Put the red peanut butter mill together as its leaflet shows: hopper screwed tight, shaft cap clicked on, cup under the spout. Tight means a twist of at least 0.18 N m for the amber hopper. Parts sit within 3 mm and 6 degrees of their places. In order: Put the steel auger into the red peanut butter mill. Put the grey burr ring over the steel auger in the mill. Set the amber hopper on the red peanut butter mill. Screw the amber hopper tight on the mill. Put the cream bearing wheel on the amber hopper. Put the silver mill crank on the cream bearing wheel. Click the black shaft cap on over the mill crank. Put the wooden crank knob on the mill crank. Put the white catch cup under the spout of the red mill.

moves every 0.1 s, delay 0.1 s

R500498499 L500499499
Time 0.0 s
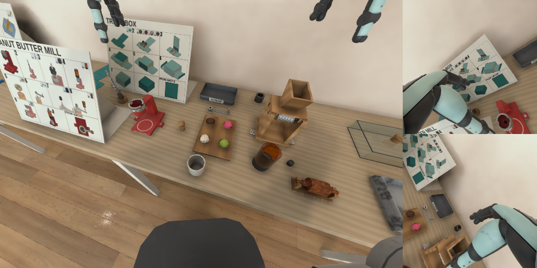C553 R551514312500600500495500600080t513490603i518589604m503589605e613507268 L453523335501600500505500400080t513510603i518411604m503410605e396510277 E497544

R500494499
R500487498
R499482498 L499498498
R499482499 L499498498
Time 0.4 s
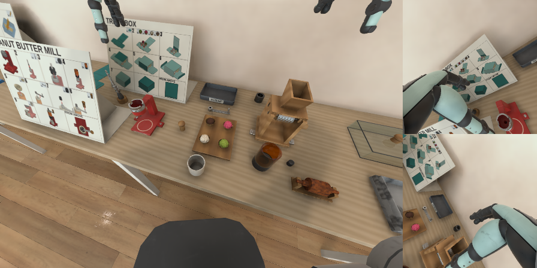C553 R551510312500600500495500600080t513490603i518589604m503589605e612506268 L453523335501600500505500400080t513510603i518411604m503410605e396510277 E497544

R499487499
hold
R500498499
hold
hold
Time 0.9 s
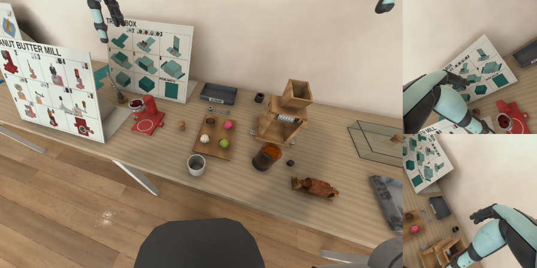C553 R551506312500600500495500600080t513490603i518589604m503589605e610503268 L453523335501600500505500400080t513510603i518411604m503410605e396510277 E497544

hold
R500498498
R499497497
hold
hold
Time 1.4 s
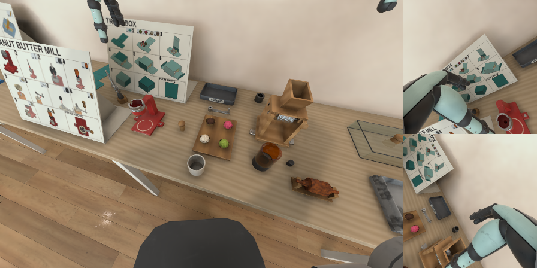C553 R551506312500600500495500600080t513490603i518589604m503589605e610503268 L453523335501600500505500400080t513510603i518411604m503410605e396510277 E497544

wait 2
R499499499500500501500
R497500499500499503500
R494501498500498504500e502502499
R491503497499498506500e503501497
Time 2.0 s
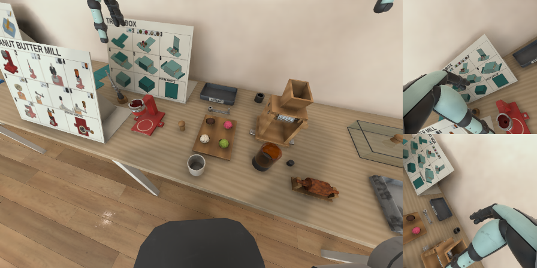C553 R550506312497600500494500600080t513490603i518589604m503589605e610504268 L453523335501600500505500400080t513510603i518411604m503410605e396510277 E497544

R488504496498498509500e504502496
R485504495497498513500e505504496
R482503493496497516500e506505496
R478503490495497520500e507505494
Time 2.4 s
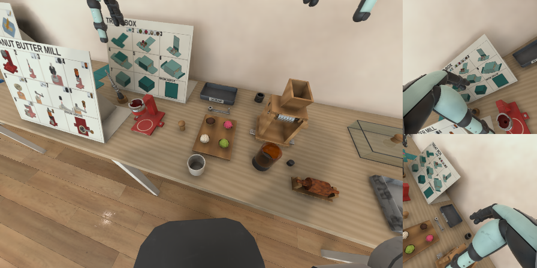C553 R544509310482598496491502600080t513490603i518589604m503589605e612504266 L453523335501600500505500400080t513510603i518411604m503410605e396510277 E497544

R473501487492498524500e508505492
R470497484488499528500e508506493
R469491481484501533500e509507492
R469485479480503537500e509507490
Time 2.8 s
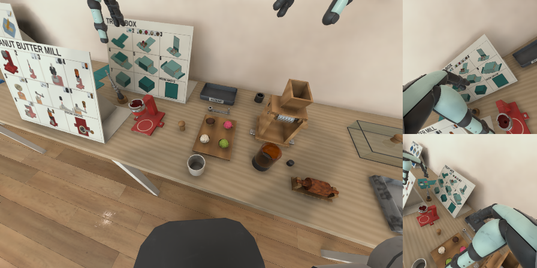C553 R530508304447583482486512598080t513490603i518589604m503590605e615507263 L453523335501600500505500400080t513510603i518411604m503410605e396510277 E497544

R471477480475504541500e509508489
R476468483470506544500e509508489
R483459489465508546500e509507489
R492452498461510549500e508506489
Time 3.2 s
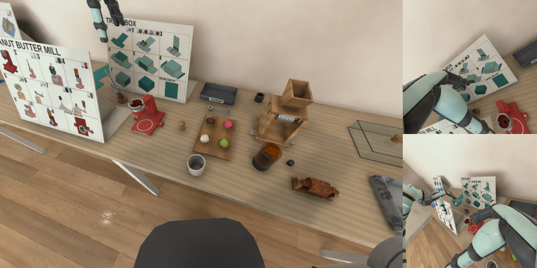C553 R517495296409524466478540589080t513490603i518589604m503590605e619509258 L453523335501600500505500400080t513510603i518411604m503410605e396510277 E497544

R503448509458511551500e507506489
R516448521455512552500e505505491
R529452533454512553500e504504493
R541460543453512554500
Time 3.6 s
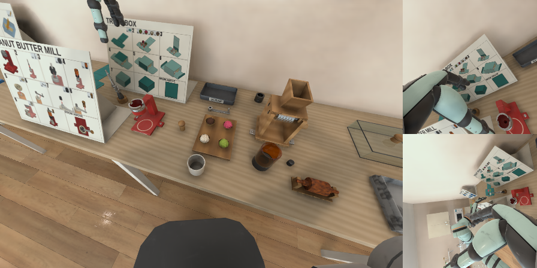C553 R521470304421439496449562559080t513490603i518589604m503590605e622511253 L453523335501600500505500400080t513510603i518411604m503410605e396510277 E497544

R553472551450512557500e501502499
R563486554449512561500e500501500
R569502553449512565500e500500501
R569521549451512566500
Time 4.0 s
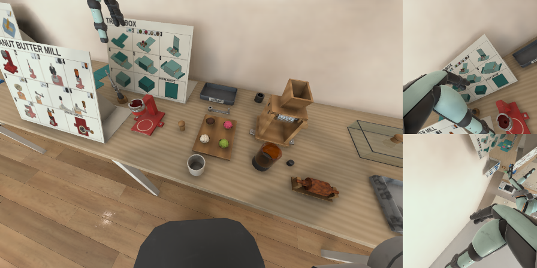C553 R548460329497423563411531533080t513490603i518589604m503590605e623512251 L453523335501600500505500400080t513510603i518411604m503410605e396510277 E497544

R564535540454512566500
R555544528458514565500
R545548516463516561500
R535549505466518556500
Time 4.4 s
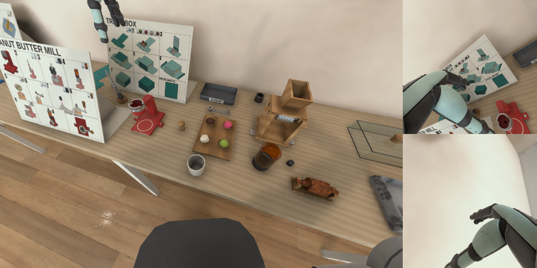C553 R577480346552506585421466551080t513490603i518589604m503590605e623513252 L453523335501600500505500400080t513510603i518411604m503410605e396510277 E497544

R526548497469520551500
R518543490472521545500
R513537485475521539500
R508531483477520533500e498501507
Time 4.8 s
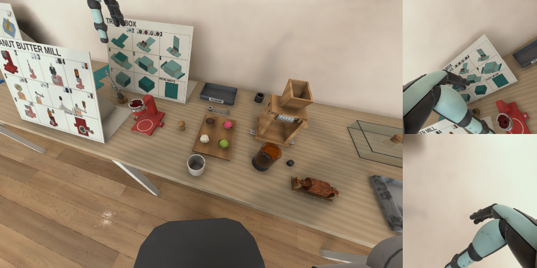C553 R588504343541576551474456586080t513490603i518589604m503590605e622512253 L453523335501600500505500400080t513510603i518411604m503410605e396510277 E497544

R505524482479519527500e497501509
R503519483482517522500e497500507
R501514484485515517500e498500505
R500510485487513513500e498499505
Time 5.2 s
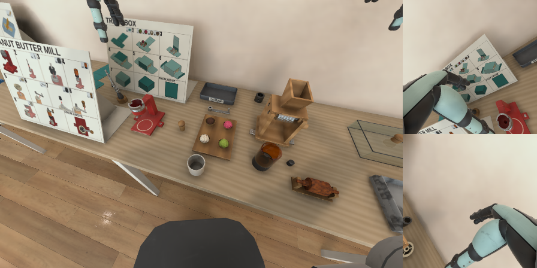C553 R589516334512598514516484597080t513490603i518589604m503590605e622513255 L453523335501600500505500400080t513510603i518411604m503410605e396510277 E497544

R500507488490510510500e498499504
R500504490492507508500e499501504
R500502493494505505500
R500501496497503502500
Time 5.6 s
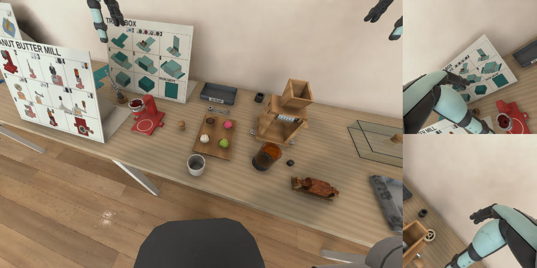C553 R589519330501600502528498596080t513490603i518589604m503590605e622513256 L453523335501600500505500400080t513510603i518411604m503410605e396510277 E497544

hold
hold
hold
B501506502
B503515506
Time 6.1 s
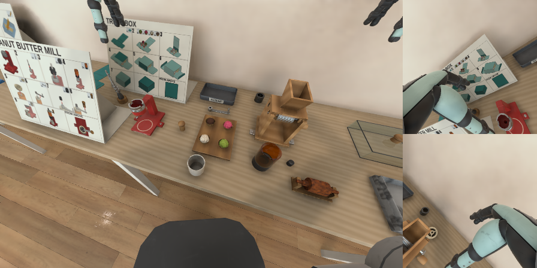C553 R589520329500600500530500595080t513490603i518589604m503590605e622513256 L453523335501600500505500400080t513510603i518411604m503410605e396510277 E497544

B505526510
B507536513
B509545516
R495497499 B511552520
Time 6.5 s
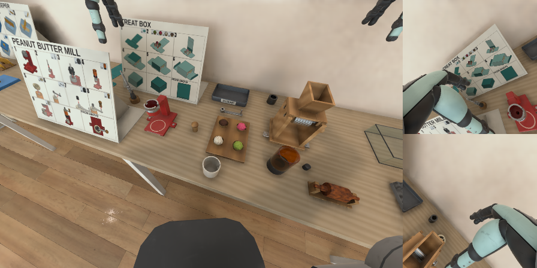C553 R588520329500600500530500595080t513490603i518589604m503590605e620513257 L452523335501600500505500400080t513510603i518411604m503410605e394511277 E497544

B512558522
B512561523
B512563524
B512564524
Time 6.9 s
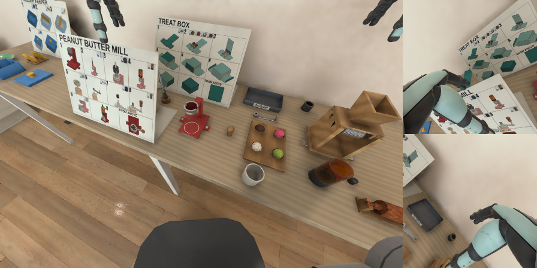C553 R589520329500600500530500595080t513490603i518589604m503590605e621513256 L452523335501600500505500400080t513510603i518411604m503410605e395510277 E497544

B511562523
B511557521
B510551519
B509544517
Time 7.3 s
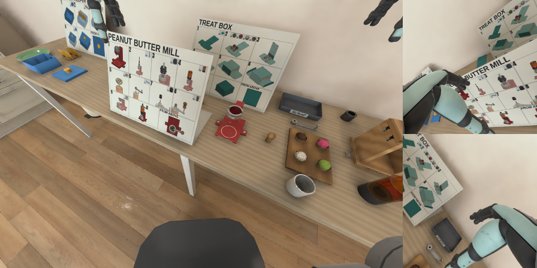C553 R589519329501600500530499595080t513490603i518589604m503590605e626513254 L453523334501600500505500400080t513510603i518411604m503410605e400510277 E497544

B507536514
B505526510
B503515505
hold
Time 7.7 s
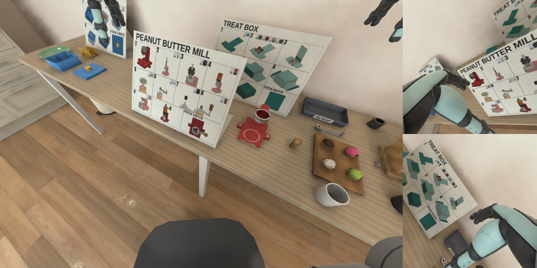C553 R589519329501600500530499595080t513490603i518589604m503590605e624513255 L453523334501600500505500400080t513510603i518411604m503410605e399510277 E497544

hold
hold
hold
hold
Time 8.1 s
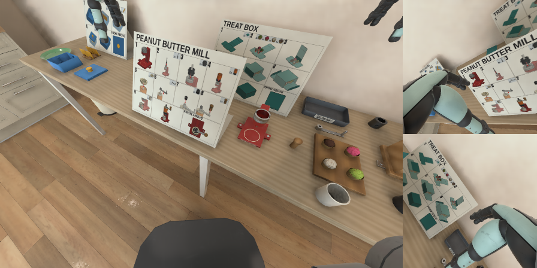C553 R589520329500600500530500595080t513490603i518589604m503590605e621513256 L453523335500600500505500400080t513510603i518411604m503410605e395510277 E497544

hold
hold
hold
hold
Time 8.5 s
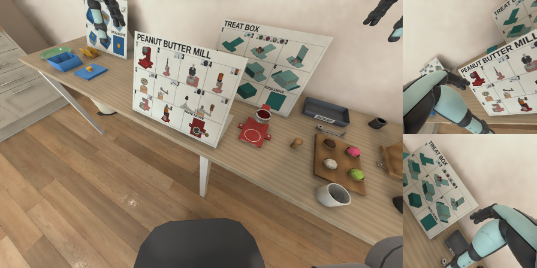C553 R589519329501600500530499595080t513490603i518589604m503590605e622513256 L453523335501600500505500400080t513510603i518411604m503410605e396510277 E497544

hold
E496499
E478495
E447487
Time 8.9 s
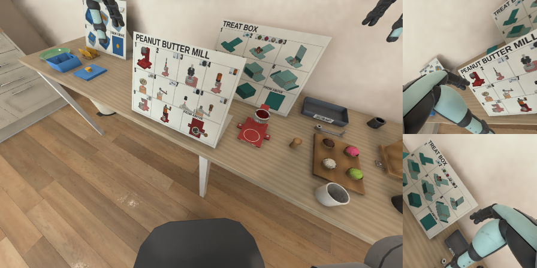C553 R588520330500600500529499596080t513490603i518589604m503590605e621513257 L451523334501600500506500400080t513510603i518411604m503410605e395510276 E496544

E414479
E388473
E375470
E379471
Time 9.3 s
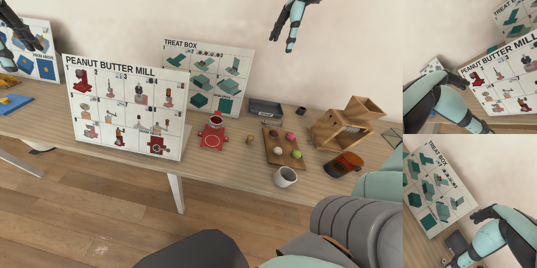C547 R544522354500600501492500600080t513490603i518589604m503590605e602515299 L416525308501600500542500409080t513510603i518411604m503410605e385512233 E475538

E398475
E431483
hold
hold
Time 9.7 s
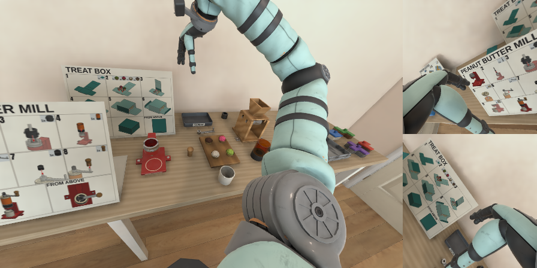C538 R489525360500600501452499588080t513490603i518589604m503590605e564519333 L390529266501600500576500435080t513510603i518411604m503410605e393516185 E450532

hold
hold
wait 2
R500499498500499500500m500499500
R494503493500495500500t500506501i500494501m500494500
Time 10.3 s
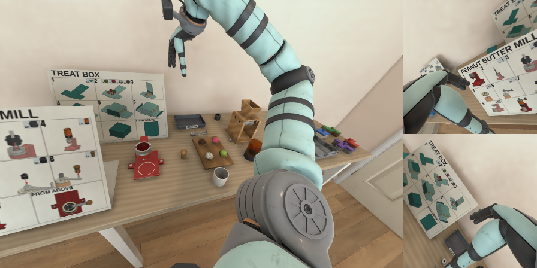C537 R485525360500600501449500586080t513490603i518589604m503590605e561519335 L389529263501600500578500437080t513510603i518411604m503410605e394516182 E449532

R488507487500490500500t500511501i500489501m500488500
R479514480500484500500t500512501i500488501m500488500
R471520475500479500500t500512500i500489500m500488500
R465523472500474500500t500511500i500489500m500488500
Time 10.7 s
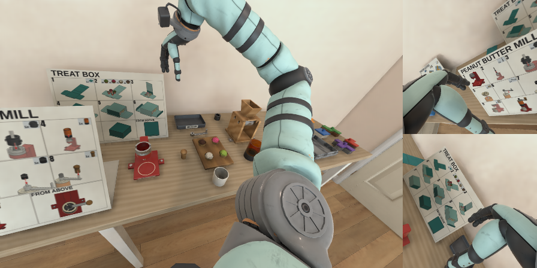C537 R479530355500600501437500577067t513499605i518579606m503579605e559520336 L389529263501600500578500437080t513510603i518411604m503410605e394516182 E449532

R461526471500471500500t500512500i500489500m500488500
R457526475499470501500t500512500i500489500m500488500
R454525480499469501500t500506500i500497500m500499500
R451523485500469501500t501519496i500489498m500494499
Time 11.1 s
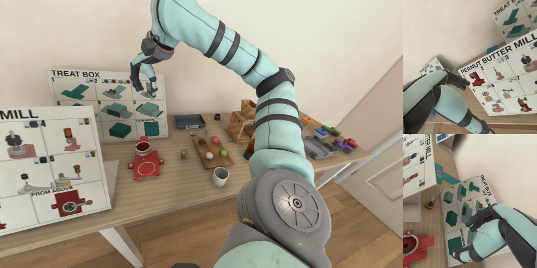C537 R462541344501600501410500545039t513513605i518565606m503565605e551523340 L389529263501600500578500437080t513510603i518411604m503410605e394516182 E449532

R448522490500470501500t500501500i500497500m500497500
R446520494500470501500t500506499i500493499m500496499
R444519497500469501500t499494501i500502500m500499500
R443519500500469501500i500502500
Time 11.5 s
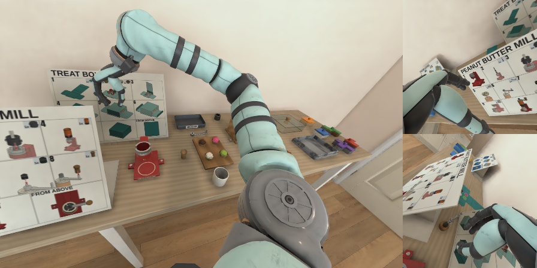C538 R439551340501600500400501499025t513521604i518559605m503560605e530531344 L389529262500600500578500437080t513510603i518411604m503410605e394516181 E449532

R445520501500471501500t500496501m500501501
R453521499500475501500
R463523498501480501500
R479521498501488501500
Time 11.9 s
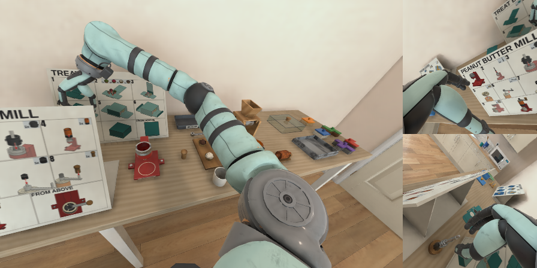C538 R415561341501600499410500456030t513518605i518560605m503561605e502539337 L389529262501600500578500437080t513510603i518411604m503410605e395516181 E449532

R493517499501495501500
R500509500
R502502500
hold
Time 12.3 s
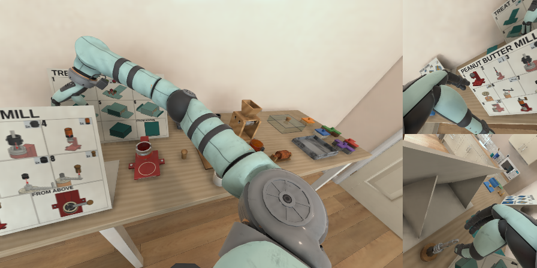C537 R409569341500600500416500446030t513518605i518560605m503561606e494543333 L390529262501600500578500437080t513510603i518411604m503410605e394516181 E449532

hold
R500507498
R500516497
R502521498501501500500
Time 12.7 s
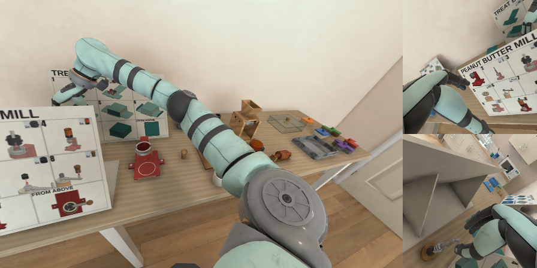C537 R409570341500600500416500446030t513518605i518560605m503561606e494544333 L389529262501600500578500437080t513510603i518411604m503410605e394516181 E449532

R502522499
R502520499e501510501
R501516499e500507500
R501509499
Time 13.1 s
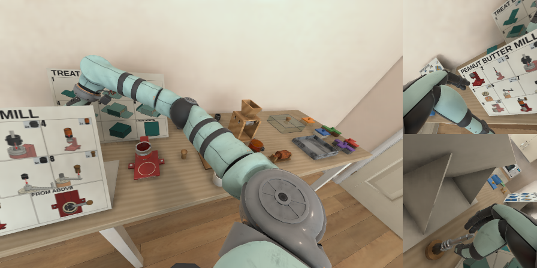C538 R409580340500600501415500447030t513518605i518560605m503561606e496550335 L390529262501600500578500437080t513510603i518411604m503410605e394516181 E449532

hold
hold
Rt500504500i500498501m500497500
Rt500506500i500496501m500494500
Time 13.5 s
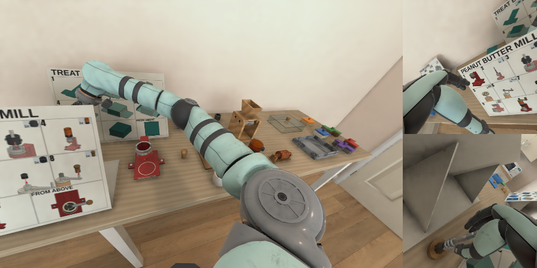C538 R409583340500600501415500447030t513518605i518560605m503561606e496550335 L390529262501600500578500437080t513510603i518411604m503410605e395516181 E449532

Rt500506500i500495500
Rt500506500i500493500m500494500
Rt500505500i500493500m500494500
Rt500505500i500493500m500494500
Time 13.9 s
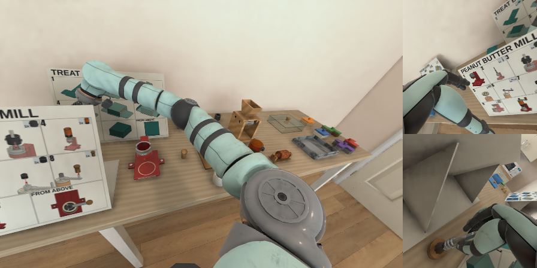C538 R409583340500600501415500447016t513525605i518554606m503554606e496550335 L390529262501600500578500437080t513510603i518411604m503410605e395516181 E449532

Rt500505500i500493500m500494500
Rt500505500i500493500m500494500
Rt500506499i500493499m500494499
Rt500502500i500496499
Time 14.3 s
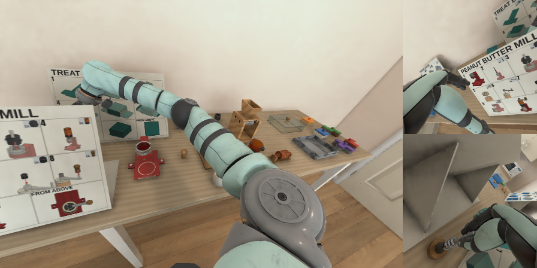C538 R409583340500600501415500447005t513529605i518547607m503547606e496550335 L390529262501600500578500437080t513510603i518411604m503410605e394516181 E449532

Rt500506498i500495498m500499499
Rt501510496i499494497m500498498
Rt501513495i499492497
Rm500496498
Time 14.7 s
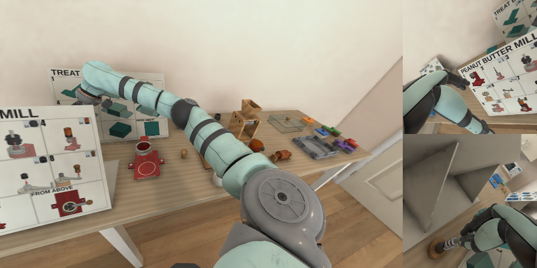C538 R409583340500600501415500447001t513531604i518544605m503546605e496550335 L390529262501600500578500437080t513510603i518411604m503410605e394516181 E449532

hold
Rm501495498
hold
R502497499m501494497
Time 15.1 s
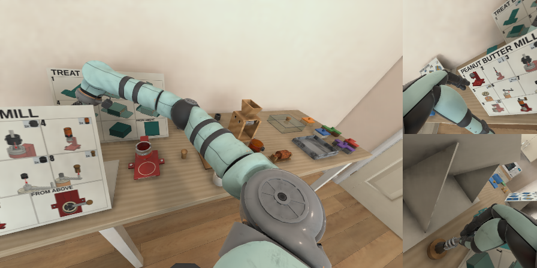C538 R409583340500600501415500447000t513532604i518542605m503547606e496550335 L390529262501600500578500437080t513510603i518411604m503410605e395516181 E449532

R502491499t501511496
R501484499m500493497
R501481499
R502482498
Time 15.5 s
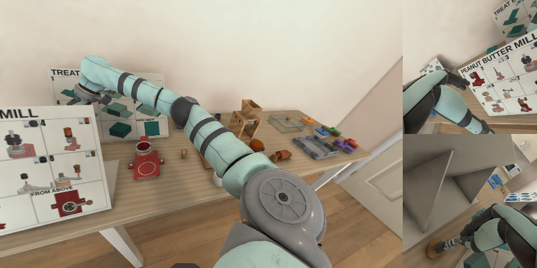C538 R409579340500600501415500447000t513533604i518542605m503547606e496549335 L390529262501600500578500437080t513510603i518411604m503410605e395516181 E449532

R502488499
R501494499
hold
hold
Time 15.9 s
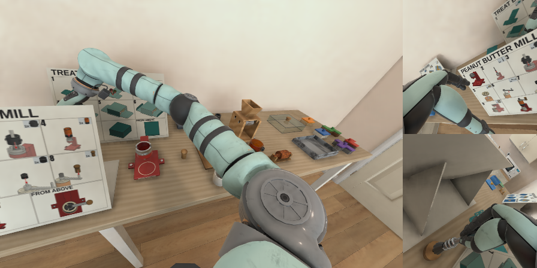C538 R409575340500600501415500447000t513533604i518541605m502547606e495546334 L390529262501600500578500437080t513510603i518411604m503410605e395516181 E449532

R507491498500500501500t501509497i499494497
R513481497
R520471496500501501500
R526463495500502501500
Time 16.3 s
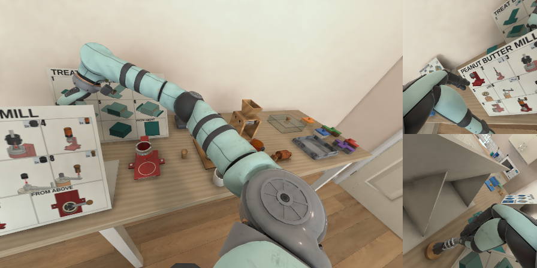C538 R412570339499600501415499447000t513533604i517541604m502547606e498545336 L390529262501600500578500437080t513510603i518411604m503410605e395516181 E449532

R531455493499502501500
R534451492499501501500
R539452492500501502500e532477507
R545457492500501502500e537480507
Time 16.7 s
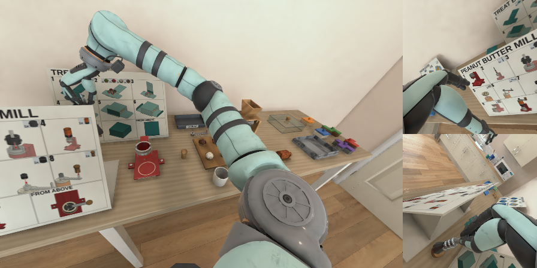C538 R426551337496600501414497450000t513533604i517540604m502547606e510537341 L390529262501600500578500437080t513510603i518411604m503410605e394516181 E449532

R552467491499502501500e544484507
R556477490499502501500
R558490489499501501500
R556503490499501501500
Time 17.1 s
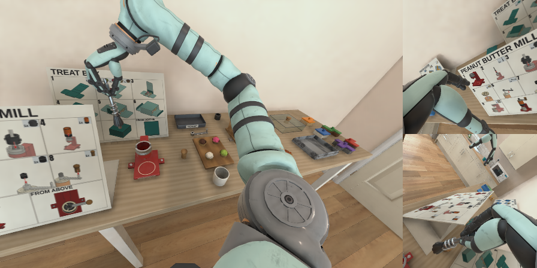C538 R449539333493600502412494452000t513533604i517540604m502547606e532530344 L390528262501600500578500437080t513510603i518411604m503410605e394516181 E449532

R540518492499501500500t500509497m502492496
R521529495499501500500
R508529498
R502523499
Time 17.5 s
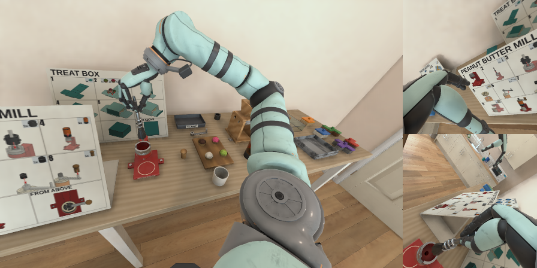C538 R463549330491600502412493454000t512532604i517540604m504548606e552532342 L389528262501600500578500437080t513510603i518411604m503410605e394516182 E449532

R500518499
R501514499
R501507499
R501501498
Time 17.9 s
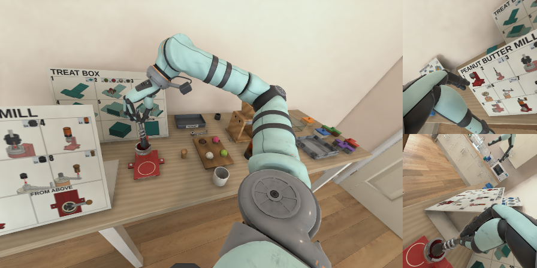C538 R463557331492600501412493454000t512532604i517539604m504548606e556535342 L390529262501600500578500437080t513510603i518411604m503410605e394516181 E449532

hold
hold
hold
Rt502510497m500492496
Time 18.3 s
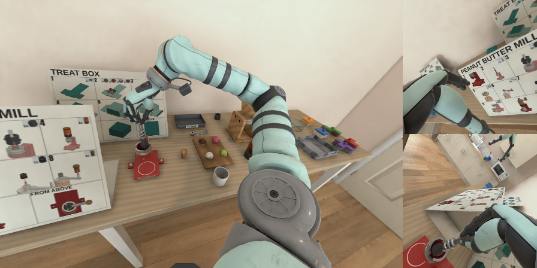C538 R463557330492600501412493454000t512532604i517539604m504548606e556535342 L390529262501600500578500437080t513510603i518411604m503410605e394516181 E449532

R500498499
R498499499
R497500499
R497500498
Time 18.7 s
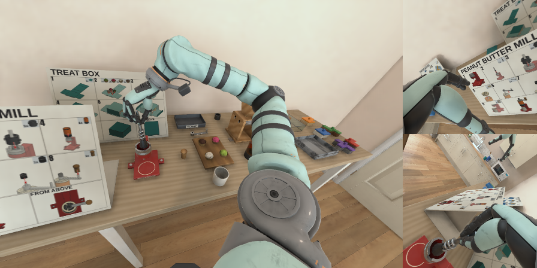C538 R462558331492600501412493454000t512532604i517539604m504548606e555535342 L390528262501600500578500437080t513510603i518411604m503410605e394516181 E449532

R497501498
R499502499
R501502499
R501503499
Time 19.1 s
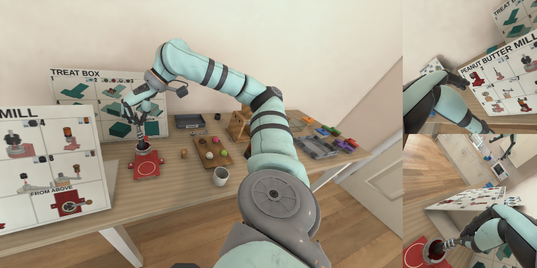C538 R461559331492600501412493454000t512532604i517539604m504548606e554536343 L390529262501600500578500437080t513510603i518411604m503410605e394516181 E449532

R500504499
R500497499
hold
hold
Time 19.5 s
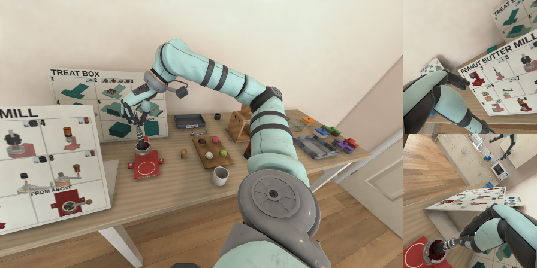C538 R461559331492600501412493454000t512532604i517539604m504548606e554536343 L389529262501600500578500437080t513510603i518411604m503410605e394516182 E449532

hold
hold
Rt503510497m500491496
hold
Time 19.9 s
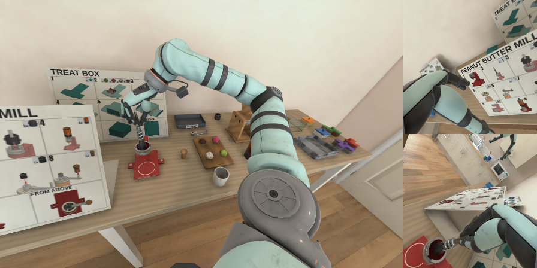C538 R461559331492600501412493454000t512532604i517539604m503547606e554536343 L390528262501600500578500437080t513510603i518411604m503410605e394516181 E449532

hold
R500499499
R501501499
R501502499
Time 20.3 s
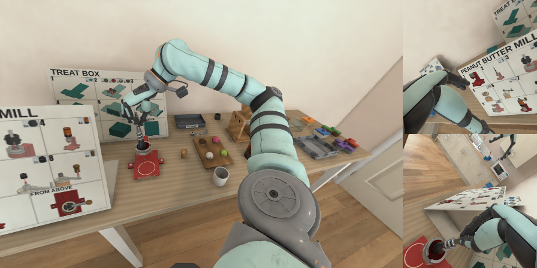C538 R461559331492600501412493454000t513532604i517539604m502546605e554536343 L390529262501600500578500437080t513510603i518411604m503410605e394516181 E449532

R501503499
R500505499
R500498500
hold
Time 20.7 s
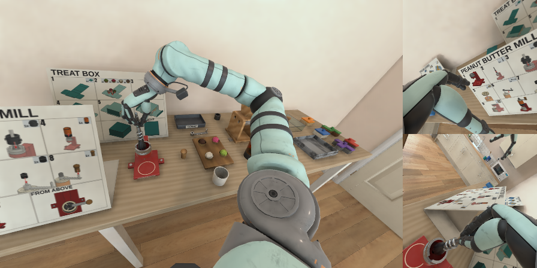C538 R461560331491600501412493454000t513532605i517539604m502546605e554536343 L389529262501600500578500437080t513510603i518411604m503410605e394516182 E449532

hold
hold
hold
Rt500510496
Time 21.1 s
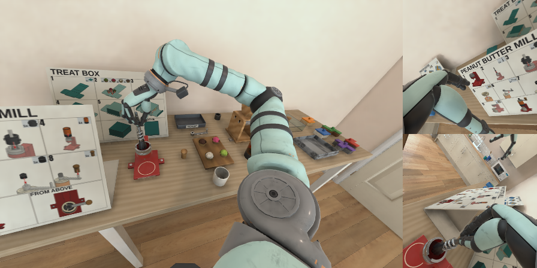C538 R461560331492600501412493454000t513532605i517539604m502546605e554536343 L390528262501600500578500437080t513510603i518411604m503410605e394516181 E449532

R501497498
R500496499
R500495499
R502495498
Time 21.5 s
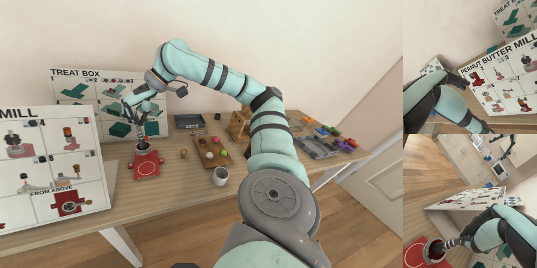C538 R461559331492600501412493454000t513532604i517539604m502546605e554536343 L390529262501600500578500437080t513510603i518411604m503410605e394516181 E449532

hold
hold
hold
hold
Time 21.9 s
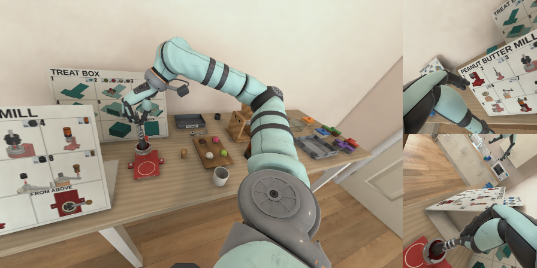C538 R462558330492600501412493454000t513532604i517539604m502546605e554536343 L390528262501600500578500437080t513510603i518411604m503410605e394516181 E449532

R499499499
R498500499
R498501499
R499502498
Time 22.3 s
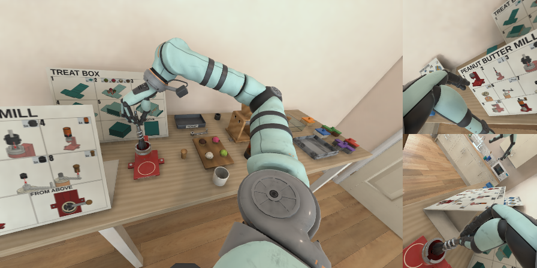C538 R461559331492600501412493454000t513532604i517539604m502546605e554536343 L390529262501600500578500437080t513510603i518411604m503410605e394516181 E449532

R501502498
R501503499
R501505499
R500506500
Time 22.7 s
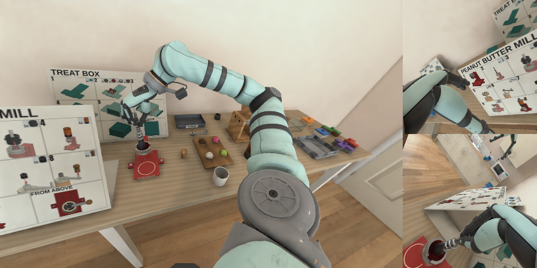C538 R461560331491600501412493454000t513532604i517539604m502546605e554537343 L389528262501600500578500437080t513510603i518411604m503410605e394516182 E449532

R500497500
hold
hold
hold
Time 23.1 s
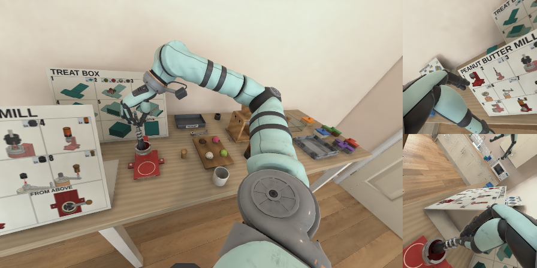C538 R461560330492600501412493454000t513532604i517539604m502546605e554537343 L389529262501600500578500437080t513510603i518411604m503410605e394516181 E449532

hold
hold
R501496499
R501495499t499510497m502492496
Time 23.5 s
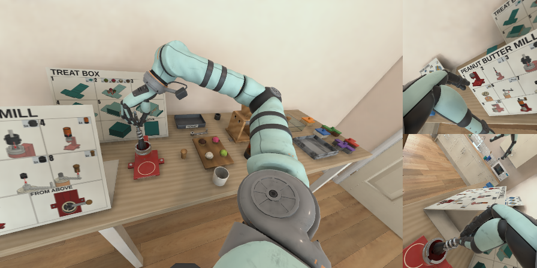C538 R461560330492600501412493454000t513532604i517539604m502546605e554537343 L390528262501600500578500437080t513510603i518411604m503410605e394516181 E449532

R502495499
R503496498
R503497498
hold
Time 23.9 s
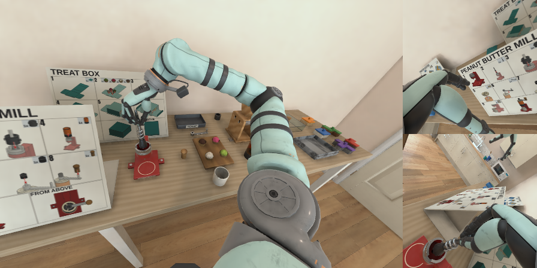C538 R462559330492600501412493454000t512531605i517537603m504547606e554536343 L390529262501600500578500437080t513510603i518411604m503410605e394516181 E449532

Rt501511496i500499500
hold
hold
hold
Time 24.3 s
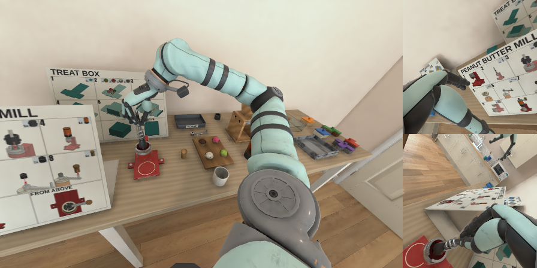C538 R462559330492600501412493454000t512531604i517538603m504547606e555536343 L390529262501600500578500437080t513510603i518411604m503410605e394516181 E449532

R501499499
R501501499
R500503499
R500503499
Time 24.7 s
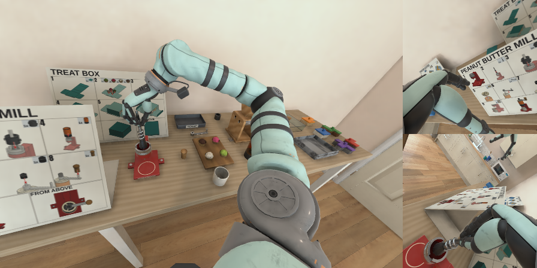C538 R462560331492600501412493454000t512531604i517538603m504547606e555536343 L390528262501600500578500437080t513510603i518411604m503410605e394516181 E449532

R501503499
R501503499
R501503498
R501503498
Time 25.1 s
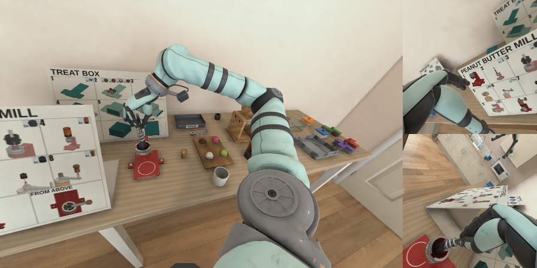C538 R462562331492600501412493454000t512531604i517538603m504547606e555537343 L390529262501600500578500437080t513510603i518411604m503410605e394516181 E449532

R501503499t502511496i500497498
R500502499
hold
hold
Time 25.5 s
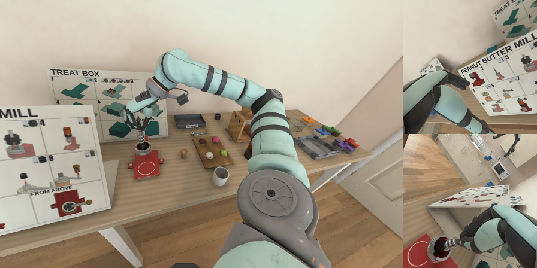C538 R462564331492600501412493454000t512531604i517537603m505547606e555538343 L390528262501600500578500437080t513510603i518411604m503410605e394516181 E449532

Rt502509498i500498500m500494497
Rt501503499i500499500m500498499
Rt500499500i500501500m500501500
Rt500499500m500501500
Rt500498500i500503500m500502500
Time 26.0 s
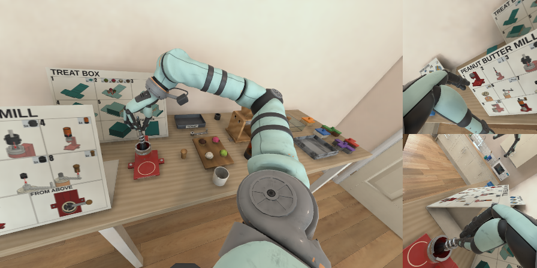C538 R462564331492600501412493454001t512529605i518538603m505548606e555538343 L389529262501600500578500437080t513510603i518411604m503410605e394516182 E449532

Rt500498500i500503500m500502500
Rt500495500i501509501m500506500
Rt500490500i500518502m500510500
Ri500518502m499510499
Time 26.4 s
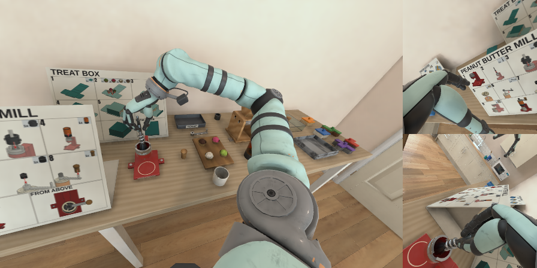C538 R462564331492600501412493454010t512525605i518544603m505552606e555538343 L389529262501600500578500437080t513510603i518411604m503410605e394516181 E449532

hold
hold
Ri500502500
Ri500501500
Ri500501500
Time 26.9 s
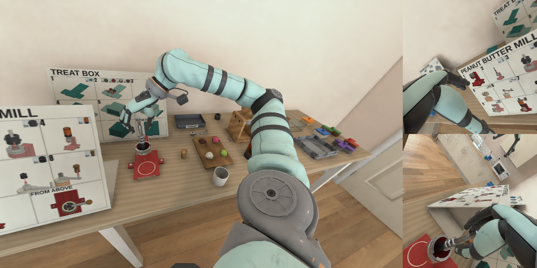C538 R462564331492600501412493454030t512518605i518560605m504561605e555538343 L390529262501600500578500437080t513510603i518411604m503410605e394516181 E449532

R501497499
R501489499
R501478499
R502466501500502500500
R506460505499505500500t500498500i500502500m500502500
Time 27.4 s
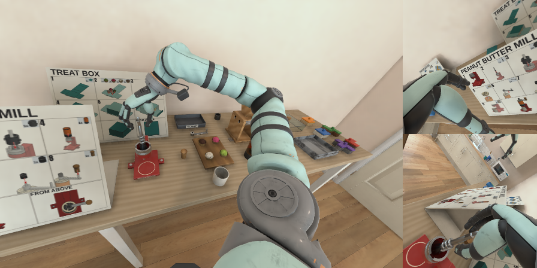C538 R462559331492600501412493454030t512518605i518560605m504561605e555536343 L390529262501600500578500437080t513510603i518411604m503410605e394516181 E449532

R515469517498515499500
R524482529496525498500i500503500m500502500
R528491536495529498500t501494500i500507500m500506500
R528497537495530498500t501498500i500502500m500502500
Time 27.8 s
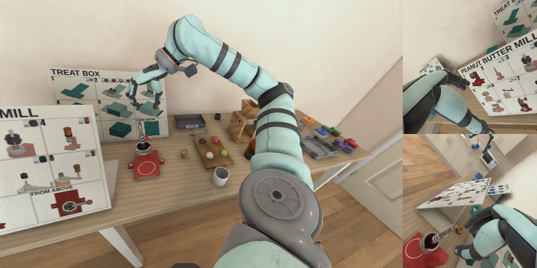C538 R468547339493600499403493475034t512516605i518562605m504563605e560531340 L390529262501600500578500437080t513510603i518411604m503410605e394516182 E449532

R527499537495531499500t500493500i500506500m500506500
R527499537495531500500t500492500i500507500m500508500
R528498537496530500500i500507500
R529498536496530501500
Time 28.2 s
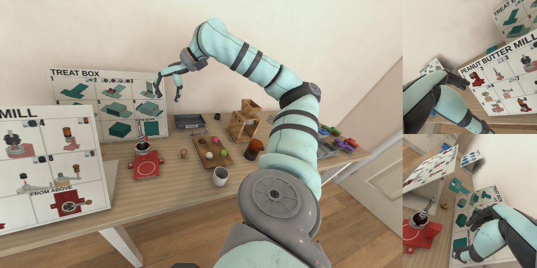C538 R482546358492599493404494528050t513508605i518571605m504571605e574527331 L389529262501600500578500437080t513510603i518411604m503410605e394516181 E449532

R529500536495530502500
R529502536496531502500
R528504535496531502500
R527507534497530503500
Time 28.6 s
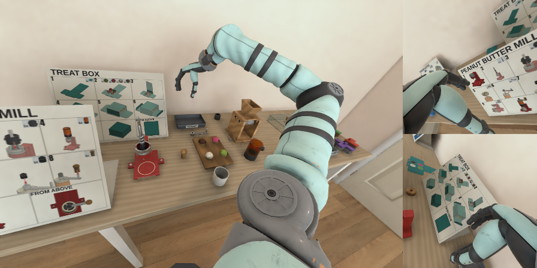C538 R493547372486599490424495565055t513506605i518573605m504574605e579524327 L389528262501600500578500437080t513510603i518411604m503410605e394516182 E449532

R527510534497530504500
R526512532498531504500
R525516531498531504500
R525519531499531504500
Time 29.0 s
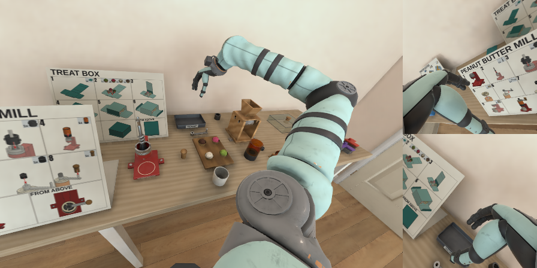C538 R505552387476597493462497592055t513505605i518573605m504574605e582523324 L389529262501600500578500437080t513510603i518411604m503410605e394516182 E449532

R524522530500531504500
R524524530500531505500
R523524530501530505500
R523525529501530505500
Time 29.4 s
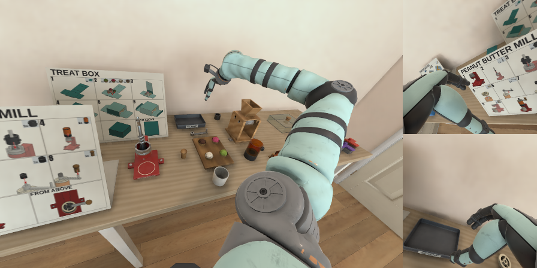C538 R515561402468595505509498600055t513505605i518573605m504574605e581523324 L389529262501600500578500437080t513510603i518411604m503410605e394516182 E449532

R523526528502531505500
R523525528503531504500
R522525529503531504500
R521526529504531504500
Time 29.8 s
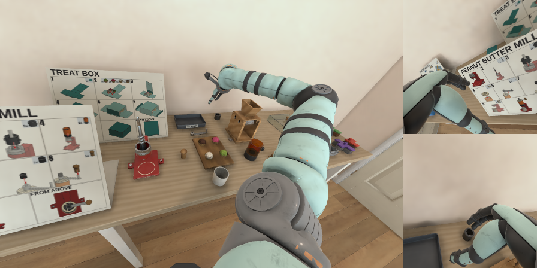C538 R526573416467592522553499585055t513505605i518573605m504574605e577528330 L389528262501600500578500437080t513510603i518411604m503410605e394516181 E449532

R521526529505531504500e476524521
R521526528505531503500
R518527525505528502500
R515529521504524501500
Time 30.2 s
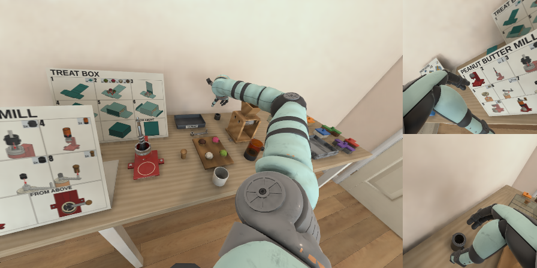C538 R536585430476588541586500551055t513505605i518573605m504574605e568539338 L389529262500600500578500437080t513510603i518411604m503410605e394516181 E449532

R509525513503515500500
R502520505502507500500
R500511500
hold
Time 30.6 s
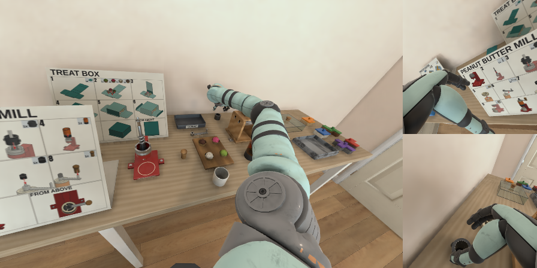C538 R541597438485586549596500528055t513505605i518573605m504574605e558549343 L389529262501600500578500437080t513510603i518411604m503410605e394516181 E449532

hold
hold
hold
hold
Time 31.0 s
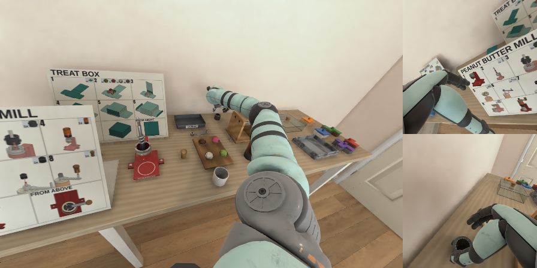C538 R540597438486586549596500528055t513505605i518573605m504574605e558549343 L389529262501600500578500437080t513510603i518411604m503410605e394516181 E449532

R499498498
R499497498
hold
hold
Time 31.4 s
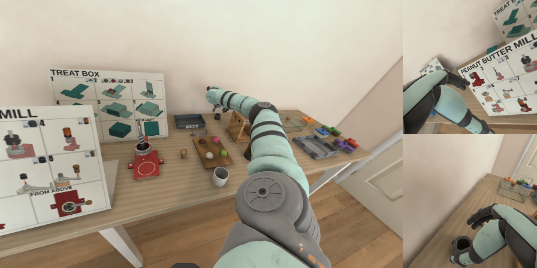C538 R540597438486586549596500528055t513505605i518573605m504574605e558549343 L389529262501600500578500437080t513510603i518411604m503410605e394516181 E449532

hold
R501507498
R503516497
R503519498
R501516498
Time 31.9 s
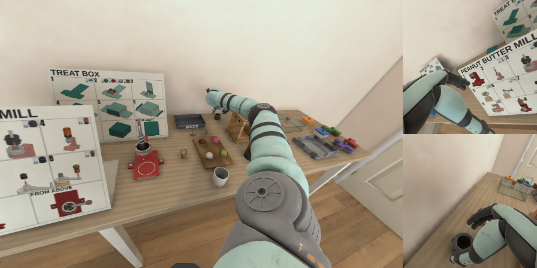C538 R541601437486586549596500528055t513505605i518573605m504574605e558550343 L389529262501600500578500437080t513510603i518411604m503410605e394516181 E449532

R501509498
hold
hold
R500497498t500502500i500497500m500497500
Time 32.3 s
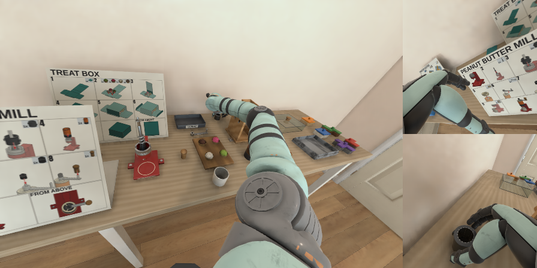C538 R541606437486586549596500528055t513505605i518573605m504574605e557553343 L389529262501600500578500437080t513510603i518411604m503410605e394516181 E449532

Rt500504500i500494500m500495500
Rm500495500
Rt500504500i500495500m500495500
Rt500504500i500495500m500495500
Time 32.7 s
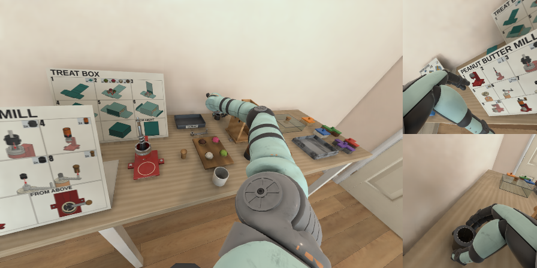C538 R541606437486586549596500528047t513509605i518568605m504569605e557553344 L389529262501600500578500437080t513510603i518411604m503410605e394516181 E449532

Rt500504500i500495500m500495500
Rt500504500i500495500m500495500
Rt500504500i500495500m500495500
Rt500504500i500501500m500495500
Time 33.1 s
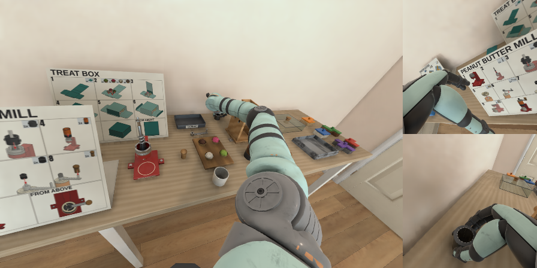C538 R541606437486586549596500528037t513513605i518563605m504563605e557553344 L389529262501600500578500437080t513510603i518411604m503410605e394516181 E449532

Rt500499500m500495500
Rt500506499i500496499m500499499
Rt501516497i499489498m500496498
Rt501519496i499488498m500495498
hold
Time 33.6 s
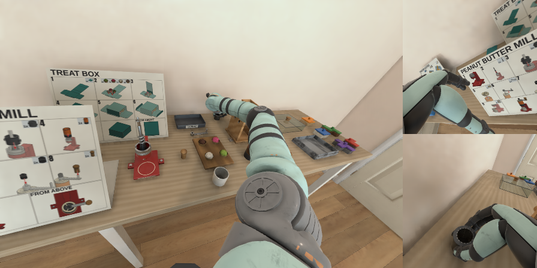C538 R541606437486586549596500528034t513514605i518561605m504561605e557553344 L389529262501600500578500437080t513510603i518411604m503410605e394516181 E449532

Rt501519496i500488498m500494499
hold
Rt502519496i500487497m500493498
Rt502520496
Rt502521495
R500497498i499487497
R500490498t502522494i499486496
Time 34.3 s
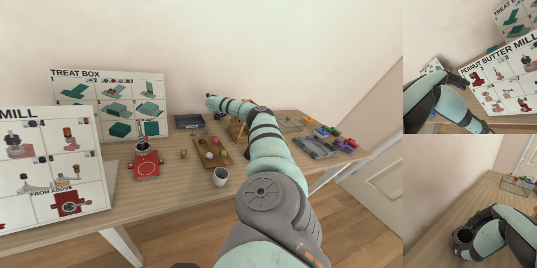C538 R541606437486586549596500528032t512515605i518561605m503560605e557553344 L389529262501600500578500437080t513510603i518411604m503410605e394516181 E449532

R500483498
R500481498t503523494i499485496m501492498
R500482498t503525493i499484495
R500488498
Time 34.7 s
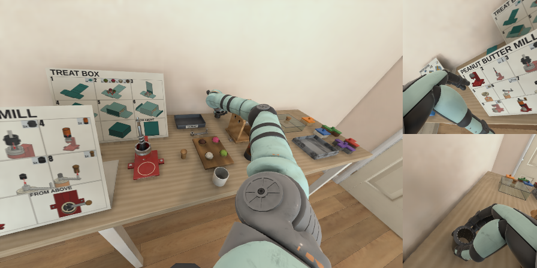C538 R541602437486586549596500528032t512515604i518561605m503560605e558550343 L389529262501600500578500437080t513510603i518411604m503410605e394516181 E449532

R500494498
Ri500484496
hold
R500497497
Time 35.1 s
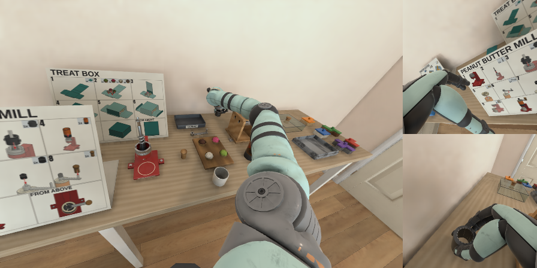C538 R541599437486586549596500528032t512516604i518561605m503560605e558549343 L389529262501600500578500437080t513510603i518411604m503410605e394516181 E449532

R497493490500497500500
R493489480500493500500
R490483469500488500500
R486478459500484500500
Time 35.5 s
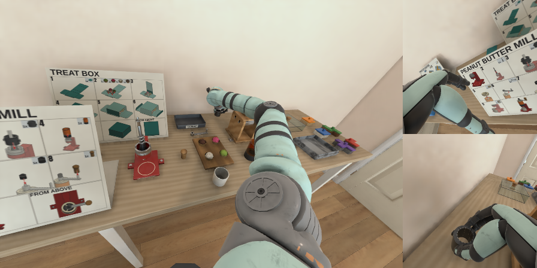C538 R538597431482586548594500535032t512516604i518561605m504560605e567543339 L389529262501600500578500437080t513510603i518411604m503410605e394516181 E449532

R483474451499481500500
R482473447499479500500
R480472445499479500500
R479472444498479500500
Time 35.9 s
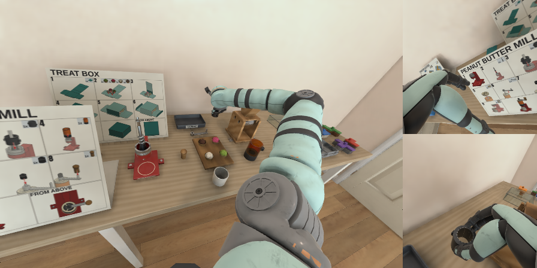C538 R531587413471586543582499558032t512516604i518561605m504560605e577530331 L389529262501600500578500437080t513510603i518411604m503410605e394516181 E449532

R479472445498478500500e519475470
R478472446499478500500e518481470
R476472447499478500500e515485473
R473472449498478500500
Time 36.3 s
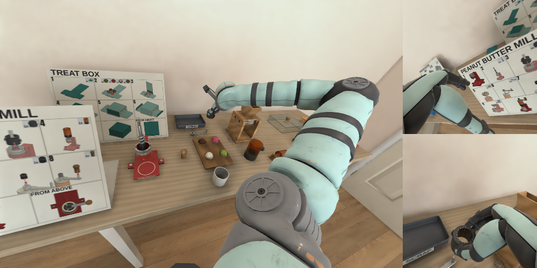C538 R522576389460586531559498581032t512516604i518561605m504560605e586518317 L389529262501600500578500437080t513510603i518411604m503410605e394516182 E449532

R468471453499477500500
R464471455499477500500
R461471458499477500500
R458471461499478501500
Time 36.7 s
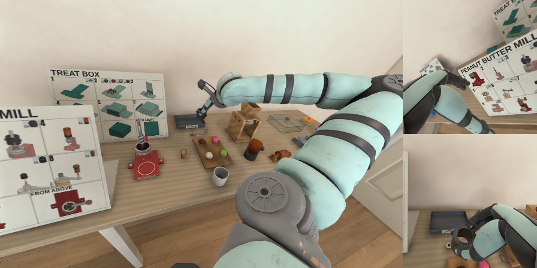C538 R508564368453587515529499596032t512516604i518561605m504560605e589514309 L389529263501600500578500437080t513510603i518411604m503410605e394516182 E449532

R455471462499478501500e490513524
R454471463500478500500t504524493i499483495m500492497
R453471464500478500500
R453472464499477501500
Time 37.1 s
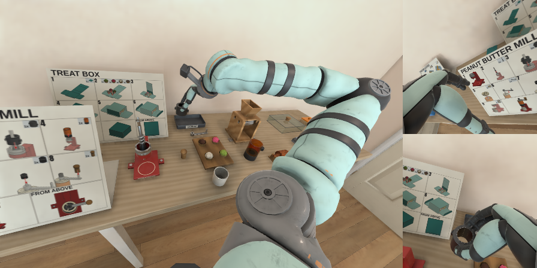C538 R489553352451587499497499600032t513516604i518561605m504560605e585519318 L389529263501600500578500437080t513510603i518411604m503410605e394516182 E449532

R454472464499478501500
R457475466500480501500
R465490472500483501500
R476506479500488500500
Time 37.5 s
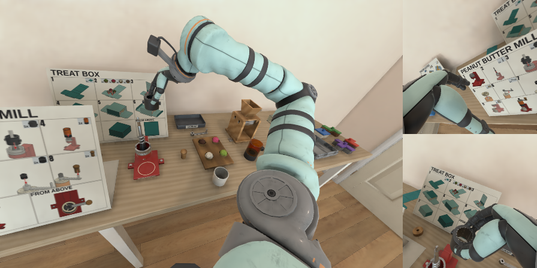C538 R469542336454587483465500594032t514516604i518561605m503560605e566530337 L389529262500600500578500437080t513510603i518411604m503410605e394516182 E449532

R488518488500494500500
R497527495
R501534498
R502539499
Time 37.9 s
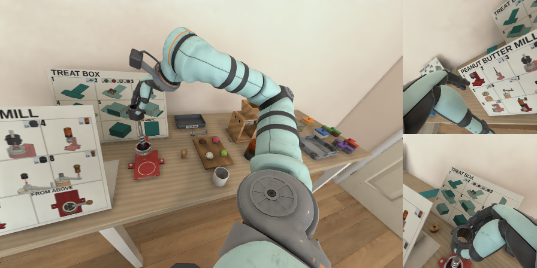C538 R462552331456587478454500589032t514516604i518561605m503560605e561535341 L389529262501600500578500437080t513510603i518411604m503410605e394516182 E449532

R501541499
R501538499t501524494
R501530498
R501521498
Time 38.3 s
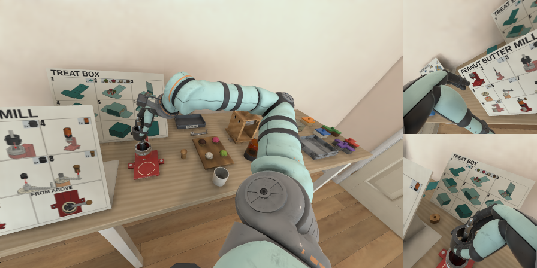C538 R462568331456587478454500589032t514516604i518561605m503560605e563539340 L389529262501600500578500437080t513510603i518411604m503410605e394516181 E449532

R501510498
hold
R501498499
hold
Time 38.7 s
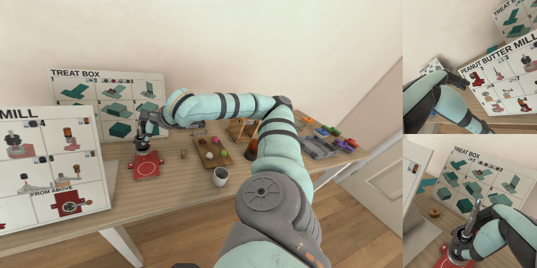C538 R462574330456587478454500589032t512516605i518561605m503560605e564541341 L389529262501600500578500437080t513510603i518411604m503410605e394516182 E449532

hold
R501499500501500499500
R501501502501500498500
R500503501501500498500
R500503499
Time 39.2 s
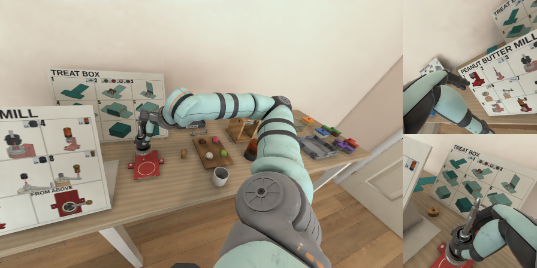C538 R462575331458588478455500589032t512516605i518561605m503560605e563541341 L389529262501600500578500437080t513510603i518411604m503410605e394516182 E449532

R501503499
R501503499t504524493
R501503499
R500497499
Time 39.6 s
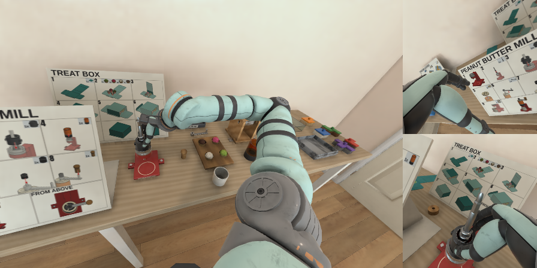C537 R462577331458588479454500589032t513515605i518560605m503559605e563543341 L389529262501600500578500437080t513510603i518411604m503410605e394516182 E449532

hold
R501496499
hold
hold
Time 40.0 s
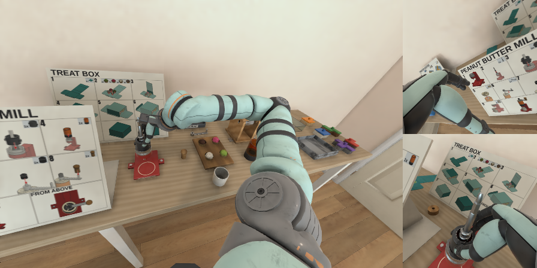C538 R462577331458588479454500589032t514515604i518560605m503559605e563542341 L389529262501600500578500437080t513510603i518411604m503410605e394516182 E449532

hold
hold
R500498499500499501500
R500499498501498501500
R501501498
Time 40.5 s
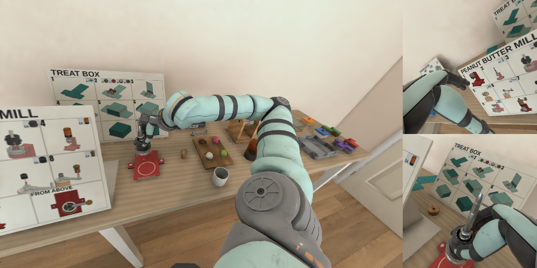C538 R462577331458588478454499589032t514515604i518560605m503559605e563542341 L389529262501600500578500437080t513510603i518411604m503410605e394516182 E449532

R501503499t501525493m501494498
R500503499
R500502499
R500502499
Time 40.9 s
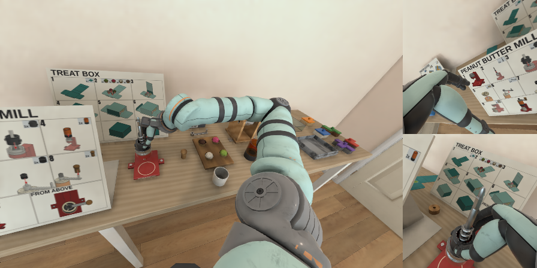C538 R462579331458588479453499588032t512515604i518560605m504560605e563543341 L389529262501600500578500437080t513510603i518411604m503410605e394516182 E449532

R500503499
R500505499
R500498500
R500497500
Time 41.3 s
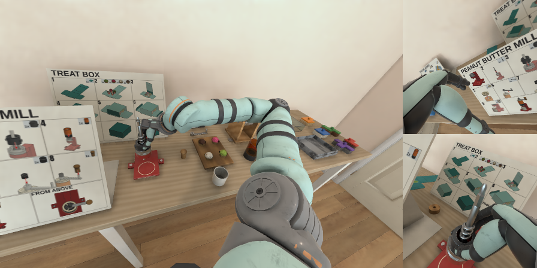C537 R462579331458588479453498588032t512515604i519560605m504560604e563544342 L389529263500600500578500437080t513510603i518411604m503410605e394516182 E449532

hold
Rt504525493i498484495
hold
hold
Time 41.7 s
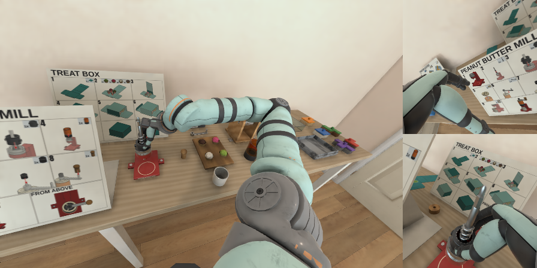C538 R462579331458588479453499588032t513515604i518560605m504560605e563543341 L389529262501600500578500437080t513510603i518411604m503410605e394516182 E449532

R500496499
R501494499
R501494500498502501500
R500496500497503501500
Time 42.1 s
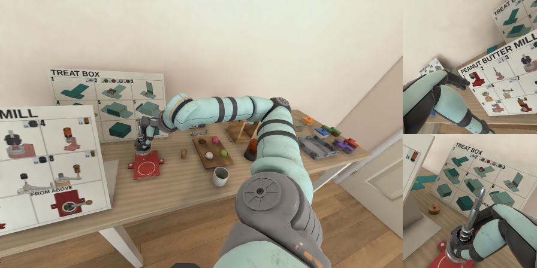C538 R462578331458588478453499588032t513515604i517560605m504560605e563543341 L389529262501600500578500437080t513510603i518411604m503410605e394516182 E449532

R500497499
hold
hold
hold
R501498498502497501500
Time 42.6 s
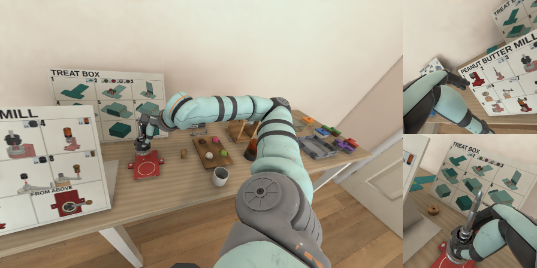C538 R462577331457587477455501589032t513515604i517560605m504559605e563543341 L389529262501600500578500437080t513510603i518411604m503410605e394516182 E449532

R502499498503495502500
R501500498502496501500
R501502498
R501503499
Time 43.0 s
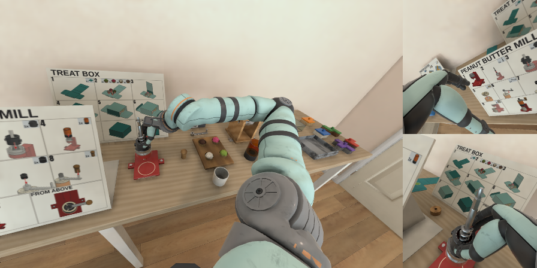C538 R462578331457587477451498587032t513515604i517560605m504559605e565542340 L389529262501600500578500437080t513510603i518411604m503410605e394516182 E449532

R501503499t501525493m500494499
R501503499
R501502499
R501502499
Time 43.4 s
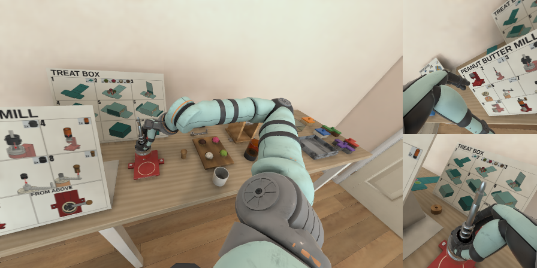C538 R462580331457587478450498587032t513515604i517560605m504560605e565543340 L389529262501600500578500437080t513510603i518411604m503410605e394516182 E449532

hold
R500498500
hold
hold
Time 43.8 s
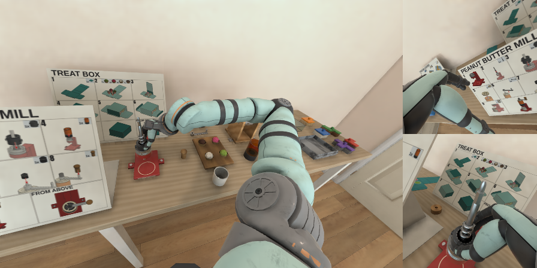C537 R462580331457587478450498587032t512515604i517560605m504560605e565543341 L389529263501600500578500437080t513510603i518411604m503410605e394516182 E449532

R501499499
hold
hold
R501497499
R500495499
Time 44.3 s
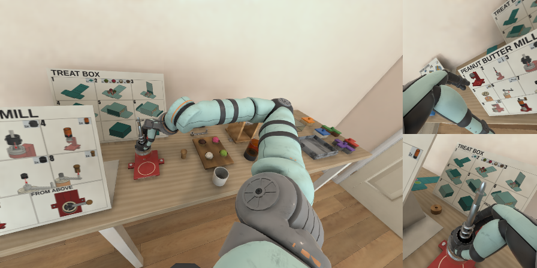C538 R462580331457587478451498587032t512515604i517560605m504560605e565543341 L389529262501600500578500437080t513510603i518411604m503410605e394516182 E449532

R500494500501501498500
R500494500502501497500
R499496499502501498500
hold
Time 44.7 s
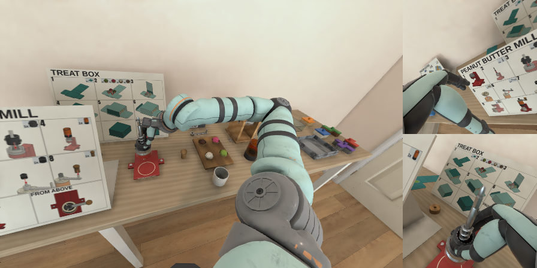C538 R462578331459589479451498587032t512515604i517560605m503560605e563543341 L389529262501600500578500437080t513510603i518411604m503410605e394516182 E449532

hold
R501499500500500500500
R500498500501501498500
R500498499503502497500
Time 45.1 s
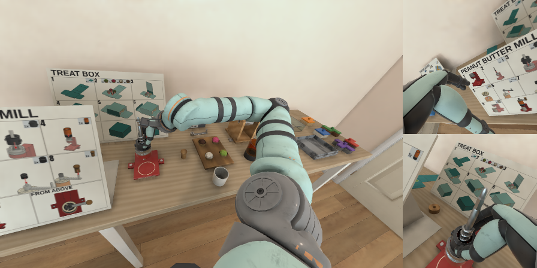C538 R462578331460589480452498588032t512515604i517560605m503559605e563543341 L389529262501600500578500437080t513510603i518411604m503410605e394516182 E449532

R500501499
R500503499
R501504499
R500505500
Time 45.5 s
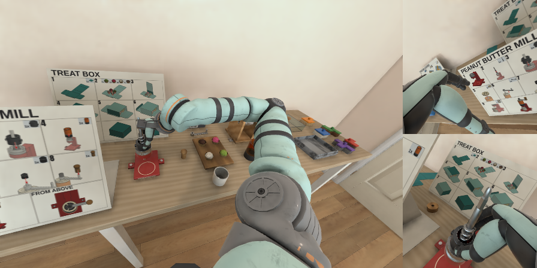C537 R462579331462591483453497588032t512515604i517560605m503559605e561544343 L389529263501600500578500437080t513510603i518411604m503410605e394516182 E449532

R500498500
hold
hold
hold
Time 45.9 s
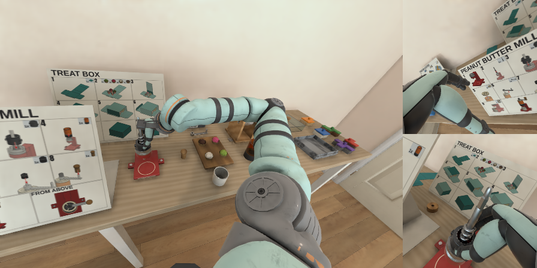C537 R462579331462591483453497588032t512515604i517560605m503559605e560544342 L389529263501600500578500437080t513510603i518411604m503410605e394516182 E449532

hold
hold
hold
R501499500498500500500
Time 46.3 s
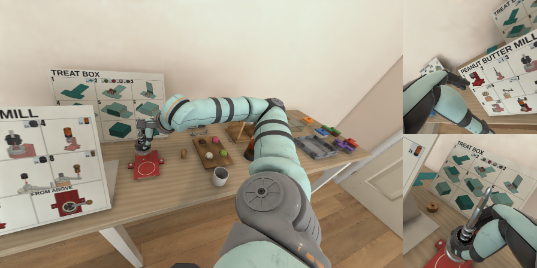C537 R462579331462591483453497588032t512515604i517560605m503559605e560544342 L389529262501600500578500437080t513510603i518411604m503410605e394516182 E449532

R501499500497500500500
R501501499
R501503499
R501504499
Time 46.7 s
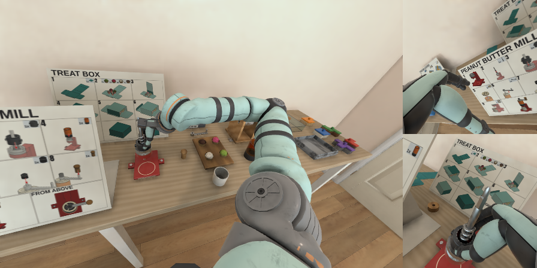C537 R462579331461590480453499588032t512515604i517560605m503559605e561544342 L389529262501600500578500437080t513510603i518411604m503410605e394516182 E449532

R501498500500500500500
hold
Rt504525493
R501499499
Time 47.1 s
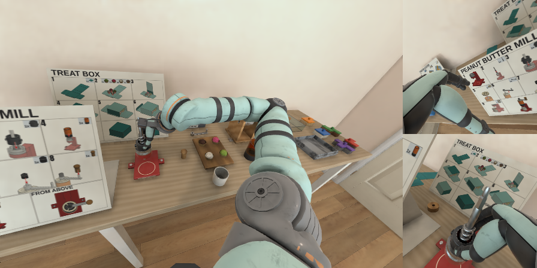C538 R462579331461590480453499588032t513515604i517560605m504559605e561544342 L389529263501600500578500437080t513510603i518411604m503410605e394516182 E449532

hold
hold
hold
R501497499
R501495499
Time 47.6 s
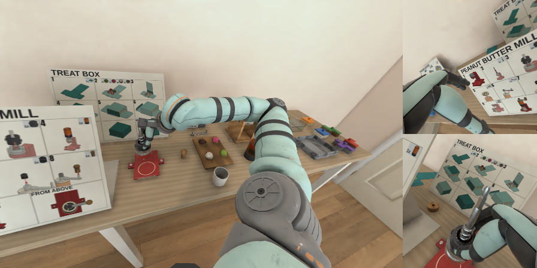C538 R462579331461590480453499588032t513515604i517560605m503559605e561544342 L389529262501600500578500437080t513510603i518411604m503410605e394516182 E449532

R500494500498500499500
R500495501497499499500
hold
Rt501525494i500484496m500494498
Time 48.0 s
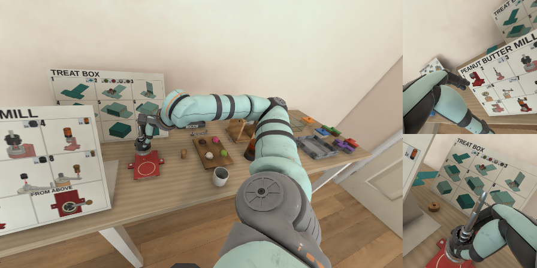C538 R462578332463590477452502588032t514515604i517560605m503559605e561543342 L389529262501600500578500437080t513510603i518411604m503410605e394516182 E449532

R500498499500500500500
hold
hold
hold
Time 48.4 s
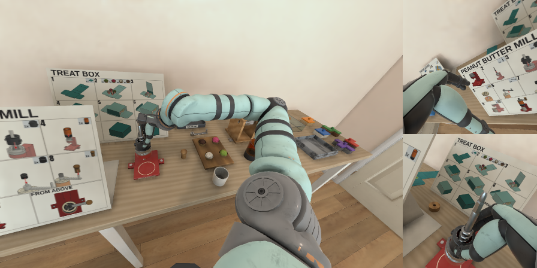C538 R462578332463590477452503588032t513515605i518560605m503559605e561543342 L389529262501600500578500437080t513510603i518411604m503410605e394516182 E449532

R501498499501499501500
R501498499503498501500
R501500499
R500502499
R500504499
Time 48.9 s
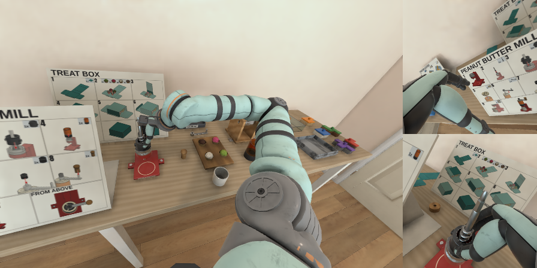C538 R462578331462590479451500587032t513515605i518560605m503559605e562543342 L389529262501600500578500437080t513510603i518411604m503410605e394516182 E449532

R501504500
R500504500
R500498500
hold
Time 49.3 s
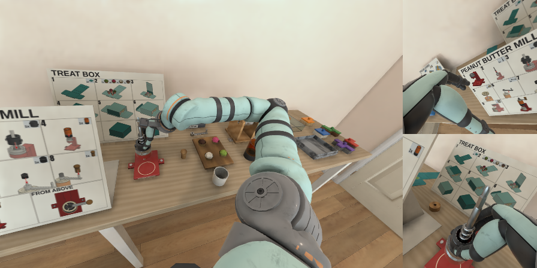C537 R462579332462590479451499587032t513514605i518559605m503559605e562544342 L389529263501600500578500437080t513510603i518411604m503410605e394516182 E449532

hold
hold
hold
hold
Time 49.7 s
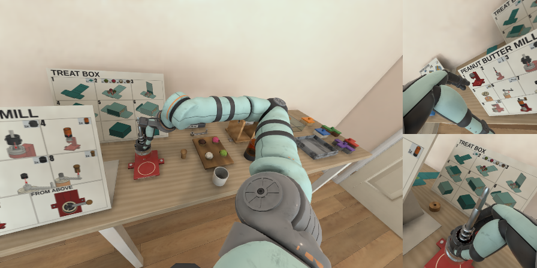C537 R462579332462590479451500587032t512515605i518560605m503559605e562544342 L389529263501600500578500437080t513510603i518411604m503410605e394516182 E449532

hold
R501500499499501500500
R501500500498502500500
R501500500498500500500
R500500500499497500500
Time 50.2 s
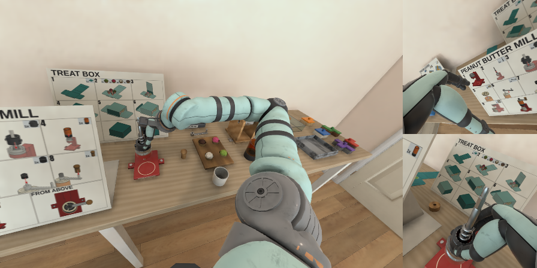C537 R462579332462590478452501588032t512515605i518560605m503559605e562544342 L389529263501600500578500437080t513510603i518411604m503410605e394516182 E449532

R501500499500500500500
R501501499500506500500
hold
R500500499500499500500
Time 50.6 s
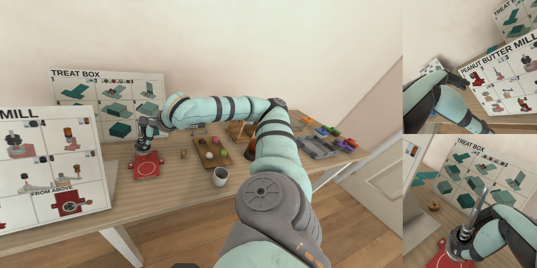C537 R462579332461590478454501589032t512515605i518559605m503559605e561544342 L389529263501600500578500437080t513510603i518411604m503410605e394516182 E449532

hold
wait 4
R501500499
hold
R501499499
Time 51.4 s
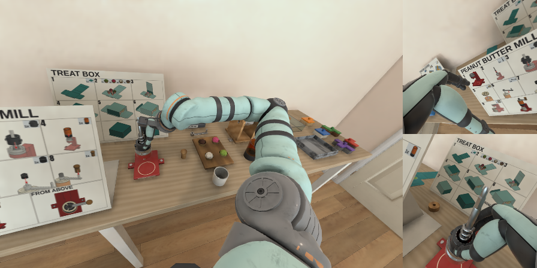C537 R462579331461590478453501588032t512515605i518560605m503559605e562544342 L389529263501600500578500437080t513510603i518411604m503410605e394516182 E449532

Rt503526493
hold
R501499498
hold
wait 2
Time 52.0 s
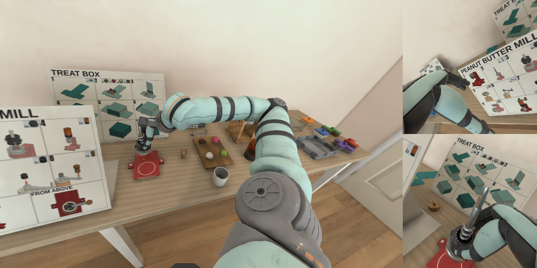C538 R462579331462590478453501588032t512515605i518560605m503559605e562544342 L389529262501600500578500437080t513510603i518411604m503410605e394516182 E449532

R501498499
hold
hold
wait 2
R500500498
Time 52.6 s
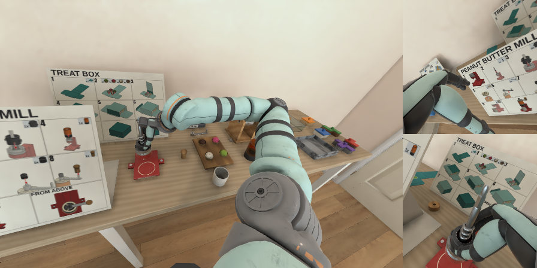C538 R462579331462590478453502588032t512515605i518560605m503559605e562544342 L389529262501600500578500437080t513510603i518411604m503410605e394516182 E449532

R500502498
R501503499
R500498499
hold
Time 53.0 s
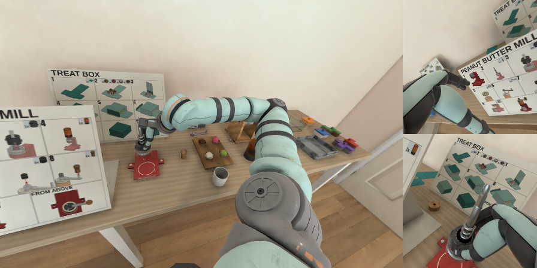C537 R462580331461590478453501588032t512515605i518560605m503559604e562544342 L389529262501600500578500437080t513510603i518411604m503410605e394516182 E449532

hold
Rt504526493i499484495
hold
hold
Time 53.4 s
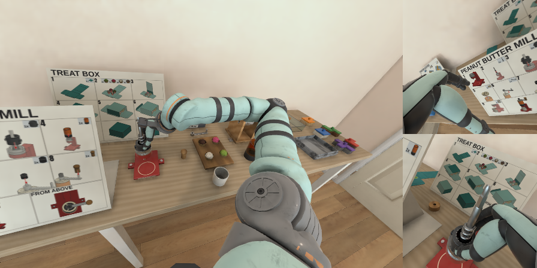C538 R462580331462590478453501588032t512515605i518560605m503559605e561544342 L389529262501600500578500437080t513510603i518411604m503410605e394516182 E449532

R501499499t504523494i500485496m501495499
Rt502511498i500493498m500498499
Rt499500500i499500500m499500500
Rt499499500i499501500m500501500
Rt499499500i500502500m500502500
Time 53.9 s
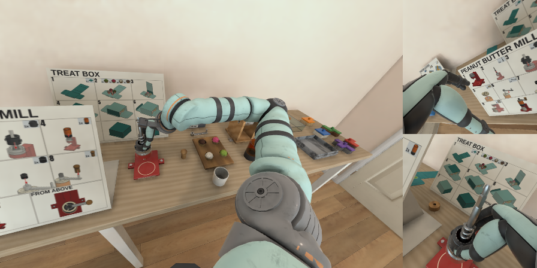C538 R462580331461590478453501588033t513514605i518561605m503559605e562544342 L389529262501600500578500437080t513510603i518411604m503410605e394516182 E449532

Rt500499500i500502500m500503500
Rt500497500i500504500m500505501
Rt501492500i500509500m500513501
Rt501492499i500510500m500517500
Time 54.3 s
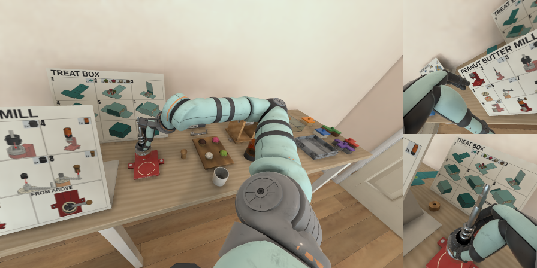C538 R462580331461590478453501588038t512512605i517564605m503561604e562544342 L389529262501600500578500437080t513510603i518411604m503410605e394516182 E449532

Rt501495500m500516500
Rm500504500
R501498499m500498500
hold
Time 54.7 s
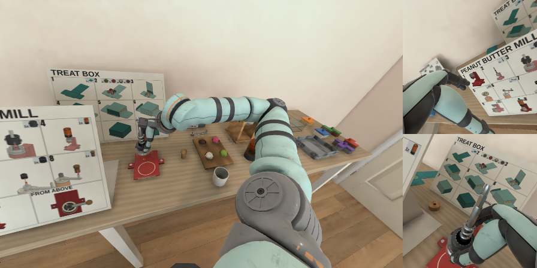C538 R462580331462590478453502588058t513505605i517573605m503577605e562544342 L389529262501600500578500437080t513510603i518411604m503410605e394516182 E449532

Rm500498500
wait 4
R501499499
hold
hold
R508492503
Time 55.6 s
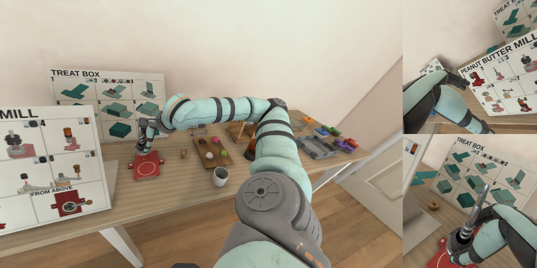C538 R462580331461590478453502588056t513505605i517573605m503574605e562544342 L389529262501600500578500437080t513510603i518411604m503410605e394516182 E449532

R516486508
R522479511
R524473512
R518474509
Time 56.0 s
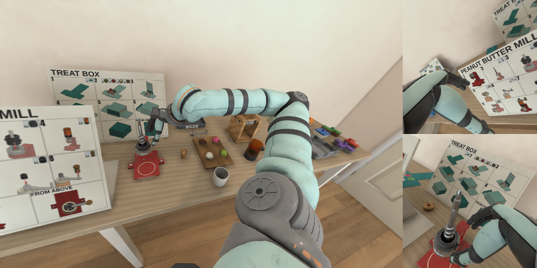C538 R470573335461590478453501588056t513505605i517573605m503574605e570535337 L389529262501600500578500437080t513510603i518411604m503410605e394516181 E449532

R509478504
R503487501
hold
hold
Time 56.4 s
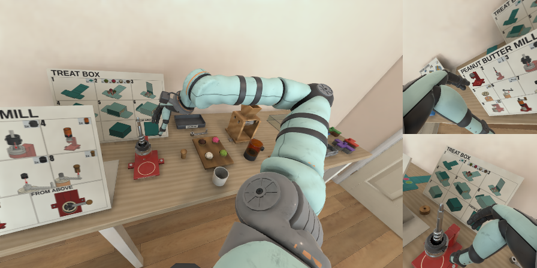C537 R473566337461590478453501588056t513505605i517573605m503574605e576527331 L389529263501600500578500437080t513510603i518411604m503410605e394516182 E449532

hold
hold
B498494499
B496483496
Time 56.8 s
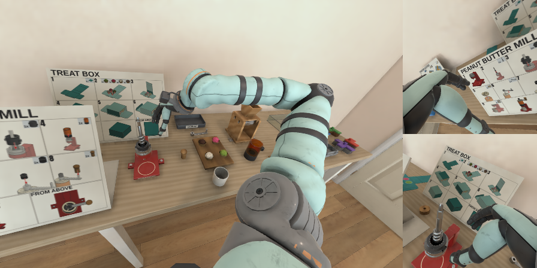C537 R473566337462590478453502588056t513505605i517573605m503574605e576527330 L389529262501600500578500437080t513510603i518411604m503410605e394516182 E449532

B493472493
B490462491
B488452489
B486445487
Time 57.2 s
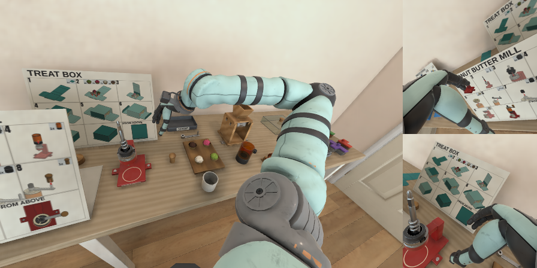C537 R474566338462590478453502588056t513505605i517573605m503574605e575526329 L390529263501600501578500437080t513510603i518411604m503410605e393516181 E449532

B484441485
B484440485
B485440486
B485442486
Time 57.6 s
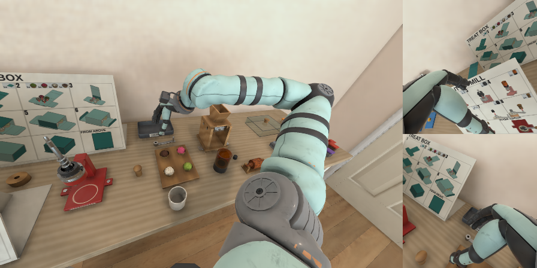C538 R473566337461590478453502588056t513505605i517573605m503574605e572527328 L389529262500600500578500437080t513510603i518411604m503410605e391516179 E449532

B486447487
B488455489
B491464491
B493474493
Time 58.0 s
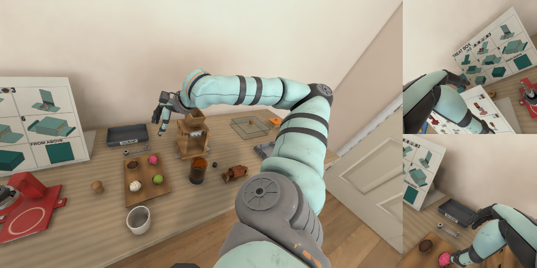C538 R473566337461589478453502588056t513505605i517573605m503574605e572527328 L389528262500600500578500437080t513510603i518411604m503410605e391516179 E449532

B496485496
hold
hold
hold
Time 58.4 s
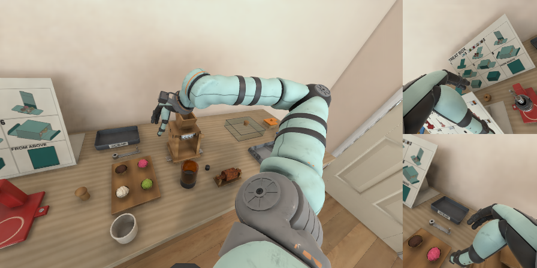C538 R473566337461590478453502588056t513505605i517573605m503574605e574528330 L389529262500600500578500437080t513510603i518411604m503410605e393516180 E449532

hold
hold
hold
hold
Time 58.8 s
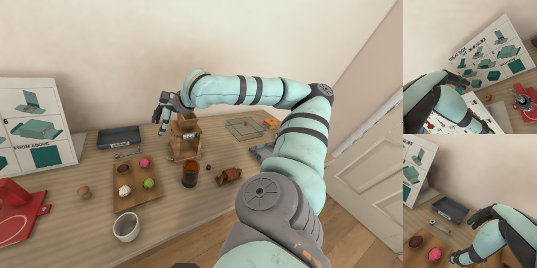C538 R473566337461590478453502588056t513505605i517573605m503574605e576527330 L389529263501600500578500437080t513510603i518411604m503410605e394516182 E449532

hold
hold
hold
E507500
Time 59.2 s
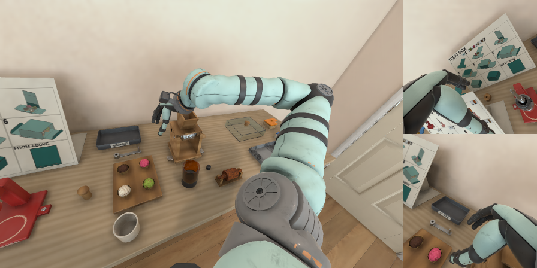C538 R473566337462590478453502588056t513505605i517573605m503574605e576527330 L389529263501600500578500437080t513510603i518411604m503410605e394516182 E449532

E527501
E558502
E591503
E617504
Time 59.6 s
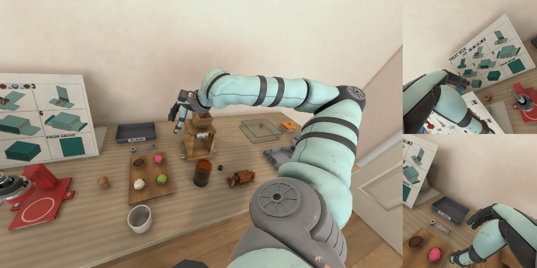C539 R490565340459590484467502594056t513505605i517573605m503574605e591526318 L396528279501600500567500426080t513510603i518411604m503410605e388515198 E457532

E630505
E628505
E611504
E582503
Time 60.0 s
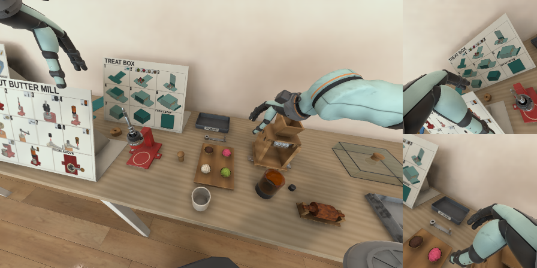C543 R551564328456590508521502598056t513505605i517573605m503574605e625525257 L439527325501600500519500402080t513510603i518411604m503410605e390514260 E489534

hold
hold
hold
hold
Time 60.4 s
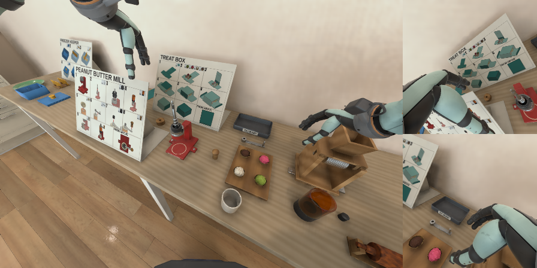C544 R572564315459590517541502591056t513505605i517573605m503574605e629524229 L461526335501600500497500400080t513510603i518411604m503410605e400514282 E501534

hold
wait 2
R500500493499493498500t500496499i500504500m500504500 L491501495
R500501487499485496500 L480503490500501500500
R499500481499478494500t500491500i500509500m500509500 L467506484500503500500
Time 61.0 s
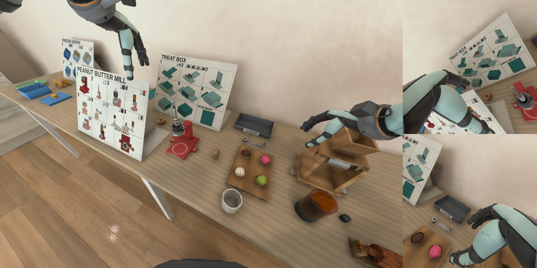C544 R572564312460591513534502594060t513503604i517576605m503576605e628523227 L459527334501600500497500400080t513510603i518411604m503410605e398514282 E502534

R499500476499473493500t500498500i500502500m500502500 L456508479500503500500
R500501475500471492500t500495500i500505500m500505500 L447510476500503500500
R500503475500471492500t500495500i500505500m500505500 L444511474500504500500
R500503475501470492500 L449510476499504500500
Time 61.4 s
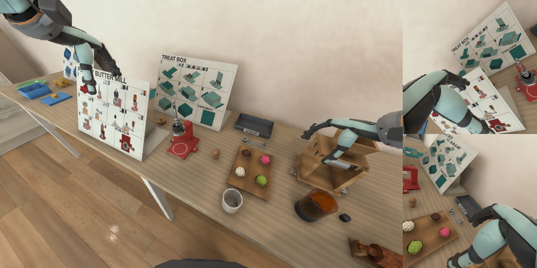C544 R573566303468595498495500600072t513497604i517582605m503582605e625515218 L439532326501600501492501400080t513510603i518411604m503410605e383519269 E502534

R501503475502470492500 L456508480499503500500
R502504475502470493500 L467505485499502501500
R502505475503470493500 L479503490
R501506477504469493500 L490501495500501500500
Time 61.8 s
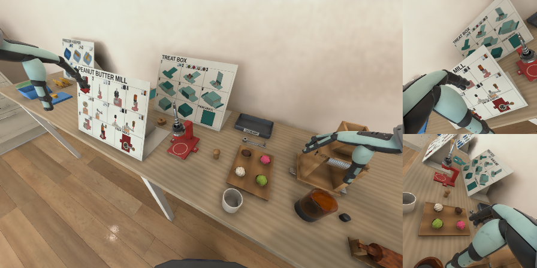C544 R574568292483598491451500587080t513493604i517586605m503585605e624515212 L422535318501600500488500401080t513510603i518411604m503410605e372523249 E502534

R501506477504469494500
R502507478505470495500
R504510480506470495500
R505515484506472496500
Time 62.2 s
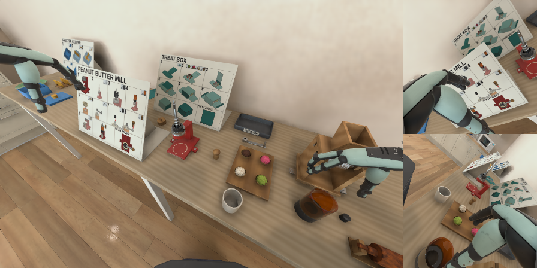C544 R575571283495600495418499557080t513493604i517586605m503586605e624517208 L420536318501600500487500401080t513510603i518411604m503410605e371523245 E502534

R505520490505476497500
R504521495503485498500
R502517498 L500499499
R500509498
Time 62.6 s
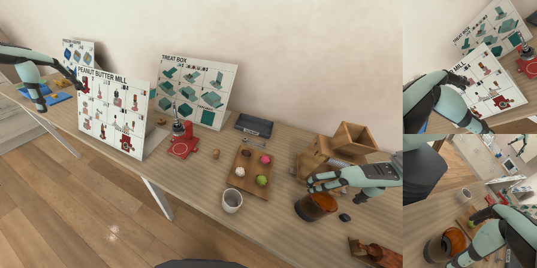C544 R577580280499600501405499530080t513493604i517586605m503586605e625519210 L420536318501600500487500401080t513510603i518411604m503410605e371523245 E502534

hold
R500499498
hold
hold
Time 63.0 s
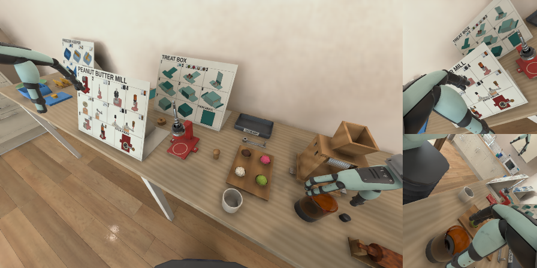C544 R577582280500600500405500530080t513493604i517586605m503586605e626519210 L420536318501600500487500401080t513510603i518411604m503410605e371523245 E502534

hold
L500498498
R500499500
hold
L500498499
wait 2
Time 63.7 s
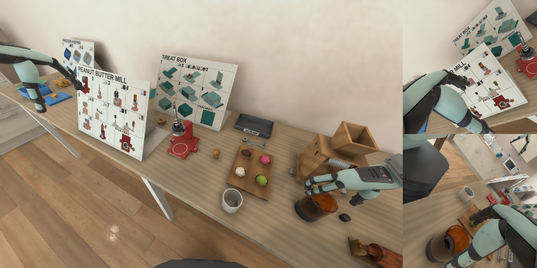C544 R578582280500600500405500530080t513493604i517586605m503586605e626519211 L420536317501600500487500401080t513510603i518411604m503410605e371522245 E502534

R500508499500499500500
R499517499
R499520499
R500518499
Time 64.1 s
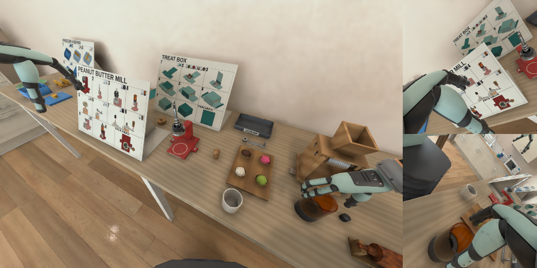C544 R577589280500600500404500530080t513493604i517586605m503586605e627520213 L420536317501600500487500401080t513510603i518411604m503410605e371522245 E502534

R500510499
hold
hold
Rt500504500i500499500m500497500
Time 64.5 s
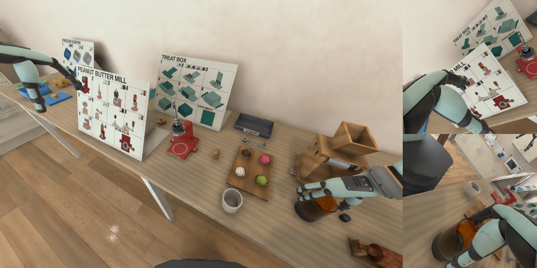C544 R577592280500600500404500530080t513493604i517586605m503586605e627520214 L420536317501600500487500401080t513510603i518411604m503410605e371522245 E502534

Rt500506500i500497500m500495500
R500499499i500497500m500495500
Rt500505500i500496500m500495500
Rt500505500i500496500m500495500
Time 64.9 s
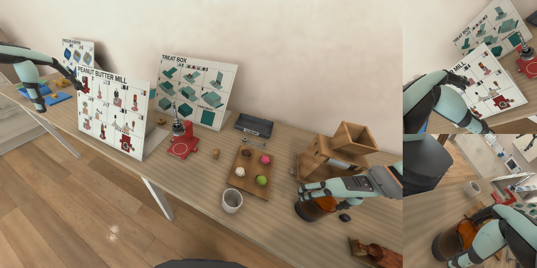C544 R577592280500600500405500530070t513499604i517582606m503581605e627520214 L420536317501600500487500401080t513510603i518411604m503410605e371522245 E502534

Rt500506500i500496500m500495500
Rt500505500i500496500m500495500
Rt500505500i500496500m500495500
Rt500505500i500496500m500495500
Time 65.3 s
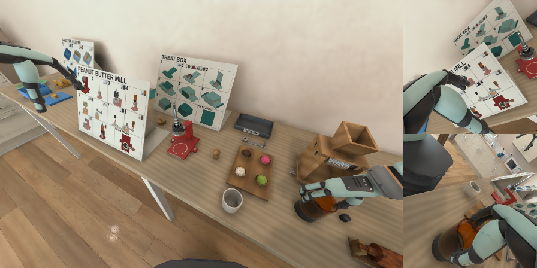C544 R577592280500600500405500530059t513504604i517577606m503575605e627520214 L420536317501600500487500401080t513510603i518411604m503410605e371522245 E502534

Rt500501500i500496500m500495500
Ri500496500m501500500
Ri500496500m500501500
R500497499i500501500
R500491499t500513500i500494500m500495500
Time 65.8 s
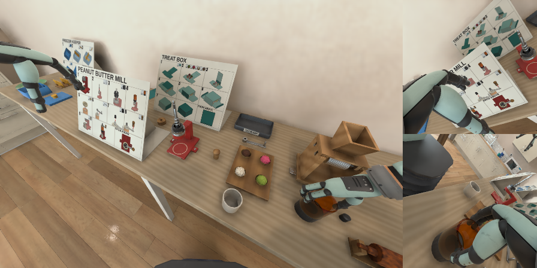C544 R577592280500600500404500530056t513505604i517572606m504573605e627520214 L420536317501600500487500401080t513510603i518411604m503410605e371522245 E502534

R500484500t501525497i500486499m500491499
R500482500t502533493i500479497m500488498
R500484499m500488498
R500490499t502532493i499478497m500486498
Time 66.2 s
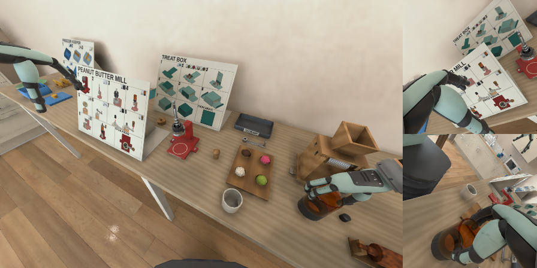C544 R577586281500600500405500530051t513508605i518572605m503572605e626520213 L420536317501600500487500401080t513510603i518411604m503410605e371522245 E502534

R500496499
hold
hold
R493494503
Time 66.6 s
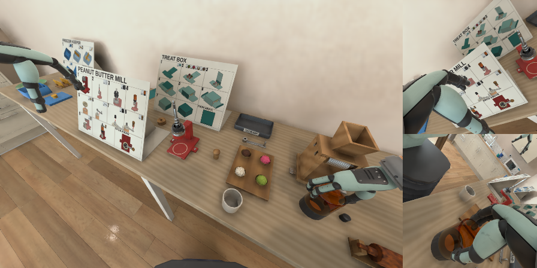C544 R577584281500600500404500530051t513508605i517571605m503572605e626519212 L420536317501600500487500401080t513510603i518411604m503410605e371522245 E502534

R484488508500501500500
R474483514501502500500
R465479520501502500500
R459474524501502500500
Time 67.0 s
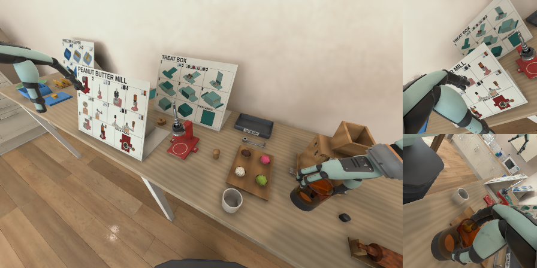C544 R569579286500600501405500531051t513508605i517571606m503572605e628521218 L420536317501600500487500401080t513510603i518411604m503410605e371523245 E502534

R455471526501502501500
R453470527501503501500e494513563
R452469527501503500500
R452469526502503500500
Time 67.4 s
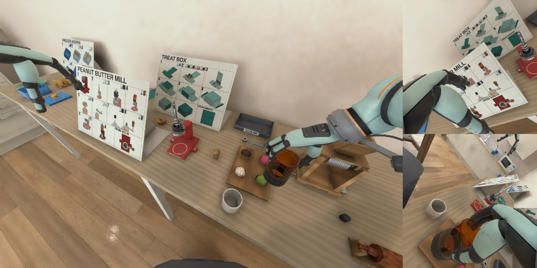C544 R549566298501600501406500535051t513508605i517571606m502572605e628528242 L420535317501600500487500401080t513510603i518411604m503410605e371522245 E502534

R452470526502503501500
R452470527502502501500
R452470527501502500500
R453470528501503500500
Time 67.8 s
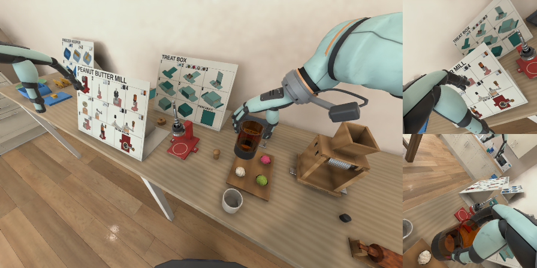C544 R528553310501600502408500538051t513508605i517571606m502572605e615526269 L420535317501600500487500401080t513510603i518411604m503410605e371522245 E502534

R453470528502503501500
R454469527502503501500e451481527
R455469527502503500500e448480522
R454469528503503500500e444483519
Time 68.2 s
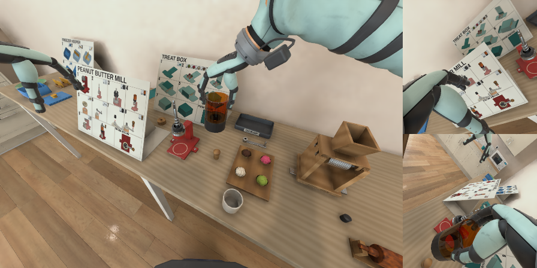C544 R507540323501600502409500542051t513508605i517571606m502572605e594518284 L420536317501600500487500401080t513510603i518411604m503410605e372522245 E502534

R453470528503503500500e442486514
R455471527502503500500e439487509
R459475525502503501500e440490505
R469492519e457497502
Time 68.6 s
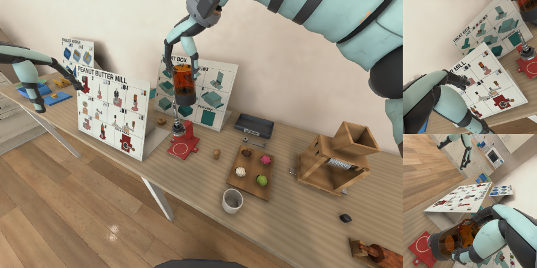C544 R486528336502600503411500546051t513508605i517571606m502572605e568511290 L420536317501600500487500401080t513510603i518411604m503410605e372523245 E502534

R480510512502501500500e474507504
R492521507502501500500e493513506
R500529503
R503535500
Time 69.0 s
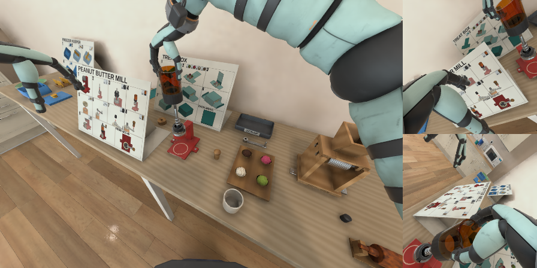C544 R478534341502600504412500547051t513508605i517571606m502572605e556513292 L421536317501600500487500401080t513510603i518411604m503410605e372522245 E502534

R502538499
R501540499t501532492m502487497
R501538499
R501530499
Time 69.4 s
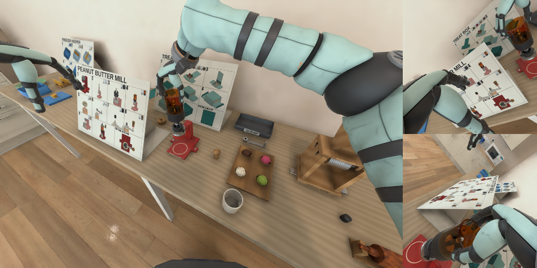C544 R478552341502600505412499548051t513508605i518571606m503572605e561521295 L420535317501600500487500401080t513510603i518411604m503410605e372522245 E502534

R502520499
R502510498
hold
hold
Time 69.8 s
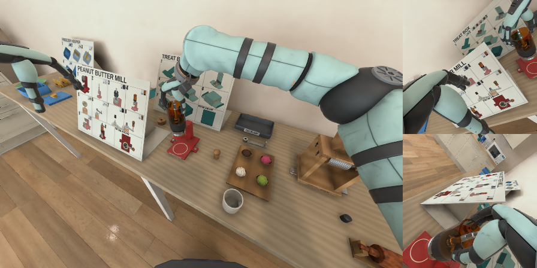C544 R478560341502600505412499548051t512508604i518571606m504572605e563526297 L421535317501600500487500401080t513510603i518411604m503410605e372522244 E502534

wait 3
R502498499
hold
hold
R501498498
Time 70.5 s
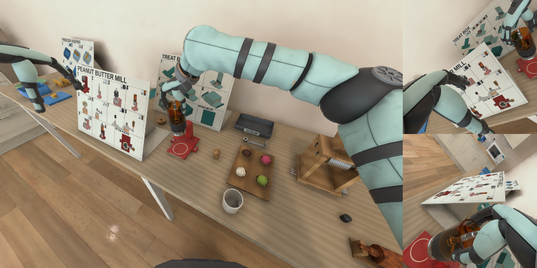C544 R478560341502600505412499548051t512508604i518571606m504572605e563526297 L421535317501600500487500401080t513510603i518411604m503410605e372522245 E502534

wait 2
R501500498500500501500t503532493
R501502497
R501503497
R501503498
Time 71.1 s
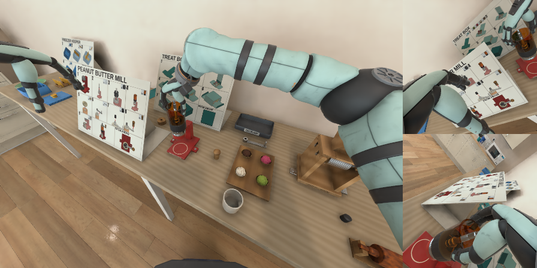C544 R478561340501600505412499548051t513508604i518571606m504572605e564527297 L420535317501600500487500401080t513510603i518411604m503410605e372522244 E502534

R501503499
R501503499
R501503499
R501502498
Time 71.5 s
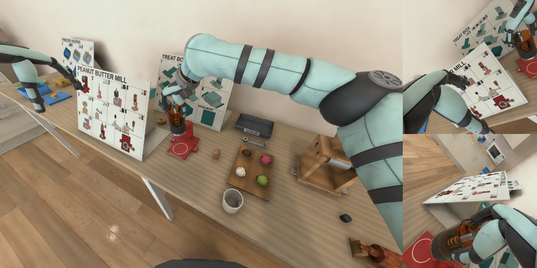C544 R478563341501600505412499548051t513508604i518571606m504572605e564528297 L420535317501600500487500401080t513510603i518411604m503410605e372522244 E502534

R501502498e499500500
R501503499e499500500
hold
R501498498
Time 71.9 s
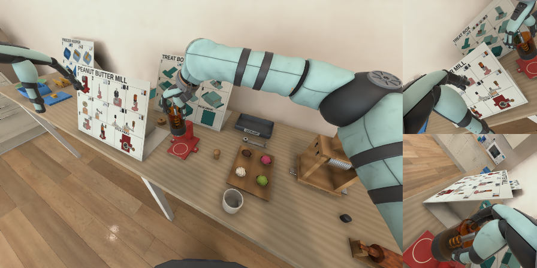C544 R478564341501600505412499548051t513508604i518571606m504572605e564528297 L420536317501600500487500401080t513510603i518411604m503410605e372522244 E502534

hold
R502498498
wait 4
Re498517504
R501498498e495534507
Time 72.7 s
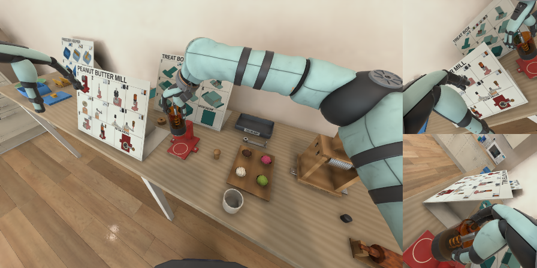C544 R478564340501600505412499547051t513508605i518571606m504572605e564530298 L421535317501600500487500401080t513510603i518411604m503410605e372522244 E502534

Re491541507
Re487540505
Re484540502
Re480540500
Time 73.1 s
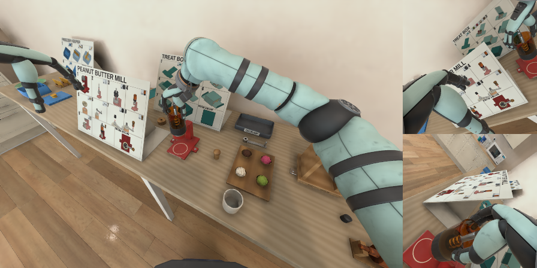C544 R478564340501600504412499547051t513508604i518571606m504572605e561543299 L421536317501600500487500401080t513510603i518411604m503410605e372522244 E502534

Re476538497
Re474534495
R502498498500505500500e482521495
R501498498500512500500
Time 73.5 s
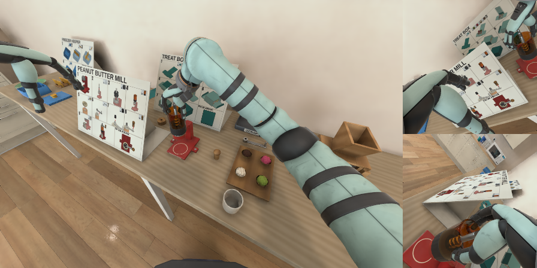C544 R478564340501600504412499547051t513508604i518571606m504572605e552559299 L421535317501600500487500401080t513510603i518411604m503410605e372522244 E502534

R501498499501524500500t504532493
R501498499501535500500
R501499500500542500500
R500499500500547500500
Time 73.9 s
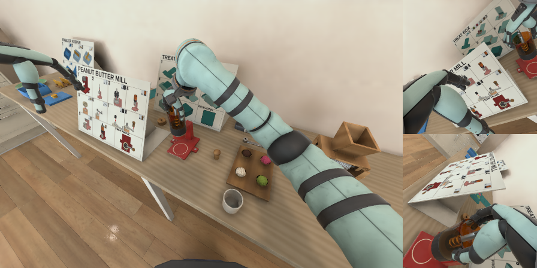C544 R478565341502600504434499575051t513508605i518571606m504572605e551559299 L421536317501600500487500401080t513510603i518411604m503410605e372522244 E502534

R501499500500549500500
R501499500500549500500
R501499500501549500500
R502499500501548499500
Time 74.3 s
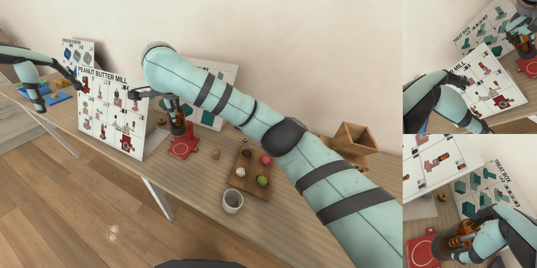C544 R477565341504600501501499600051t514508605i518571606m504572605e542549298 L421536317501600500487500401080t513510603i518411604m503410605e372522245 E502534

R502499500500545499500
R502498500500541500500
R502498500501530500500
R502498500501518500500
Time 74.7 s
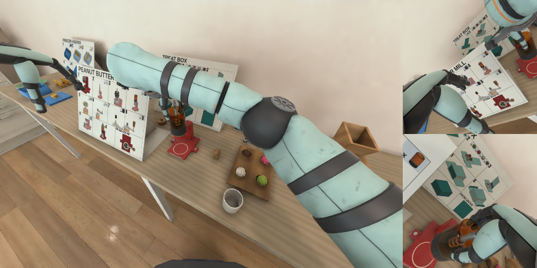C544 R477565342504600497564499577051t514508605i518571606m504571605e527535293 L421536317501600500487500401080t513510603i518411604m503410605e372522245 E502534

R503498499501509500500
hold
hold
Rt502527495i499484498m501490499
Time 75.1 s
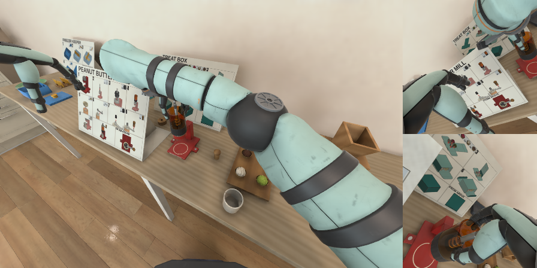C544 R477565342504600498577498564051t514507605i518570606m504571605e522532289 L421536317501600500487500401080t513510603i518411604m503410605e372522245 E502534

Rt500510500i499494500m500496500e499497499
Rt500499500i500501500m500501500
hold
Rt500499500i500502500m500502500
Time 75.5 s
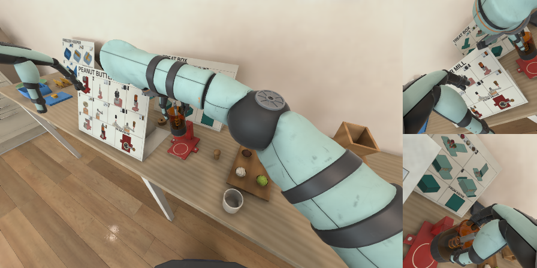C544 R477565342504600498577498564054t514505605i518571606m503572605e522531289 L421536317501600500487500401080t513510603i518411604m503410605e372522245 E502534

R501498498500499500500t500499500i500503500m500503500
R502498498501493502500t500496500i500505500m500505500
R503499498503485504500t500491499i500510500m500510500e527501515
R504499498502473504500t500493500m500508500e538500517
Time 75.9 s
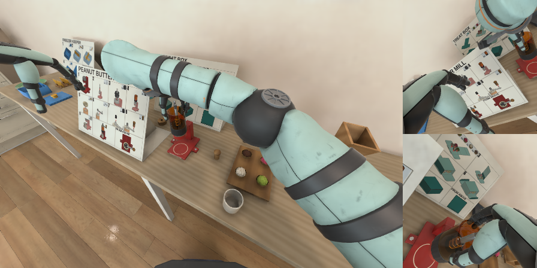C544 R477565342502600499572499570061t514502605i518576606m503576605e524532290 L421536317501600500487500401080t513510603i518411604m503410605e372522245 E502534

R503498497500462502500t499496500i500504500m500504500e540503516
R502498497499455500500
R501499498499451500500t500501500
R501499498500449500500t500501500
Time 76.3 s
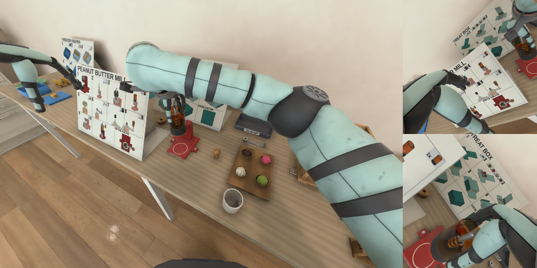C544 R478564341500600500510500599073t513496604i518582606m503582605e546537298 L421535317501600500487501401080t513510603i518411604m503410605e372522245 E502534

R501499498500449501500
R501498499499449501500
R502498499500449500500
R502499499500450501500
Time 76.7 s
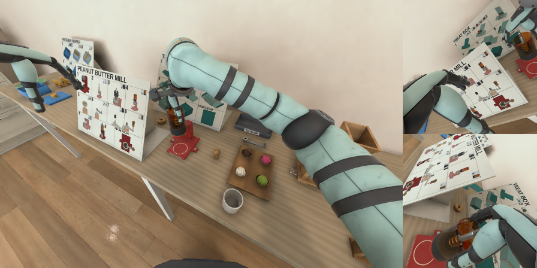C544 R478564341501600500445500583072t513497604i518582606m503582605e555547300 L421535317501600500487500401080t513510603i518411604m503410605e372522245 E502534

R502499499499450501500
R502499500500450501500
R501499499500450501500t500503500m500498500
R502499499500453500500t500505500i500497500m500495500
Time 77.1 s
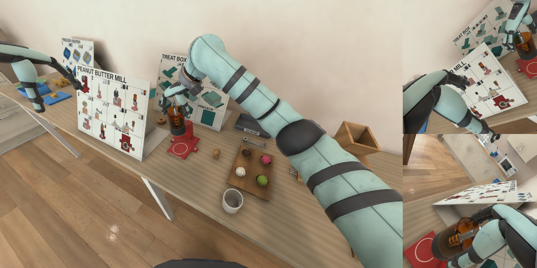C544 R479564342500600500402500521072t513497604i518582606m503582605e554553300 L420535317501600500487500401080t513510603i518411604m503410605e372522244 E502534

R502498499500457500500t500505500
R501498498501468500500t500505500m500495500
R501499497501481500500t500505500i500498499m500495500
R502498498500491500500t500505500i500497500m500495500
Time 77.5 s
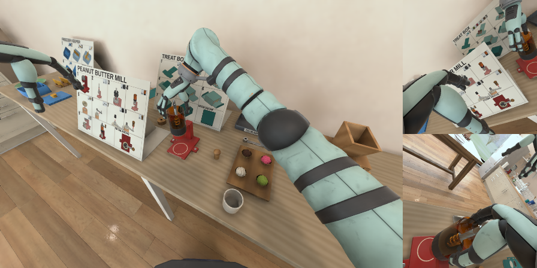C544 R479564342499600500406499465062t513503604i518579606m503576605e541546298 L421535317501600500487500401080t513510603i518411604m503410605e372522244 E502534

Rt500505500i500497500m500495500
Rt500505500i500495500m500500499
R502498498501502499500t499500500i500497500
R502498498501507500500t499500500i500501500m500499500
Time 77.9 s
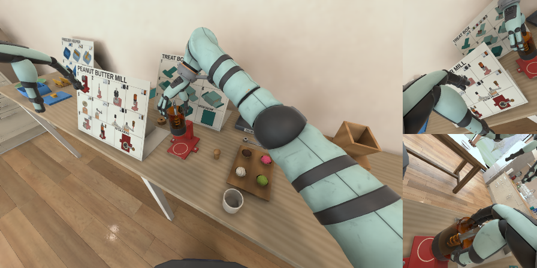C544 R479564342499600499408499460055t513507604i518575606m503574605e538543297 L421535317501600500487500401080t513510603i518411604m503410605e372522245 E502534

R502498498500514500500t500512499i500494500m500495500
R502498498500527500500t502525496i500486499m500491499
R501499498500539500500t503532493i499479498m500488498
R501499498500545500500e529517502
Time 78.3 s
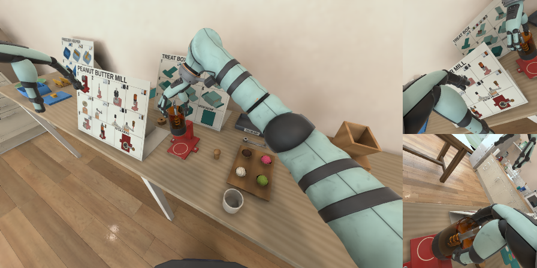C544 R479564342500600500400500491052t512509604i518574605m503573605e546549299 L421535317501600500487500401080t513510603i518411604m503410605e372522244 E502534

R500499499500549501500t504532492i499479497m500487498
R500499499500550501500
R500499499500550500500t503533492i499479498
R500499500500550500500e497483500
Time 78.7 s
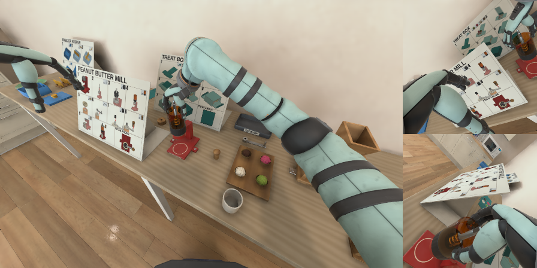C544 R479565341500600500421500562051t513509605i518573605m503572605e557552300 L420535317501600500487500401080t513510603i518411604m503410605e372522245 E502534

R500499500500550501500
R499499500500551501500
R500499501500551500500
R500499501500550499500
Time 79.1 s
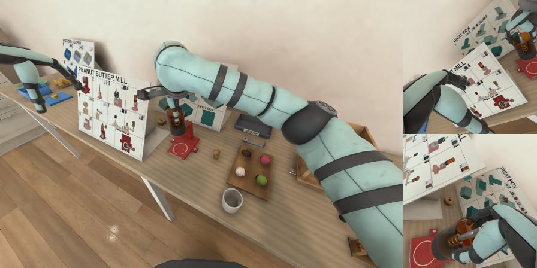C543 R478565341499600500487500599051t513508605i517572605m503571605e552542300 L420536317501600500487500401080t513510603i518411604m503410605e371522245 E502534

R500499501500550499500
R501499502500548500500
R502500501500543500500e455477481
R502499501501532499500
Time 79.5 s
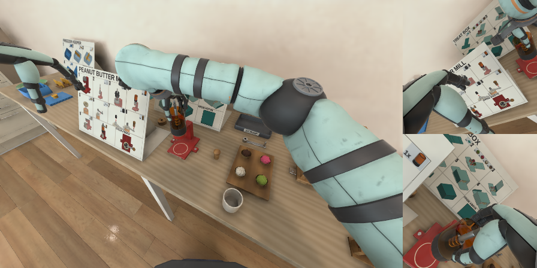C543 R478565342500600500557500582051t512507605i517571606m502571605e536529296 L421536318501600500487500401080t513510603i518411604m503410605e372523246 E502534

R502498501501520499500
R502499501500509500500
hold
hold
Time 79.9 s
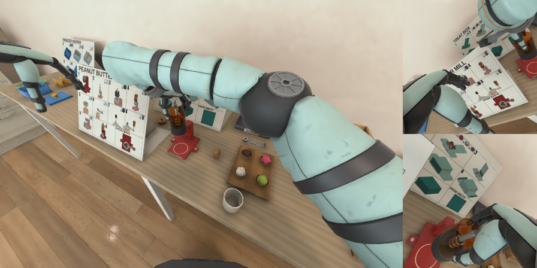C544 R478565342500600501577499564051t510507604i517571606m502571605e526525290 L421536317501600500487500401080t513510603i518411604m503410605e372522246 E502534

hold
R501499499500500500500
hold
hold
Rt507535492i500482498
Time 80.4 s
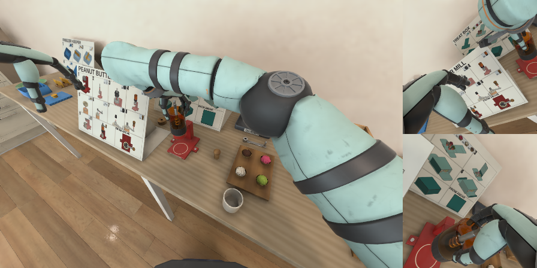C544 R477565341500600501577499564051t510507604i517571606m502571605e525525290 L421536317501600500487500401080t513510603i518411604m503410605e372522245 E502534

Rt506530494i500485498m501491499
R502499500t502513499i500494500m501496500
R502499501t499500500i499500500m500501500
R502499501499500500500t499499500i500501500
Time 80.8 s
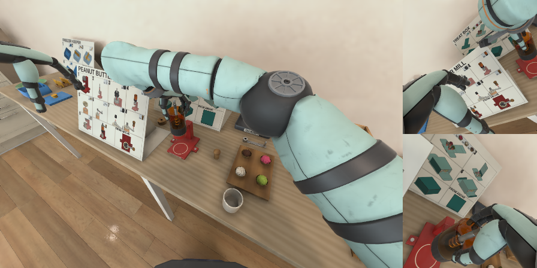C544 R478565342500600501577499564053t510505604i517572606m503571605e526525290 L421536317501600500487500401080t513510603i518411604m503410605e372522245 E502534

Rt500499500i500502500m500502500
R502499499t501500500i500503500m500503500
Rt501498500i500505500m500505500
R502498498499495500500t503491500i500510500m500510500e502496500
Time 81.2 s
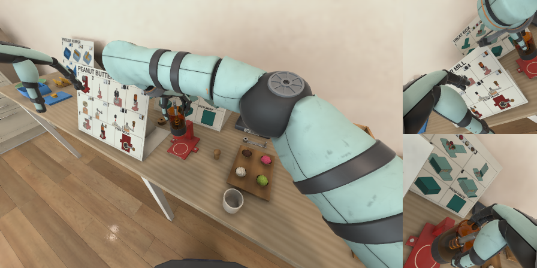C544 R478565342500600501577499564059t509502604i517574606m502574605e526525289 L421536317501600500487500401080t513510603i518411604m503410605e372522245 E502534

R502499498499488499500t504491500m501508500
R501499498499475500500t503495500i501504500m501504500
R501499498499463500500t501501500i501499500
R502499498500456500500e542522519
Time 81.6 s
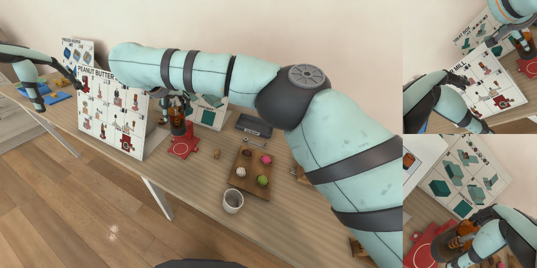C544 R478565341501600499555500583075t513494604i518583606m503582605e532524292 L421535317501600500487500401080t513510603i518411604m503410605e372522245 E502534

R502498498500452501500
R502498498499450501500
R501499498499450501500
R501499498500450501500
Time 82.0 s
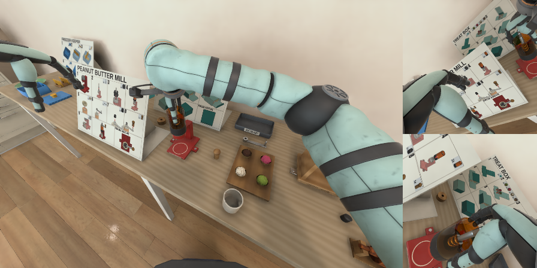C544 R478564341501600500484500599072t513497604i518581606m503582605e551534298 L421535317501600500487500401080t513510603i518411604m503410605e372522245 E502534

R501499498500450501500
R501499499499450500500
R502499499499450500500
R502499498499450501500
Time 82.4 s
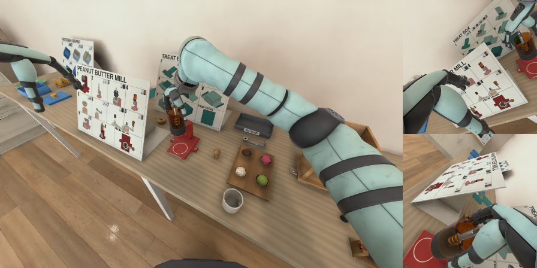C544 R479564341502600501420501560072t513497604i518581606m503582605e559546300 L420535317501600500487500401080t513510603i518411604m503410605e372522245 E502534

R501499499500450501500t500503500m500498500
R501499499500452501500t500506500i500497499m500495500
R501499498500455500500t500506500m500495500
R501499498501466500500t500506500i500496500m500495500
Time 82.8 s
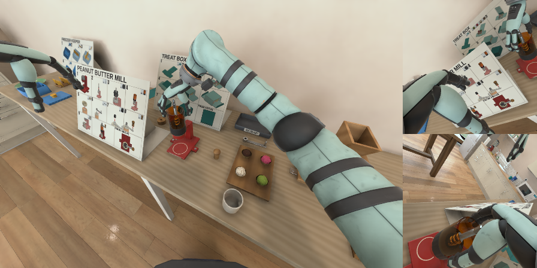C544 R479564342500600500401500489065t513501604i518579605m503578605e551549299 L420535317501600500487500401080t513510603i518411604m503410605e372522244 E502534

R501498498501478500500t500506500i500494500m500495500
R502498498500489499500t500506500i500494500m500495500
R502499498500496499500t500505500i500495500m500495500
Rt500501500i499500500m500501500
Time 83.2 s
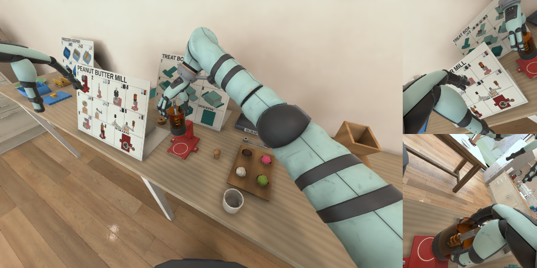C544 R479564342500600500408500460055t513507604i518574605m503574605e540543298 L421535317501600500487500401080t513510603i518411604m503410605e372522244 E502534

R503498498501501500500t500510500i500493501m500497500
R503498498501506500500t501522497i500485499m500493499
R502499498500513500500t502532493i500476497m501487498
R502499499500525500500i499477497
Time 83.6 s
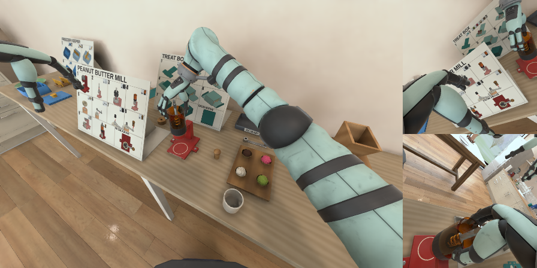C544 R479564342500600501406500466052t512509604i518574605m503574605e541544298 L421535317501600500487500401080t513510603i518411604m503410605e372522245 E502534

R501499499500536500500t503531493i499476497m500487498
R502499499500544500500i498477497
R501499499500549501500e527505501
R501499499500551501500
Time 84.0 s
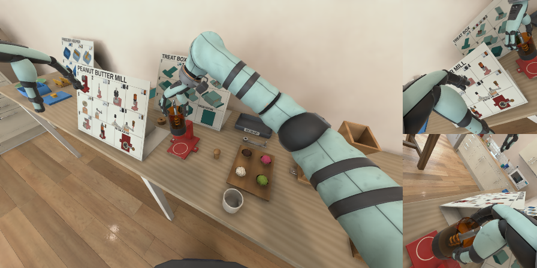C544 R479565342501600501403501523051t513509605i518573605m503573605e554549300 L421535317501600500487500401080t513510603i518411604m503410605e372522245 E502534

R501499500500551500500
R501499500500551500500
R501499500500550501500
R501499500500550501500
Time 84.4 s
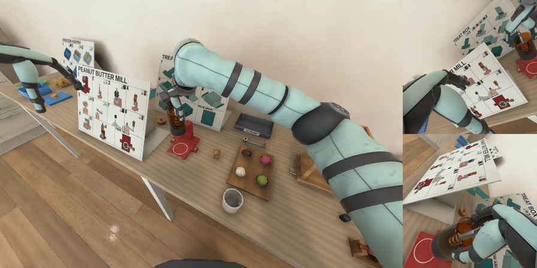C544 R479565341501600500456501590051t514509605i518573605m503572605e558540300 L420536317501600500487500401080t513510603i518411604m503410605e372522245 E502534

R501499501500551500500
R501499501501551499500
R501499501501551499500t501533492i499479497m501491499
R502499501500548500500
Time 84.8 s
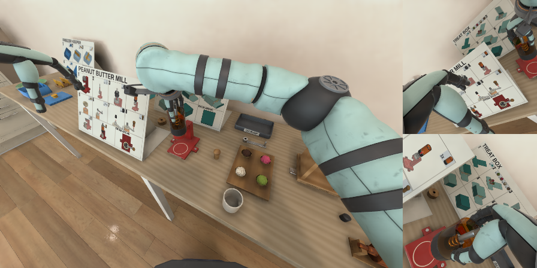C544 R478565341501600500522500597051t513507605i518571605m503570605e547530298 L421536317501600500487500401080t513510603i518411604m503410605e372522245 E502534

R502499501500544500500
R502499501501534500500
R502498500501522500500e473507490
R503498500500511500500
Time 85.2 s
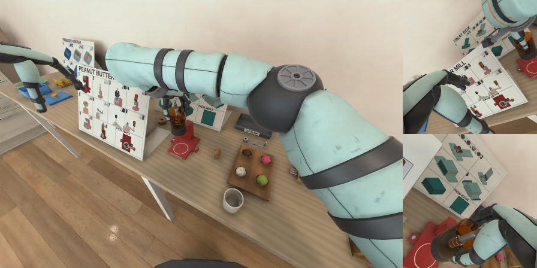C544 R478565342501600500573499569051t510506604i518570605m503570605e529523291 L421536317501600500487500401080t513510603i518411604m503410605e373522246 E502534

Rt506535492i499482497
hold
hold
R502499499500500500500
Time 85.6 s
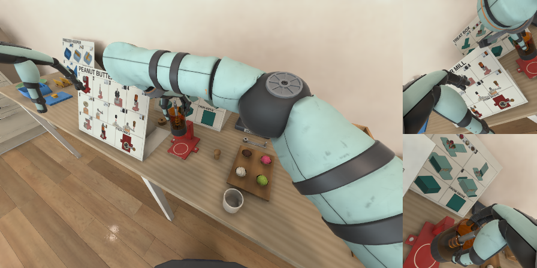C544 R478565342501600500577499564051t511506604i518570605m503570605e525525290 L421536317501600500487500401080t513510603i518411604m503410605e372522246 E502534

hold
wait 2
Rt506533493
Rt503517499i500492500m500496500
R502499500499499501500t499500500i500501500m500501500
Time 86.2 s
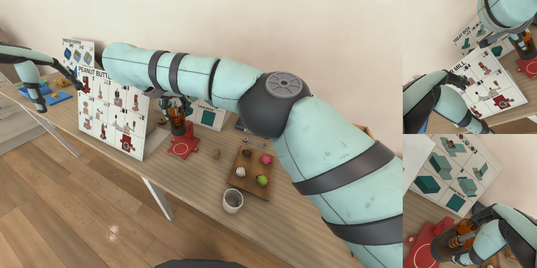C544 R478565342501600500577499564051t512506604i518570605m503570605e525525289 L421536317501600500487500401080t513510603i518411604m503410605e372522245 E502534

Rt499499500
Rt500499500i500502500m500502500
Rt500499500i500503500m500503500
Rt500499500i500504500m500504500e497498498
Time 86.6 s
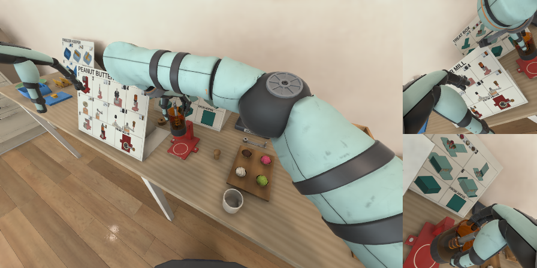C544 R478565342501600500576500565057t511502604i518572605m503571606e525525289 L421536317501600500487500401080t513510603i518411604m503410605e372522245 E502534

R502498498500494501500t501494500i500508500m500508500
R502498498500486501500t502492500i500509500m500509500
R502499498500475501500t502495500i500506500
R501499498500464501500t501500500m501503500
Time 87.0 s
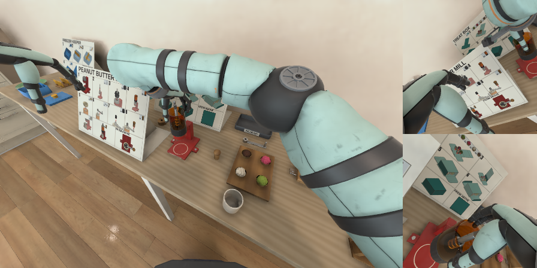C544 R478565342500600500565500576072t512495604i518581606m503580606e529524291 L421536317501600500487500401080t513510603i518411604m503410605e372522245 E502534

R501499498500456500500
R501499498500452500500
R501499498499451501500
R501499498499451501500
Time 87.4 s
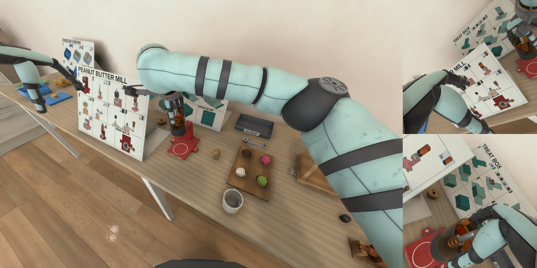C544 R478565341500600500503500600072t513497604i518582606m504582606e547530297 L421536317501600500487500401080t513510603i518411604m503410605e372522245 E502534

R501499499500451500500
R501499499500451500500e516533503
R501499499499451501500
R502499499499452501500
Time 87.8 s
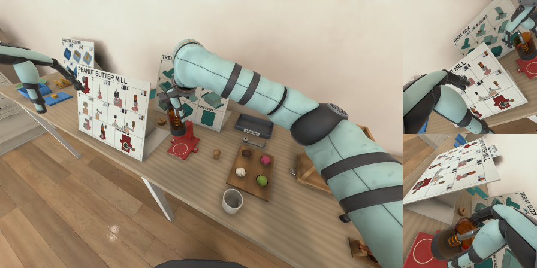C544 R479565342501600500433501575072t513497604i518582606m504582606e558543300 L420536317501600500487500401080t513510603i518411604m503410605e372522245 E502534

R502499498499452501500
R502499498500452500500t500503500i500498500m500498500
R501499499500454500500t500506500i500496500m500496500
R501499499500458501500i500496500
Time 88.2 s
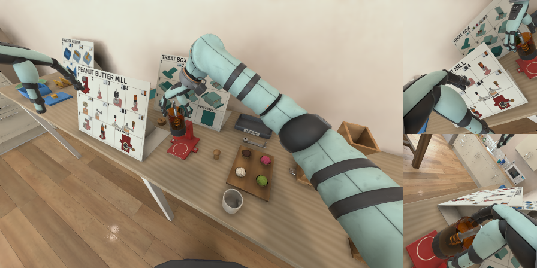C544 R479565342501600499400501502068t513500604i518580606m504580606e551549300 L420536317501600500487500401080t513510603i518411604m503410605e372522244 E502534

R501499498501470501500t500505500i500496500m500496500
R501499498501482500500t500505500i500496500m500495500
R502498498500491499500t500505500i500496500
Rt500505500i500496500m500495500
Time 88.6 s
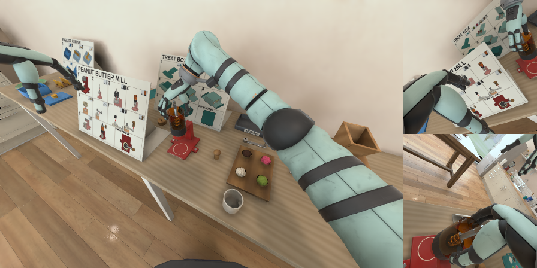C544 R479566342500600500405500470058t513505604i518576606m504575606e544546299 L421536317501600500487500401080t513510603i518411604m503410605e372522244 E502534

R502498499t500505500i500501500m500500499
R502498499501502500500t500501500
R502498498501506500500t500511499i500493500m500496499
R502499498500512500500t501522497i500483499m500491499
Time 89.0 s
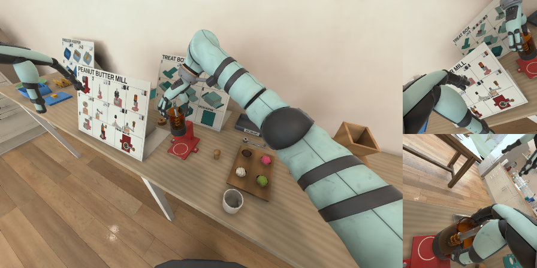C544 R479565342500600500404500471055t513508604i518576606m504575605e543545298 L421536317501600500487500401080t513510603i518411604m503410605e372522245 E502534

R501498499500524500500t502531494i499477498m500487499
R501498499500535500500
R501498498500542500500t503532492i499478497m500487498
R501499499500546501500m500488498
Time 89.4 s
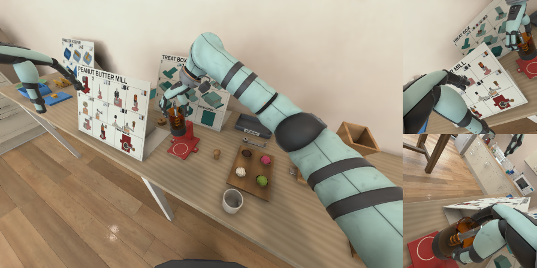C544 R479565342501600500401501513051t513509605i518573606m503573605e552549300 L421536317501600500487500401080t513510603i518411604m503410605e372522245 E502534

R501499499500547501500e515494500
R501498499500547500500
R500498500500547500500
R500499500500547501500
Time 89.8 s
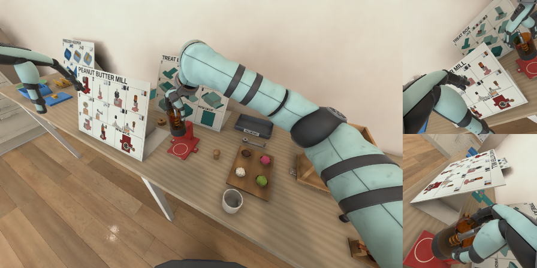C543 R479566342501600499435501576051t514509605i518573605m503572605e560546300 L420536317501600500487500401080t513510603i518411604m503410605e372522245 E502534

R501498500500544501500
R501498501500539500500
R501498501501528500500
R501498500501518500500t502534492i499481498m501491499
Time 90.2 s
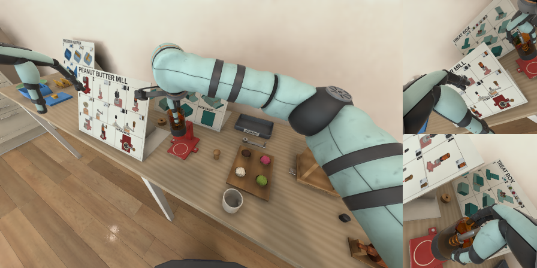C543 R478566342500600499491501600051t513507605i518571605m503571605e553535299 L420536317501600500487500401080t513510603i518411604m503410605e372523245 E502534

R501498501500513500500
R501498501500511500500
R502498501500512500500
R502498501500514500500
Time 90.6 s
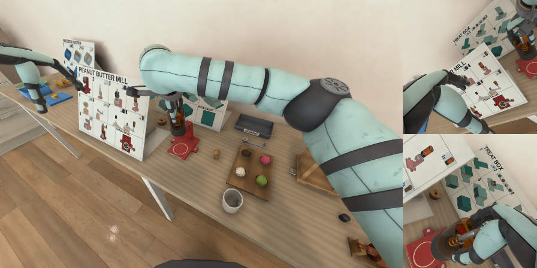C543 R478566342500600500512500599051t512507605i518571605m504571605e548531298 L421536318501600500487500401080t513510603i518411604m503410605e372523246 E502534

R501498501500515500500
R502498501500515500500
R502499501500515500500
R502499501500515500500
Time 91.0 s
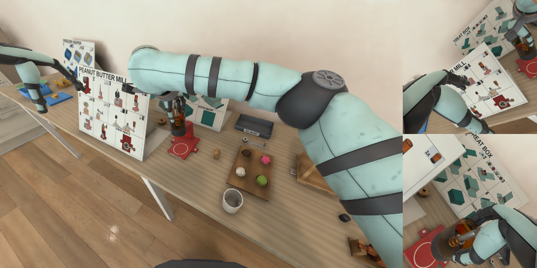C543 R478566342499600500533500594051t511507604i519571606m504571605e543527297 L421536318501600500487500401080t513510603i518411604m503410605e372523246 E502534

R502498501500515500500t506535492
R502498501500515500500
R502498501500516500500
R503498501499516500500t509535492
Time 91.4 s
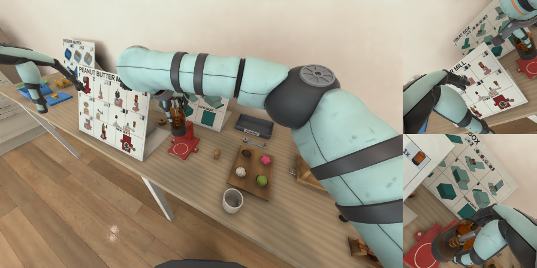C543 R478566342499600500554500584051t509507604i519570606m504571605e537524294 L421536318501600500487500401080t513510603i518411604m503410605e372523246 E502534

R503498501499515500500
R503498501500515500500t512536492i497483498m499491499
R503498500500514500500
R503498500500512500500t515536491
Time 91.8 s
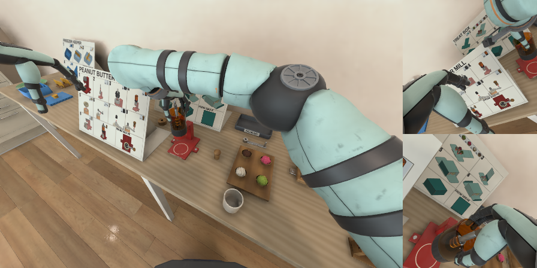C543 R478566342500600500571500571051t506507604i519570606m505571606e530523291 L421536318501600500487500401080t513510603i518411604m503410605e372523246 E502534

R503498500499508500500
Rt518536491i497483497m498490498
R504498500
Rt520536491
R502499499500500500500
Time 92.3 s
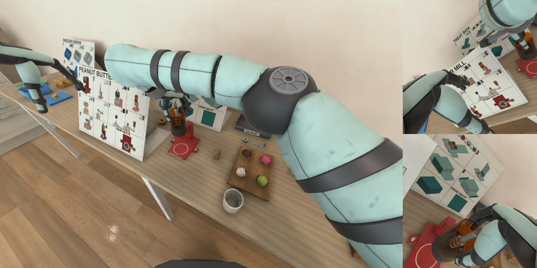C543 R478566342500600500575500566051t505507604i519570606m504571606e526523289 L421536317501600500487500401080t513510603i518411604m503410605e372523245 E502534

Rt521537490i496483497m499491498
hold
hold
Rt517532493i497485498m500492499
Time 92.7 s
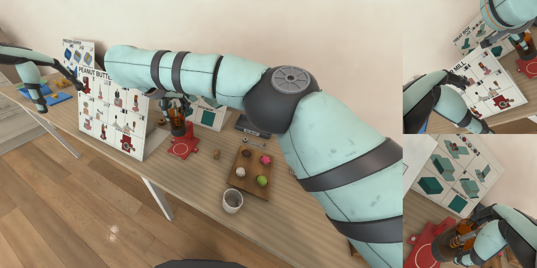C543 R478566342500600501574499567051t508507604i519570606m503571605e527523290 L421536317501600500487500401080t513510603i518411604m503410605e372523245 E502534

Rt508513500i499493500m500497500
Rt500499500i501500500m501500500
Rt500499500i500501500m500501500
Rt501499500i500502500m500502500
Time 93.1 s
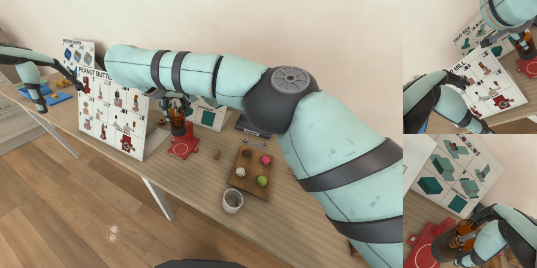C543 R478566342500600501575499567054t506504604i519571606m504572606e527523290 L421536317501600500487500401080t513510603i518411604m503410605e372523245 E502534

Rt502500500i500503500m499503500
Rt503497500i500505500m500505500
Rt506492500i499510500m500509500
Rt508487500i499511500m500514500
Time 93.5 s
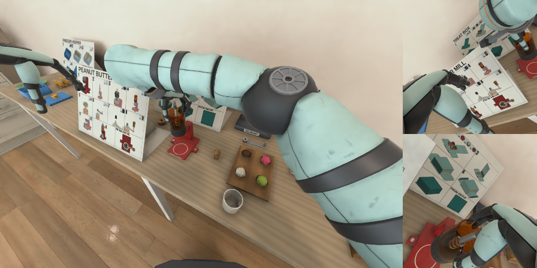C544 R478566342500600501575499566061t507501604i519575606m503576606e526523289 L421536317501600500487500401080t513510603i518411604m503410605e372522245 E502534

Rt505491500i499509499m500510499
Rt502497500m500504499
Ri500501500
R501498498t500502500m500499500
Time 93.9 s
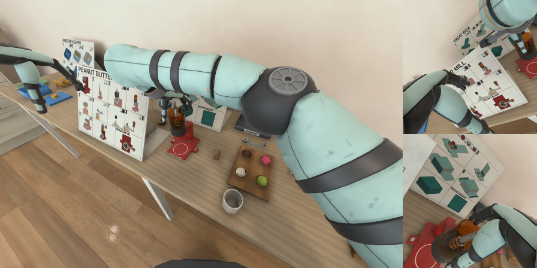C544 R478566342500600500576500566080t513491604i518586605m503586605e526523289 L421536317501600500487500401080t513510603i518411604m503410605e372522245 E502534

R502494498500496500500t500501500
R503489499500489500500
R503480499500480500500
R503471499499473501500
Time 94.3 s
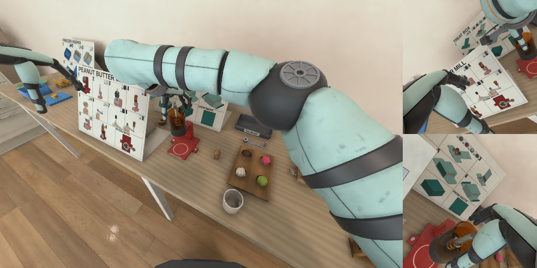C544 R478563342500600500567500574080t513493604i518586605m503586605e529522290 L421536317501600500487500401080t513510603i518411604m503410605e372522245 E502534

R507463499499471501500
R513460498500471500500t500500501
R530471497500476500500
R549486496500482500500t500501500i500499500m500499500
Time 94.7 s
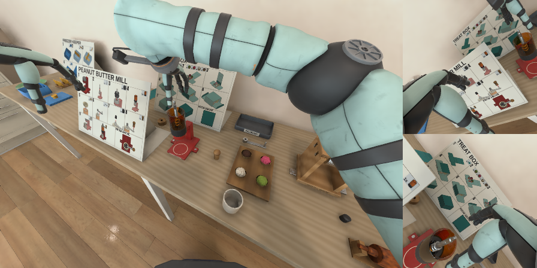C544 R483547342500600500529500596080t512492604i518586605m503586605e543517293 L421536317501600500487500401080t513510603i518411604m503410605e372522245 E502534

R560495496500486500500e568513506
R563498496499489500500i500501499e565517499
R563499496498489500500t500504501i500499500m500498500e561519494
R563499496499489500500t500499500i500499500m500499500
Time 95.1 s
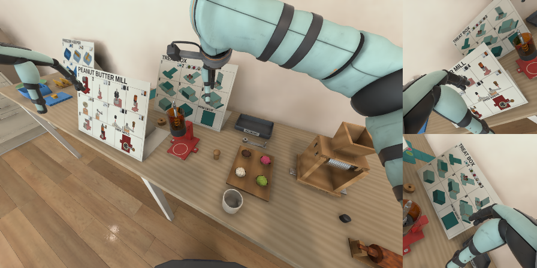C544 R508545340500600501508499600079t513493604i518585605m503585605e571521294 L421536317501600500487500401080t513510603i518411604m503410605e372523245 E502534

R563500496499490499500t500501501i500497501m500498501
R563500495498489499500i500499500m500500501
R563500495498489500500t500501500
R564500496499489500500
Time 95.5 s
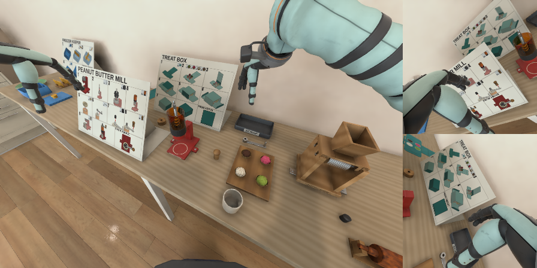C544 R536545339500600501490499599075t513495605i518583606m503584606e597529286 L420536317501600500487500401080t513510603i518411604m503410605e372522244 E502534

R563500497499489500500t500503501i500498501m500499500e537520472
R563500497499489500500t500500499i500501500m500500499
R562500497499489499500
R562499497499489499500t500499499i500501499
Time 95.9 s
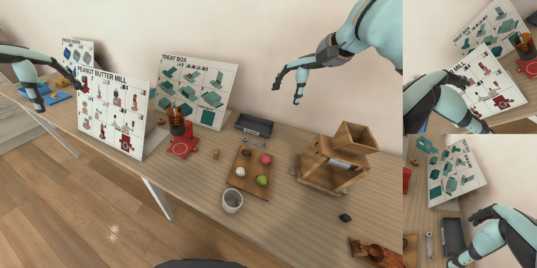C544 R567545337500600500470500596074t513497605i518583606m503584605e618538269 L420535317501600500487500401080t513510603i518411604m503410605e371522244 E502534

R562499496500489499500
R562499496500489499500
R562499496499489500500m500499500
R562499495499489500500e505506491
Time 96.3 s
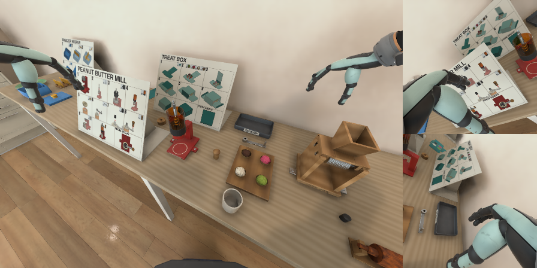C544 R592545336500600500456500590075t513496604i518583605m503584605e624539260 L420535317501600500487500401080t513510603i518411604m503410605e371522245 E502534

R561502495500488499500
R560506496500488499500
R554519496500487499500
R545535496500485498500
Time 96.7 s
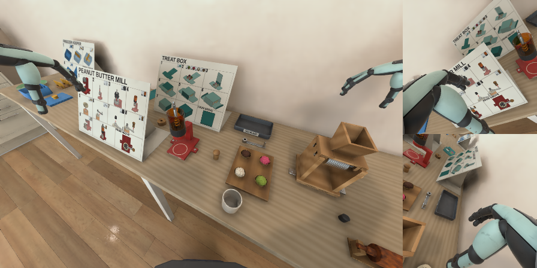C543 R619548335499600501440499580075t513496604i518583605m503583605e626542257 L420536318501600500487500401080t513510603i518411604m503410605e371523245 E502534

R531548497499485498500
R516556499499487499500
R505560499500488499500
R500560499500489499500
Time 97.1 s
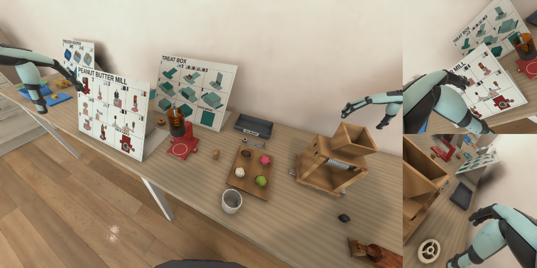C543 R631571334499600500424499566075t513496604i518583605m503583605e625550258 L420536318501600500487500401080t513510603i518411604m503410605e371523245 E502534

R499554499499490499500
R499547499499492499500
R499536499500496499500
R499524499
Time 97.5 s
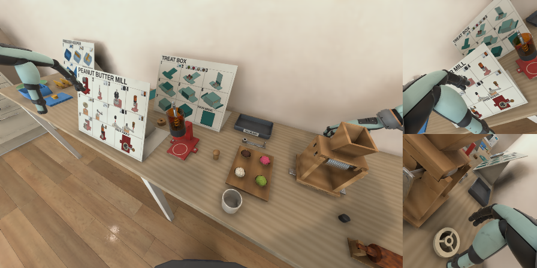C543 R631594335500600500416500554075t513496604i518583605m503583605e624563259 L420536317501600500487500401080t513510603i518411604m503410605e371523245 E502534

R499512499500499500500
hold
hold
hold
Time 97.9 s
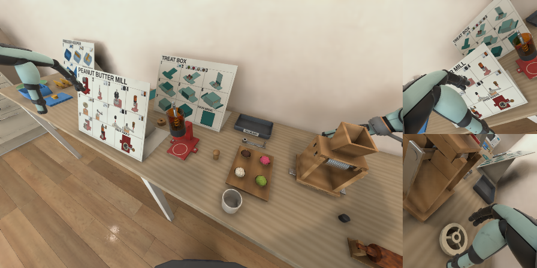C543 R631599335500600500416500554075t513496604i518583605m503583605e623566259 L420536317501600500487500401080t513510603i518411604m503410605e371523245 E502534

hold
R498498498
R497498499
hold
hold
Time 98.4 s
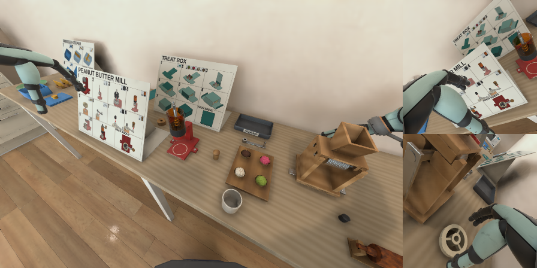C543 R630599335500600500416500554075t513496604i518583605m503583605e623566259 L420536317501600500487500401080t513510603i518411604m503410605e371523245 E502534

R498506498
R497514497501499500500
R497516497
R498514498
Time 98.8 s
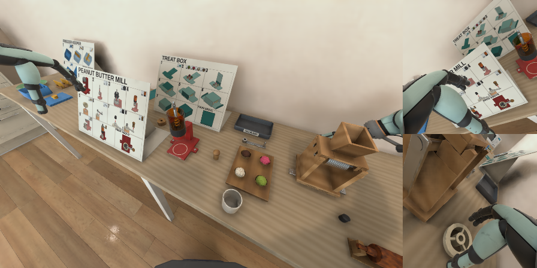C543 R630604334500600501415500553075t513496604i518583605m503583605e623568258 L420536317501600500487500401080t513510603i518411604m503410605e371523245 E502534

R499508499
R500501499
hold
Rt500504500i500496500m500497500
Rt500506500i500494500m500494500
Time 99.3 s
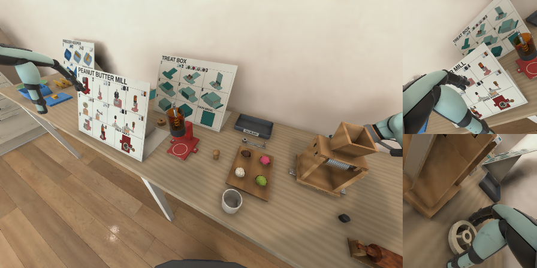C543 R629607334500600501415499553075t513496604i518583605m503583605e623570258 L420536317501600500487500401080t513510603i518411604m503410605e371523245 E502534

Rt500506500i500494500
Rt500506500i500494500m500494500
Rt500506500i500494500m500495500
Rt500506500i500494500m500495500
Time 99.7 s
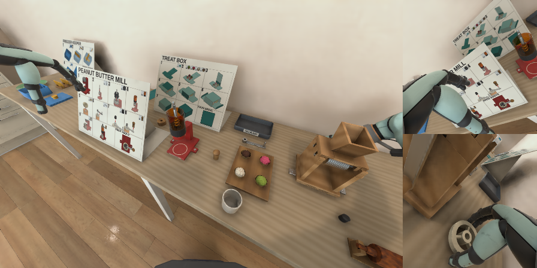C543 R629607334500600501415500553061t513502604i518576605m503577605e623570258 L420536317501600500487500401080t513510603i518411604m503410605e371523245 E502534

Rt500506500i500494500m500495500
Rt500500501i500499500m500495500
Rt500505500i500496500m500499500
Rt501517499i499490500m500497500
Rt502528496i499484499m500494499
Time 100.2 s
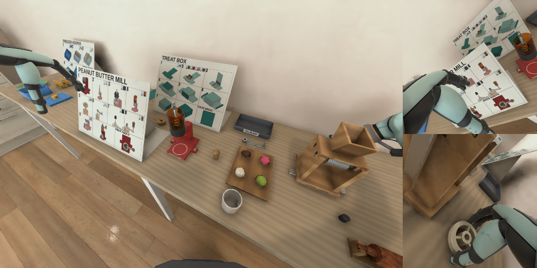C543 R629607334500600501415500553054t513505605i518572605m503572605e623570258 L420536317501600500487500401080t513510603i518411604m503410605e371523245 E502534

Rt502530495i499481498m500491499
Ri499480497m500490498
R499497499
R499488499
R500477499t502529494
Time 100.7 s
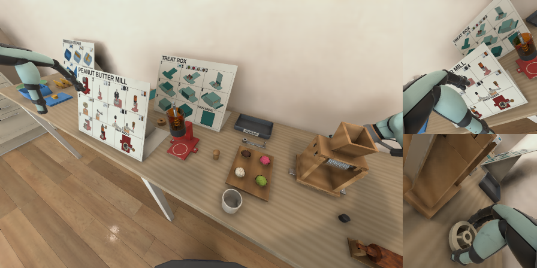C543 R629607334500600501415500553051t513507605i518571605m503572605e623570258 L420536317501600500487500401080t513510603i518411604m503410605e371523245 E502534

R500463499500502500500
R499450499500505500500
R499441498500509500500
R499435498500511500500
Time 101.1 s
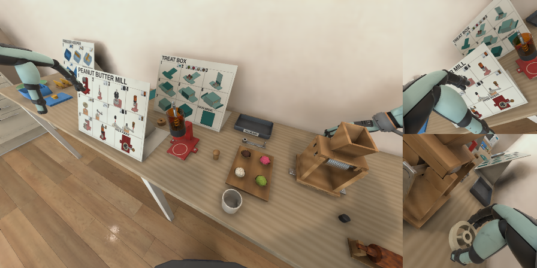C543 R629588334500600501418500558051t513507605i517571605m503572605e625560257 L420536317501600500487500401080t513510603i518411604m503410605e371523245 E502534

R499434499500511500500
R498434499500512501500
R496434499500512501500
R492436499500512500500
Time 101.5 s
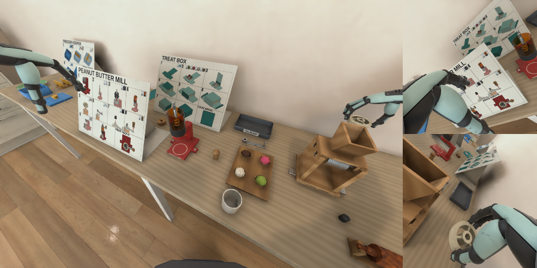C543 R629563334500600500428500570051t513508605i517571605m503572605e626549258 L420536318501600500487500401080t513510603i518411604m503410605e371523245 E502534

R479442500500514500500
R464451500501515500500t501529495m501490499
R450467501501515500500
R440482502500513500500
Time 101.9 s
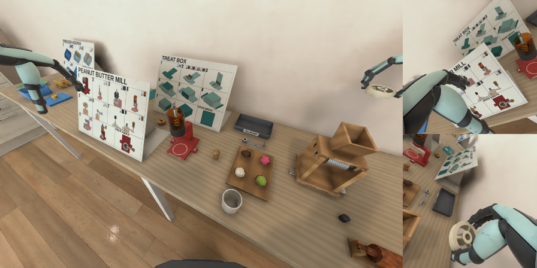C543 R620538335500600500445500583051t513507605i517571605m503572605e624536259 L420536317501600500487500401080t513510603i518411604m503410605e371523245 E502534

R436492502500512501500
R434497502501512501500
R434499502501511501500
R434499502500511501500
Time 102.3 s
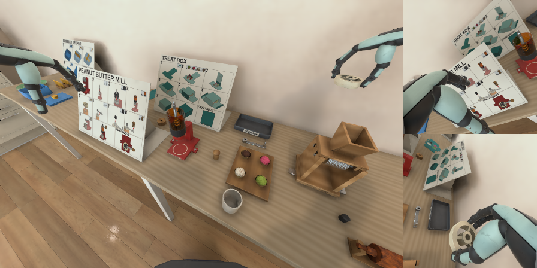C543 R589533336501600500465500594051t512507605i517571605m503572605e621533263 L420536318501600500487500401080t513510603i518411604m503410605e371523245 E502534

R433499502500511501500
R433500502500511501500e474492531
R434500501500511501500e469491533
R435500501501511501500
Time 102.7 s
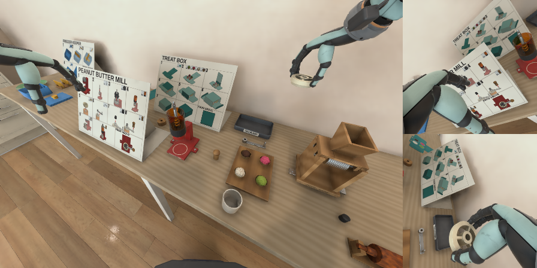C543 R563534337501600500480500598051t512507605i517571605m503572605e613529273 L420536318501600500487500401080t513510603i518411604m503410605e371523245 E502534

R434501501501511501500
R434502501501511501500
R435504501501512501500
R436506501500511501500
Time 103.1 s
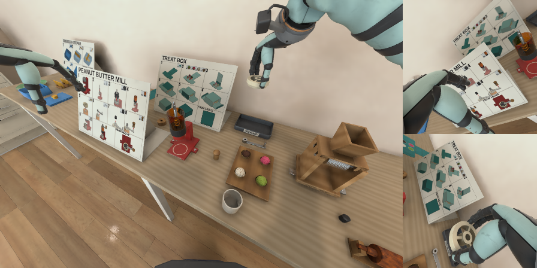C543 R534535338501600500497500600051t512507605i517571605m503572605e595521285 L420536317501600500487500401080t513510603i518411604m503410605e371523245 E502534

R436506502500511501500e441489517
R437505502501512501500e436491513
R438506502501511501500
R439506501501511501500
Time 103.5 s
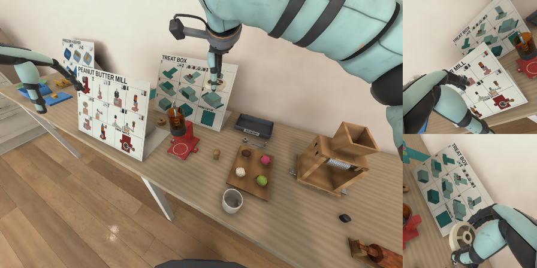C544 R505537340501600500516500599051t512507605i518571605m503572605e569514292 L420536317501600500487500401080t513510603i518411604m503410605e372522245 E502534

R444508501501510501500
R453510501501508501500
R471514500500505501500
R488516500500502501500
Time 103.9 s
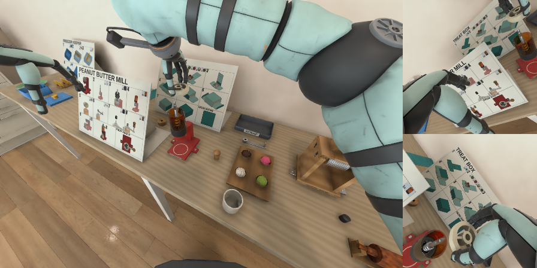C543 R480541341501600500530499595051t512507605i518571605m503572605e541513290 L421536317501600500487500401080t513510603i518411604m503410605e372523245 E502534

R498510500
R502503499
hold
hold
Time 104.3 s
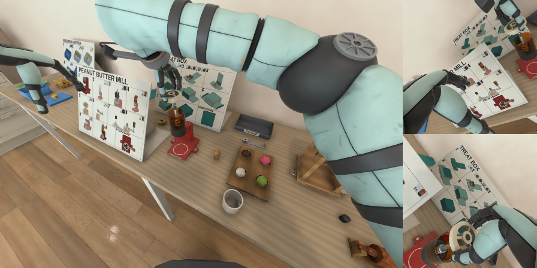C543 R476546341501600500532500595051t512507605i518571605m503572605e537515290 L421536317501600500487500401080t513510603i518411604m503410605e372523245 E502534

hold
hold
R503499499
hold
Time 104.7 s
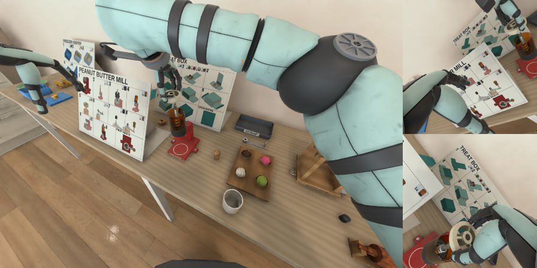C543 R476546341501600500532499595051t512507605i518571605m503572605e537516291 L421536317501600500487500401080t513510603i518411604m503410605e372523245 E502534

hold
hold
hold
R502499498500501500500
R504501499500503500500
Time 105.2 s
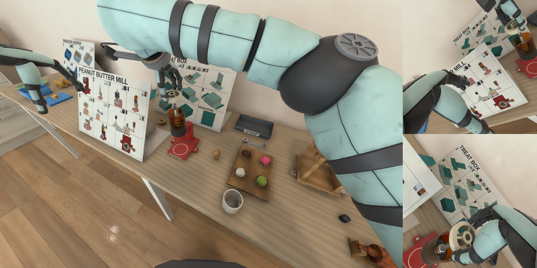C543 R477547341501600500532500595051t512507605i518571605m503572605e538516291 L421536317501600500487500401080t513510603i518411604m503410605e372523245 E502534

R505503499500503499500
R504504499
R502504499
R501503499
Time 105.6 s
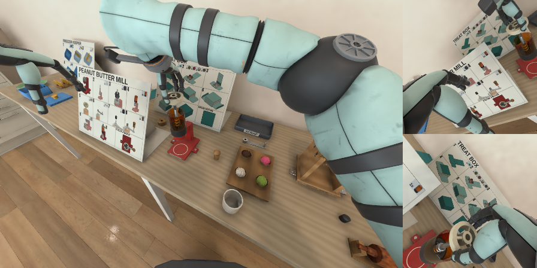C543 R478548341502600500535499594051t512507605i518571605m503572605e538516291 L421536317501600500487500401080t513510603i518411604m503410605e372523245 E502534

R501503499
R501504498
R501504498
R502504499
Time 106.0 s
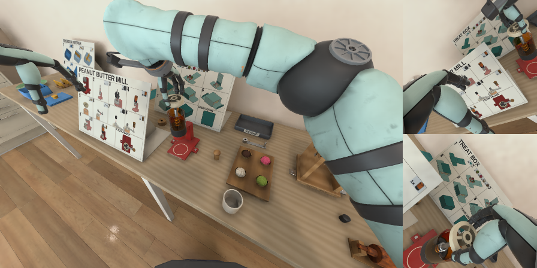C543 R478551342502600500535499594051t512507605i518571605m503572605e538517291 L421536317501600500487500401080t513510603i518411604m503410605e372523245 E502534

R502504499
R501504499
R501504499
R501504498
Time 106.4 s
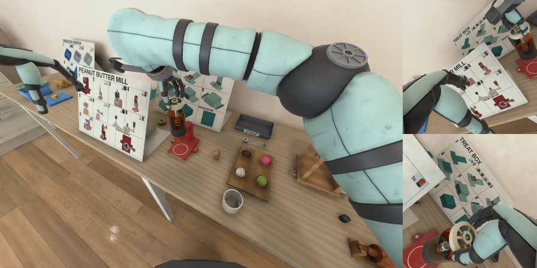C543 R478554342502600500535499594051t512507605i518571605m503572605e539518292 L421536317501600500487500401080t513510603i518411604m503410605e372523245 E502534

R501503498
R501503499
R501504499
R501504498
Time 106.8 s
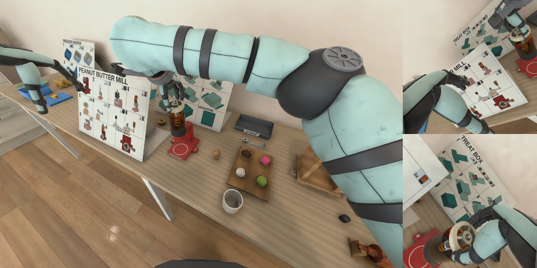C543 R478555342502600500535499594051t512507605i518571605m503572605e539519292 L421536317501600500487500401080t513510603i518411604m503410605e372523245 E502534

R501504499
R502504499
R502504498
R501503498
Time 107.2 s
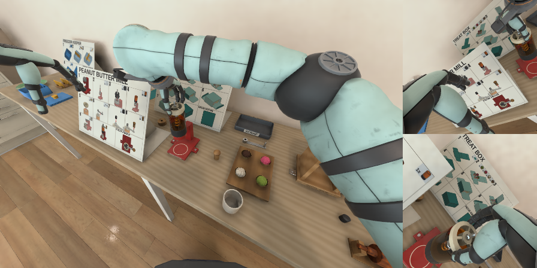C543 R478558342502600500535499594051t512507605i518571605m503572605e539521293 L421536317501600500487500401080t513510603i518411604m503410605e372523245 E502534

R501503499
R501505499
R501498499
hold
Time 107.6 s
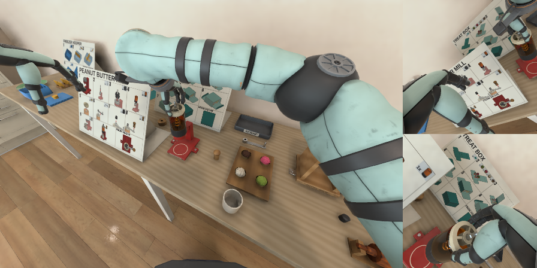C543 R478559342502600501535499594051t512507605i518571605m503571605e539521294 L421536318501600500487501401080t513510603i518411604m503410605e372523245 E502534

hold
hold
hold
hold
R501499498
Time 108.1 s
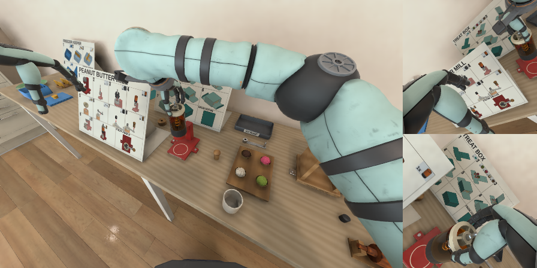C543 R478559342502600500535499594051t512507605i518570605m503571605e539521293 L421536318501600500487500401080t513510603i518411604m503410605e372523245 E502534

hold
R501499497
R501501497
R501503498
R502503498
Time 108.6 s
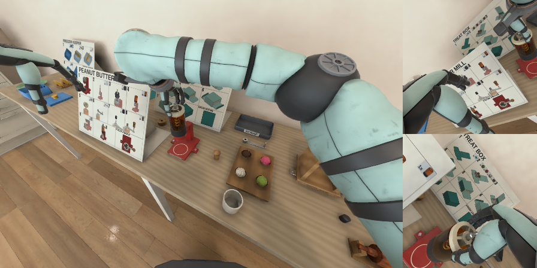C543 R477560341502600500535499594051t512507605i518570605m503571605e539521293 L421536317501600500487500401080t513510603i518411604m503410605e372523245 E502534

R502502499
hold
hold
hold
Rt501518498i500489499m501494499
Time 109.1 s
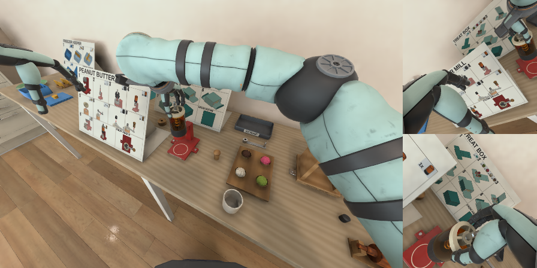C543 R478561341501600500535499594051t512507605i518570605m503571605e540521294 L421536317501600500487500401080t513510603i518411604m503410605e372523245 E502534

Rt500503500i500498500m500499500
Rt500499500i500501500m500501500
Rt500499500i500501500m500502500
Rt500499500i500502500m500502500
R501499498t500498500i500503500m500503500 L501498499500499500500
Rt500493500i500507500m500507500
R501497499t500490500i500510500m500510500 L502498498500501500500
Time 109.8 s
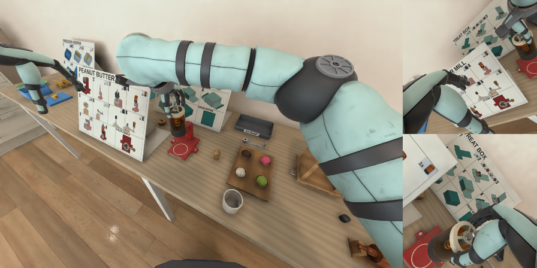C543 R477561341502600500535499594058t512503605i518574605m503575605e540521293 L421536318501600500488500401080t513510603i518411604m503410605e372523245 E502534

R501489499t500493500m500507500
R502479498 L502499498t500498501i500502501m500503500
R506468495501498500500t501500500 L509502496t500492501i500508501m500508500
R513461491500496501500 L519506494500502500500t500489501i500511501m500512500
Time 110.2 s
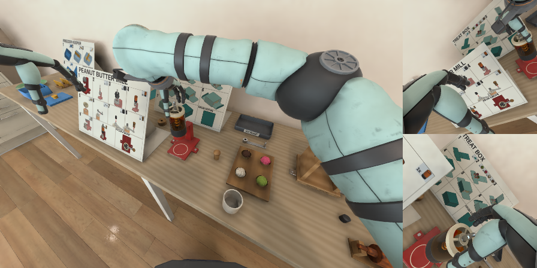C543 R478556341502600500535499594075t512495605i518583605m503583605e539519292 L421536317501600500487500401080t513510603i518411604m503411605e372523245 E502534

R529468480500489501500 L531511491500503500500t500488500i500512500m500512500
R543481470500483500500 L541516489500504500500t500489500i500511500m500512500
R551489465499480500500 L551519490500505500500t500488500i500511500m500512500
R552493463499479500500e569508496 L556522491500505500500t500494500i500503500m500502500
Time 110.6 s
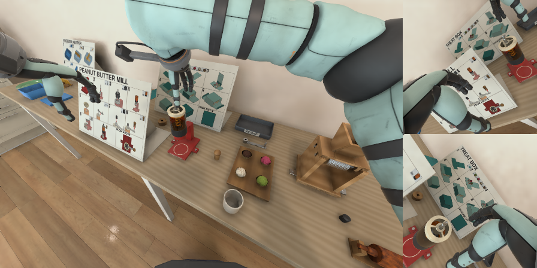C543 R489544333501600502520498598075t513495605i518584605m503583605e557512292 L433542314501600500483500402058t513496604i518426605m504425605e374523250 E502534

R551495463499479500500e564514492 L556524494500506500500t501480498i500511499m500506499
R551496463498479499500e563517486 L555523499500506500500t500497500i500503500m500504500
R550497463498479499500 L555523504500506500500t500490499i500508499m500506499
R550499463498479499500 L556523507500506499500t499505500i500499500m500502500
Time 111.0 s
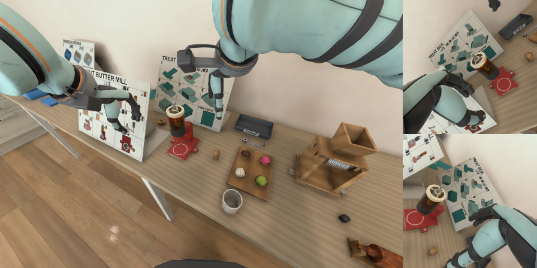C543 R511542317500600502487498599075t513495605i518584605m503583605e587516287 L457553312500600500475500403034t513481604i518436605m504433605e382525270 E502534

R552499464498479499500 L556522510500506499500i500499500
R553498463498479500500e555524458 L555522513500505500500
R552499463499479500500e551525450 L555522514501505500500
R550499463499480499500e545518440 L554522514501506499500
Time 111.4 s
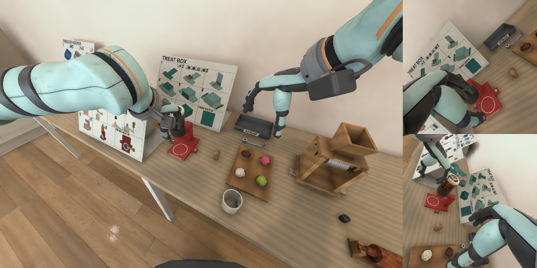C543 R534542302499600502456498590075t513495605i518584605m503583605e612526271 L482564317500600499466499406037t512486604i518436605m504435605e401530290 E502534

R545499466498482499500e535511436 L552522516501506499500
R537499471498484499500e525505437 L551522519501506499500
R526499479498488499500e514500450 L550523522500505499500
R516499487499492499500e506501471 L549522526501505499500
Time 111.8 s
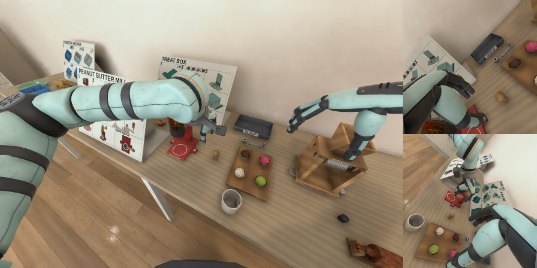C543 R553542288499600502433498574075t513495605i518584605m503583605e628531243 L506574325500600499458499409038t512486604i518435605m504435605e422539301 E502534

R508499493499495499500e504503486 L547522531501506499500
L546520534501506499500
L544519535501505498500
L542518535502505498500
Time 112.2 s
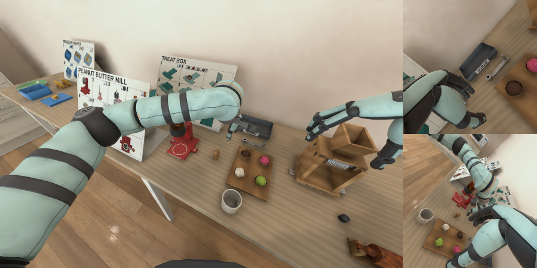C543 R558542284500600500427500568075t513495605i518584605m503583605e630531235 L528584337499600498450498413038t512486604i518435605m504435605e444548304 E502534

L535520531502505499500
L527521525502504499500
L515520516
L504517507
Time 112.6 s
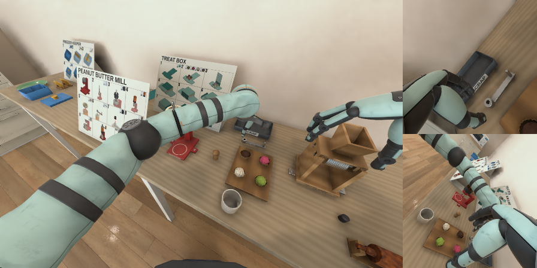C543 R558542284500600500427500569075t513495605i518584605m503583605e630531234 L545594351500600498444498417038t512486604i518435605m504435605e466553299 E502534

L498509503
L497502501
hold
hold
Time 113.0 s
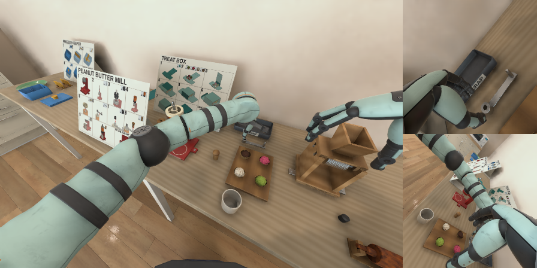C543 R558542284500600500427500568075t513495605i518584605m503583605e630531234 L547599353500600499444500417038t512486604i518435605m504435605e469556298 E502534

hold
hold
R498499499 L497497499
hold
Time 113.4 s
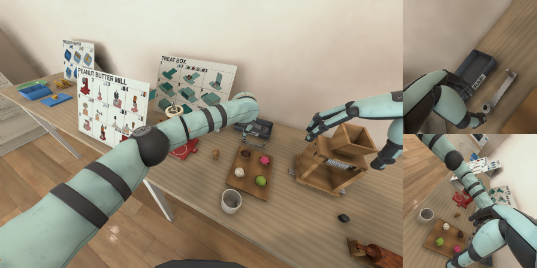C543 R558542284500600500427500568075t513495605i518584605m503583605e630531235 L547599353501600500444500417038t512486604i518435605m504435605e468556298 E502534

R498499499
L498498498
hold
hold
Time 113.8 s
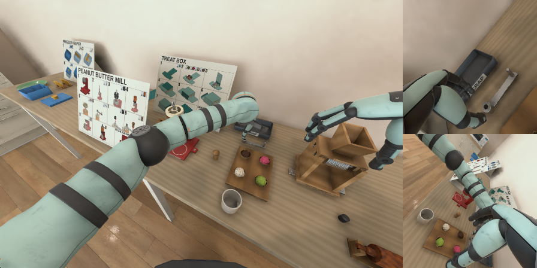C543 R558542284500600500427500568075t513495605i518584605m503583605e630530235 L546599353501600500444500417038t512486604i518435605m504435605e468556298 E502534

L500504499
L501511499
L500515498
L499517498
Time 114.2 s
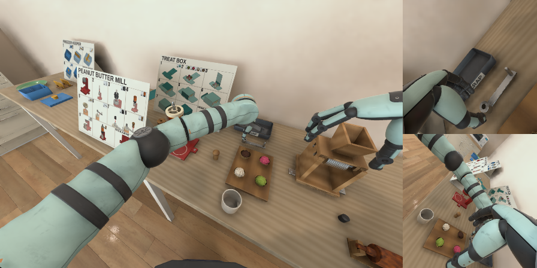C543 R558542284500600500427500568075t513495605i518584605m503583605e630530235 L547601353501600499444500417038t512486604i518435605m504435605e469557298 E502534

L499515499
L499511499
L499505498
hold
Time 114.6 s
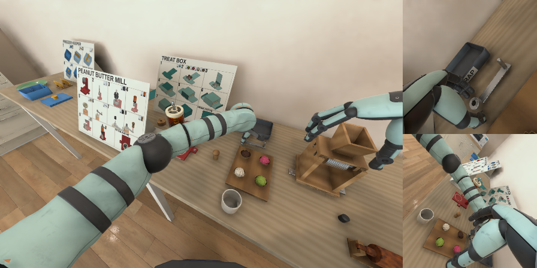C543 R558542284500600500427500568075t513495605i518584605m503583605e630530235 L547609353501600499444500417038t512486604i518435605m504435605e470561297 E502534

hold
Lt500498500i500502500m500502500
Lt500495500i500505500m500504500
Lm500504500
Lt500496500i500505500m500504500
Lt500497500i500504500m500504500
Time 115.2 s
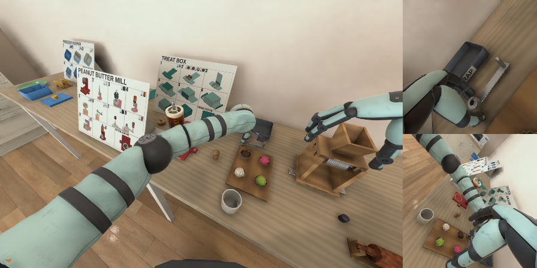C543 R558542284500600500427500568075t513495605i518584605m503583605e630530235 L547609353501600500444500417031t512483604i518439605m504438605e469561297 E502534

Lt500497500i500504500m500504500
Lt500497500i500505500m500504500
Lt500497500i500505500m500504500
Lt500497500i500505500m500504500
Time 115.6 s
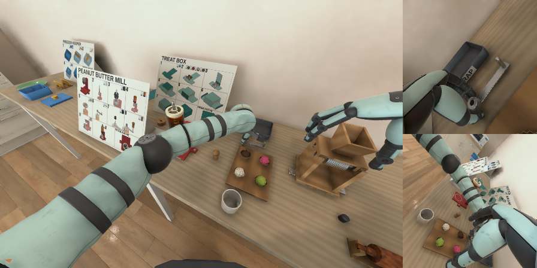C543 R558542284500600500427500568075t513495605i518584605m503583605e630530235 L547609353501600500444500417022t513479604i518445605m504444605e469561297 E502534

Lt500497500i500505500m500504500
Lt500499500i500505500m500504500
Lt500501500i500500499m500504500
L499499499500501500500i500499499m500504500
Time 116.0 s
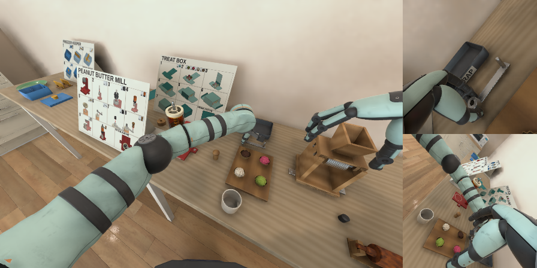C543 R558542284500600500427500568075t513495605i518584605m503583605e630530235 L547609353501600500444500417017t512478604i518449606m504449605e470561297 E502534

Lm500504500
L498498498t501497500i500501500m500499500
Lt501492498i500504499m500500499
Lt501491498i500505499m500501499
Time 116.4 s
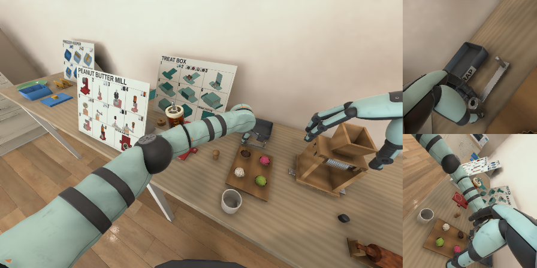C543 R558542284500600500427500568075t513495605i518584605m503583605e630530235 L547609353501600499443500418017t512479604i518448605m504451605e469562297 E502534

Li500505499
Li499506499
Lt501492498i499507498m500502499
Lt501490498i499508497m500503499
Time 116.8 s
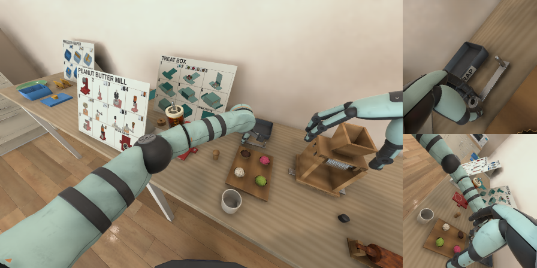C543 R558542284500600500427500568075t513495605i518584605m503583605e630530235 L547609353501600499443500418014t513477604i518449605m504451605e469562297 E502534

hold
Lt501489497i500508497
hold
L499496499
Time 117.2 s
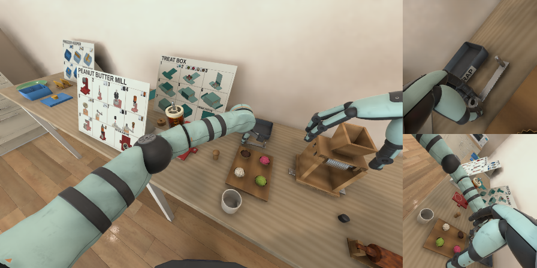C543 R558542284500600500427500568075t513495605i518584605m503583605e630530235 L547609353501600499443500418013t512477604i518449605m503452604e469562297 E502534

L499488499
L496478497
L486468490e478486511
L474462483t501489497i499509497e462483515
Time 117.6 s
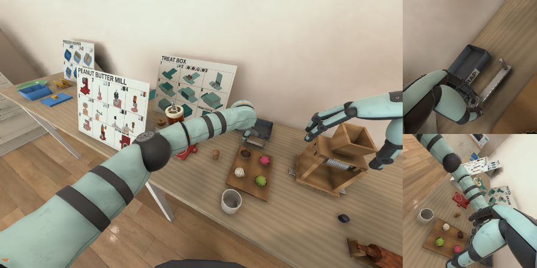C543 R558542284500600500427500568075t513495605i518584605m503583605e629530234 L546604353500600500443500418013t513476604i518449605m503452604e468559297 E502534

L462461477t501487497i499510497m500503499
L455461473500499501500t502486496i499511496
L452461471t502485496i499512496
L452461472
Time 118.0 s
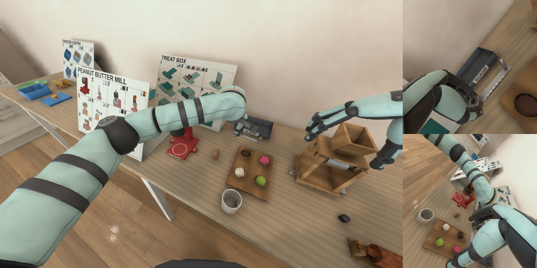C544 R558542284500600500427500568075t513495605i518584605m503583605e630530234 L532588343501600501444501417012t512476604i518449605m503452604e447552303 E502534

L452459478498500502500
L451458485
L450457494499500502500
L448457502
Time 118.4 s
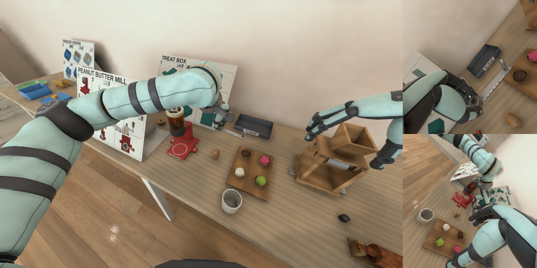C543 R558542284500600500427500568075t513495605i518584605m503583605e630530235 L511571334499600501444501417012t512475604i518449605m503452605e426541302 E502534

L449457509499499502500
L450458513
L454462514
L460469513500500501500
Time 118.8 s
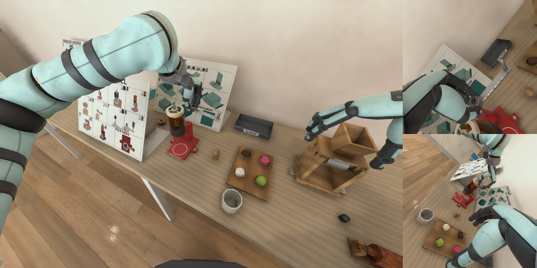C543 R558542284500600500427500568075t513495605i518584605m503583605e630531235 L489553338497600501445500417012t512475604i518449605m503452605e411532296 E502534

L473487509
L486504504
L494507501
hold
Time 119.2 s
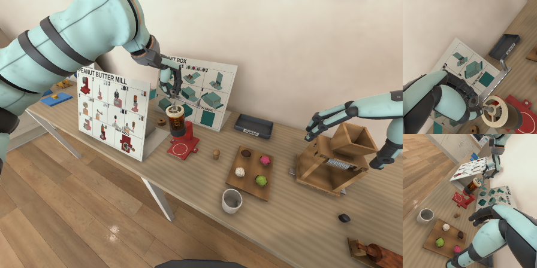C543 R558542284500600500427500568075t513495605i518584605m503583605e630530235 L477547342497600501444499417012t512475604i518449605m503452605e404531293 E502534

hold
hold
hold
hold
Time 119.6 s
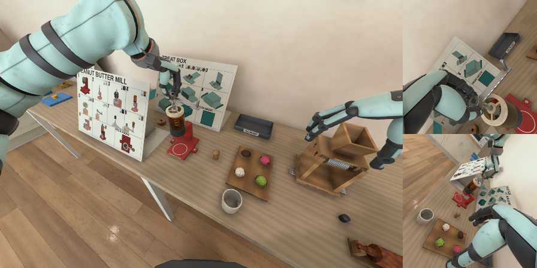C543 R558542284500600500427500568075t513495605i518584605m503583605e630530235 L476548342496600501445499417012t512475604i518449605m503452605e404531292 E502534

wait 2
L499499498497502496500
L499500498495504491500
L498500499495505489500
L497499499495505490500t502486496i499513495
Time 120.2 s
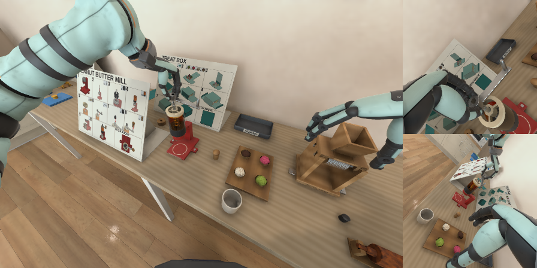C543 R558542284500600500427500568075t513495605i518584605m503583605e630530235 L477548342505600496441500419012t512475604i518449605m503452605e402533292 E502534

L498499499497502494500
hold
hold
hold
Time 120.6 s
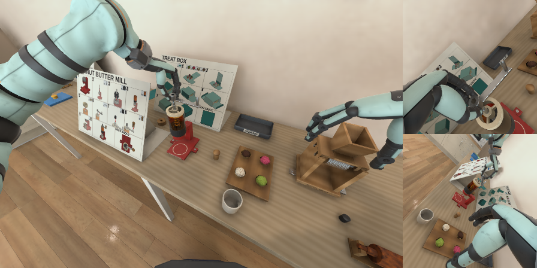C543 R558542284500600500427500568075t513495605i518584605m503583605e630530234 L477548342512599492439501421012t512475604i518449605m503452605e401536292 E502534

hold
L499500499499498499500
L499502499498496499500
L499503498
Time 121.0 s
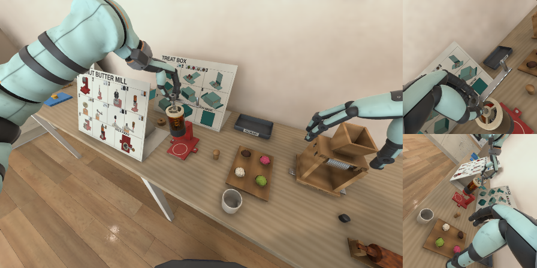C543 R558542284500600500427500568075t513495605i518584605m503583605e630530235 L477549342513599491440501420012t512475604i518449605m503452605e401536292 E502534

L499503498500499500500
L500503499
L500503499
L500503499
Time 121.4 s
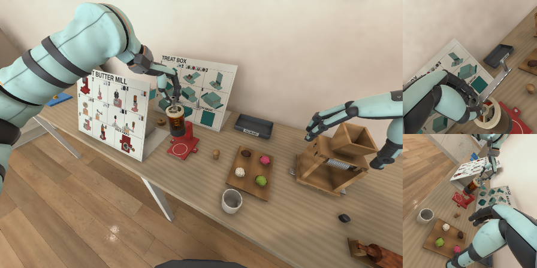C543 R558542284500600500427500568075t513495605i518584605m503583605e630530235 L477551342513599491442500419012t512475604i518449605m503452605e400537291 E502534

L499504498
L499504498
L499503499
L500503499
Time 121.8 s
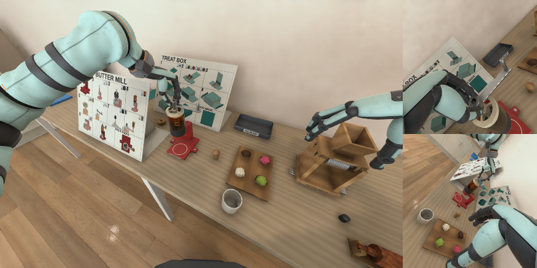C543 R558542284500600500427500568075t513495605i518584605m503583605e630530235 L477553342513599491442500419012t512475604i518449605m503452605e400538291 E502534

L500504499
L500504499
L499503498
L499503498
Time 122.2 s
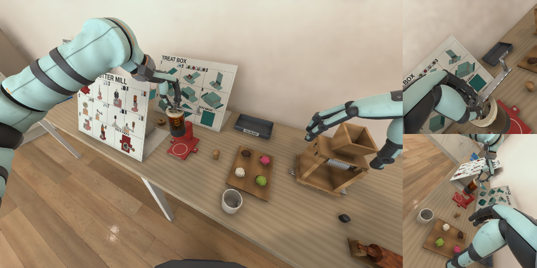C543 R558542284500600500427500568075t513495605i518584605m503583605e630530234 L477556342513599491442500419012t512476604i518449605m503452605e399540291 E502534

L500504499
hold
hold
hold
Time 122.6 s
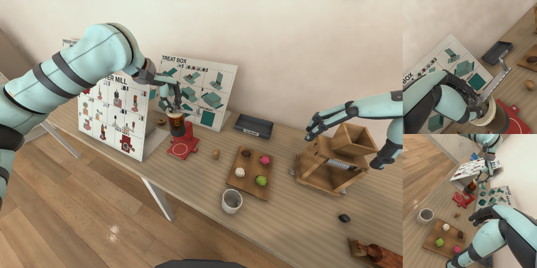C543 R558542284500600500427500568075t513495605i518584605m503583605e630530235 L477557342513599491442500419012t512476604i518449605m503452604e399541291 E502534

R506506497500497500500t500501500i500498500 L500499498500504500500
R513515495500493500500t500507501i500494501m501498500 L500499498500508500500
R523525494500489501500t500501500i500497500 L500499499500506500500
R531534493500485500500t500505500i500493500m500493500 Lt502489497i499510496
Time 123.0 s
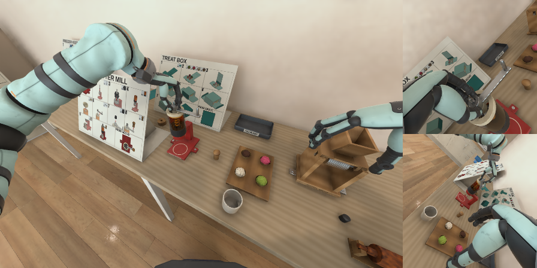C543 R562547283500600500422499563070t513498605i518580606m503582605e632539236 L477557342513599490436500423012t512476604i518449605m503452604e400542291 E502534

R536541491500481499500t500509499i500490500m500488500 Lt501496499i499504499m500501500
R538545490500479499500i500488500m500488500 L500498498500499500500t500501500i500499500m500499500
R540546490500479499500t500509500i500489500m500488500 Lt500501500i500498500m500498500
R540546490499478499500t500510500i500495500m500495500e494532469 L499499499500501500500t500501500i500498500m500497500
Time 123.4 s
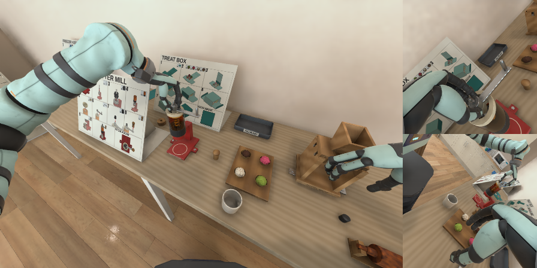C544 R578566280498600501408498538050t513507605i518569606m504570605e631569232 L477557342512599490436500423015t512477604i518448606m503451605e399542291 E502534

R541546489499478498500t500504500i500496500m500495500e497514465 L499499499t500502500i500498500m500497500
R540546489500479498500t500503500e500501466 Lt500505500i500494500m500493500
R534544492500482499500m500499500e500498475 Lt501511500i500489500m500487501
R526539494500486499500t500509499i500493499m500497499e500497484 L499497499t501508500m500488501
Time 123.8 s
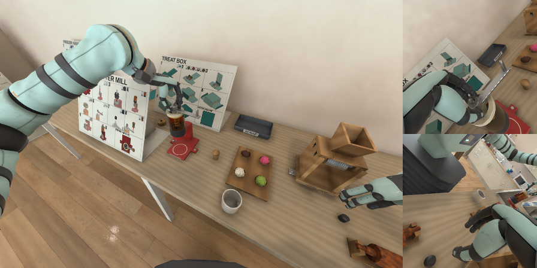C543 R596587277498600500400498507038t513513605i518564606m504564605e629579217 L477558342512599490436500424023t512481604i518444606m503446605e399542292 E502534

R515530497500491498500t500502500i500499500m500499500e500498491 L499489499t500504500
R505521498500496498500t500501500i500501500 L497480498500499500500
R500510499 L489471494501497500500
R499502499 L478467489501494501500
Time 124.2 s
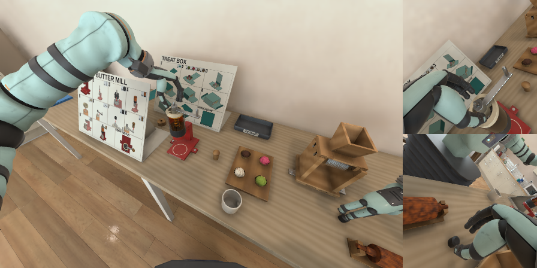C543 R602600276499600500400499496034t513516605i518562605m504563605e628580211 L475550341512599491437500422038t512487604i518436606m503436606e399537291 E502534

L463473483502489502500
L450483477502485503500e467487469
L444489474502484504500
L443491474501484505500
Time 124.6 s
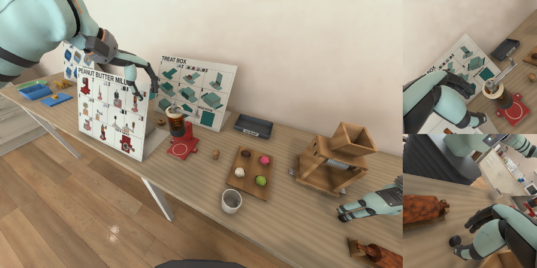C543 R602600276499600500400499496034t513516605i518563605m504563605e628580211 L458542334510599495452501412038t512486604i518436606m503436606e389531282 E502534

L443490475501484505500
L445490476501484504500
L450491477500485504500
L457493480499487504500
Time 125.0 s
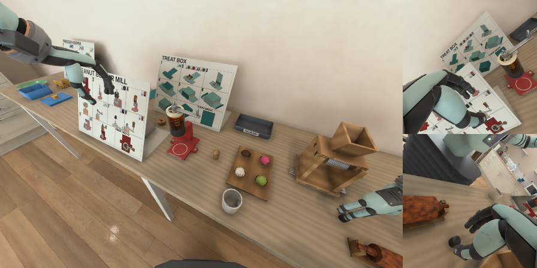C543 R602600276499600500400499496034t513516605i518563605m504563605e629580212 L434538323505600500475501403038t512486604i518436606m503436606e376526261 E502534

L468495486499491503500
L478496491500494503500
L489497495
hold
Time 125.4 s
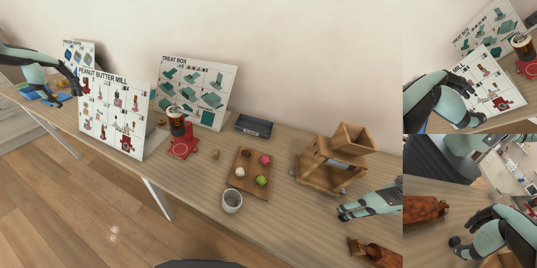C543 R602600276499600500400499496034t513516605i518563605m504563605e629580212 L421536318501600500487501401038t512486604i518436606m503436606e372524248 E502534

hold
R499506498
R499514498
R499516499
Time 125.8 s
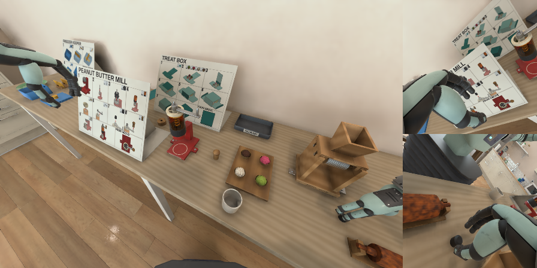C543 R602602276499600500400499496034t513516605i518563605m504563605e628581212 L421536318500600500487500401038t512486604i518436606m503436606e371523247 E502534

R499515499
R499508499
hold
R500499499
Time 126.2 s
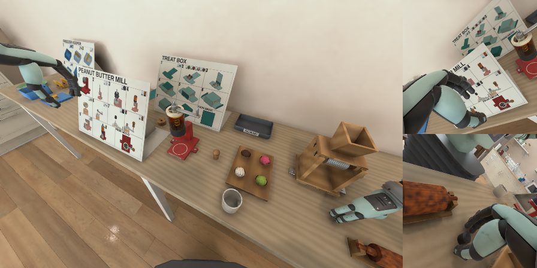C543 R601608276499600500400499496034t513516605i518563605m504563605e626586211 L421536318500600500487500401038t512486604i518436606m503436606e371523247 E502534

Rt500503500i500497500m500497500
Rt500505500i500495500m500495500
Rt500505500i500495500m500495500
Rt500505500i500495500m500495500
Rt500505500i500495500m500495500
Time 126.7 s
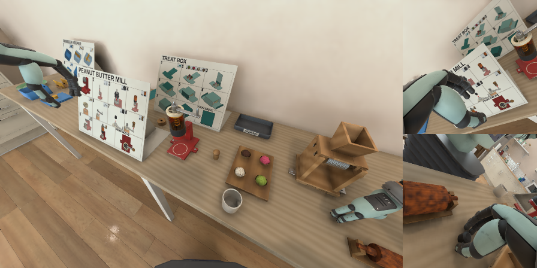C543 R601608276499600500400499496025t513520605i518558605m504558605e626586211 L421536318500600500487500401038t512486604i518436606m503436606e371523247 E502534

Rt500505500i500495500m500495500
Rt500504500i500495500m500495500
Rt500505500i500495500m500495500
Rt500503500m500495500
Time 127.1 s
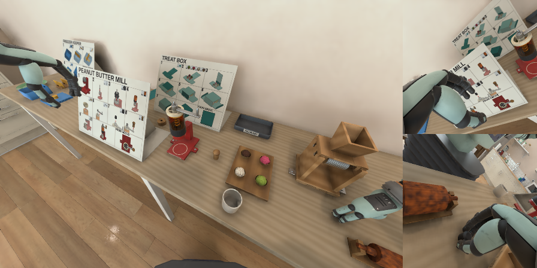C543 R601608276499600500400499496015t513525605i518553606m504552606e626586211 L421536318500600500487500401038t512486604i518436606m503436606e371523247 E502534

Rt500502499i500498499m500499499
Rt500508497i499495498m500498498
Rt501515495i499492497m500497498
Rt501518494i499489496m500495498
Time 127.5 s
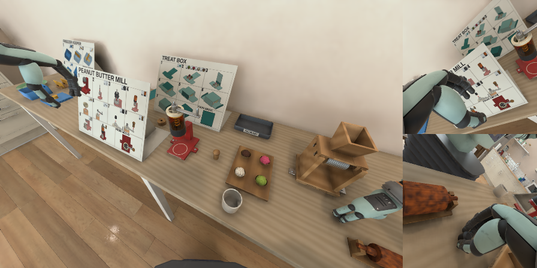C543 R601608276499600500400499496012t513526604i518551605m503551605e626586211 L421536318500600500487500401038t512486604i518436606m503436606e371523247 E502534

Rt501516495
hold
Rm501494498
hold
R499497499
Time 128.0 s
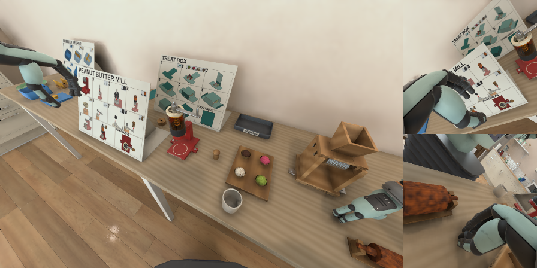C543 R601608276499600500400499496010t513528604i518551605m503551605e626586211 L421536318500600500487500401038t512486604i518436606m503436606e371523247 E502534

R499489499
R498479499
R488469498500503500500e507484504
R475462497500506500500e506485505
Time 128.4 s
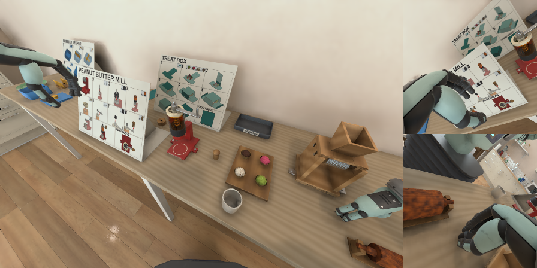C543 R601603276499600500400499496010t513528604i518551605m504551605e628582211 L421536318500600500487500401038t512486604i518436606m503436606e371523247 E502534

R463459497500510500500e506485509
R454458498500512500500
R450459501500512500500
R450460505500511501500
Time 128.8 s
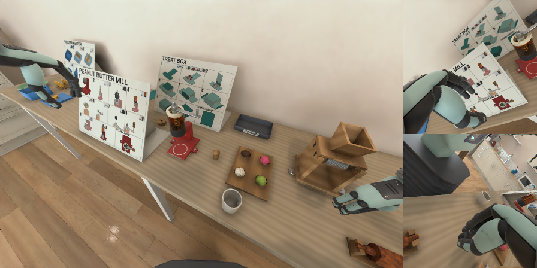C543 R586586275501600500401501510010t513528604i518551605m504551605e631575216 L421537318500600500487500401038t512486604i518436606m503436606e371524247 E502534

R451462512501510502500
R453464517501509502500e502454540
R459470517501507502500
R466476515501505502500
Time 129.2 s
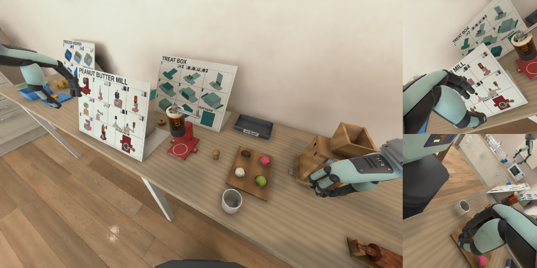C543 R564570280501600500403501525010t513528604i518550605m504551605e634555231 L421537318500600500487500401038t512486604i518436606m503436606e371524247 E502534

R471477515501504502500e491469530
R467474519501505502500e484494553
R458470525501506502500e474501571
R453467529501506501500e465492571
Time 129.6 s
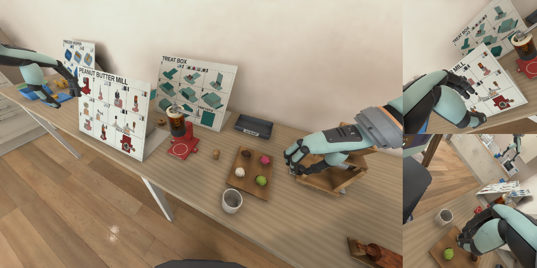C543 R550560288501600500405501532010t513528604i518550605m504551605e630542248 L421536318500600500487500401038t512486604i518436606m503436606e371524247 E502534

R451467529501506501500e458485563
R449470529501505501500
R449475530502504501500
R450481533
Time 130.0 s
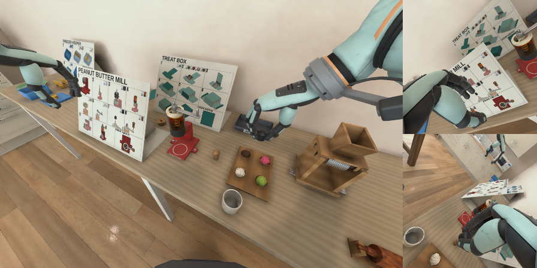C543 R529546301501600499408501540010t513528604i518550605m504551605e612536275 L421537318500600500487500401038t512486604i518436606m503436606e372523246 E502534

R451487536502500502500
R451493538502498502500
R452499539502497502500
R451501540502496502500
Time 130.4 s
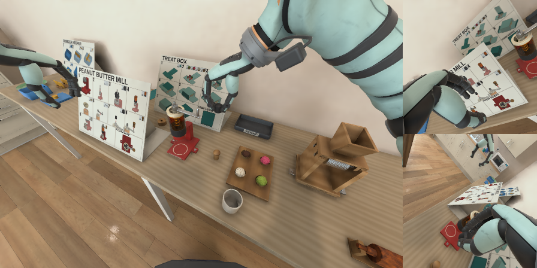C543 R507541317500600499408500540010t513528604i518550605m504551605e590532291 L421537318500600500487500401038t512486604i518436606m503436606e372523247 E502534

R451502540502495502500
R456504537502496502500
R462507532502497502500
R475512521502498502500
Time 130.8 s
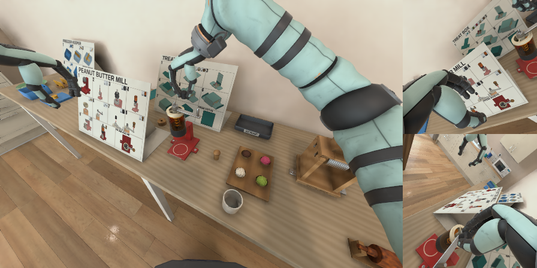C543 R486542335498600499406498534010t513528604i518550605m504551606e565533298 L421537318500600500487500401038t512486604i518436606m503436606e372523246 E502534

R489515510502499501500t500514495i499491497m500493497
R497511503
R501504500
R501500499
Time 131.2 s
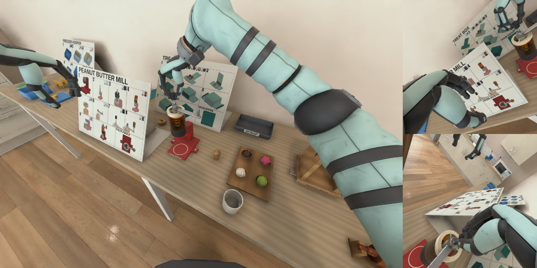C543 R479548341496600500405497532010t513528604i518550605m503551605e557536299 L421537318500600500487500401038t512486604i518436606m503436606e372523246 E502534

R500499499501500500500
hold
hold
hold
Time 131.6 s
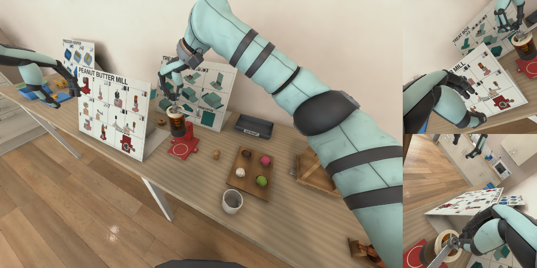C543 R478548342496600501405496532010t513528604i517550605m503551605e557536299 L421537318501600500487500401038t512486604i518436606m503436606e372523246 E502534

R503498498
R504498498
hold
L501498499500499500500
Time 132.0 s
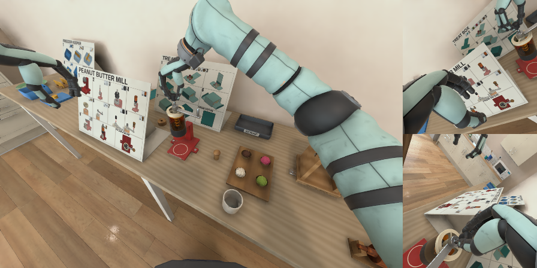C543 R479548341496600501405496532010t513528604i517550605m503551605e558536299 L421537318500600500487500401038t512486604i518436606m503436606e372523246 E502534

hold
L501499499500500500500
L501499498
R501499497502500500500 L501498498
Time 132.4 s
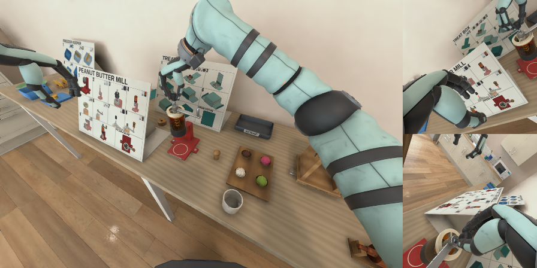C543 R479548341496600501405496532010t513528604i517550605m503551605e558536299 L421537318501600500488500401038t512486604i518436606m503436606e372523246 E502534

R501501496503500500500
R501503497502500500500
R501504499
R501504499
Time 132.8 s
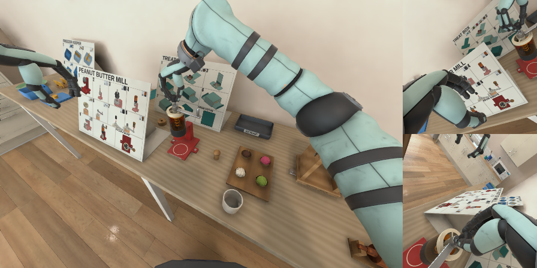C543 R479549341497600504405496532010t513528604i517550605m503551605e559537299 L421537318501600500488500401038t512486604i518436606m503436606e372523246 E502534

R501504499
R501504499
R501504498
hold
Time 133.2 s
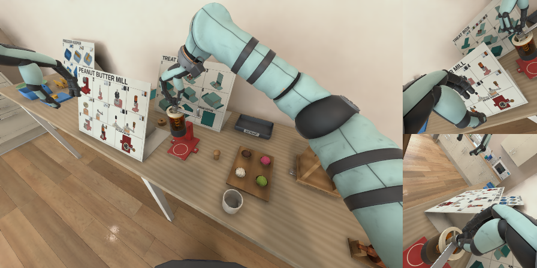C543 R479552341497600504405496532010t513528604i517550605m503551605e559539300 L421537318501600500488500401038t512486604i518436606m503436606e372523246 E502534

R502499499
hold
hold
Rt500518493i500488495m501491495
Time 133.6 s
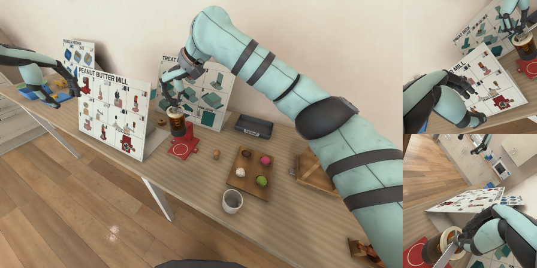C543 R479552341496600504405496532010t513528604i517550605m503551605e559539300 L421537318501600500488500401038t512486604i518436606m503436606e372523246 E502534

R501500499t502530485i499480491m501487493
Rt504538477i498475486m501484491
R501501499t505538477
R501502499i497476487m502483491
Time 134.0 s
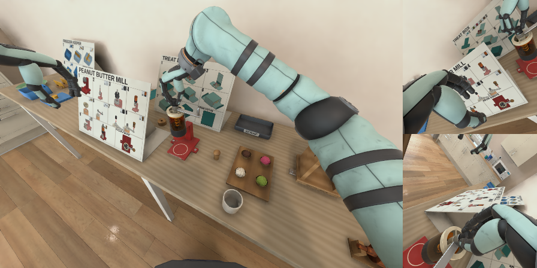C543 R479553341496600504405495532007t511530603i519548604m500551605e559539300 L421537318501600500488500401038t512486604i518436606m503436606e372523246 E502534

R501502499
R501502499t506534479i497479488m504479488
R501503500t509532480i498487493m497472485
R501504500t509529483i499491494m496472485
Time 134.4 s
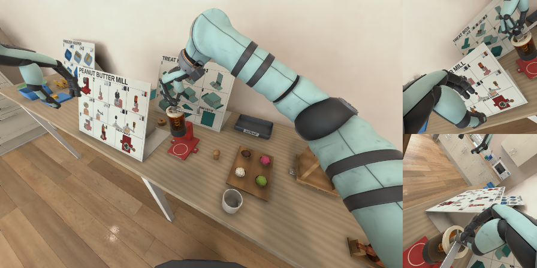C543 R479553341496600504405495532000t509535601i517534598m505558607e559540300 L421537318501600500488500401038t512486604i518436606m503436606e372523247 E502534

hold
R500504501500500500500t510529483m500472485
R501505501
R501505501t510530482i499491494m500471485
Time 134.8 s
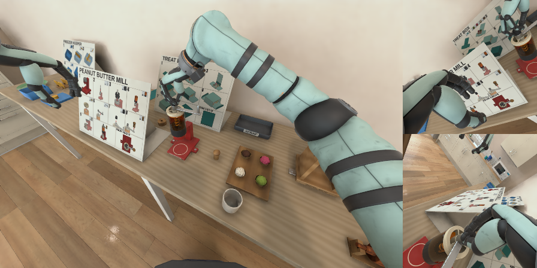C543 R479554341496600504405495531000t509535602i517533598m504557607e559541301 L421537318501600500488500401038t512486604i518436606m503436606e372524247 E502534

hold
R501504501
Rt511531481m501471484
hold
R501499500500500500500
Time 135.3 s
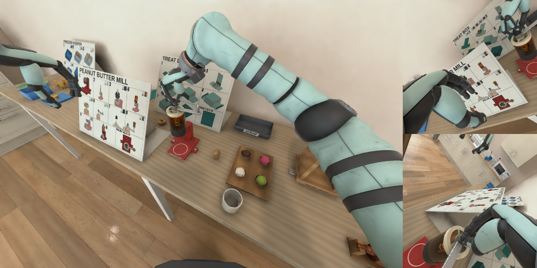C543 R479554341496600505405495531000t509534602i517532598m503557607e560541301 L421537318501600500488500401038t512486604i518436606m503436606e372524247 E502534

hold
Rt512530483m501472485
Rt512531481i499491493m501471484
R501498499500500500500
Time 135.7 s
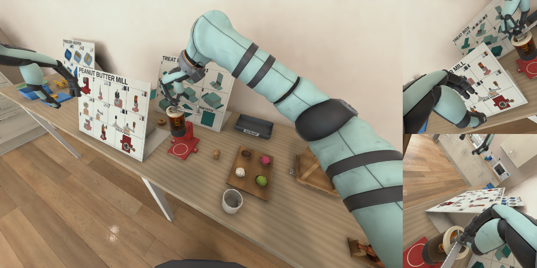C543 R479553341496600505405494531000t510534602i517532598m503557607e560541300 L421537318501600500488500401038t512486604i518436606m503436606e372523247 E502534

hold
R501499499t512531482i499491494
hold
hold
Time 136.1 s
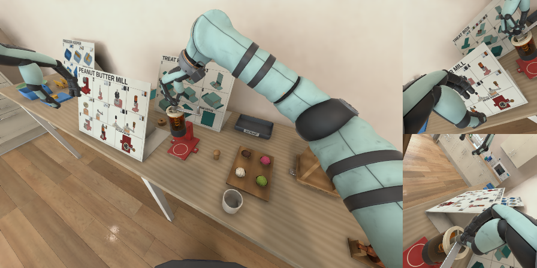C543 R479553341495600505405494531000t509534602i517532599m503557607e560540300 L421537318501600500488500401038t512486604i518436606m503436606e372523247 E502534

hold
R501499499
hold
Rt514531482i499490493
Rt508518492i499495496m501482492
Rt501502500i500499500m500498500
Rt500499500i500501500m500501500
R501499499t500499500i500502501m500501500
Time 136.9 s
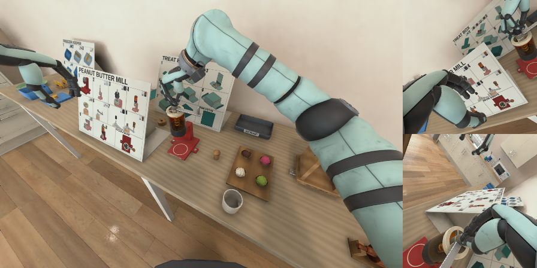C543 R479553341495600505405494531000t509533603i517532599m504557607e560540300 L421537318501600500488500401038t512486604i518436606m503436606e372523246 E502534

Rt501499499i500503500m500501499
Rt501498499i500504500m500502499
Rt503491501i501515504m500506499
Rt504485502i501528507m500511499
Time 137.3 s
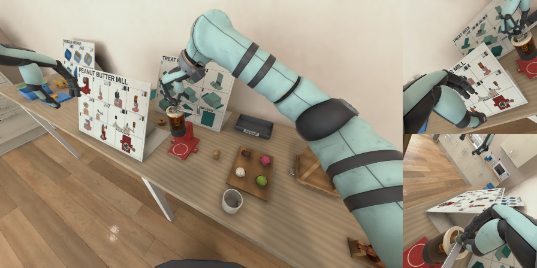C543 R479553341496600505405494531002t508531602i517533598m503560607e560540300 L421537318501600500488500401038t512486604i518436606m503436606e372523247 E502534

Ri501533507m500507499
Rt502491501i501532503m500501499
Ri500514501m500496500
Rt501498500i500500501m500495500
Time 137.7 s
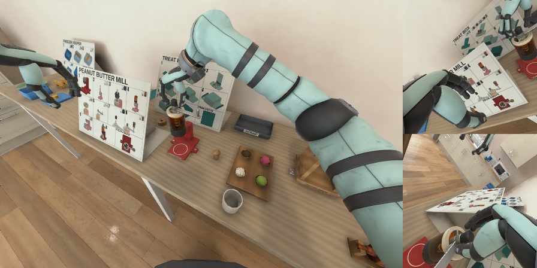C543 R479553341496600505405494531036t511518604i518565605m503568605e560540300 L421537318501600500488500401038t512486604i518436606m503436606e372523247 E502534

R502495498i500493501m500497500
R502490499500501500500
R508486498499506499500t501496501i500501500m500504500
R521483494499514499500t500496501
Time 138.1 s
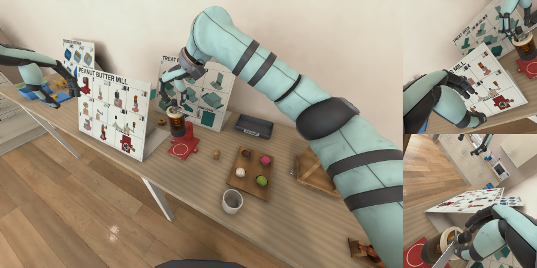C543 R479551341496600504406495533035t512516604i518564606m503564605e561538300 L421537318501600500488500401038t512486604i518436606m503436606e372523246 E502534

R533485490500521500500t500496500m500503500
R542491487499526500500
R547497486499529500500
R547499487499529499500
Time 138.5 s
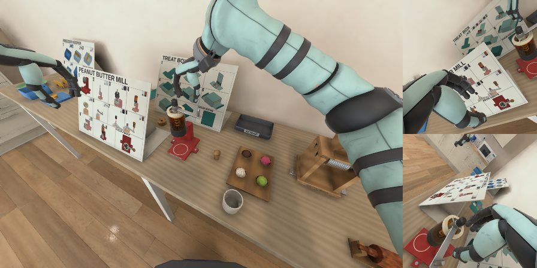C543 R492546337498600504419495558043t512512605i518567606m503567606e574533297 L421537318501600500487500401038t512486604i518436606m503436606e372523246 E502534

R541504488498529499500
R532513491498530500500
R523523493498531500500
R515531495498530499500
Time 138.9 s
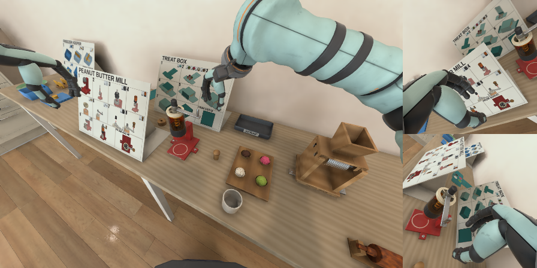C543 R510551332499600503459497591043t512511604i518567606m503567606e590526289 L421537318501600500488500401038t512486604i518436606m503436606e372523246 E502534

R509537497499530499500
R505541498499530500500
R503543498499530500500e480504510
R501545498499530500500
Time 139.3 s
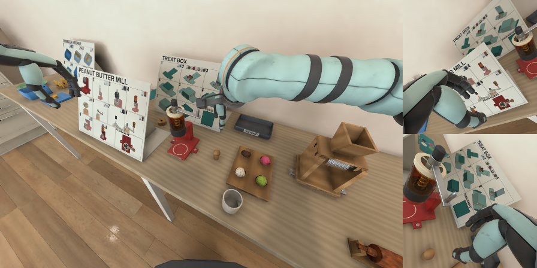C543 R514566331501600501498499600043t512511604i518567606m503567606e587524290 L421537318501600500488500401038t512486604i518436606m503436606e372523246 E502534

R501546498499528501500
R501544498500524501500
R501537498500517500500
R501527499500509500500
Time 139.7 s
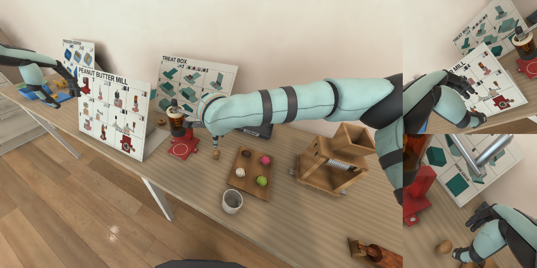C543 R514587330500600500539500592043t512511604i518567606m503567606e577528295 L421537318501600500488500401038t512486604i518436606m503436606e372523246 E502534

R501516499
hold
R500500498
hold
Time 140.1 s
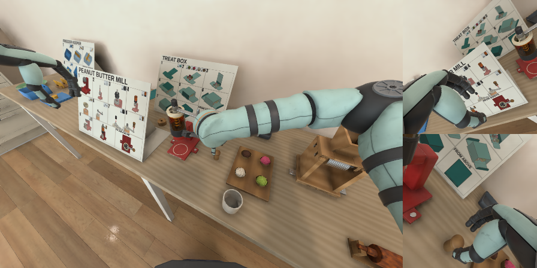C543 R514596330500600500547500588043t512511604i518567606m503567606e574531297 L421537318501600500488500401038t512486604i518436606m503436606e372523246 E502534

hold
hold
hold
R501498500
hold
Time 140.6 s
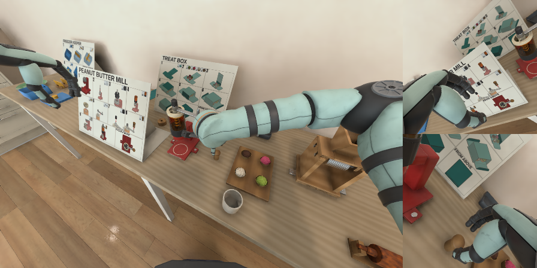C543 R513596330500600500547500589043t512511604i518567606m503567606e574531297 L421537318501600500488500401038t512486604i518436606m503436606e372523246 E502534

hold
R502508497
R503518496
R503520497
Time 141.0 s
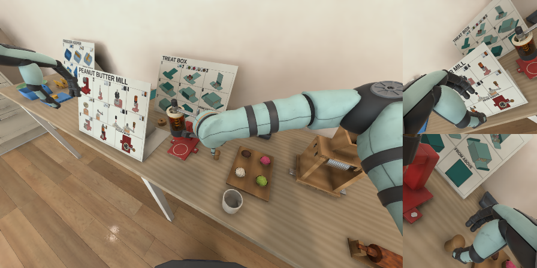C543 R514597330500600500547500589043t512511604i518567606m503567606e574532297 L421537318501600500488500401038t512486604i518436606m503436606e372523246 E502534

R502519498
R501511499
hold
hold
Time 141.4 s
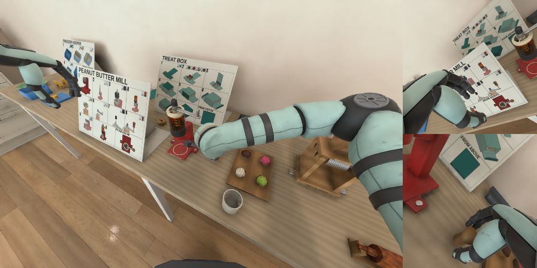C543 R514605330500600500547500588043t512511604i518567606m503567606e573537298 L421537318501600500488500401038t512486604i518436606m503436606e372523246 E502534

Rt500504500i500497500m500497500
Rt500506500i500495500m500495500
Ri500495500m500495500
Rt500505500i500494500m500494500
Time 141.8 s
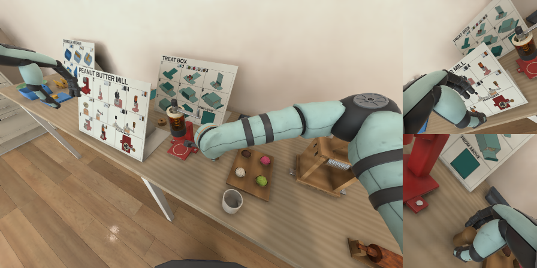C543 R514605330500600500547500589036t512515605i518564606m503564606e573537298 L421537318501600500488500401038t512486604i518436606m503436606e372523246 E502534

Rt500504500i500494500m500494500
Rt500504500i500494500m500494500
Rt500504500i500493500m500494500
Rt500504500i500493500m500494500
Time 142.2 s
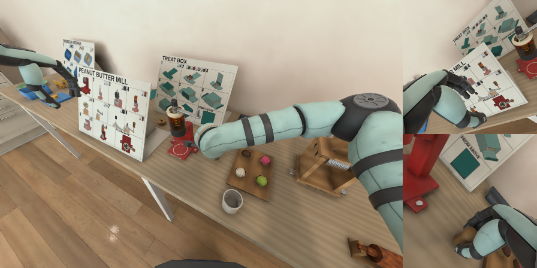C543 R514605330500600500547500589025t513519605i518557606m503557606e573537298 L421537318501600500488500401038t512486604i518436606m503436606e372523246 E502534

Rt500505500i500493500m500494500
Rt500505500i500493500m500494500
Rt500500499i500498500m500494500
Rt500505499i499495498m500498499
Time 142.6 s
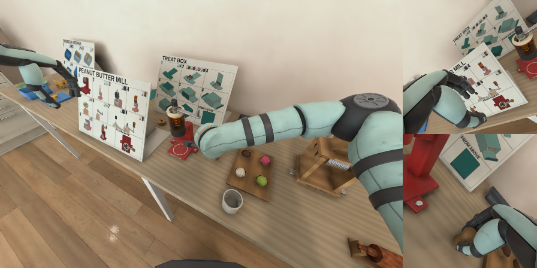C543 R514605330500600500547500589016t512522605i518551607m503551606e573537298 L421537318501600500488500401038t512486604i518436606m503436606e372523246 E502534

Rt501512497i499491497m500498498
Rt502519495i499489496m500497497
hold
R501497499i499488496m501494498
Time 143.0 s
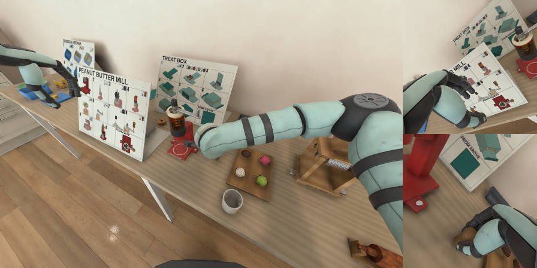C543 R514605330500600500547500589014t513524604i518550606m503550605e573537298 L421537318501600500488500401038t512486604i518436606m503436606e372523246 E502534

R501489499t501513496i500490496m501494498
R501477498e502490498
R499463499501501500500m500495498e502480496
R496451500501502501500i499492497e498471494
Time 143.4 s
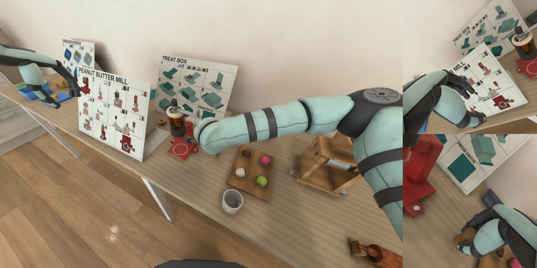C543 R514598329500600500547500588013t512523604i519549605m504550605e574534297 L421537318501600500488500401038t512486604i518436606m503436606e372523246 E502534

R493443500501503502500e494466492
R491438501502504502500e492465490
R491435501502505502500e492465488
R491435500501505502500
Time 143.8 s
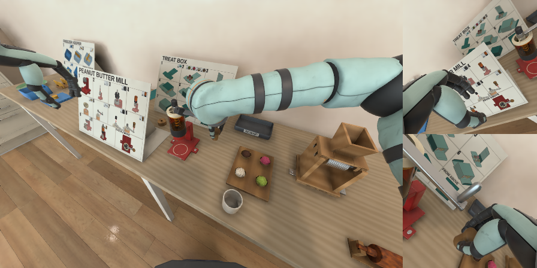C543 R510573331497600503551499586013t512523604i518549605m503550605e572520294 L421537318501600500488500401038t512486604i518436606m503436606e372524246 E502534

R489437500501504502500
R485439501502504502500
R478454502502505502500
R473471502502504502500t502515496i499491497m500494498
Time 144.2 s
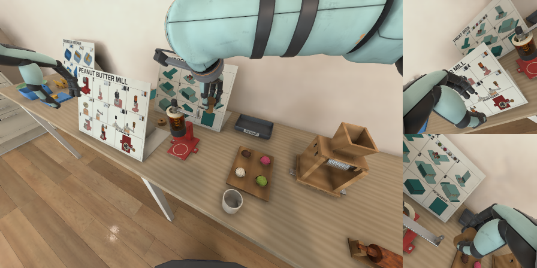C543 R504546331494600505557499582013t512523604i518549605m503550605e566504287 L421537318501600500488500401038t512486604i518436606m503436606e372523246 E502534

R481493502t502516495i499490496m500494497
R494510500t503518495i499489496m501493497e494510507
R501510499501500501500t502516495i499490496m501494497
Rt502513497i498492498m501495498
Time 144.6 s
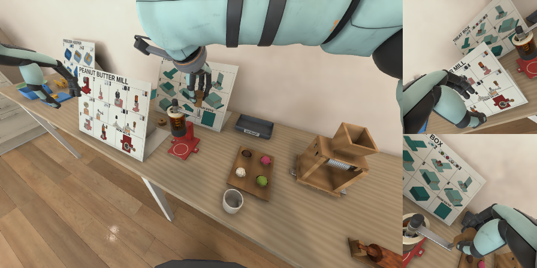C543 R497545332493600506559499580013t513524604i519549605m503550605e558502286 L421537318501600500488500401038t512486604i518436606m503436606e372523247 E502534

Ri498492497
hold
hold
hold
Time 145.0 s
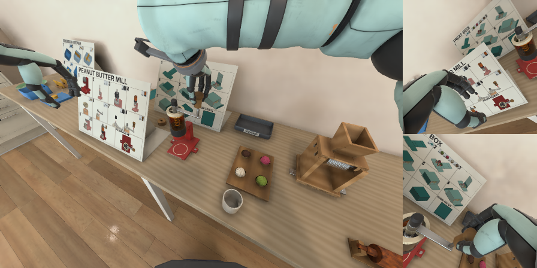C543 R497545332493599507559499580013t513523605i518549606m504550605e557503287 L421536318501600500488500401038t512486604i518436606m503436606e372523246 E502534

R502501500501500499500
R503503499501500498500
R502503498501500498500
R501503498
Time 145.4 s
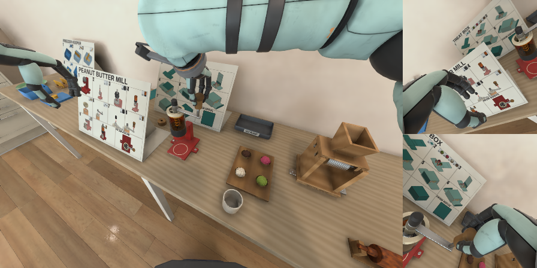C543 R497547332495600508559497580013t513523605i518549606m504550605e557503286 L421537318501600500488500401038t512486604i518436606m503436606e372523246 E502534

R500503498
R500503499
R501504499
R501504499
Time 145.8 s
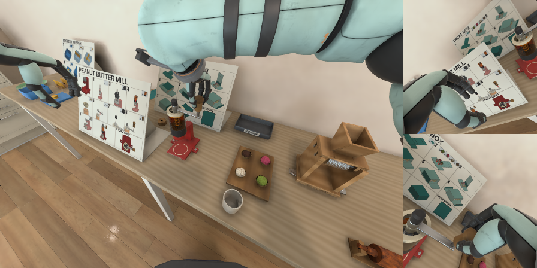C543 R497549332495600508559496580013t513523605i518549606m504550605e557503287 L421537318501600500488500401038t512486604i518436606m503436606e372523246 E502534

R501504499
R501504499
R500503499
R500503499
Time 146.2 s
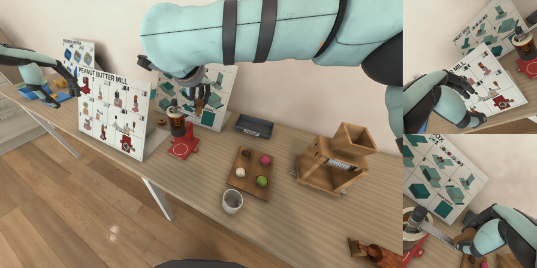C543 R497551332495600508559496580013t513523605i518549606m504550605e557505288 L421537318501600500488500401038t512486604i518436606m503436606e372523246 E502534

R501503499
R501503499
R501503499
R501504499
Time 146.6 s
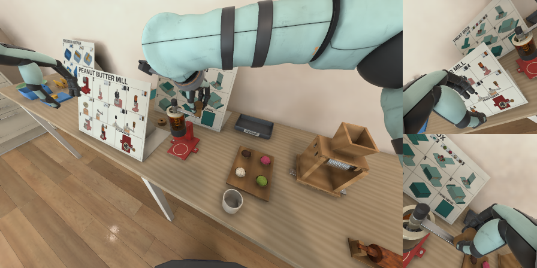C543 R496553333496600508559496580013t513523605i518549606m504550605e557505288 L421537318501600500488500401038t512486604i518436606m503436606e372523246 E502534

R501503499
hold
Rt501515495
Rt501516495i500491497m500494497
Rt501518494i500489496m500493497
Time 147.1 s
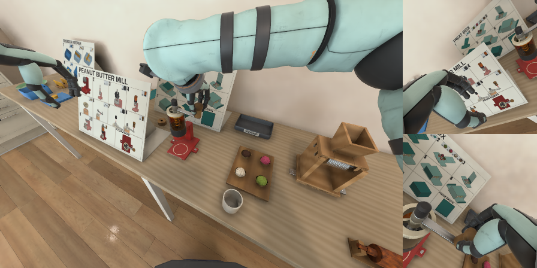C543 R496554333495600508559496580013t513524605i518549605m504550605e556506289 L421537318501600500488500401038t512486604i518436606m503436606e372523247 E502534

R500499498t501518494
R500499497
R500499497i498489496m500492497
hold
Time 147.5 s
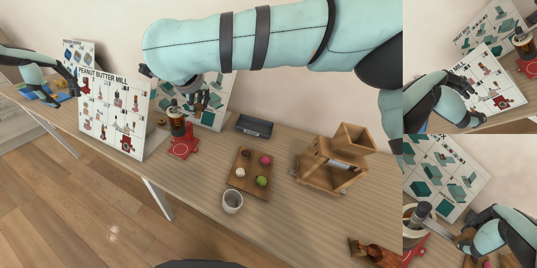C543 R496554332495600508559496580012t513524604i519549605m503551605e556506289 L421537318501600500488500401038t512486604i518436606m503436606e372523247 E502534

Rt500509497i499494498m500496498 L505501497500501499500t500501500i499498500m500498500
Rt501500500i501500500m501500500 L514505494499503497500
Rt500499500i501501500m501501500 L525510491499505494500t500504500i500496500m500496500
Rt500499500i501502500m500502500 L537516488499507491500
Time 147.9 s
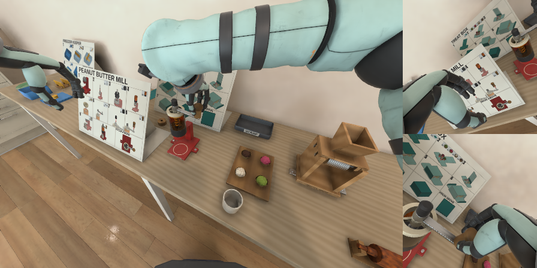C543 R496554332495600508559496580015t513523604i519550606m503551606e556506289 L425539316504600499484500401040t512487604i517434606m503434606e372524246 E502534

Rt500498500i500502500m500502500 L546521485498509489500t500504500i500496500m500496500
Rt500498500i500503500m500503500 L551524483496511487500t500505500i500495500m500495500
Rt500492500i500511500m500509500 L554526482496512487500
Rt500488500i499515500m500514500 L556527481495511487500t500506500i500494500m500494500
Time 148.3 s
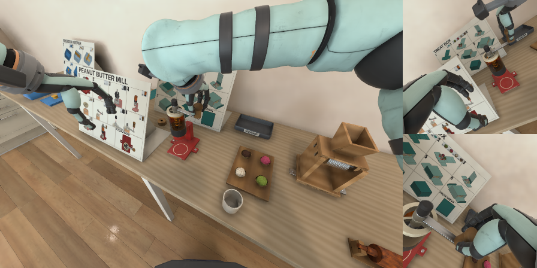C543 R496554332495600508559496580019t513521604i519552606m503554606e556506289 L443548311518598495472500404049t512491604i518430606m503430606e372525249 E502534

R501493498t500491500 L556527481494511486500i500496500m501496500
R501484498t500496500 L556527482494512486500t501507500i500494500m501494500
R505474498500499500500 L556528482494512487500t501504500
R513465496500496500500 L557528481493511487500t500507500i500494500m500494500
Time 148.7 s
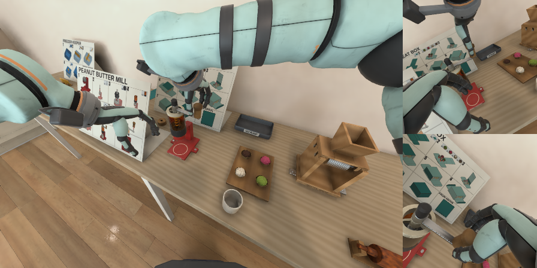C543 R496552332495600508559496580042t513511604i518566606m503567606e556504287 L468560303534592482456499410061t512497605i518424606m504424606e375533262 E502534

R527468490499491499500e531493494 L557527481493511487500
R544481484498485498500e553503495 L557527481493511488500t500503500
R556491481498481498500e568513492 L558528482492511488500
R560495480498479498500e570520487 L559528482491511489500
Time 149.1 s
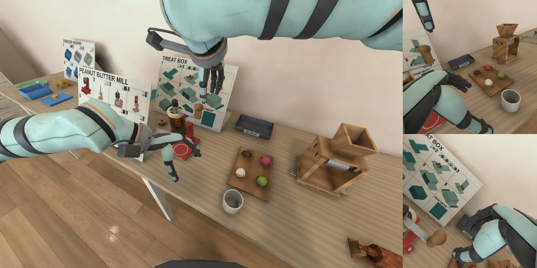C543 R508540328496600506547496588043t513511604i518567606m503567606e571501284 L493573295546582466441499419073t512504605i518418606m504418606e387549281 E502534

R559495480497479498500e567523481 L554528483491511490500
R557495480497480497500e562525475 L545528486493509491500
R553496480498481497500 L532526489495506493500
R547497482498483497500 L517523493
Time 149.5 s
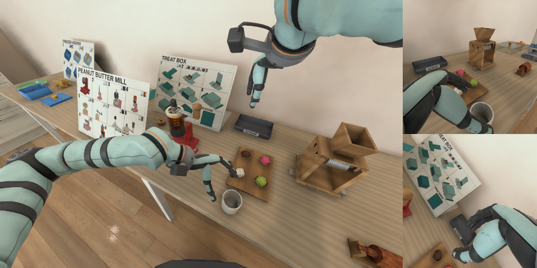C544 R536538318497600503514498599043t513512604i518567606m503567606e606513271 L517587287550568446428499431073t513504605i518418606m504418606e407572292 E502534

R537497486498486497500 L506516497499501499500
R525497491499490498500
R514498495499494499500
R505498497
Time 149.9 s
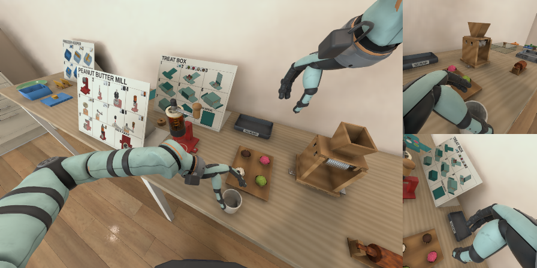C543 R550537314500600502495498600043t513512604i518567606m503567606e616518262 L520592286550566444426499432073t513504605i518418606m504418606e408576292 E502534

hold
L499499499
hold
hold
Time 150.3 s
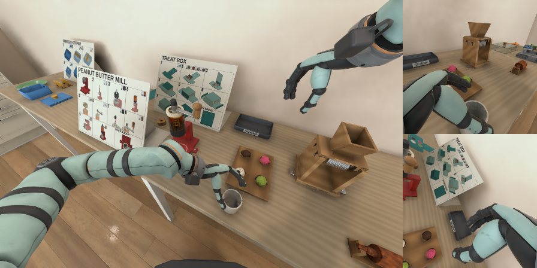C543 R552537313500600501493499600043t513512604i518567606m503567606e617518261 L520592286550566444426499432073t513504605i518418606m504418606e408576291 E502534

hold
R498499499
hold
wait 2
L500505499
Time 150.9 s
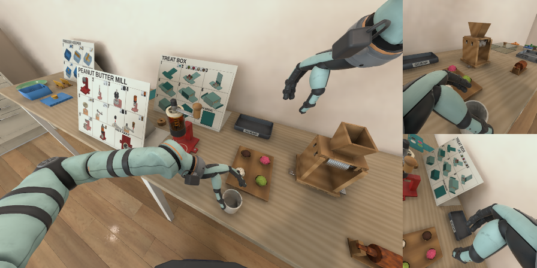C543 R551537313500600501494499600043t513512604i518567606m503567606e617518261 L520592286550566445426499432073t513504605i518418606m504418606e408576291 E502534

L501513500501499499500
L501517500
L500518499
L499517499
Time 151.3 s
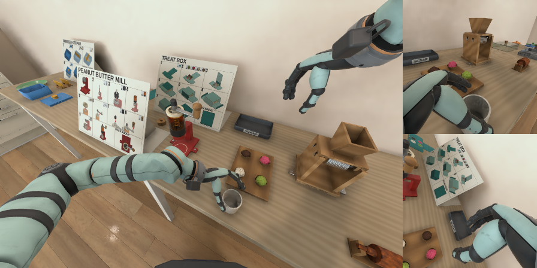C543 R551537313500600501494499600043t513512604i518567606m503567606e617518261 L520599286551566445427500432073t513504605i518418606m504418606e408580290 E502534

L499513499
L500506499
L500501499
hold
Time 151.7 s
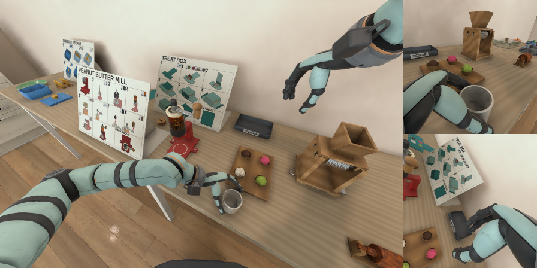C543 R551537313500600501494499600043t513512604i518567606m503567606e617518261 L520604286551566445427500432073t513504605i518418606m504418606e408584288 E502534

Lt500497500i500502500m500502500
Lt500495500i500504500m500504500
hold
Lt500496500i500503500m500504500
Lt500496500i500503500m500505500
Lt500496500i500503500
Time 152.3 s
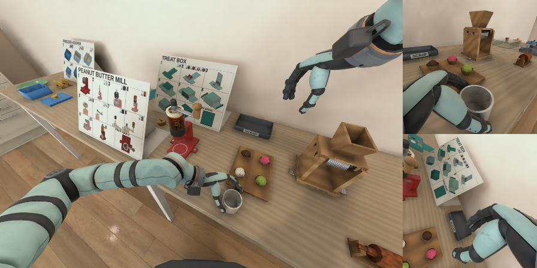C543 R551537313500600501494499600043t513512604i518567606m503567606e617518261 L520604286551566445427500432063t513498605i518422606m504423606e408584288 E502534

Lt500496500i500503500m500505500
Lt500496500i500503500m500505500
Lt500496500i500503500m500505500
Lt500496500i500503500m500505500
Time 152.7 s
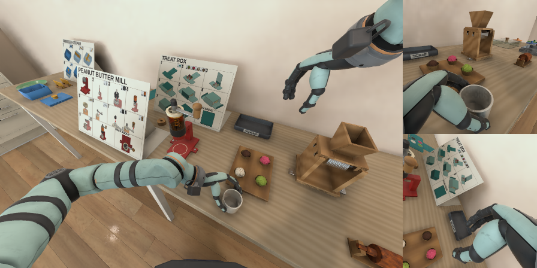C543 R551537313500600501494499600043t513512604i518567606m503567606e617518261 L520604286551566445427500432055t513495605i518425606m504428606e408584288 E502534

Lt500501500i500504500m500505500
Lm500500499
Li500504500
Li500504500
Li500504500
Lt500493500m500502500
Lt501484499i500507499m500505500
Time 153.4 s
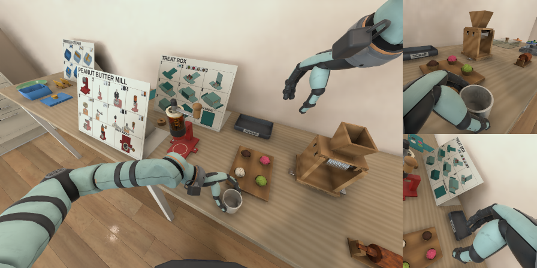C543 R551537313500600501494499600043t513512604i518567606m503567606e617518261 L520604286551566445427500432052t513495605i518432606m504430605e408584288 E502534

L499497499t501477497i500512498m500507499
L499489499t501479498
L497480501500498500500t501479497i499515498m500509499
L484479509500489500500
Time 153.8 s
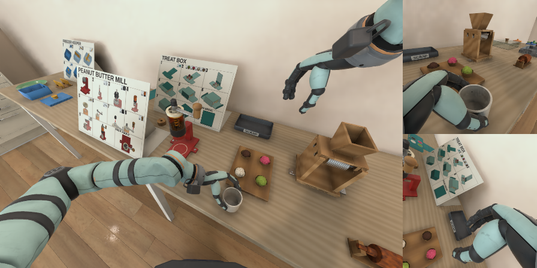C543 R551537313500600501494499600043t513512604i518567606m503567606e617518261 L520601287551567446427500431047t512492605i518432605m504431605e408583288 E502534

L469483518500480500500t502479497
L460491524500473499500
L456499527500469499500
L454502527500468500500
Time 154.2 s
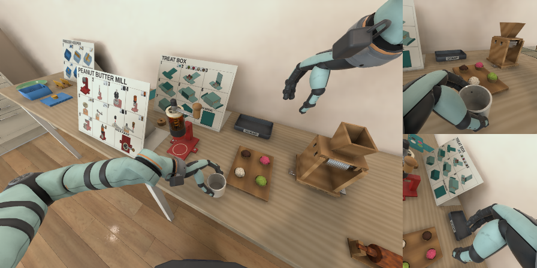C543 R551537313500600501493499600043t513512604i518567606m503567606e617518261 L507596296567566466454500411047t513492605i517432605m503432605e397580282 E502534

L455503527500468500500
L457502528500467500500
L458502529500467501500
L460503530500469501500
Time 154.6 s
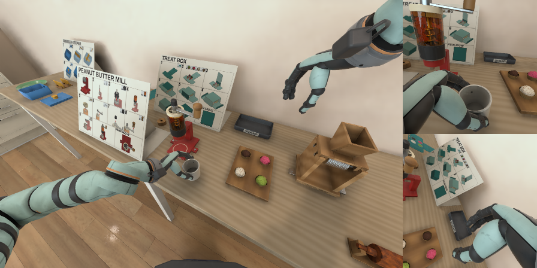C543 R551537313500600501493499600043t513512604i518567606m503567606e617518261 L488597310575566501501500400047t513492605i517432606m503432605e386583269 E502534

L464504532501472500500
L477505534501480500500
L490505536500489501500
L498503534
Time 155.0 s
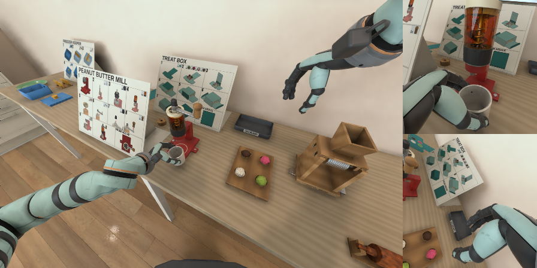C543 R551537313500600501494499600043t513512604i518567606m503567606e617518261 L475599326570566526535500406047t513492605i517432606m503432605e385587265 E502534

L501502529
R500498498 L502500524e508497512
L502499518e507497510
L501499509e504499505
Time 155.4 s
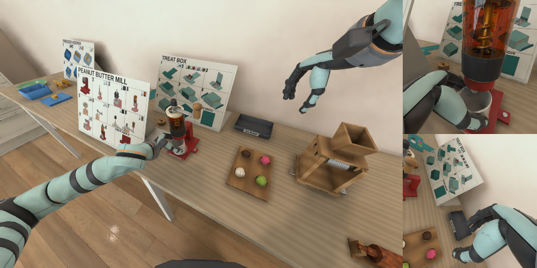C543 R551537313500600501494499600043t513512604i518567606m503567606e617518261 L475600339569567528537500407047t513492605i517432606m503432605e389587270 E502534

Le502500502
L500499500
hold
hold
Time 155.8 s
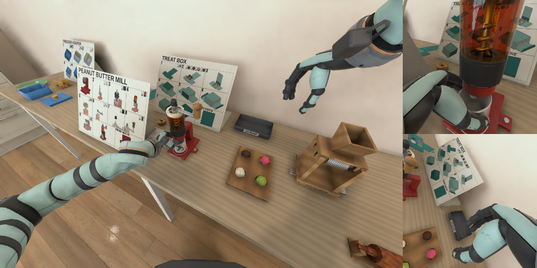C543 R551537313500600501494499600043t513512604i518567606m503567606e617518261 L476600340569567528537500407047t513492605i517432605m503432605e390587272 E502534

L501500498499499505500
L501501497498499509500
L501500498499500506500
L500499499500500502500
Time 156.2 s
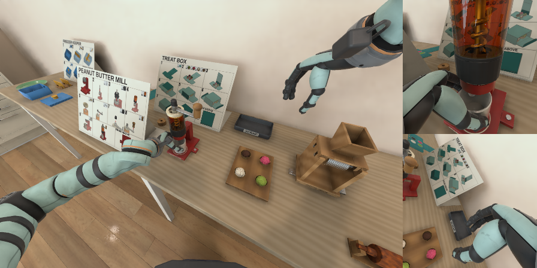C543 R551537313500600501494499600043t513512604i518567606m503567606e617518261 L476601340563572527538502408047t513492605i517432606m503432605e392586274 E502534

hold
L500499498t500478497m500508498
hold
L500499499
Lt500484498i500511498m501506498
Lt500494500i500504500m500502500
Lt500501500i500499500m500499500
Lt500501500i500498500m500499500
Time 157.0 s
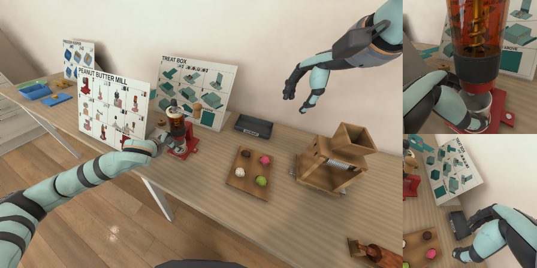C543 R551537313500600501494499600043t513512604i518567606m503567606e617518261 L476601340563573527538502408048t513493605i518432606m503432605e392586274 E502534

Lt500501500i500498500m500498500
Lt500502500i500498500m500498500
Lt500505500i500494500m500493500
Lt499510500i500489500m500488500
Lt499513499i500486500m500485500
Lt500509499i500489499
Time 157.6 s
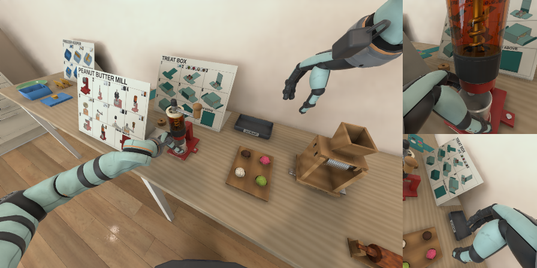C543 R551537313500600501494499600043t513512604i518567606m503567606e617518261 L476602340563573527538502408067t513502605i518422606m503421605e392586274 E502534

hold
Lt500501500
L499498498
L494495493500497500500i500497499
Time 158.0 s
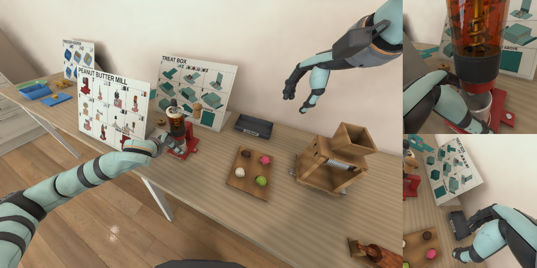C543 R551537313500600501494499600043t513512604i518567606m503567606e617518261 L476602340563573527538502408080t513509604i518417606m503413605e392586274 E502534

L489491487500493501500
L487485481499492502500
L486478478498492503500
L488470477496493506500e497479511
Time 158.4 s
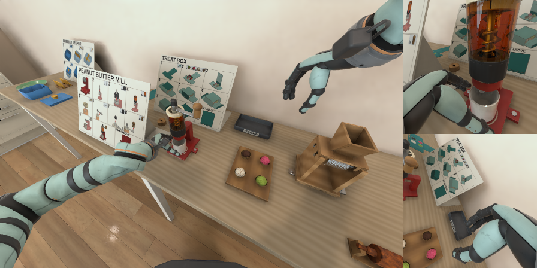C543 R551537313500600501494499600043t513512604i518567606m503567606e617518261 L471597334559574532547502412080t513508604i518416606m503413605e390585273 E502534

L491465477494494508500e500469519
L493464477494496508500
L495465479495497508500
L496472483495497506500
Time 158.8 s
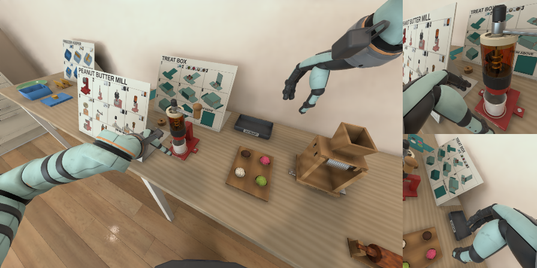C543 R551537313500600501494499600043t513512604i518567606m503567606e617518261 L466583324548582531554501416080t513508604i518416606m503413605e389573278 E502534

L497481488496498504500
L498489494
hold
L500498499
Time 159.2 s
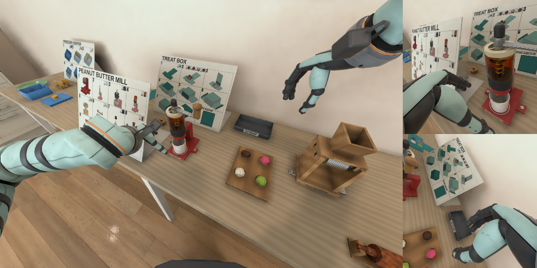C543 R551537313500600501494499600043t513512604i518567606m503567606e617518261 L465577320543585529556500417080t513508604i518416606m503413605e389561283 E502534

hold
L500497498500500501500
L498491496498501503500
L495484493496502506500
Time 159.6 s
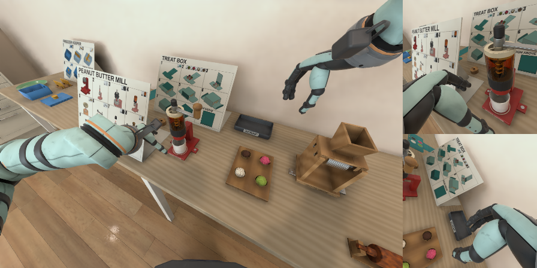C543 R551537313500600501494499600043t513512604i518567606m503567606e617518261 L465575320541587527555500417080t513508604i518416606m503413605e389558283 E502534

L491475489494502509500
L489467487492503512500e496445496
L487462485491504515500e498436490
Re499501502 L486459483491504516500e501436484
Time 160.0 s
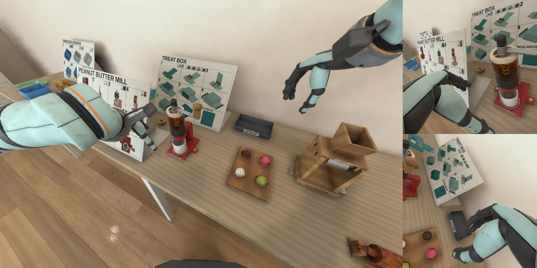C543 R551537313500600501494499600043t513512604i518567606m503567606e617518261 L460565315529594518552500415080t513508604i518416606m503413605e388542282 E502534

L487461484491503515500e503444482
L489466486492503513500e506457484
L492474489494502510500e505469487
L494482493496501507500e503479490
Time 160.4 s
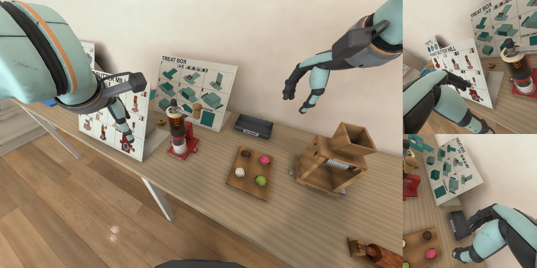C543 R551537313500600501494499600043t513512604i518567606m503567606e617518261 L454549308509600505548500412080t513508604i518416606m503413605e389518275 E502534

L496490496498501504500
hold
hold
hold
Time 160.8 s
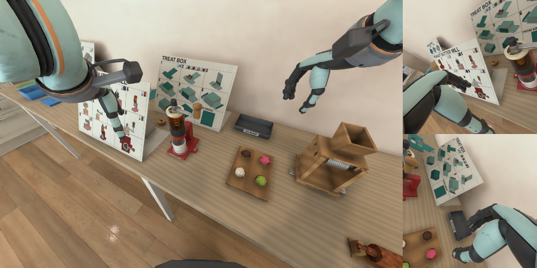C543 R551537313500600501494499600043t513512604i518567606m503567606e617518261 L453546307504600502547500412080t513508604i518416606m503413605e390512272 E502534

hold
hold
L500498499
hold
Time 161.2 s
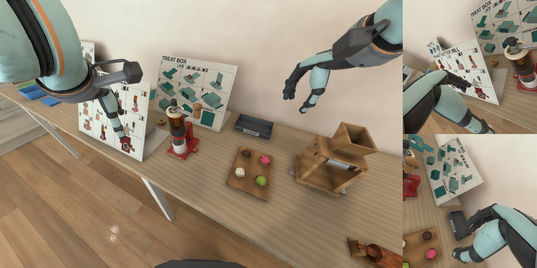C543 R551537313500600501494499600043t513512604i518567606m503567606e617518261 L453546307504600502547500412080t513508604i518416606m503413605e390512272 E502534

hold
hold
hold
hold
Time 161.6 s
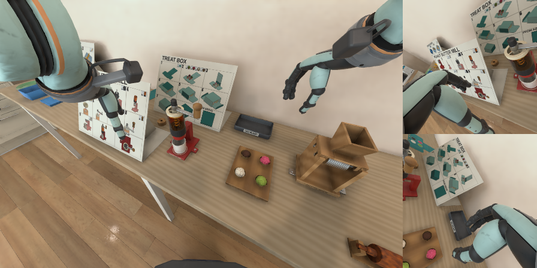C543 R551537313500600501494499600043t513512604i518567606m503567606e617518261 L453546307504600502547500412080t513508604i518416606m503413605e390512272 E502534

done
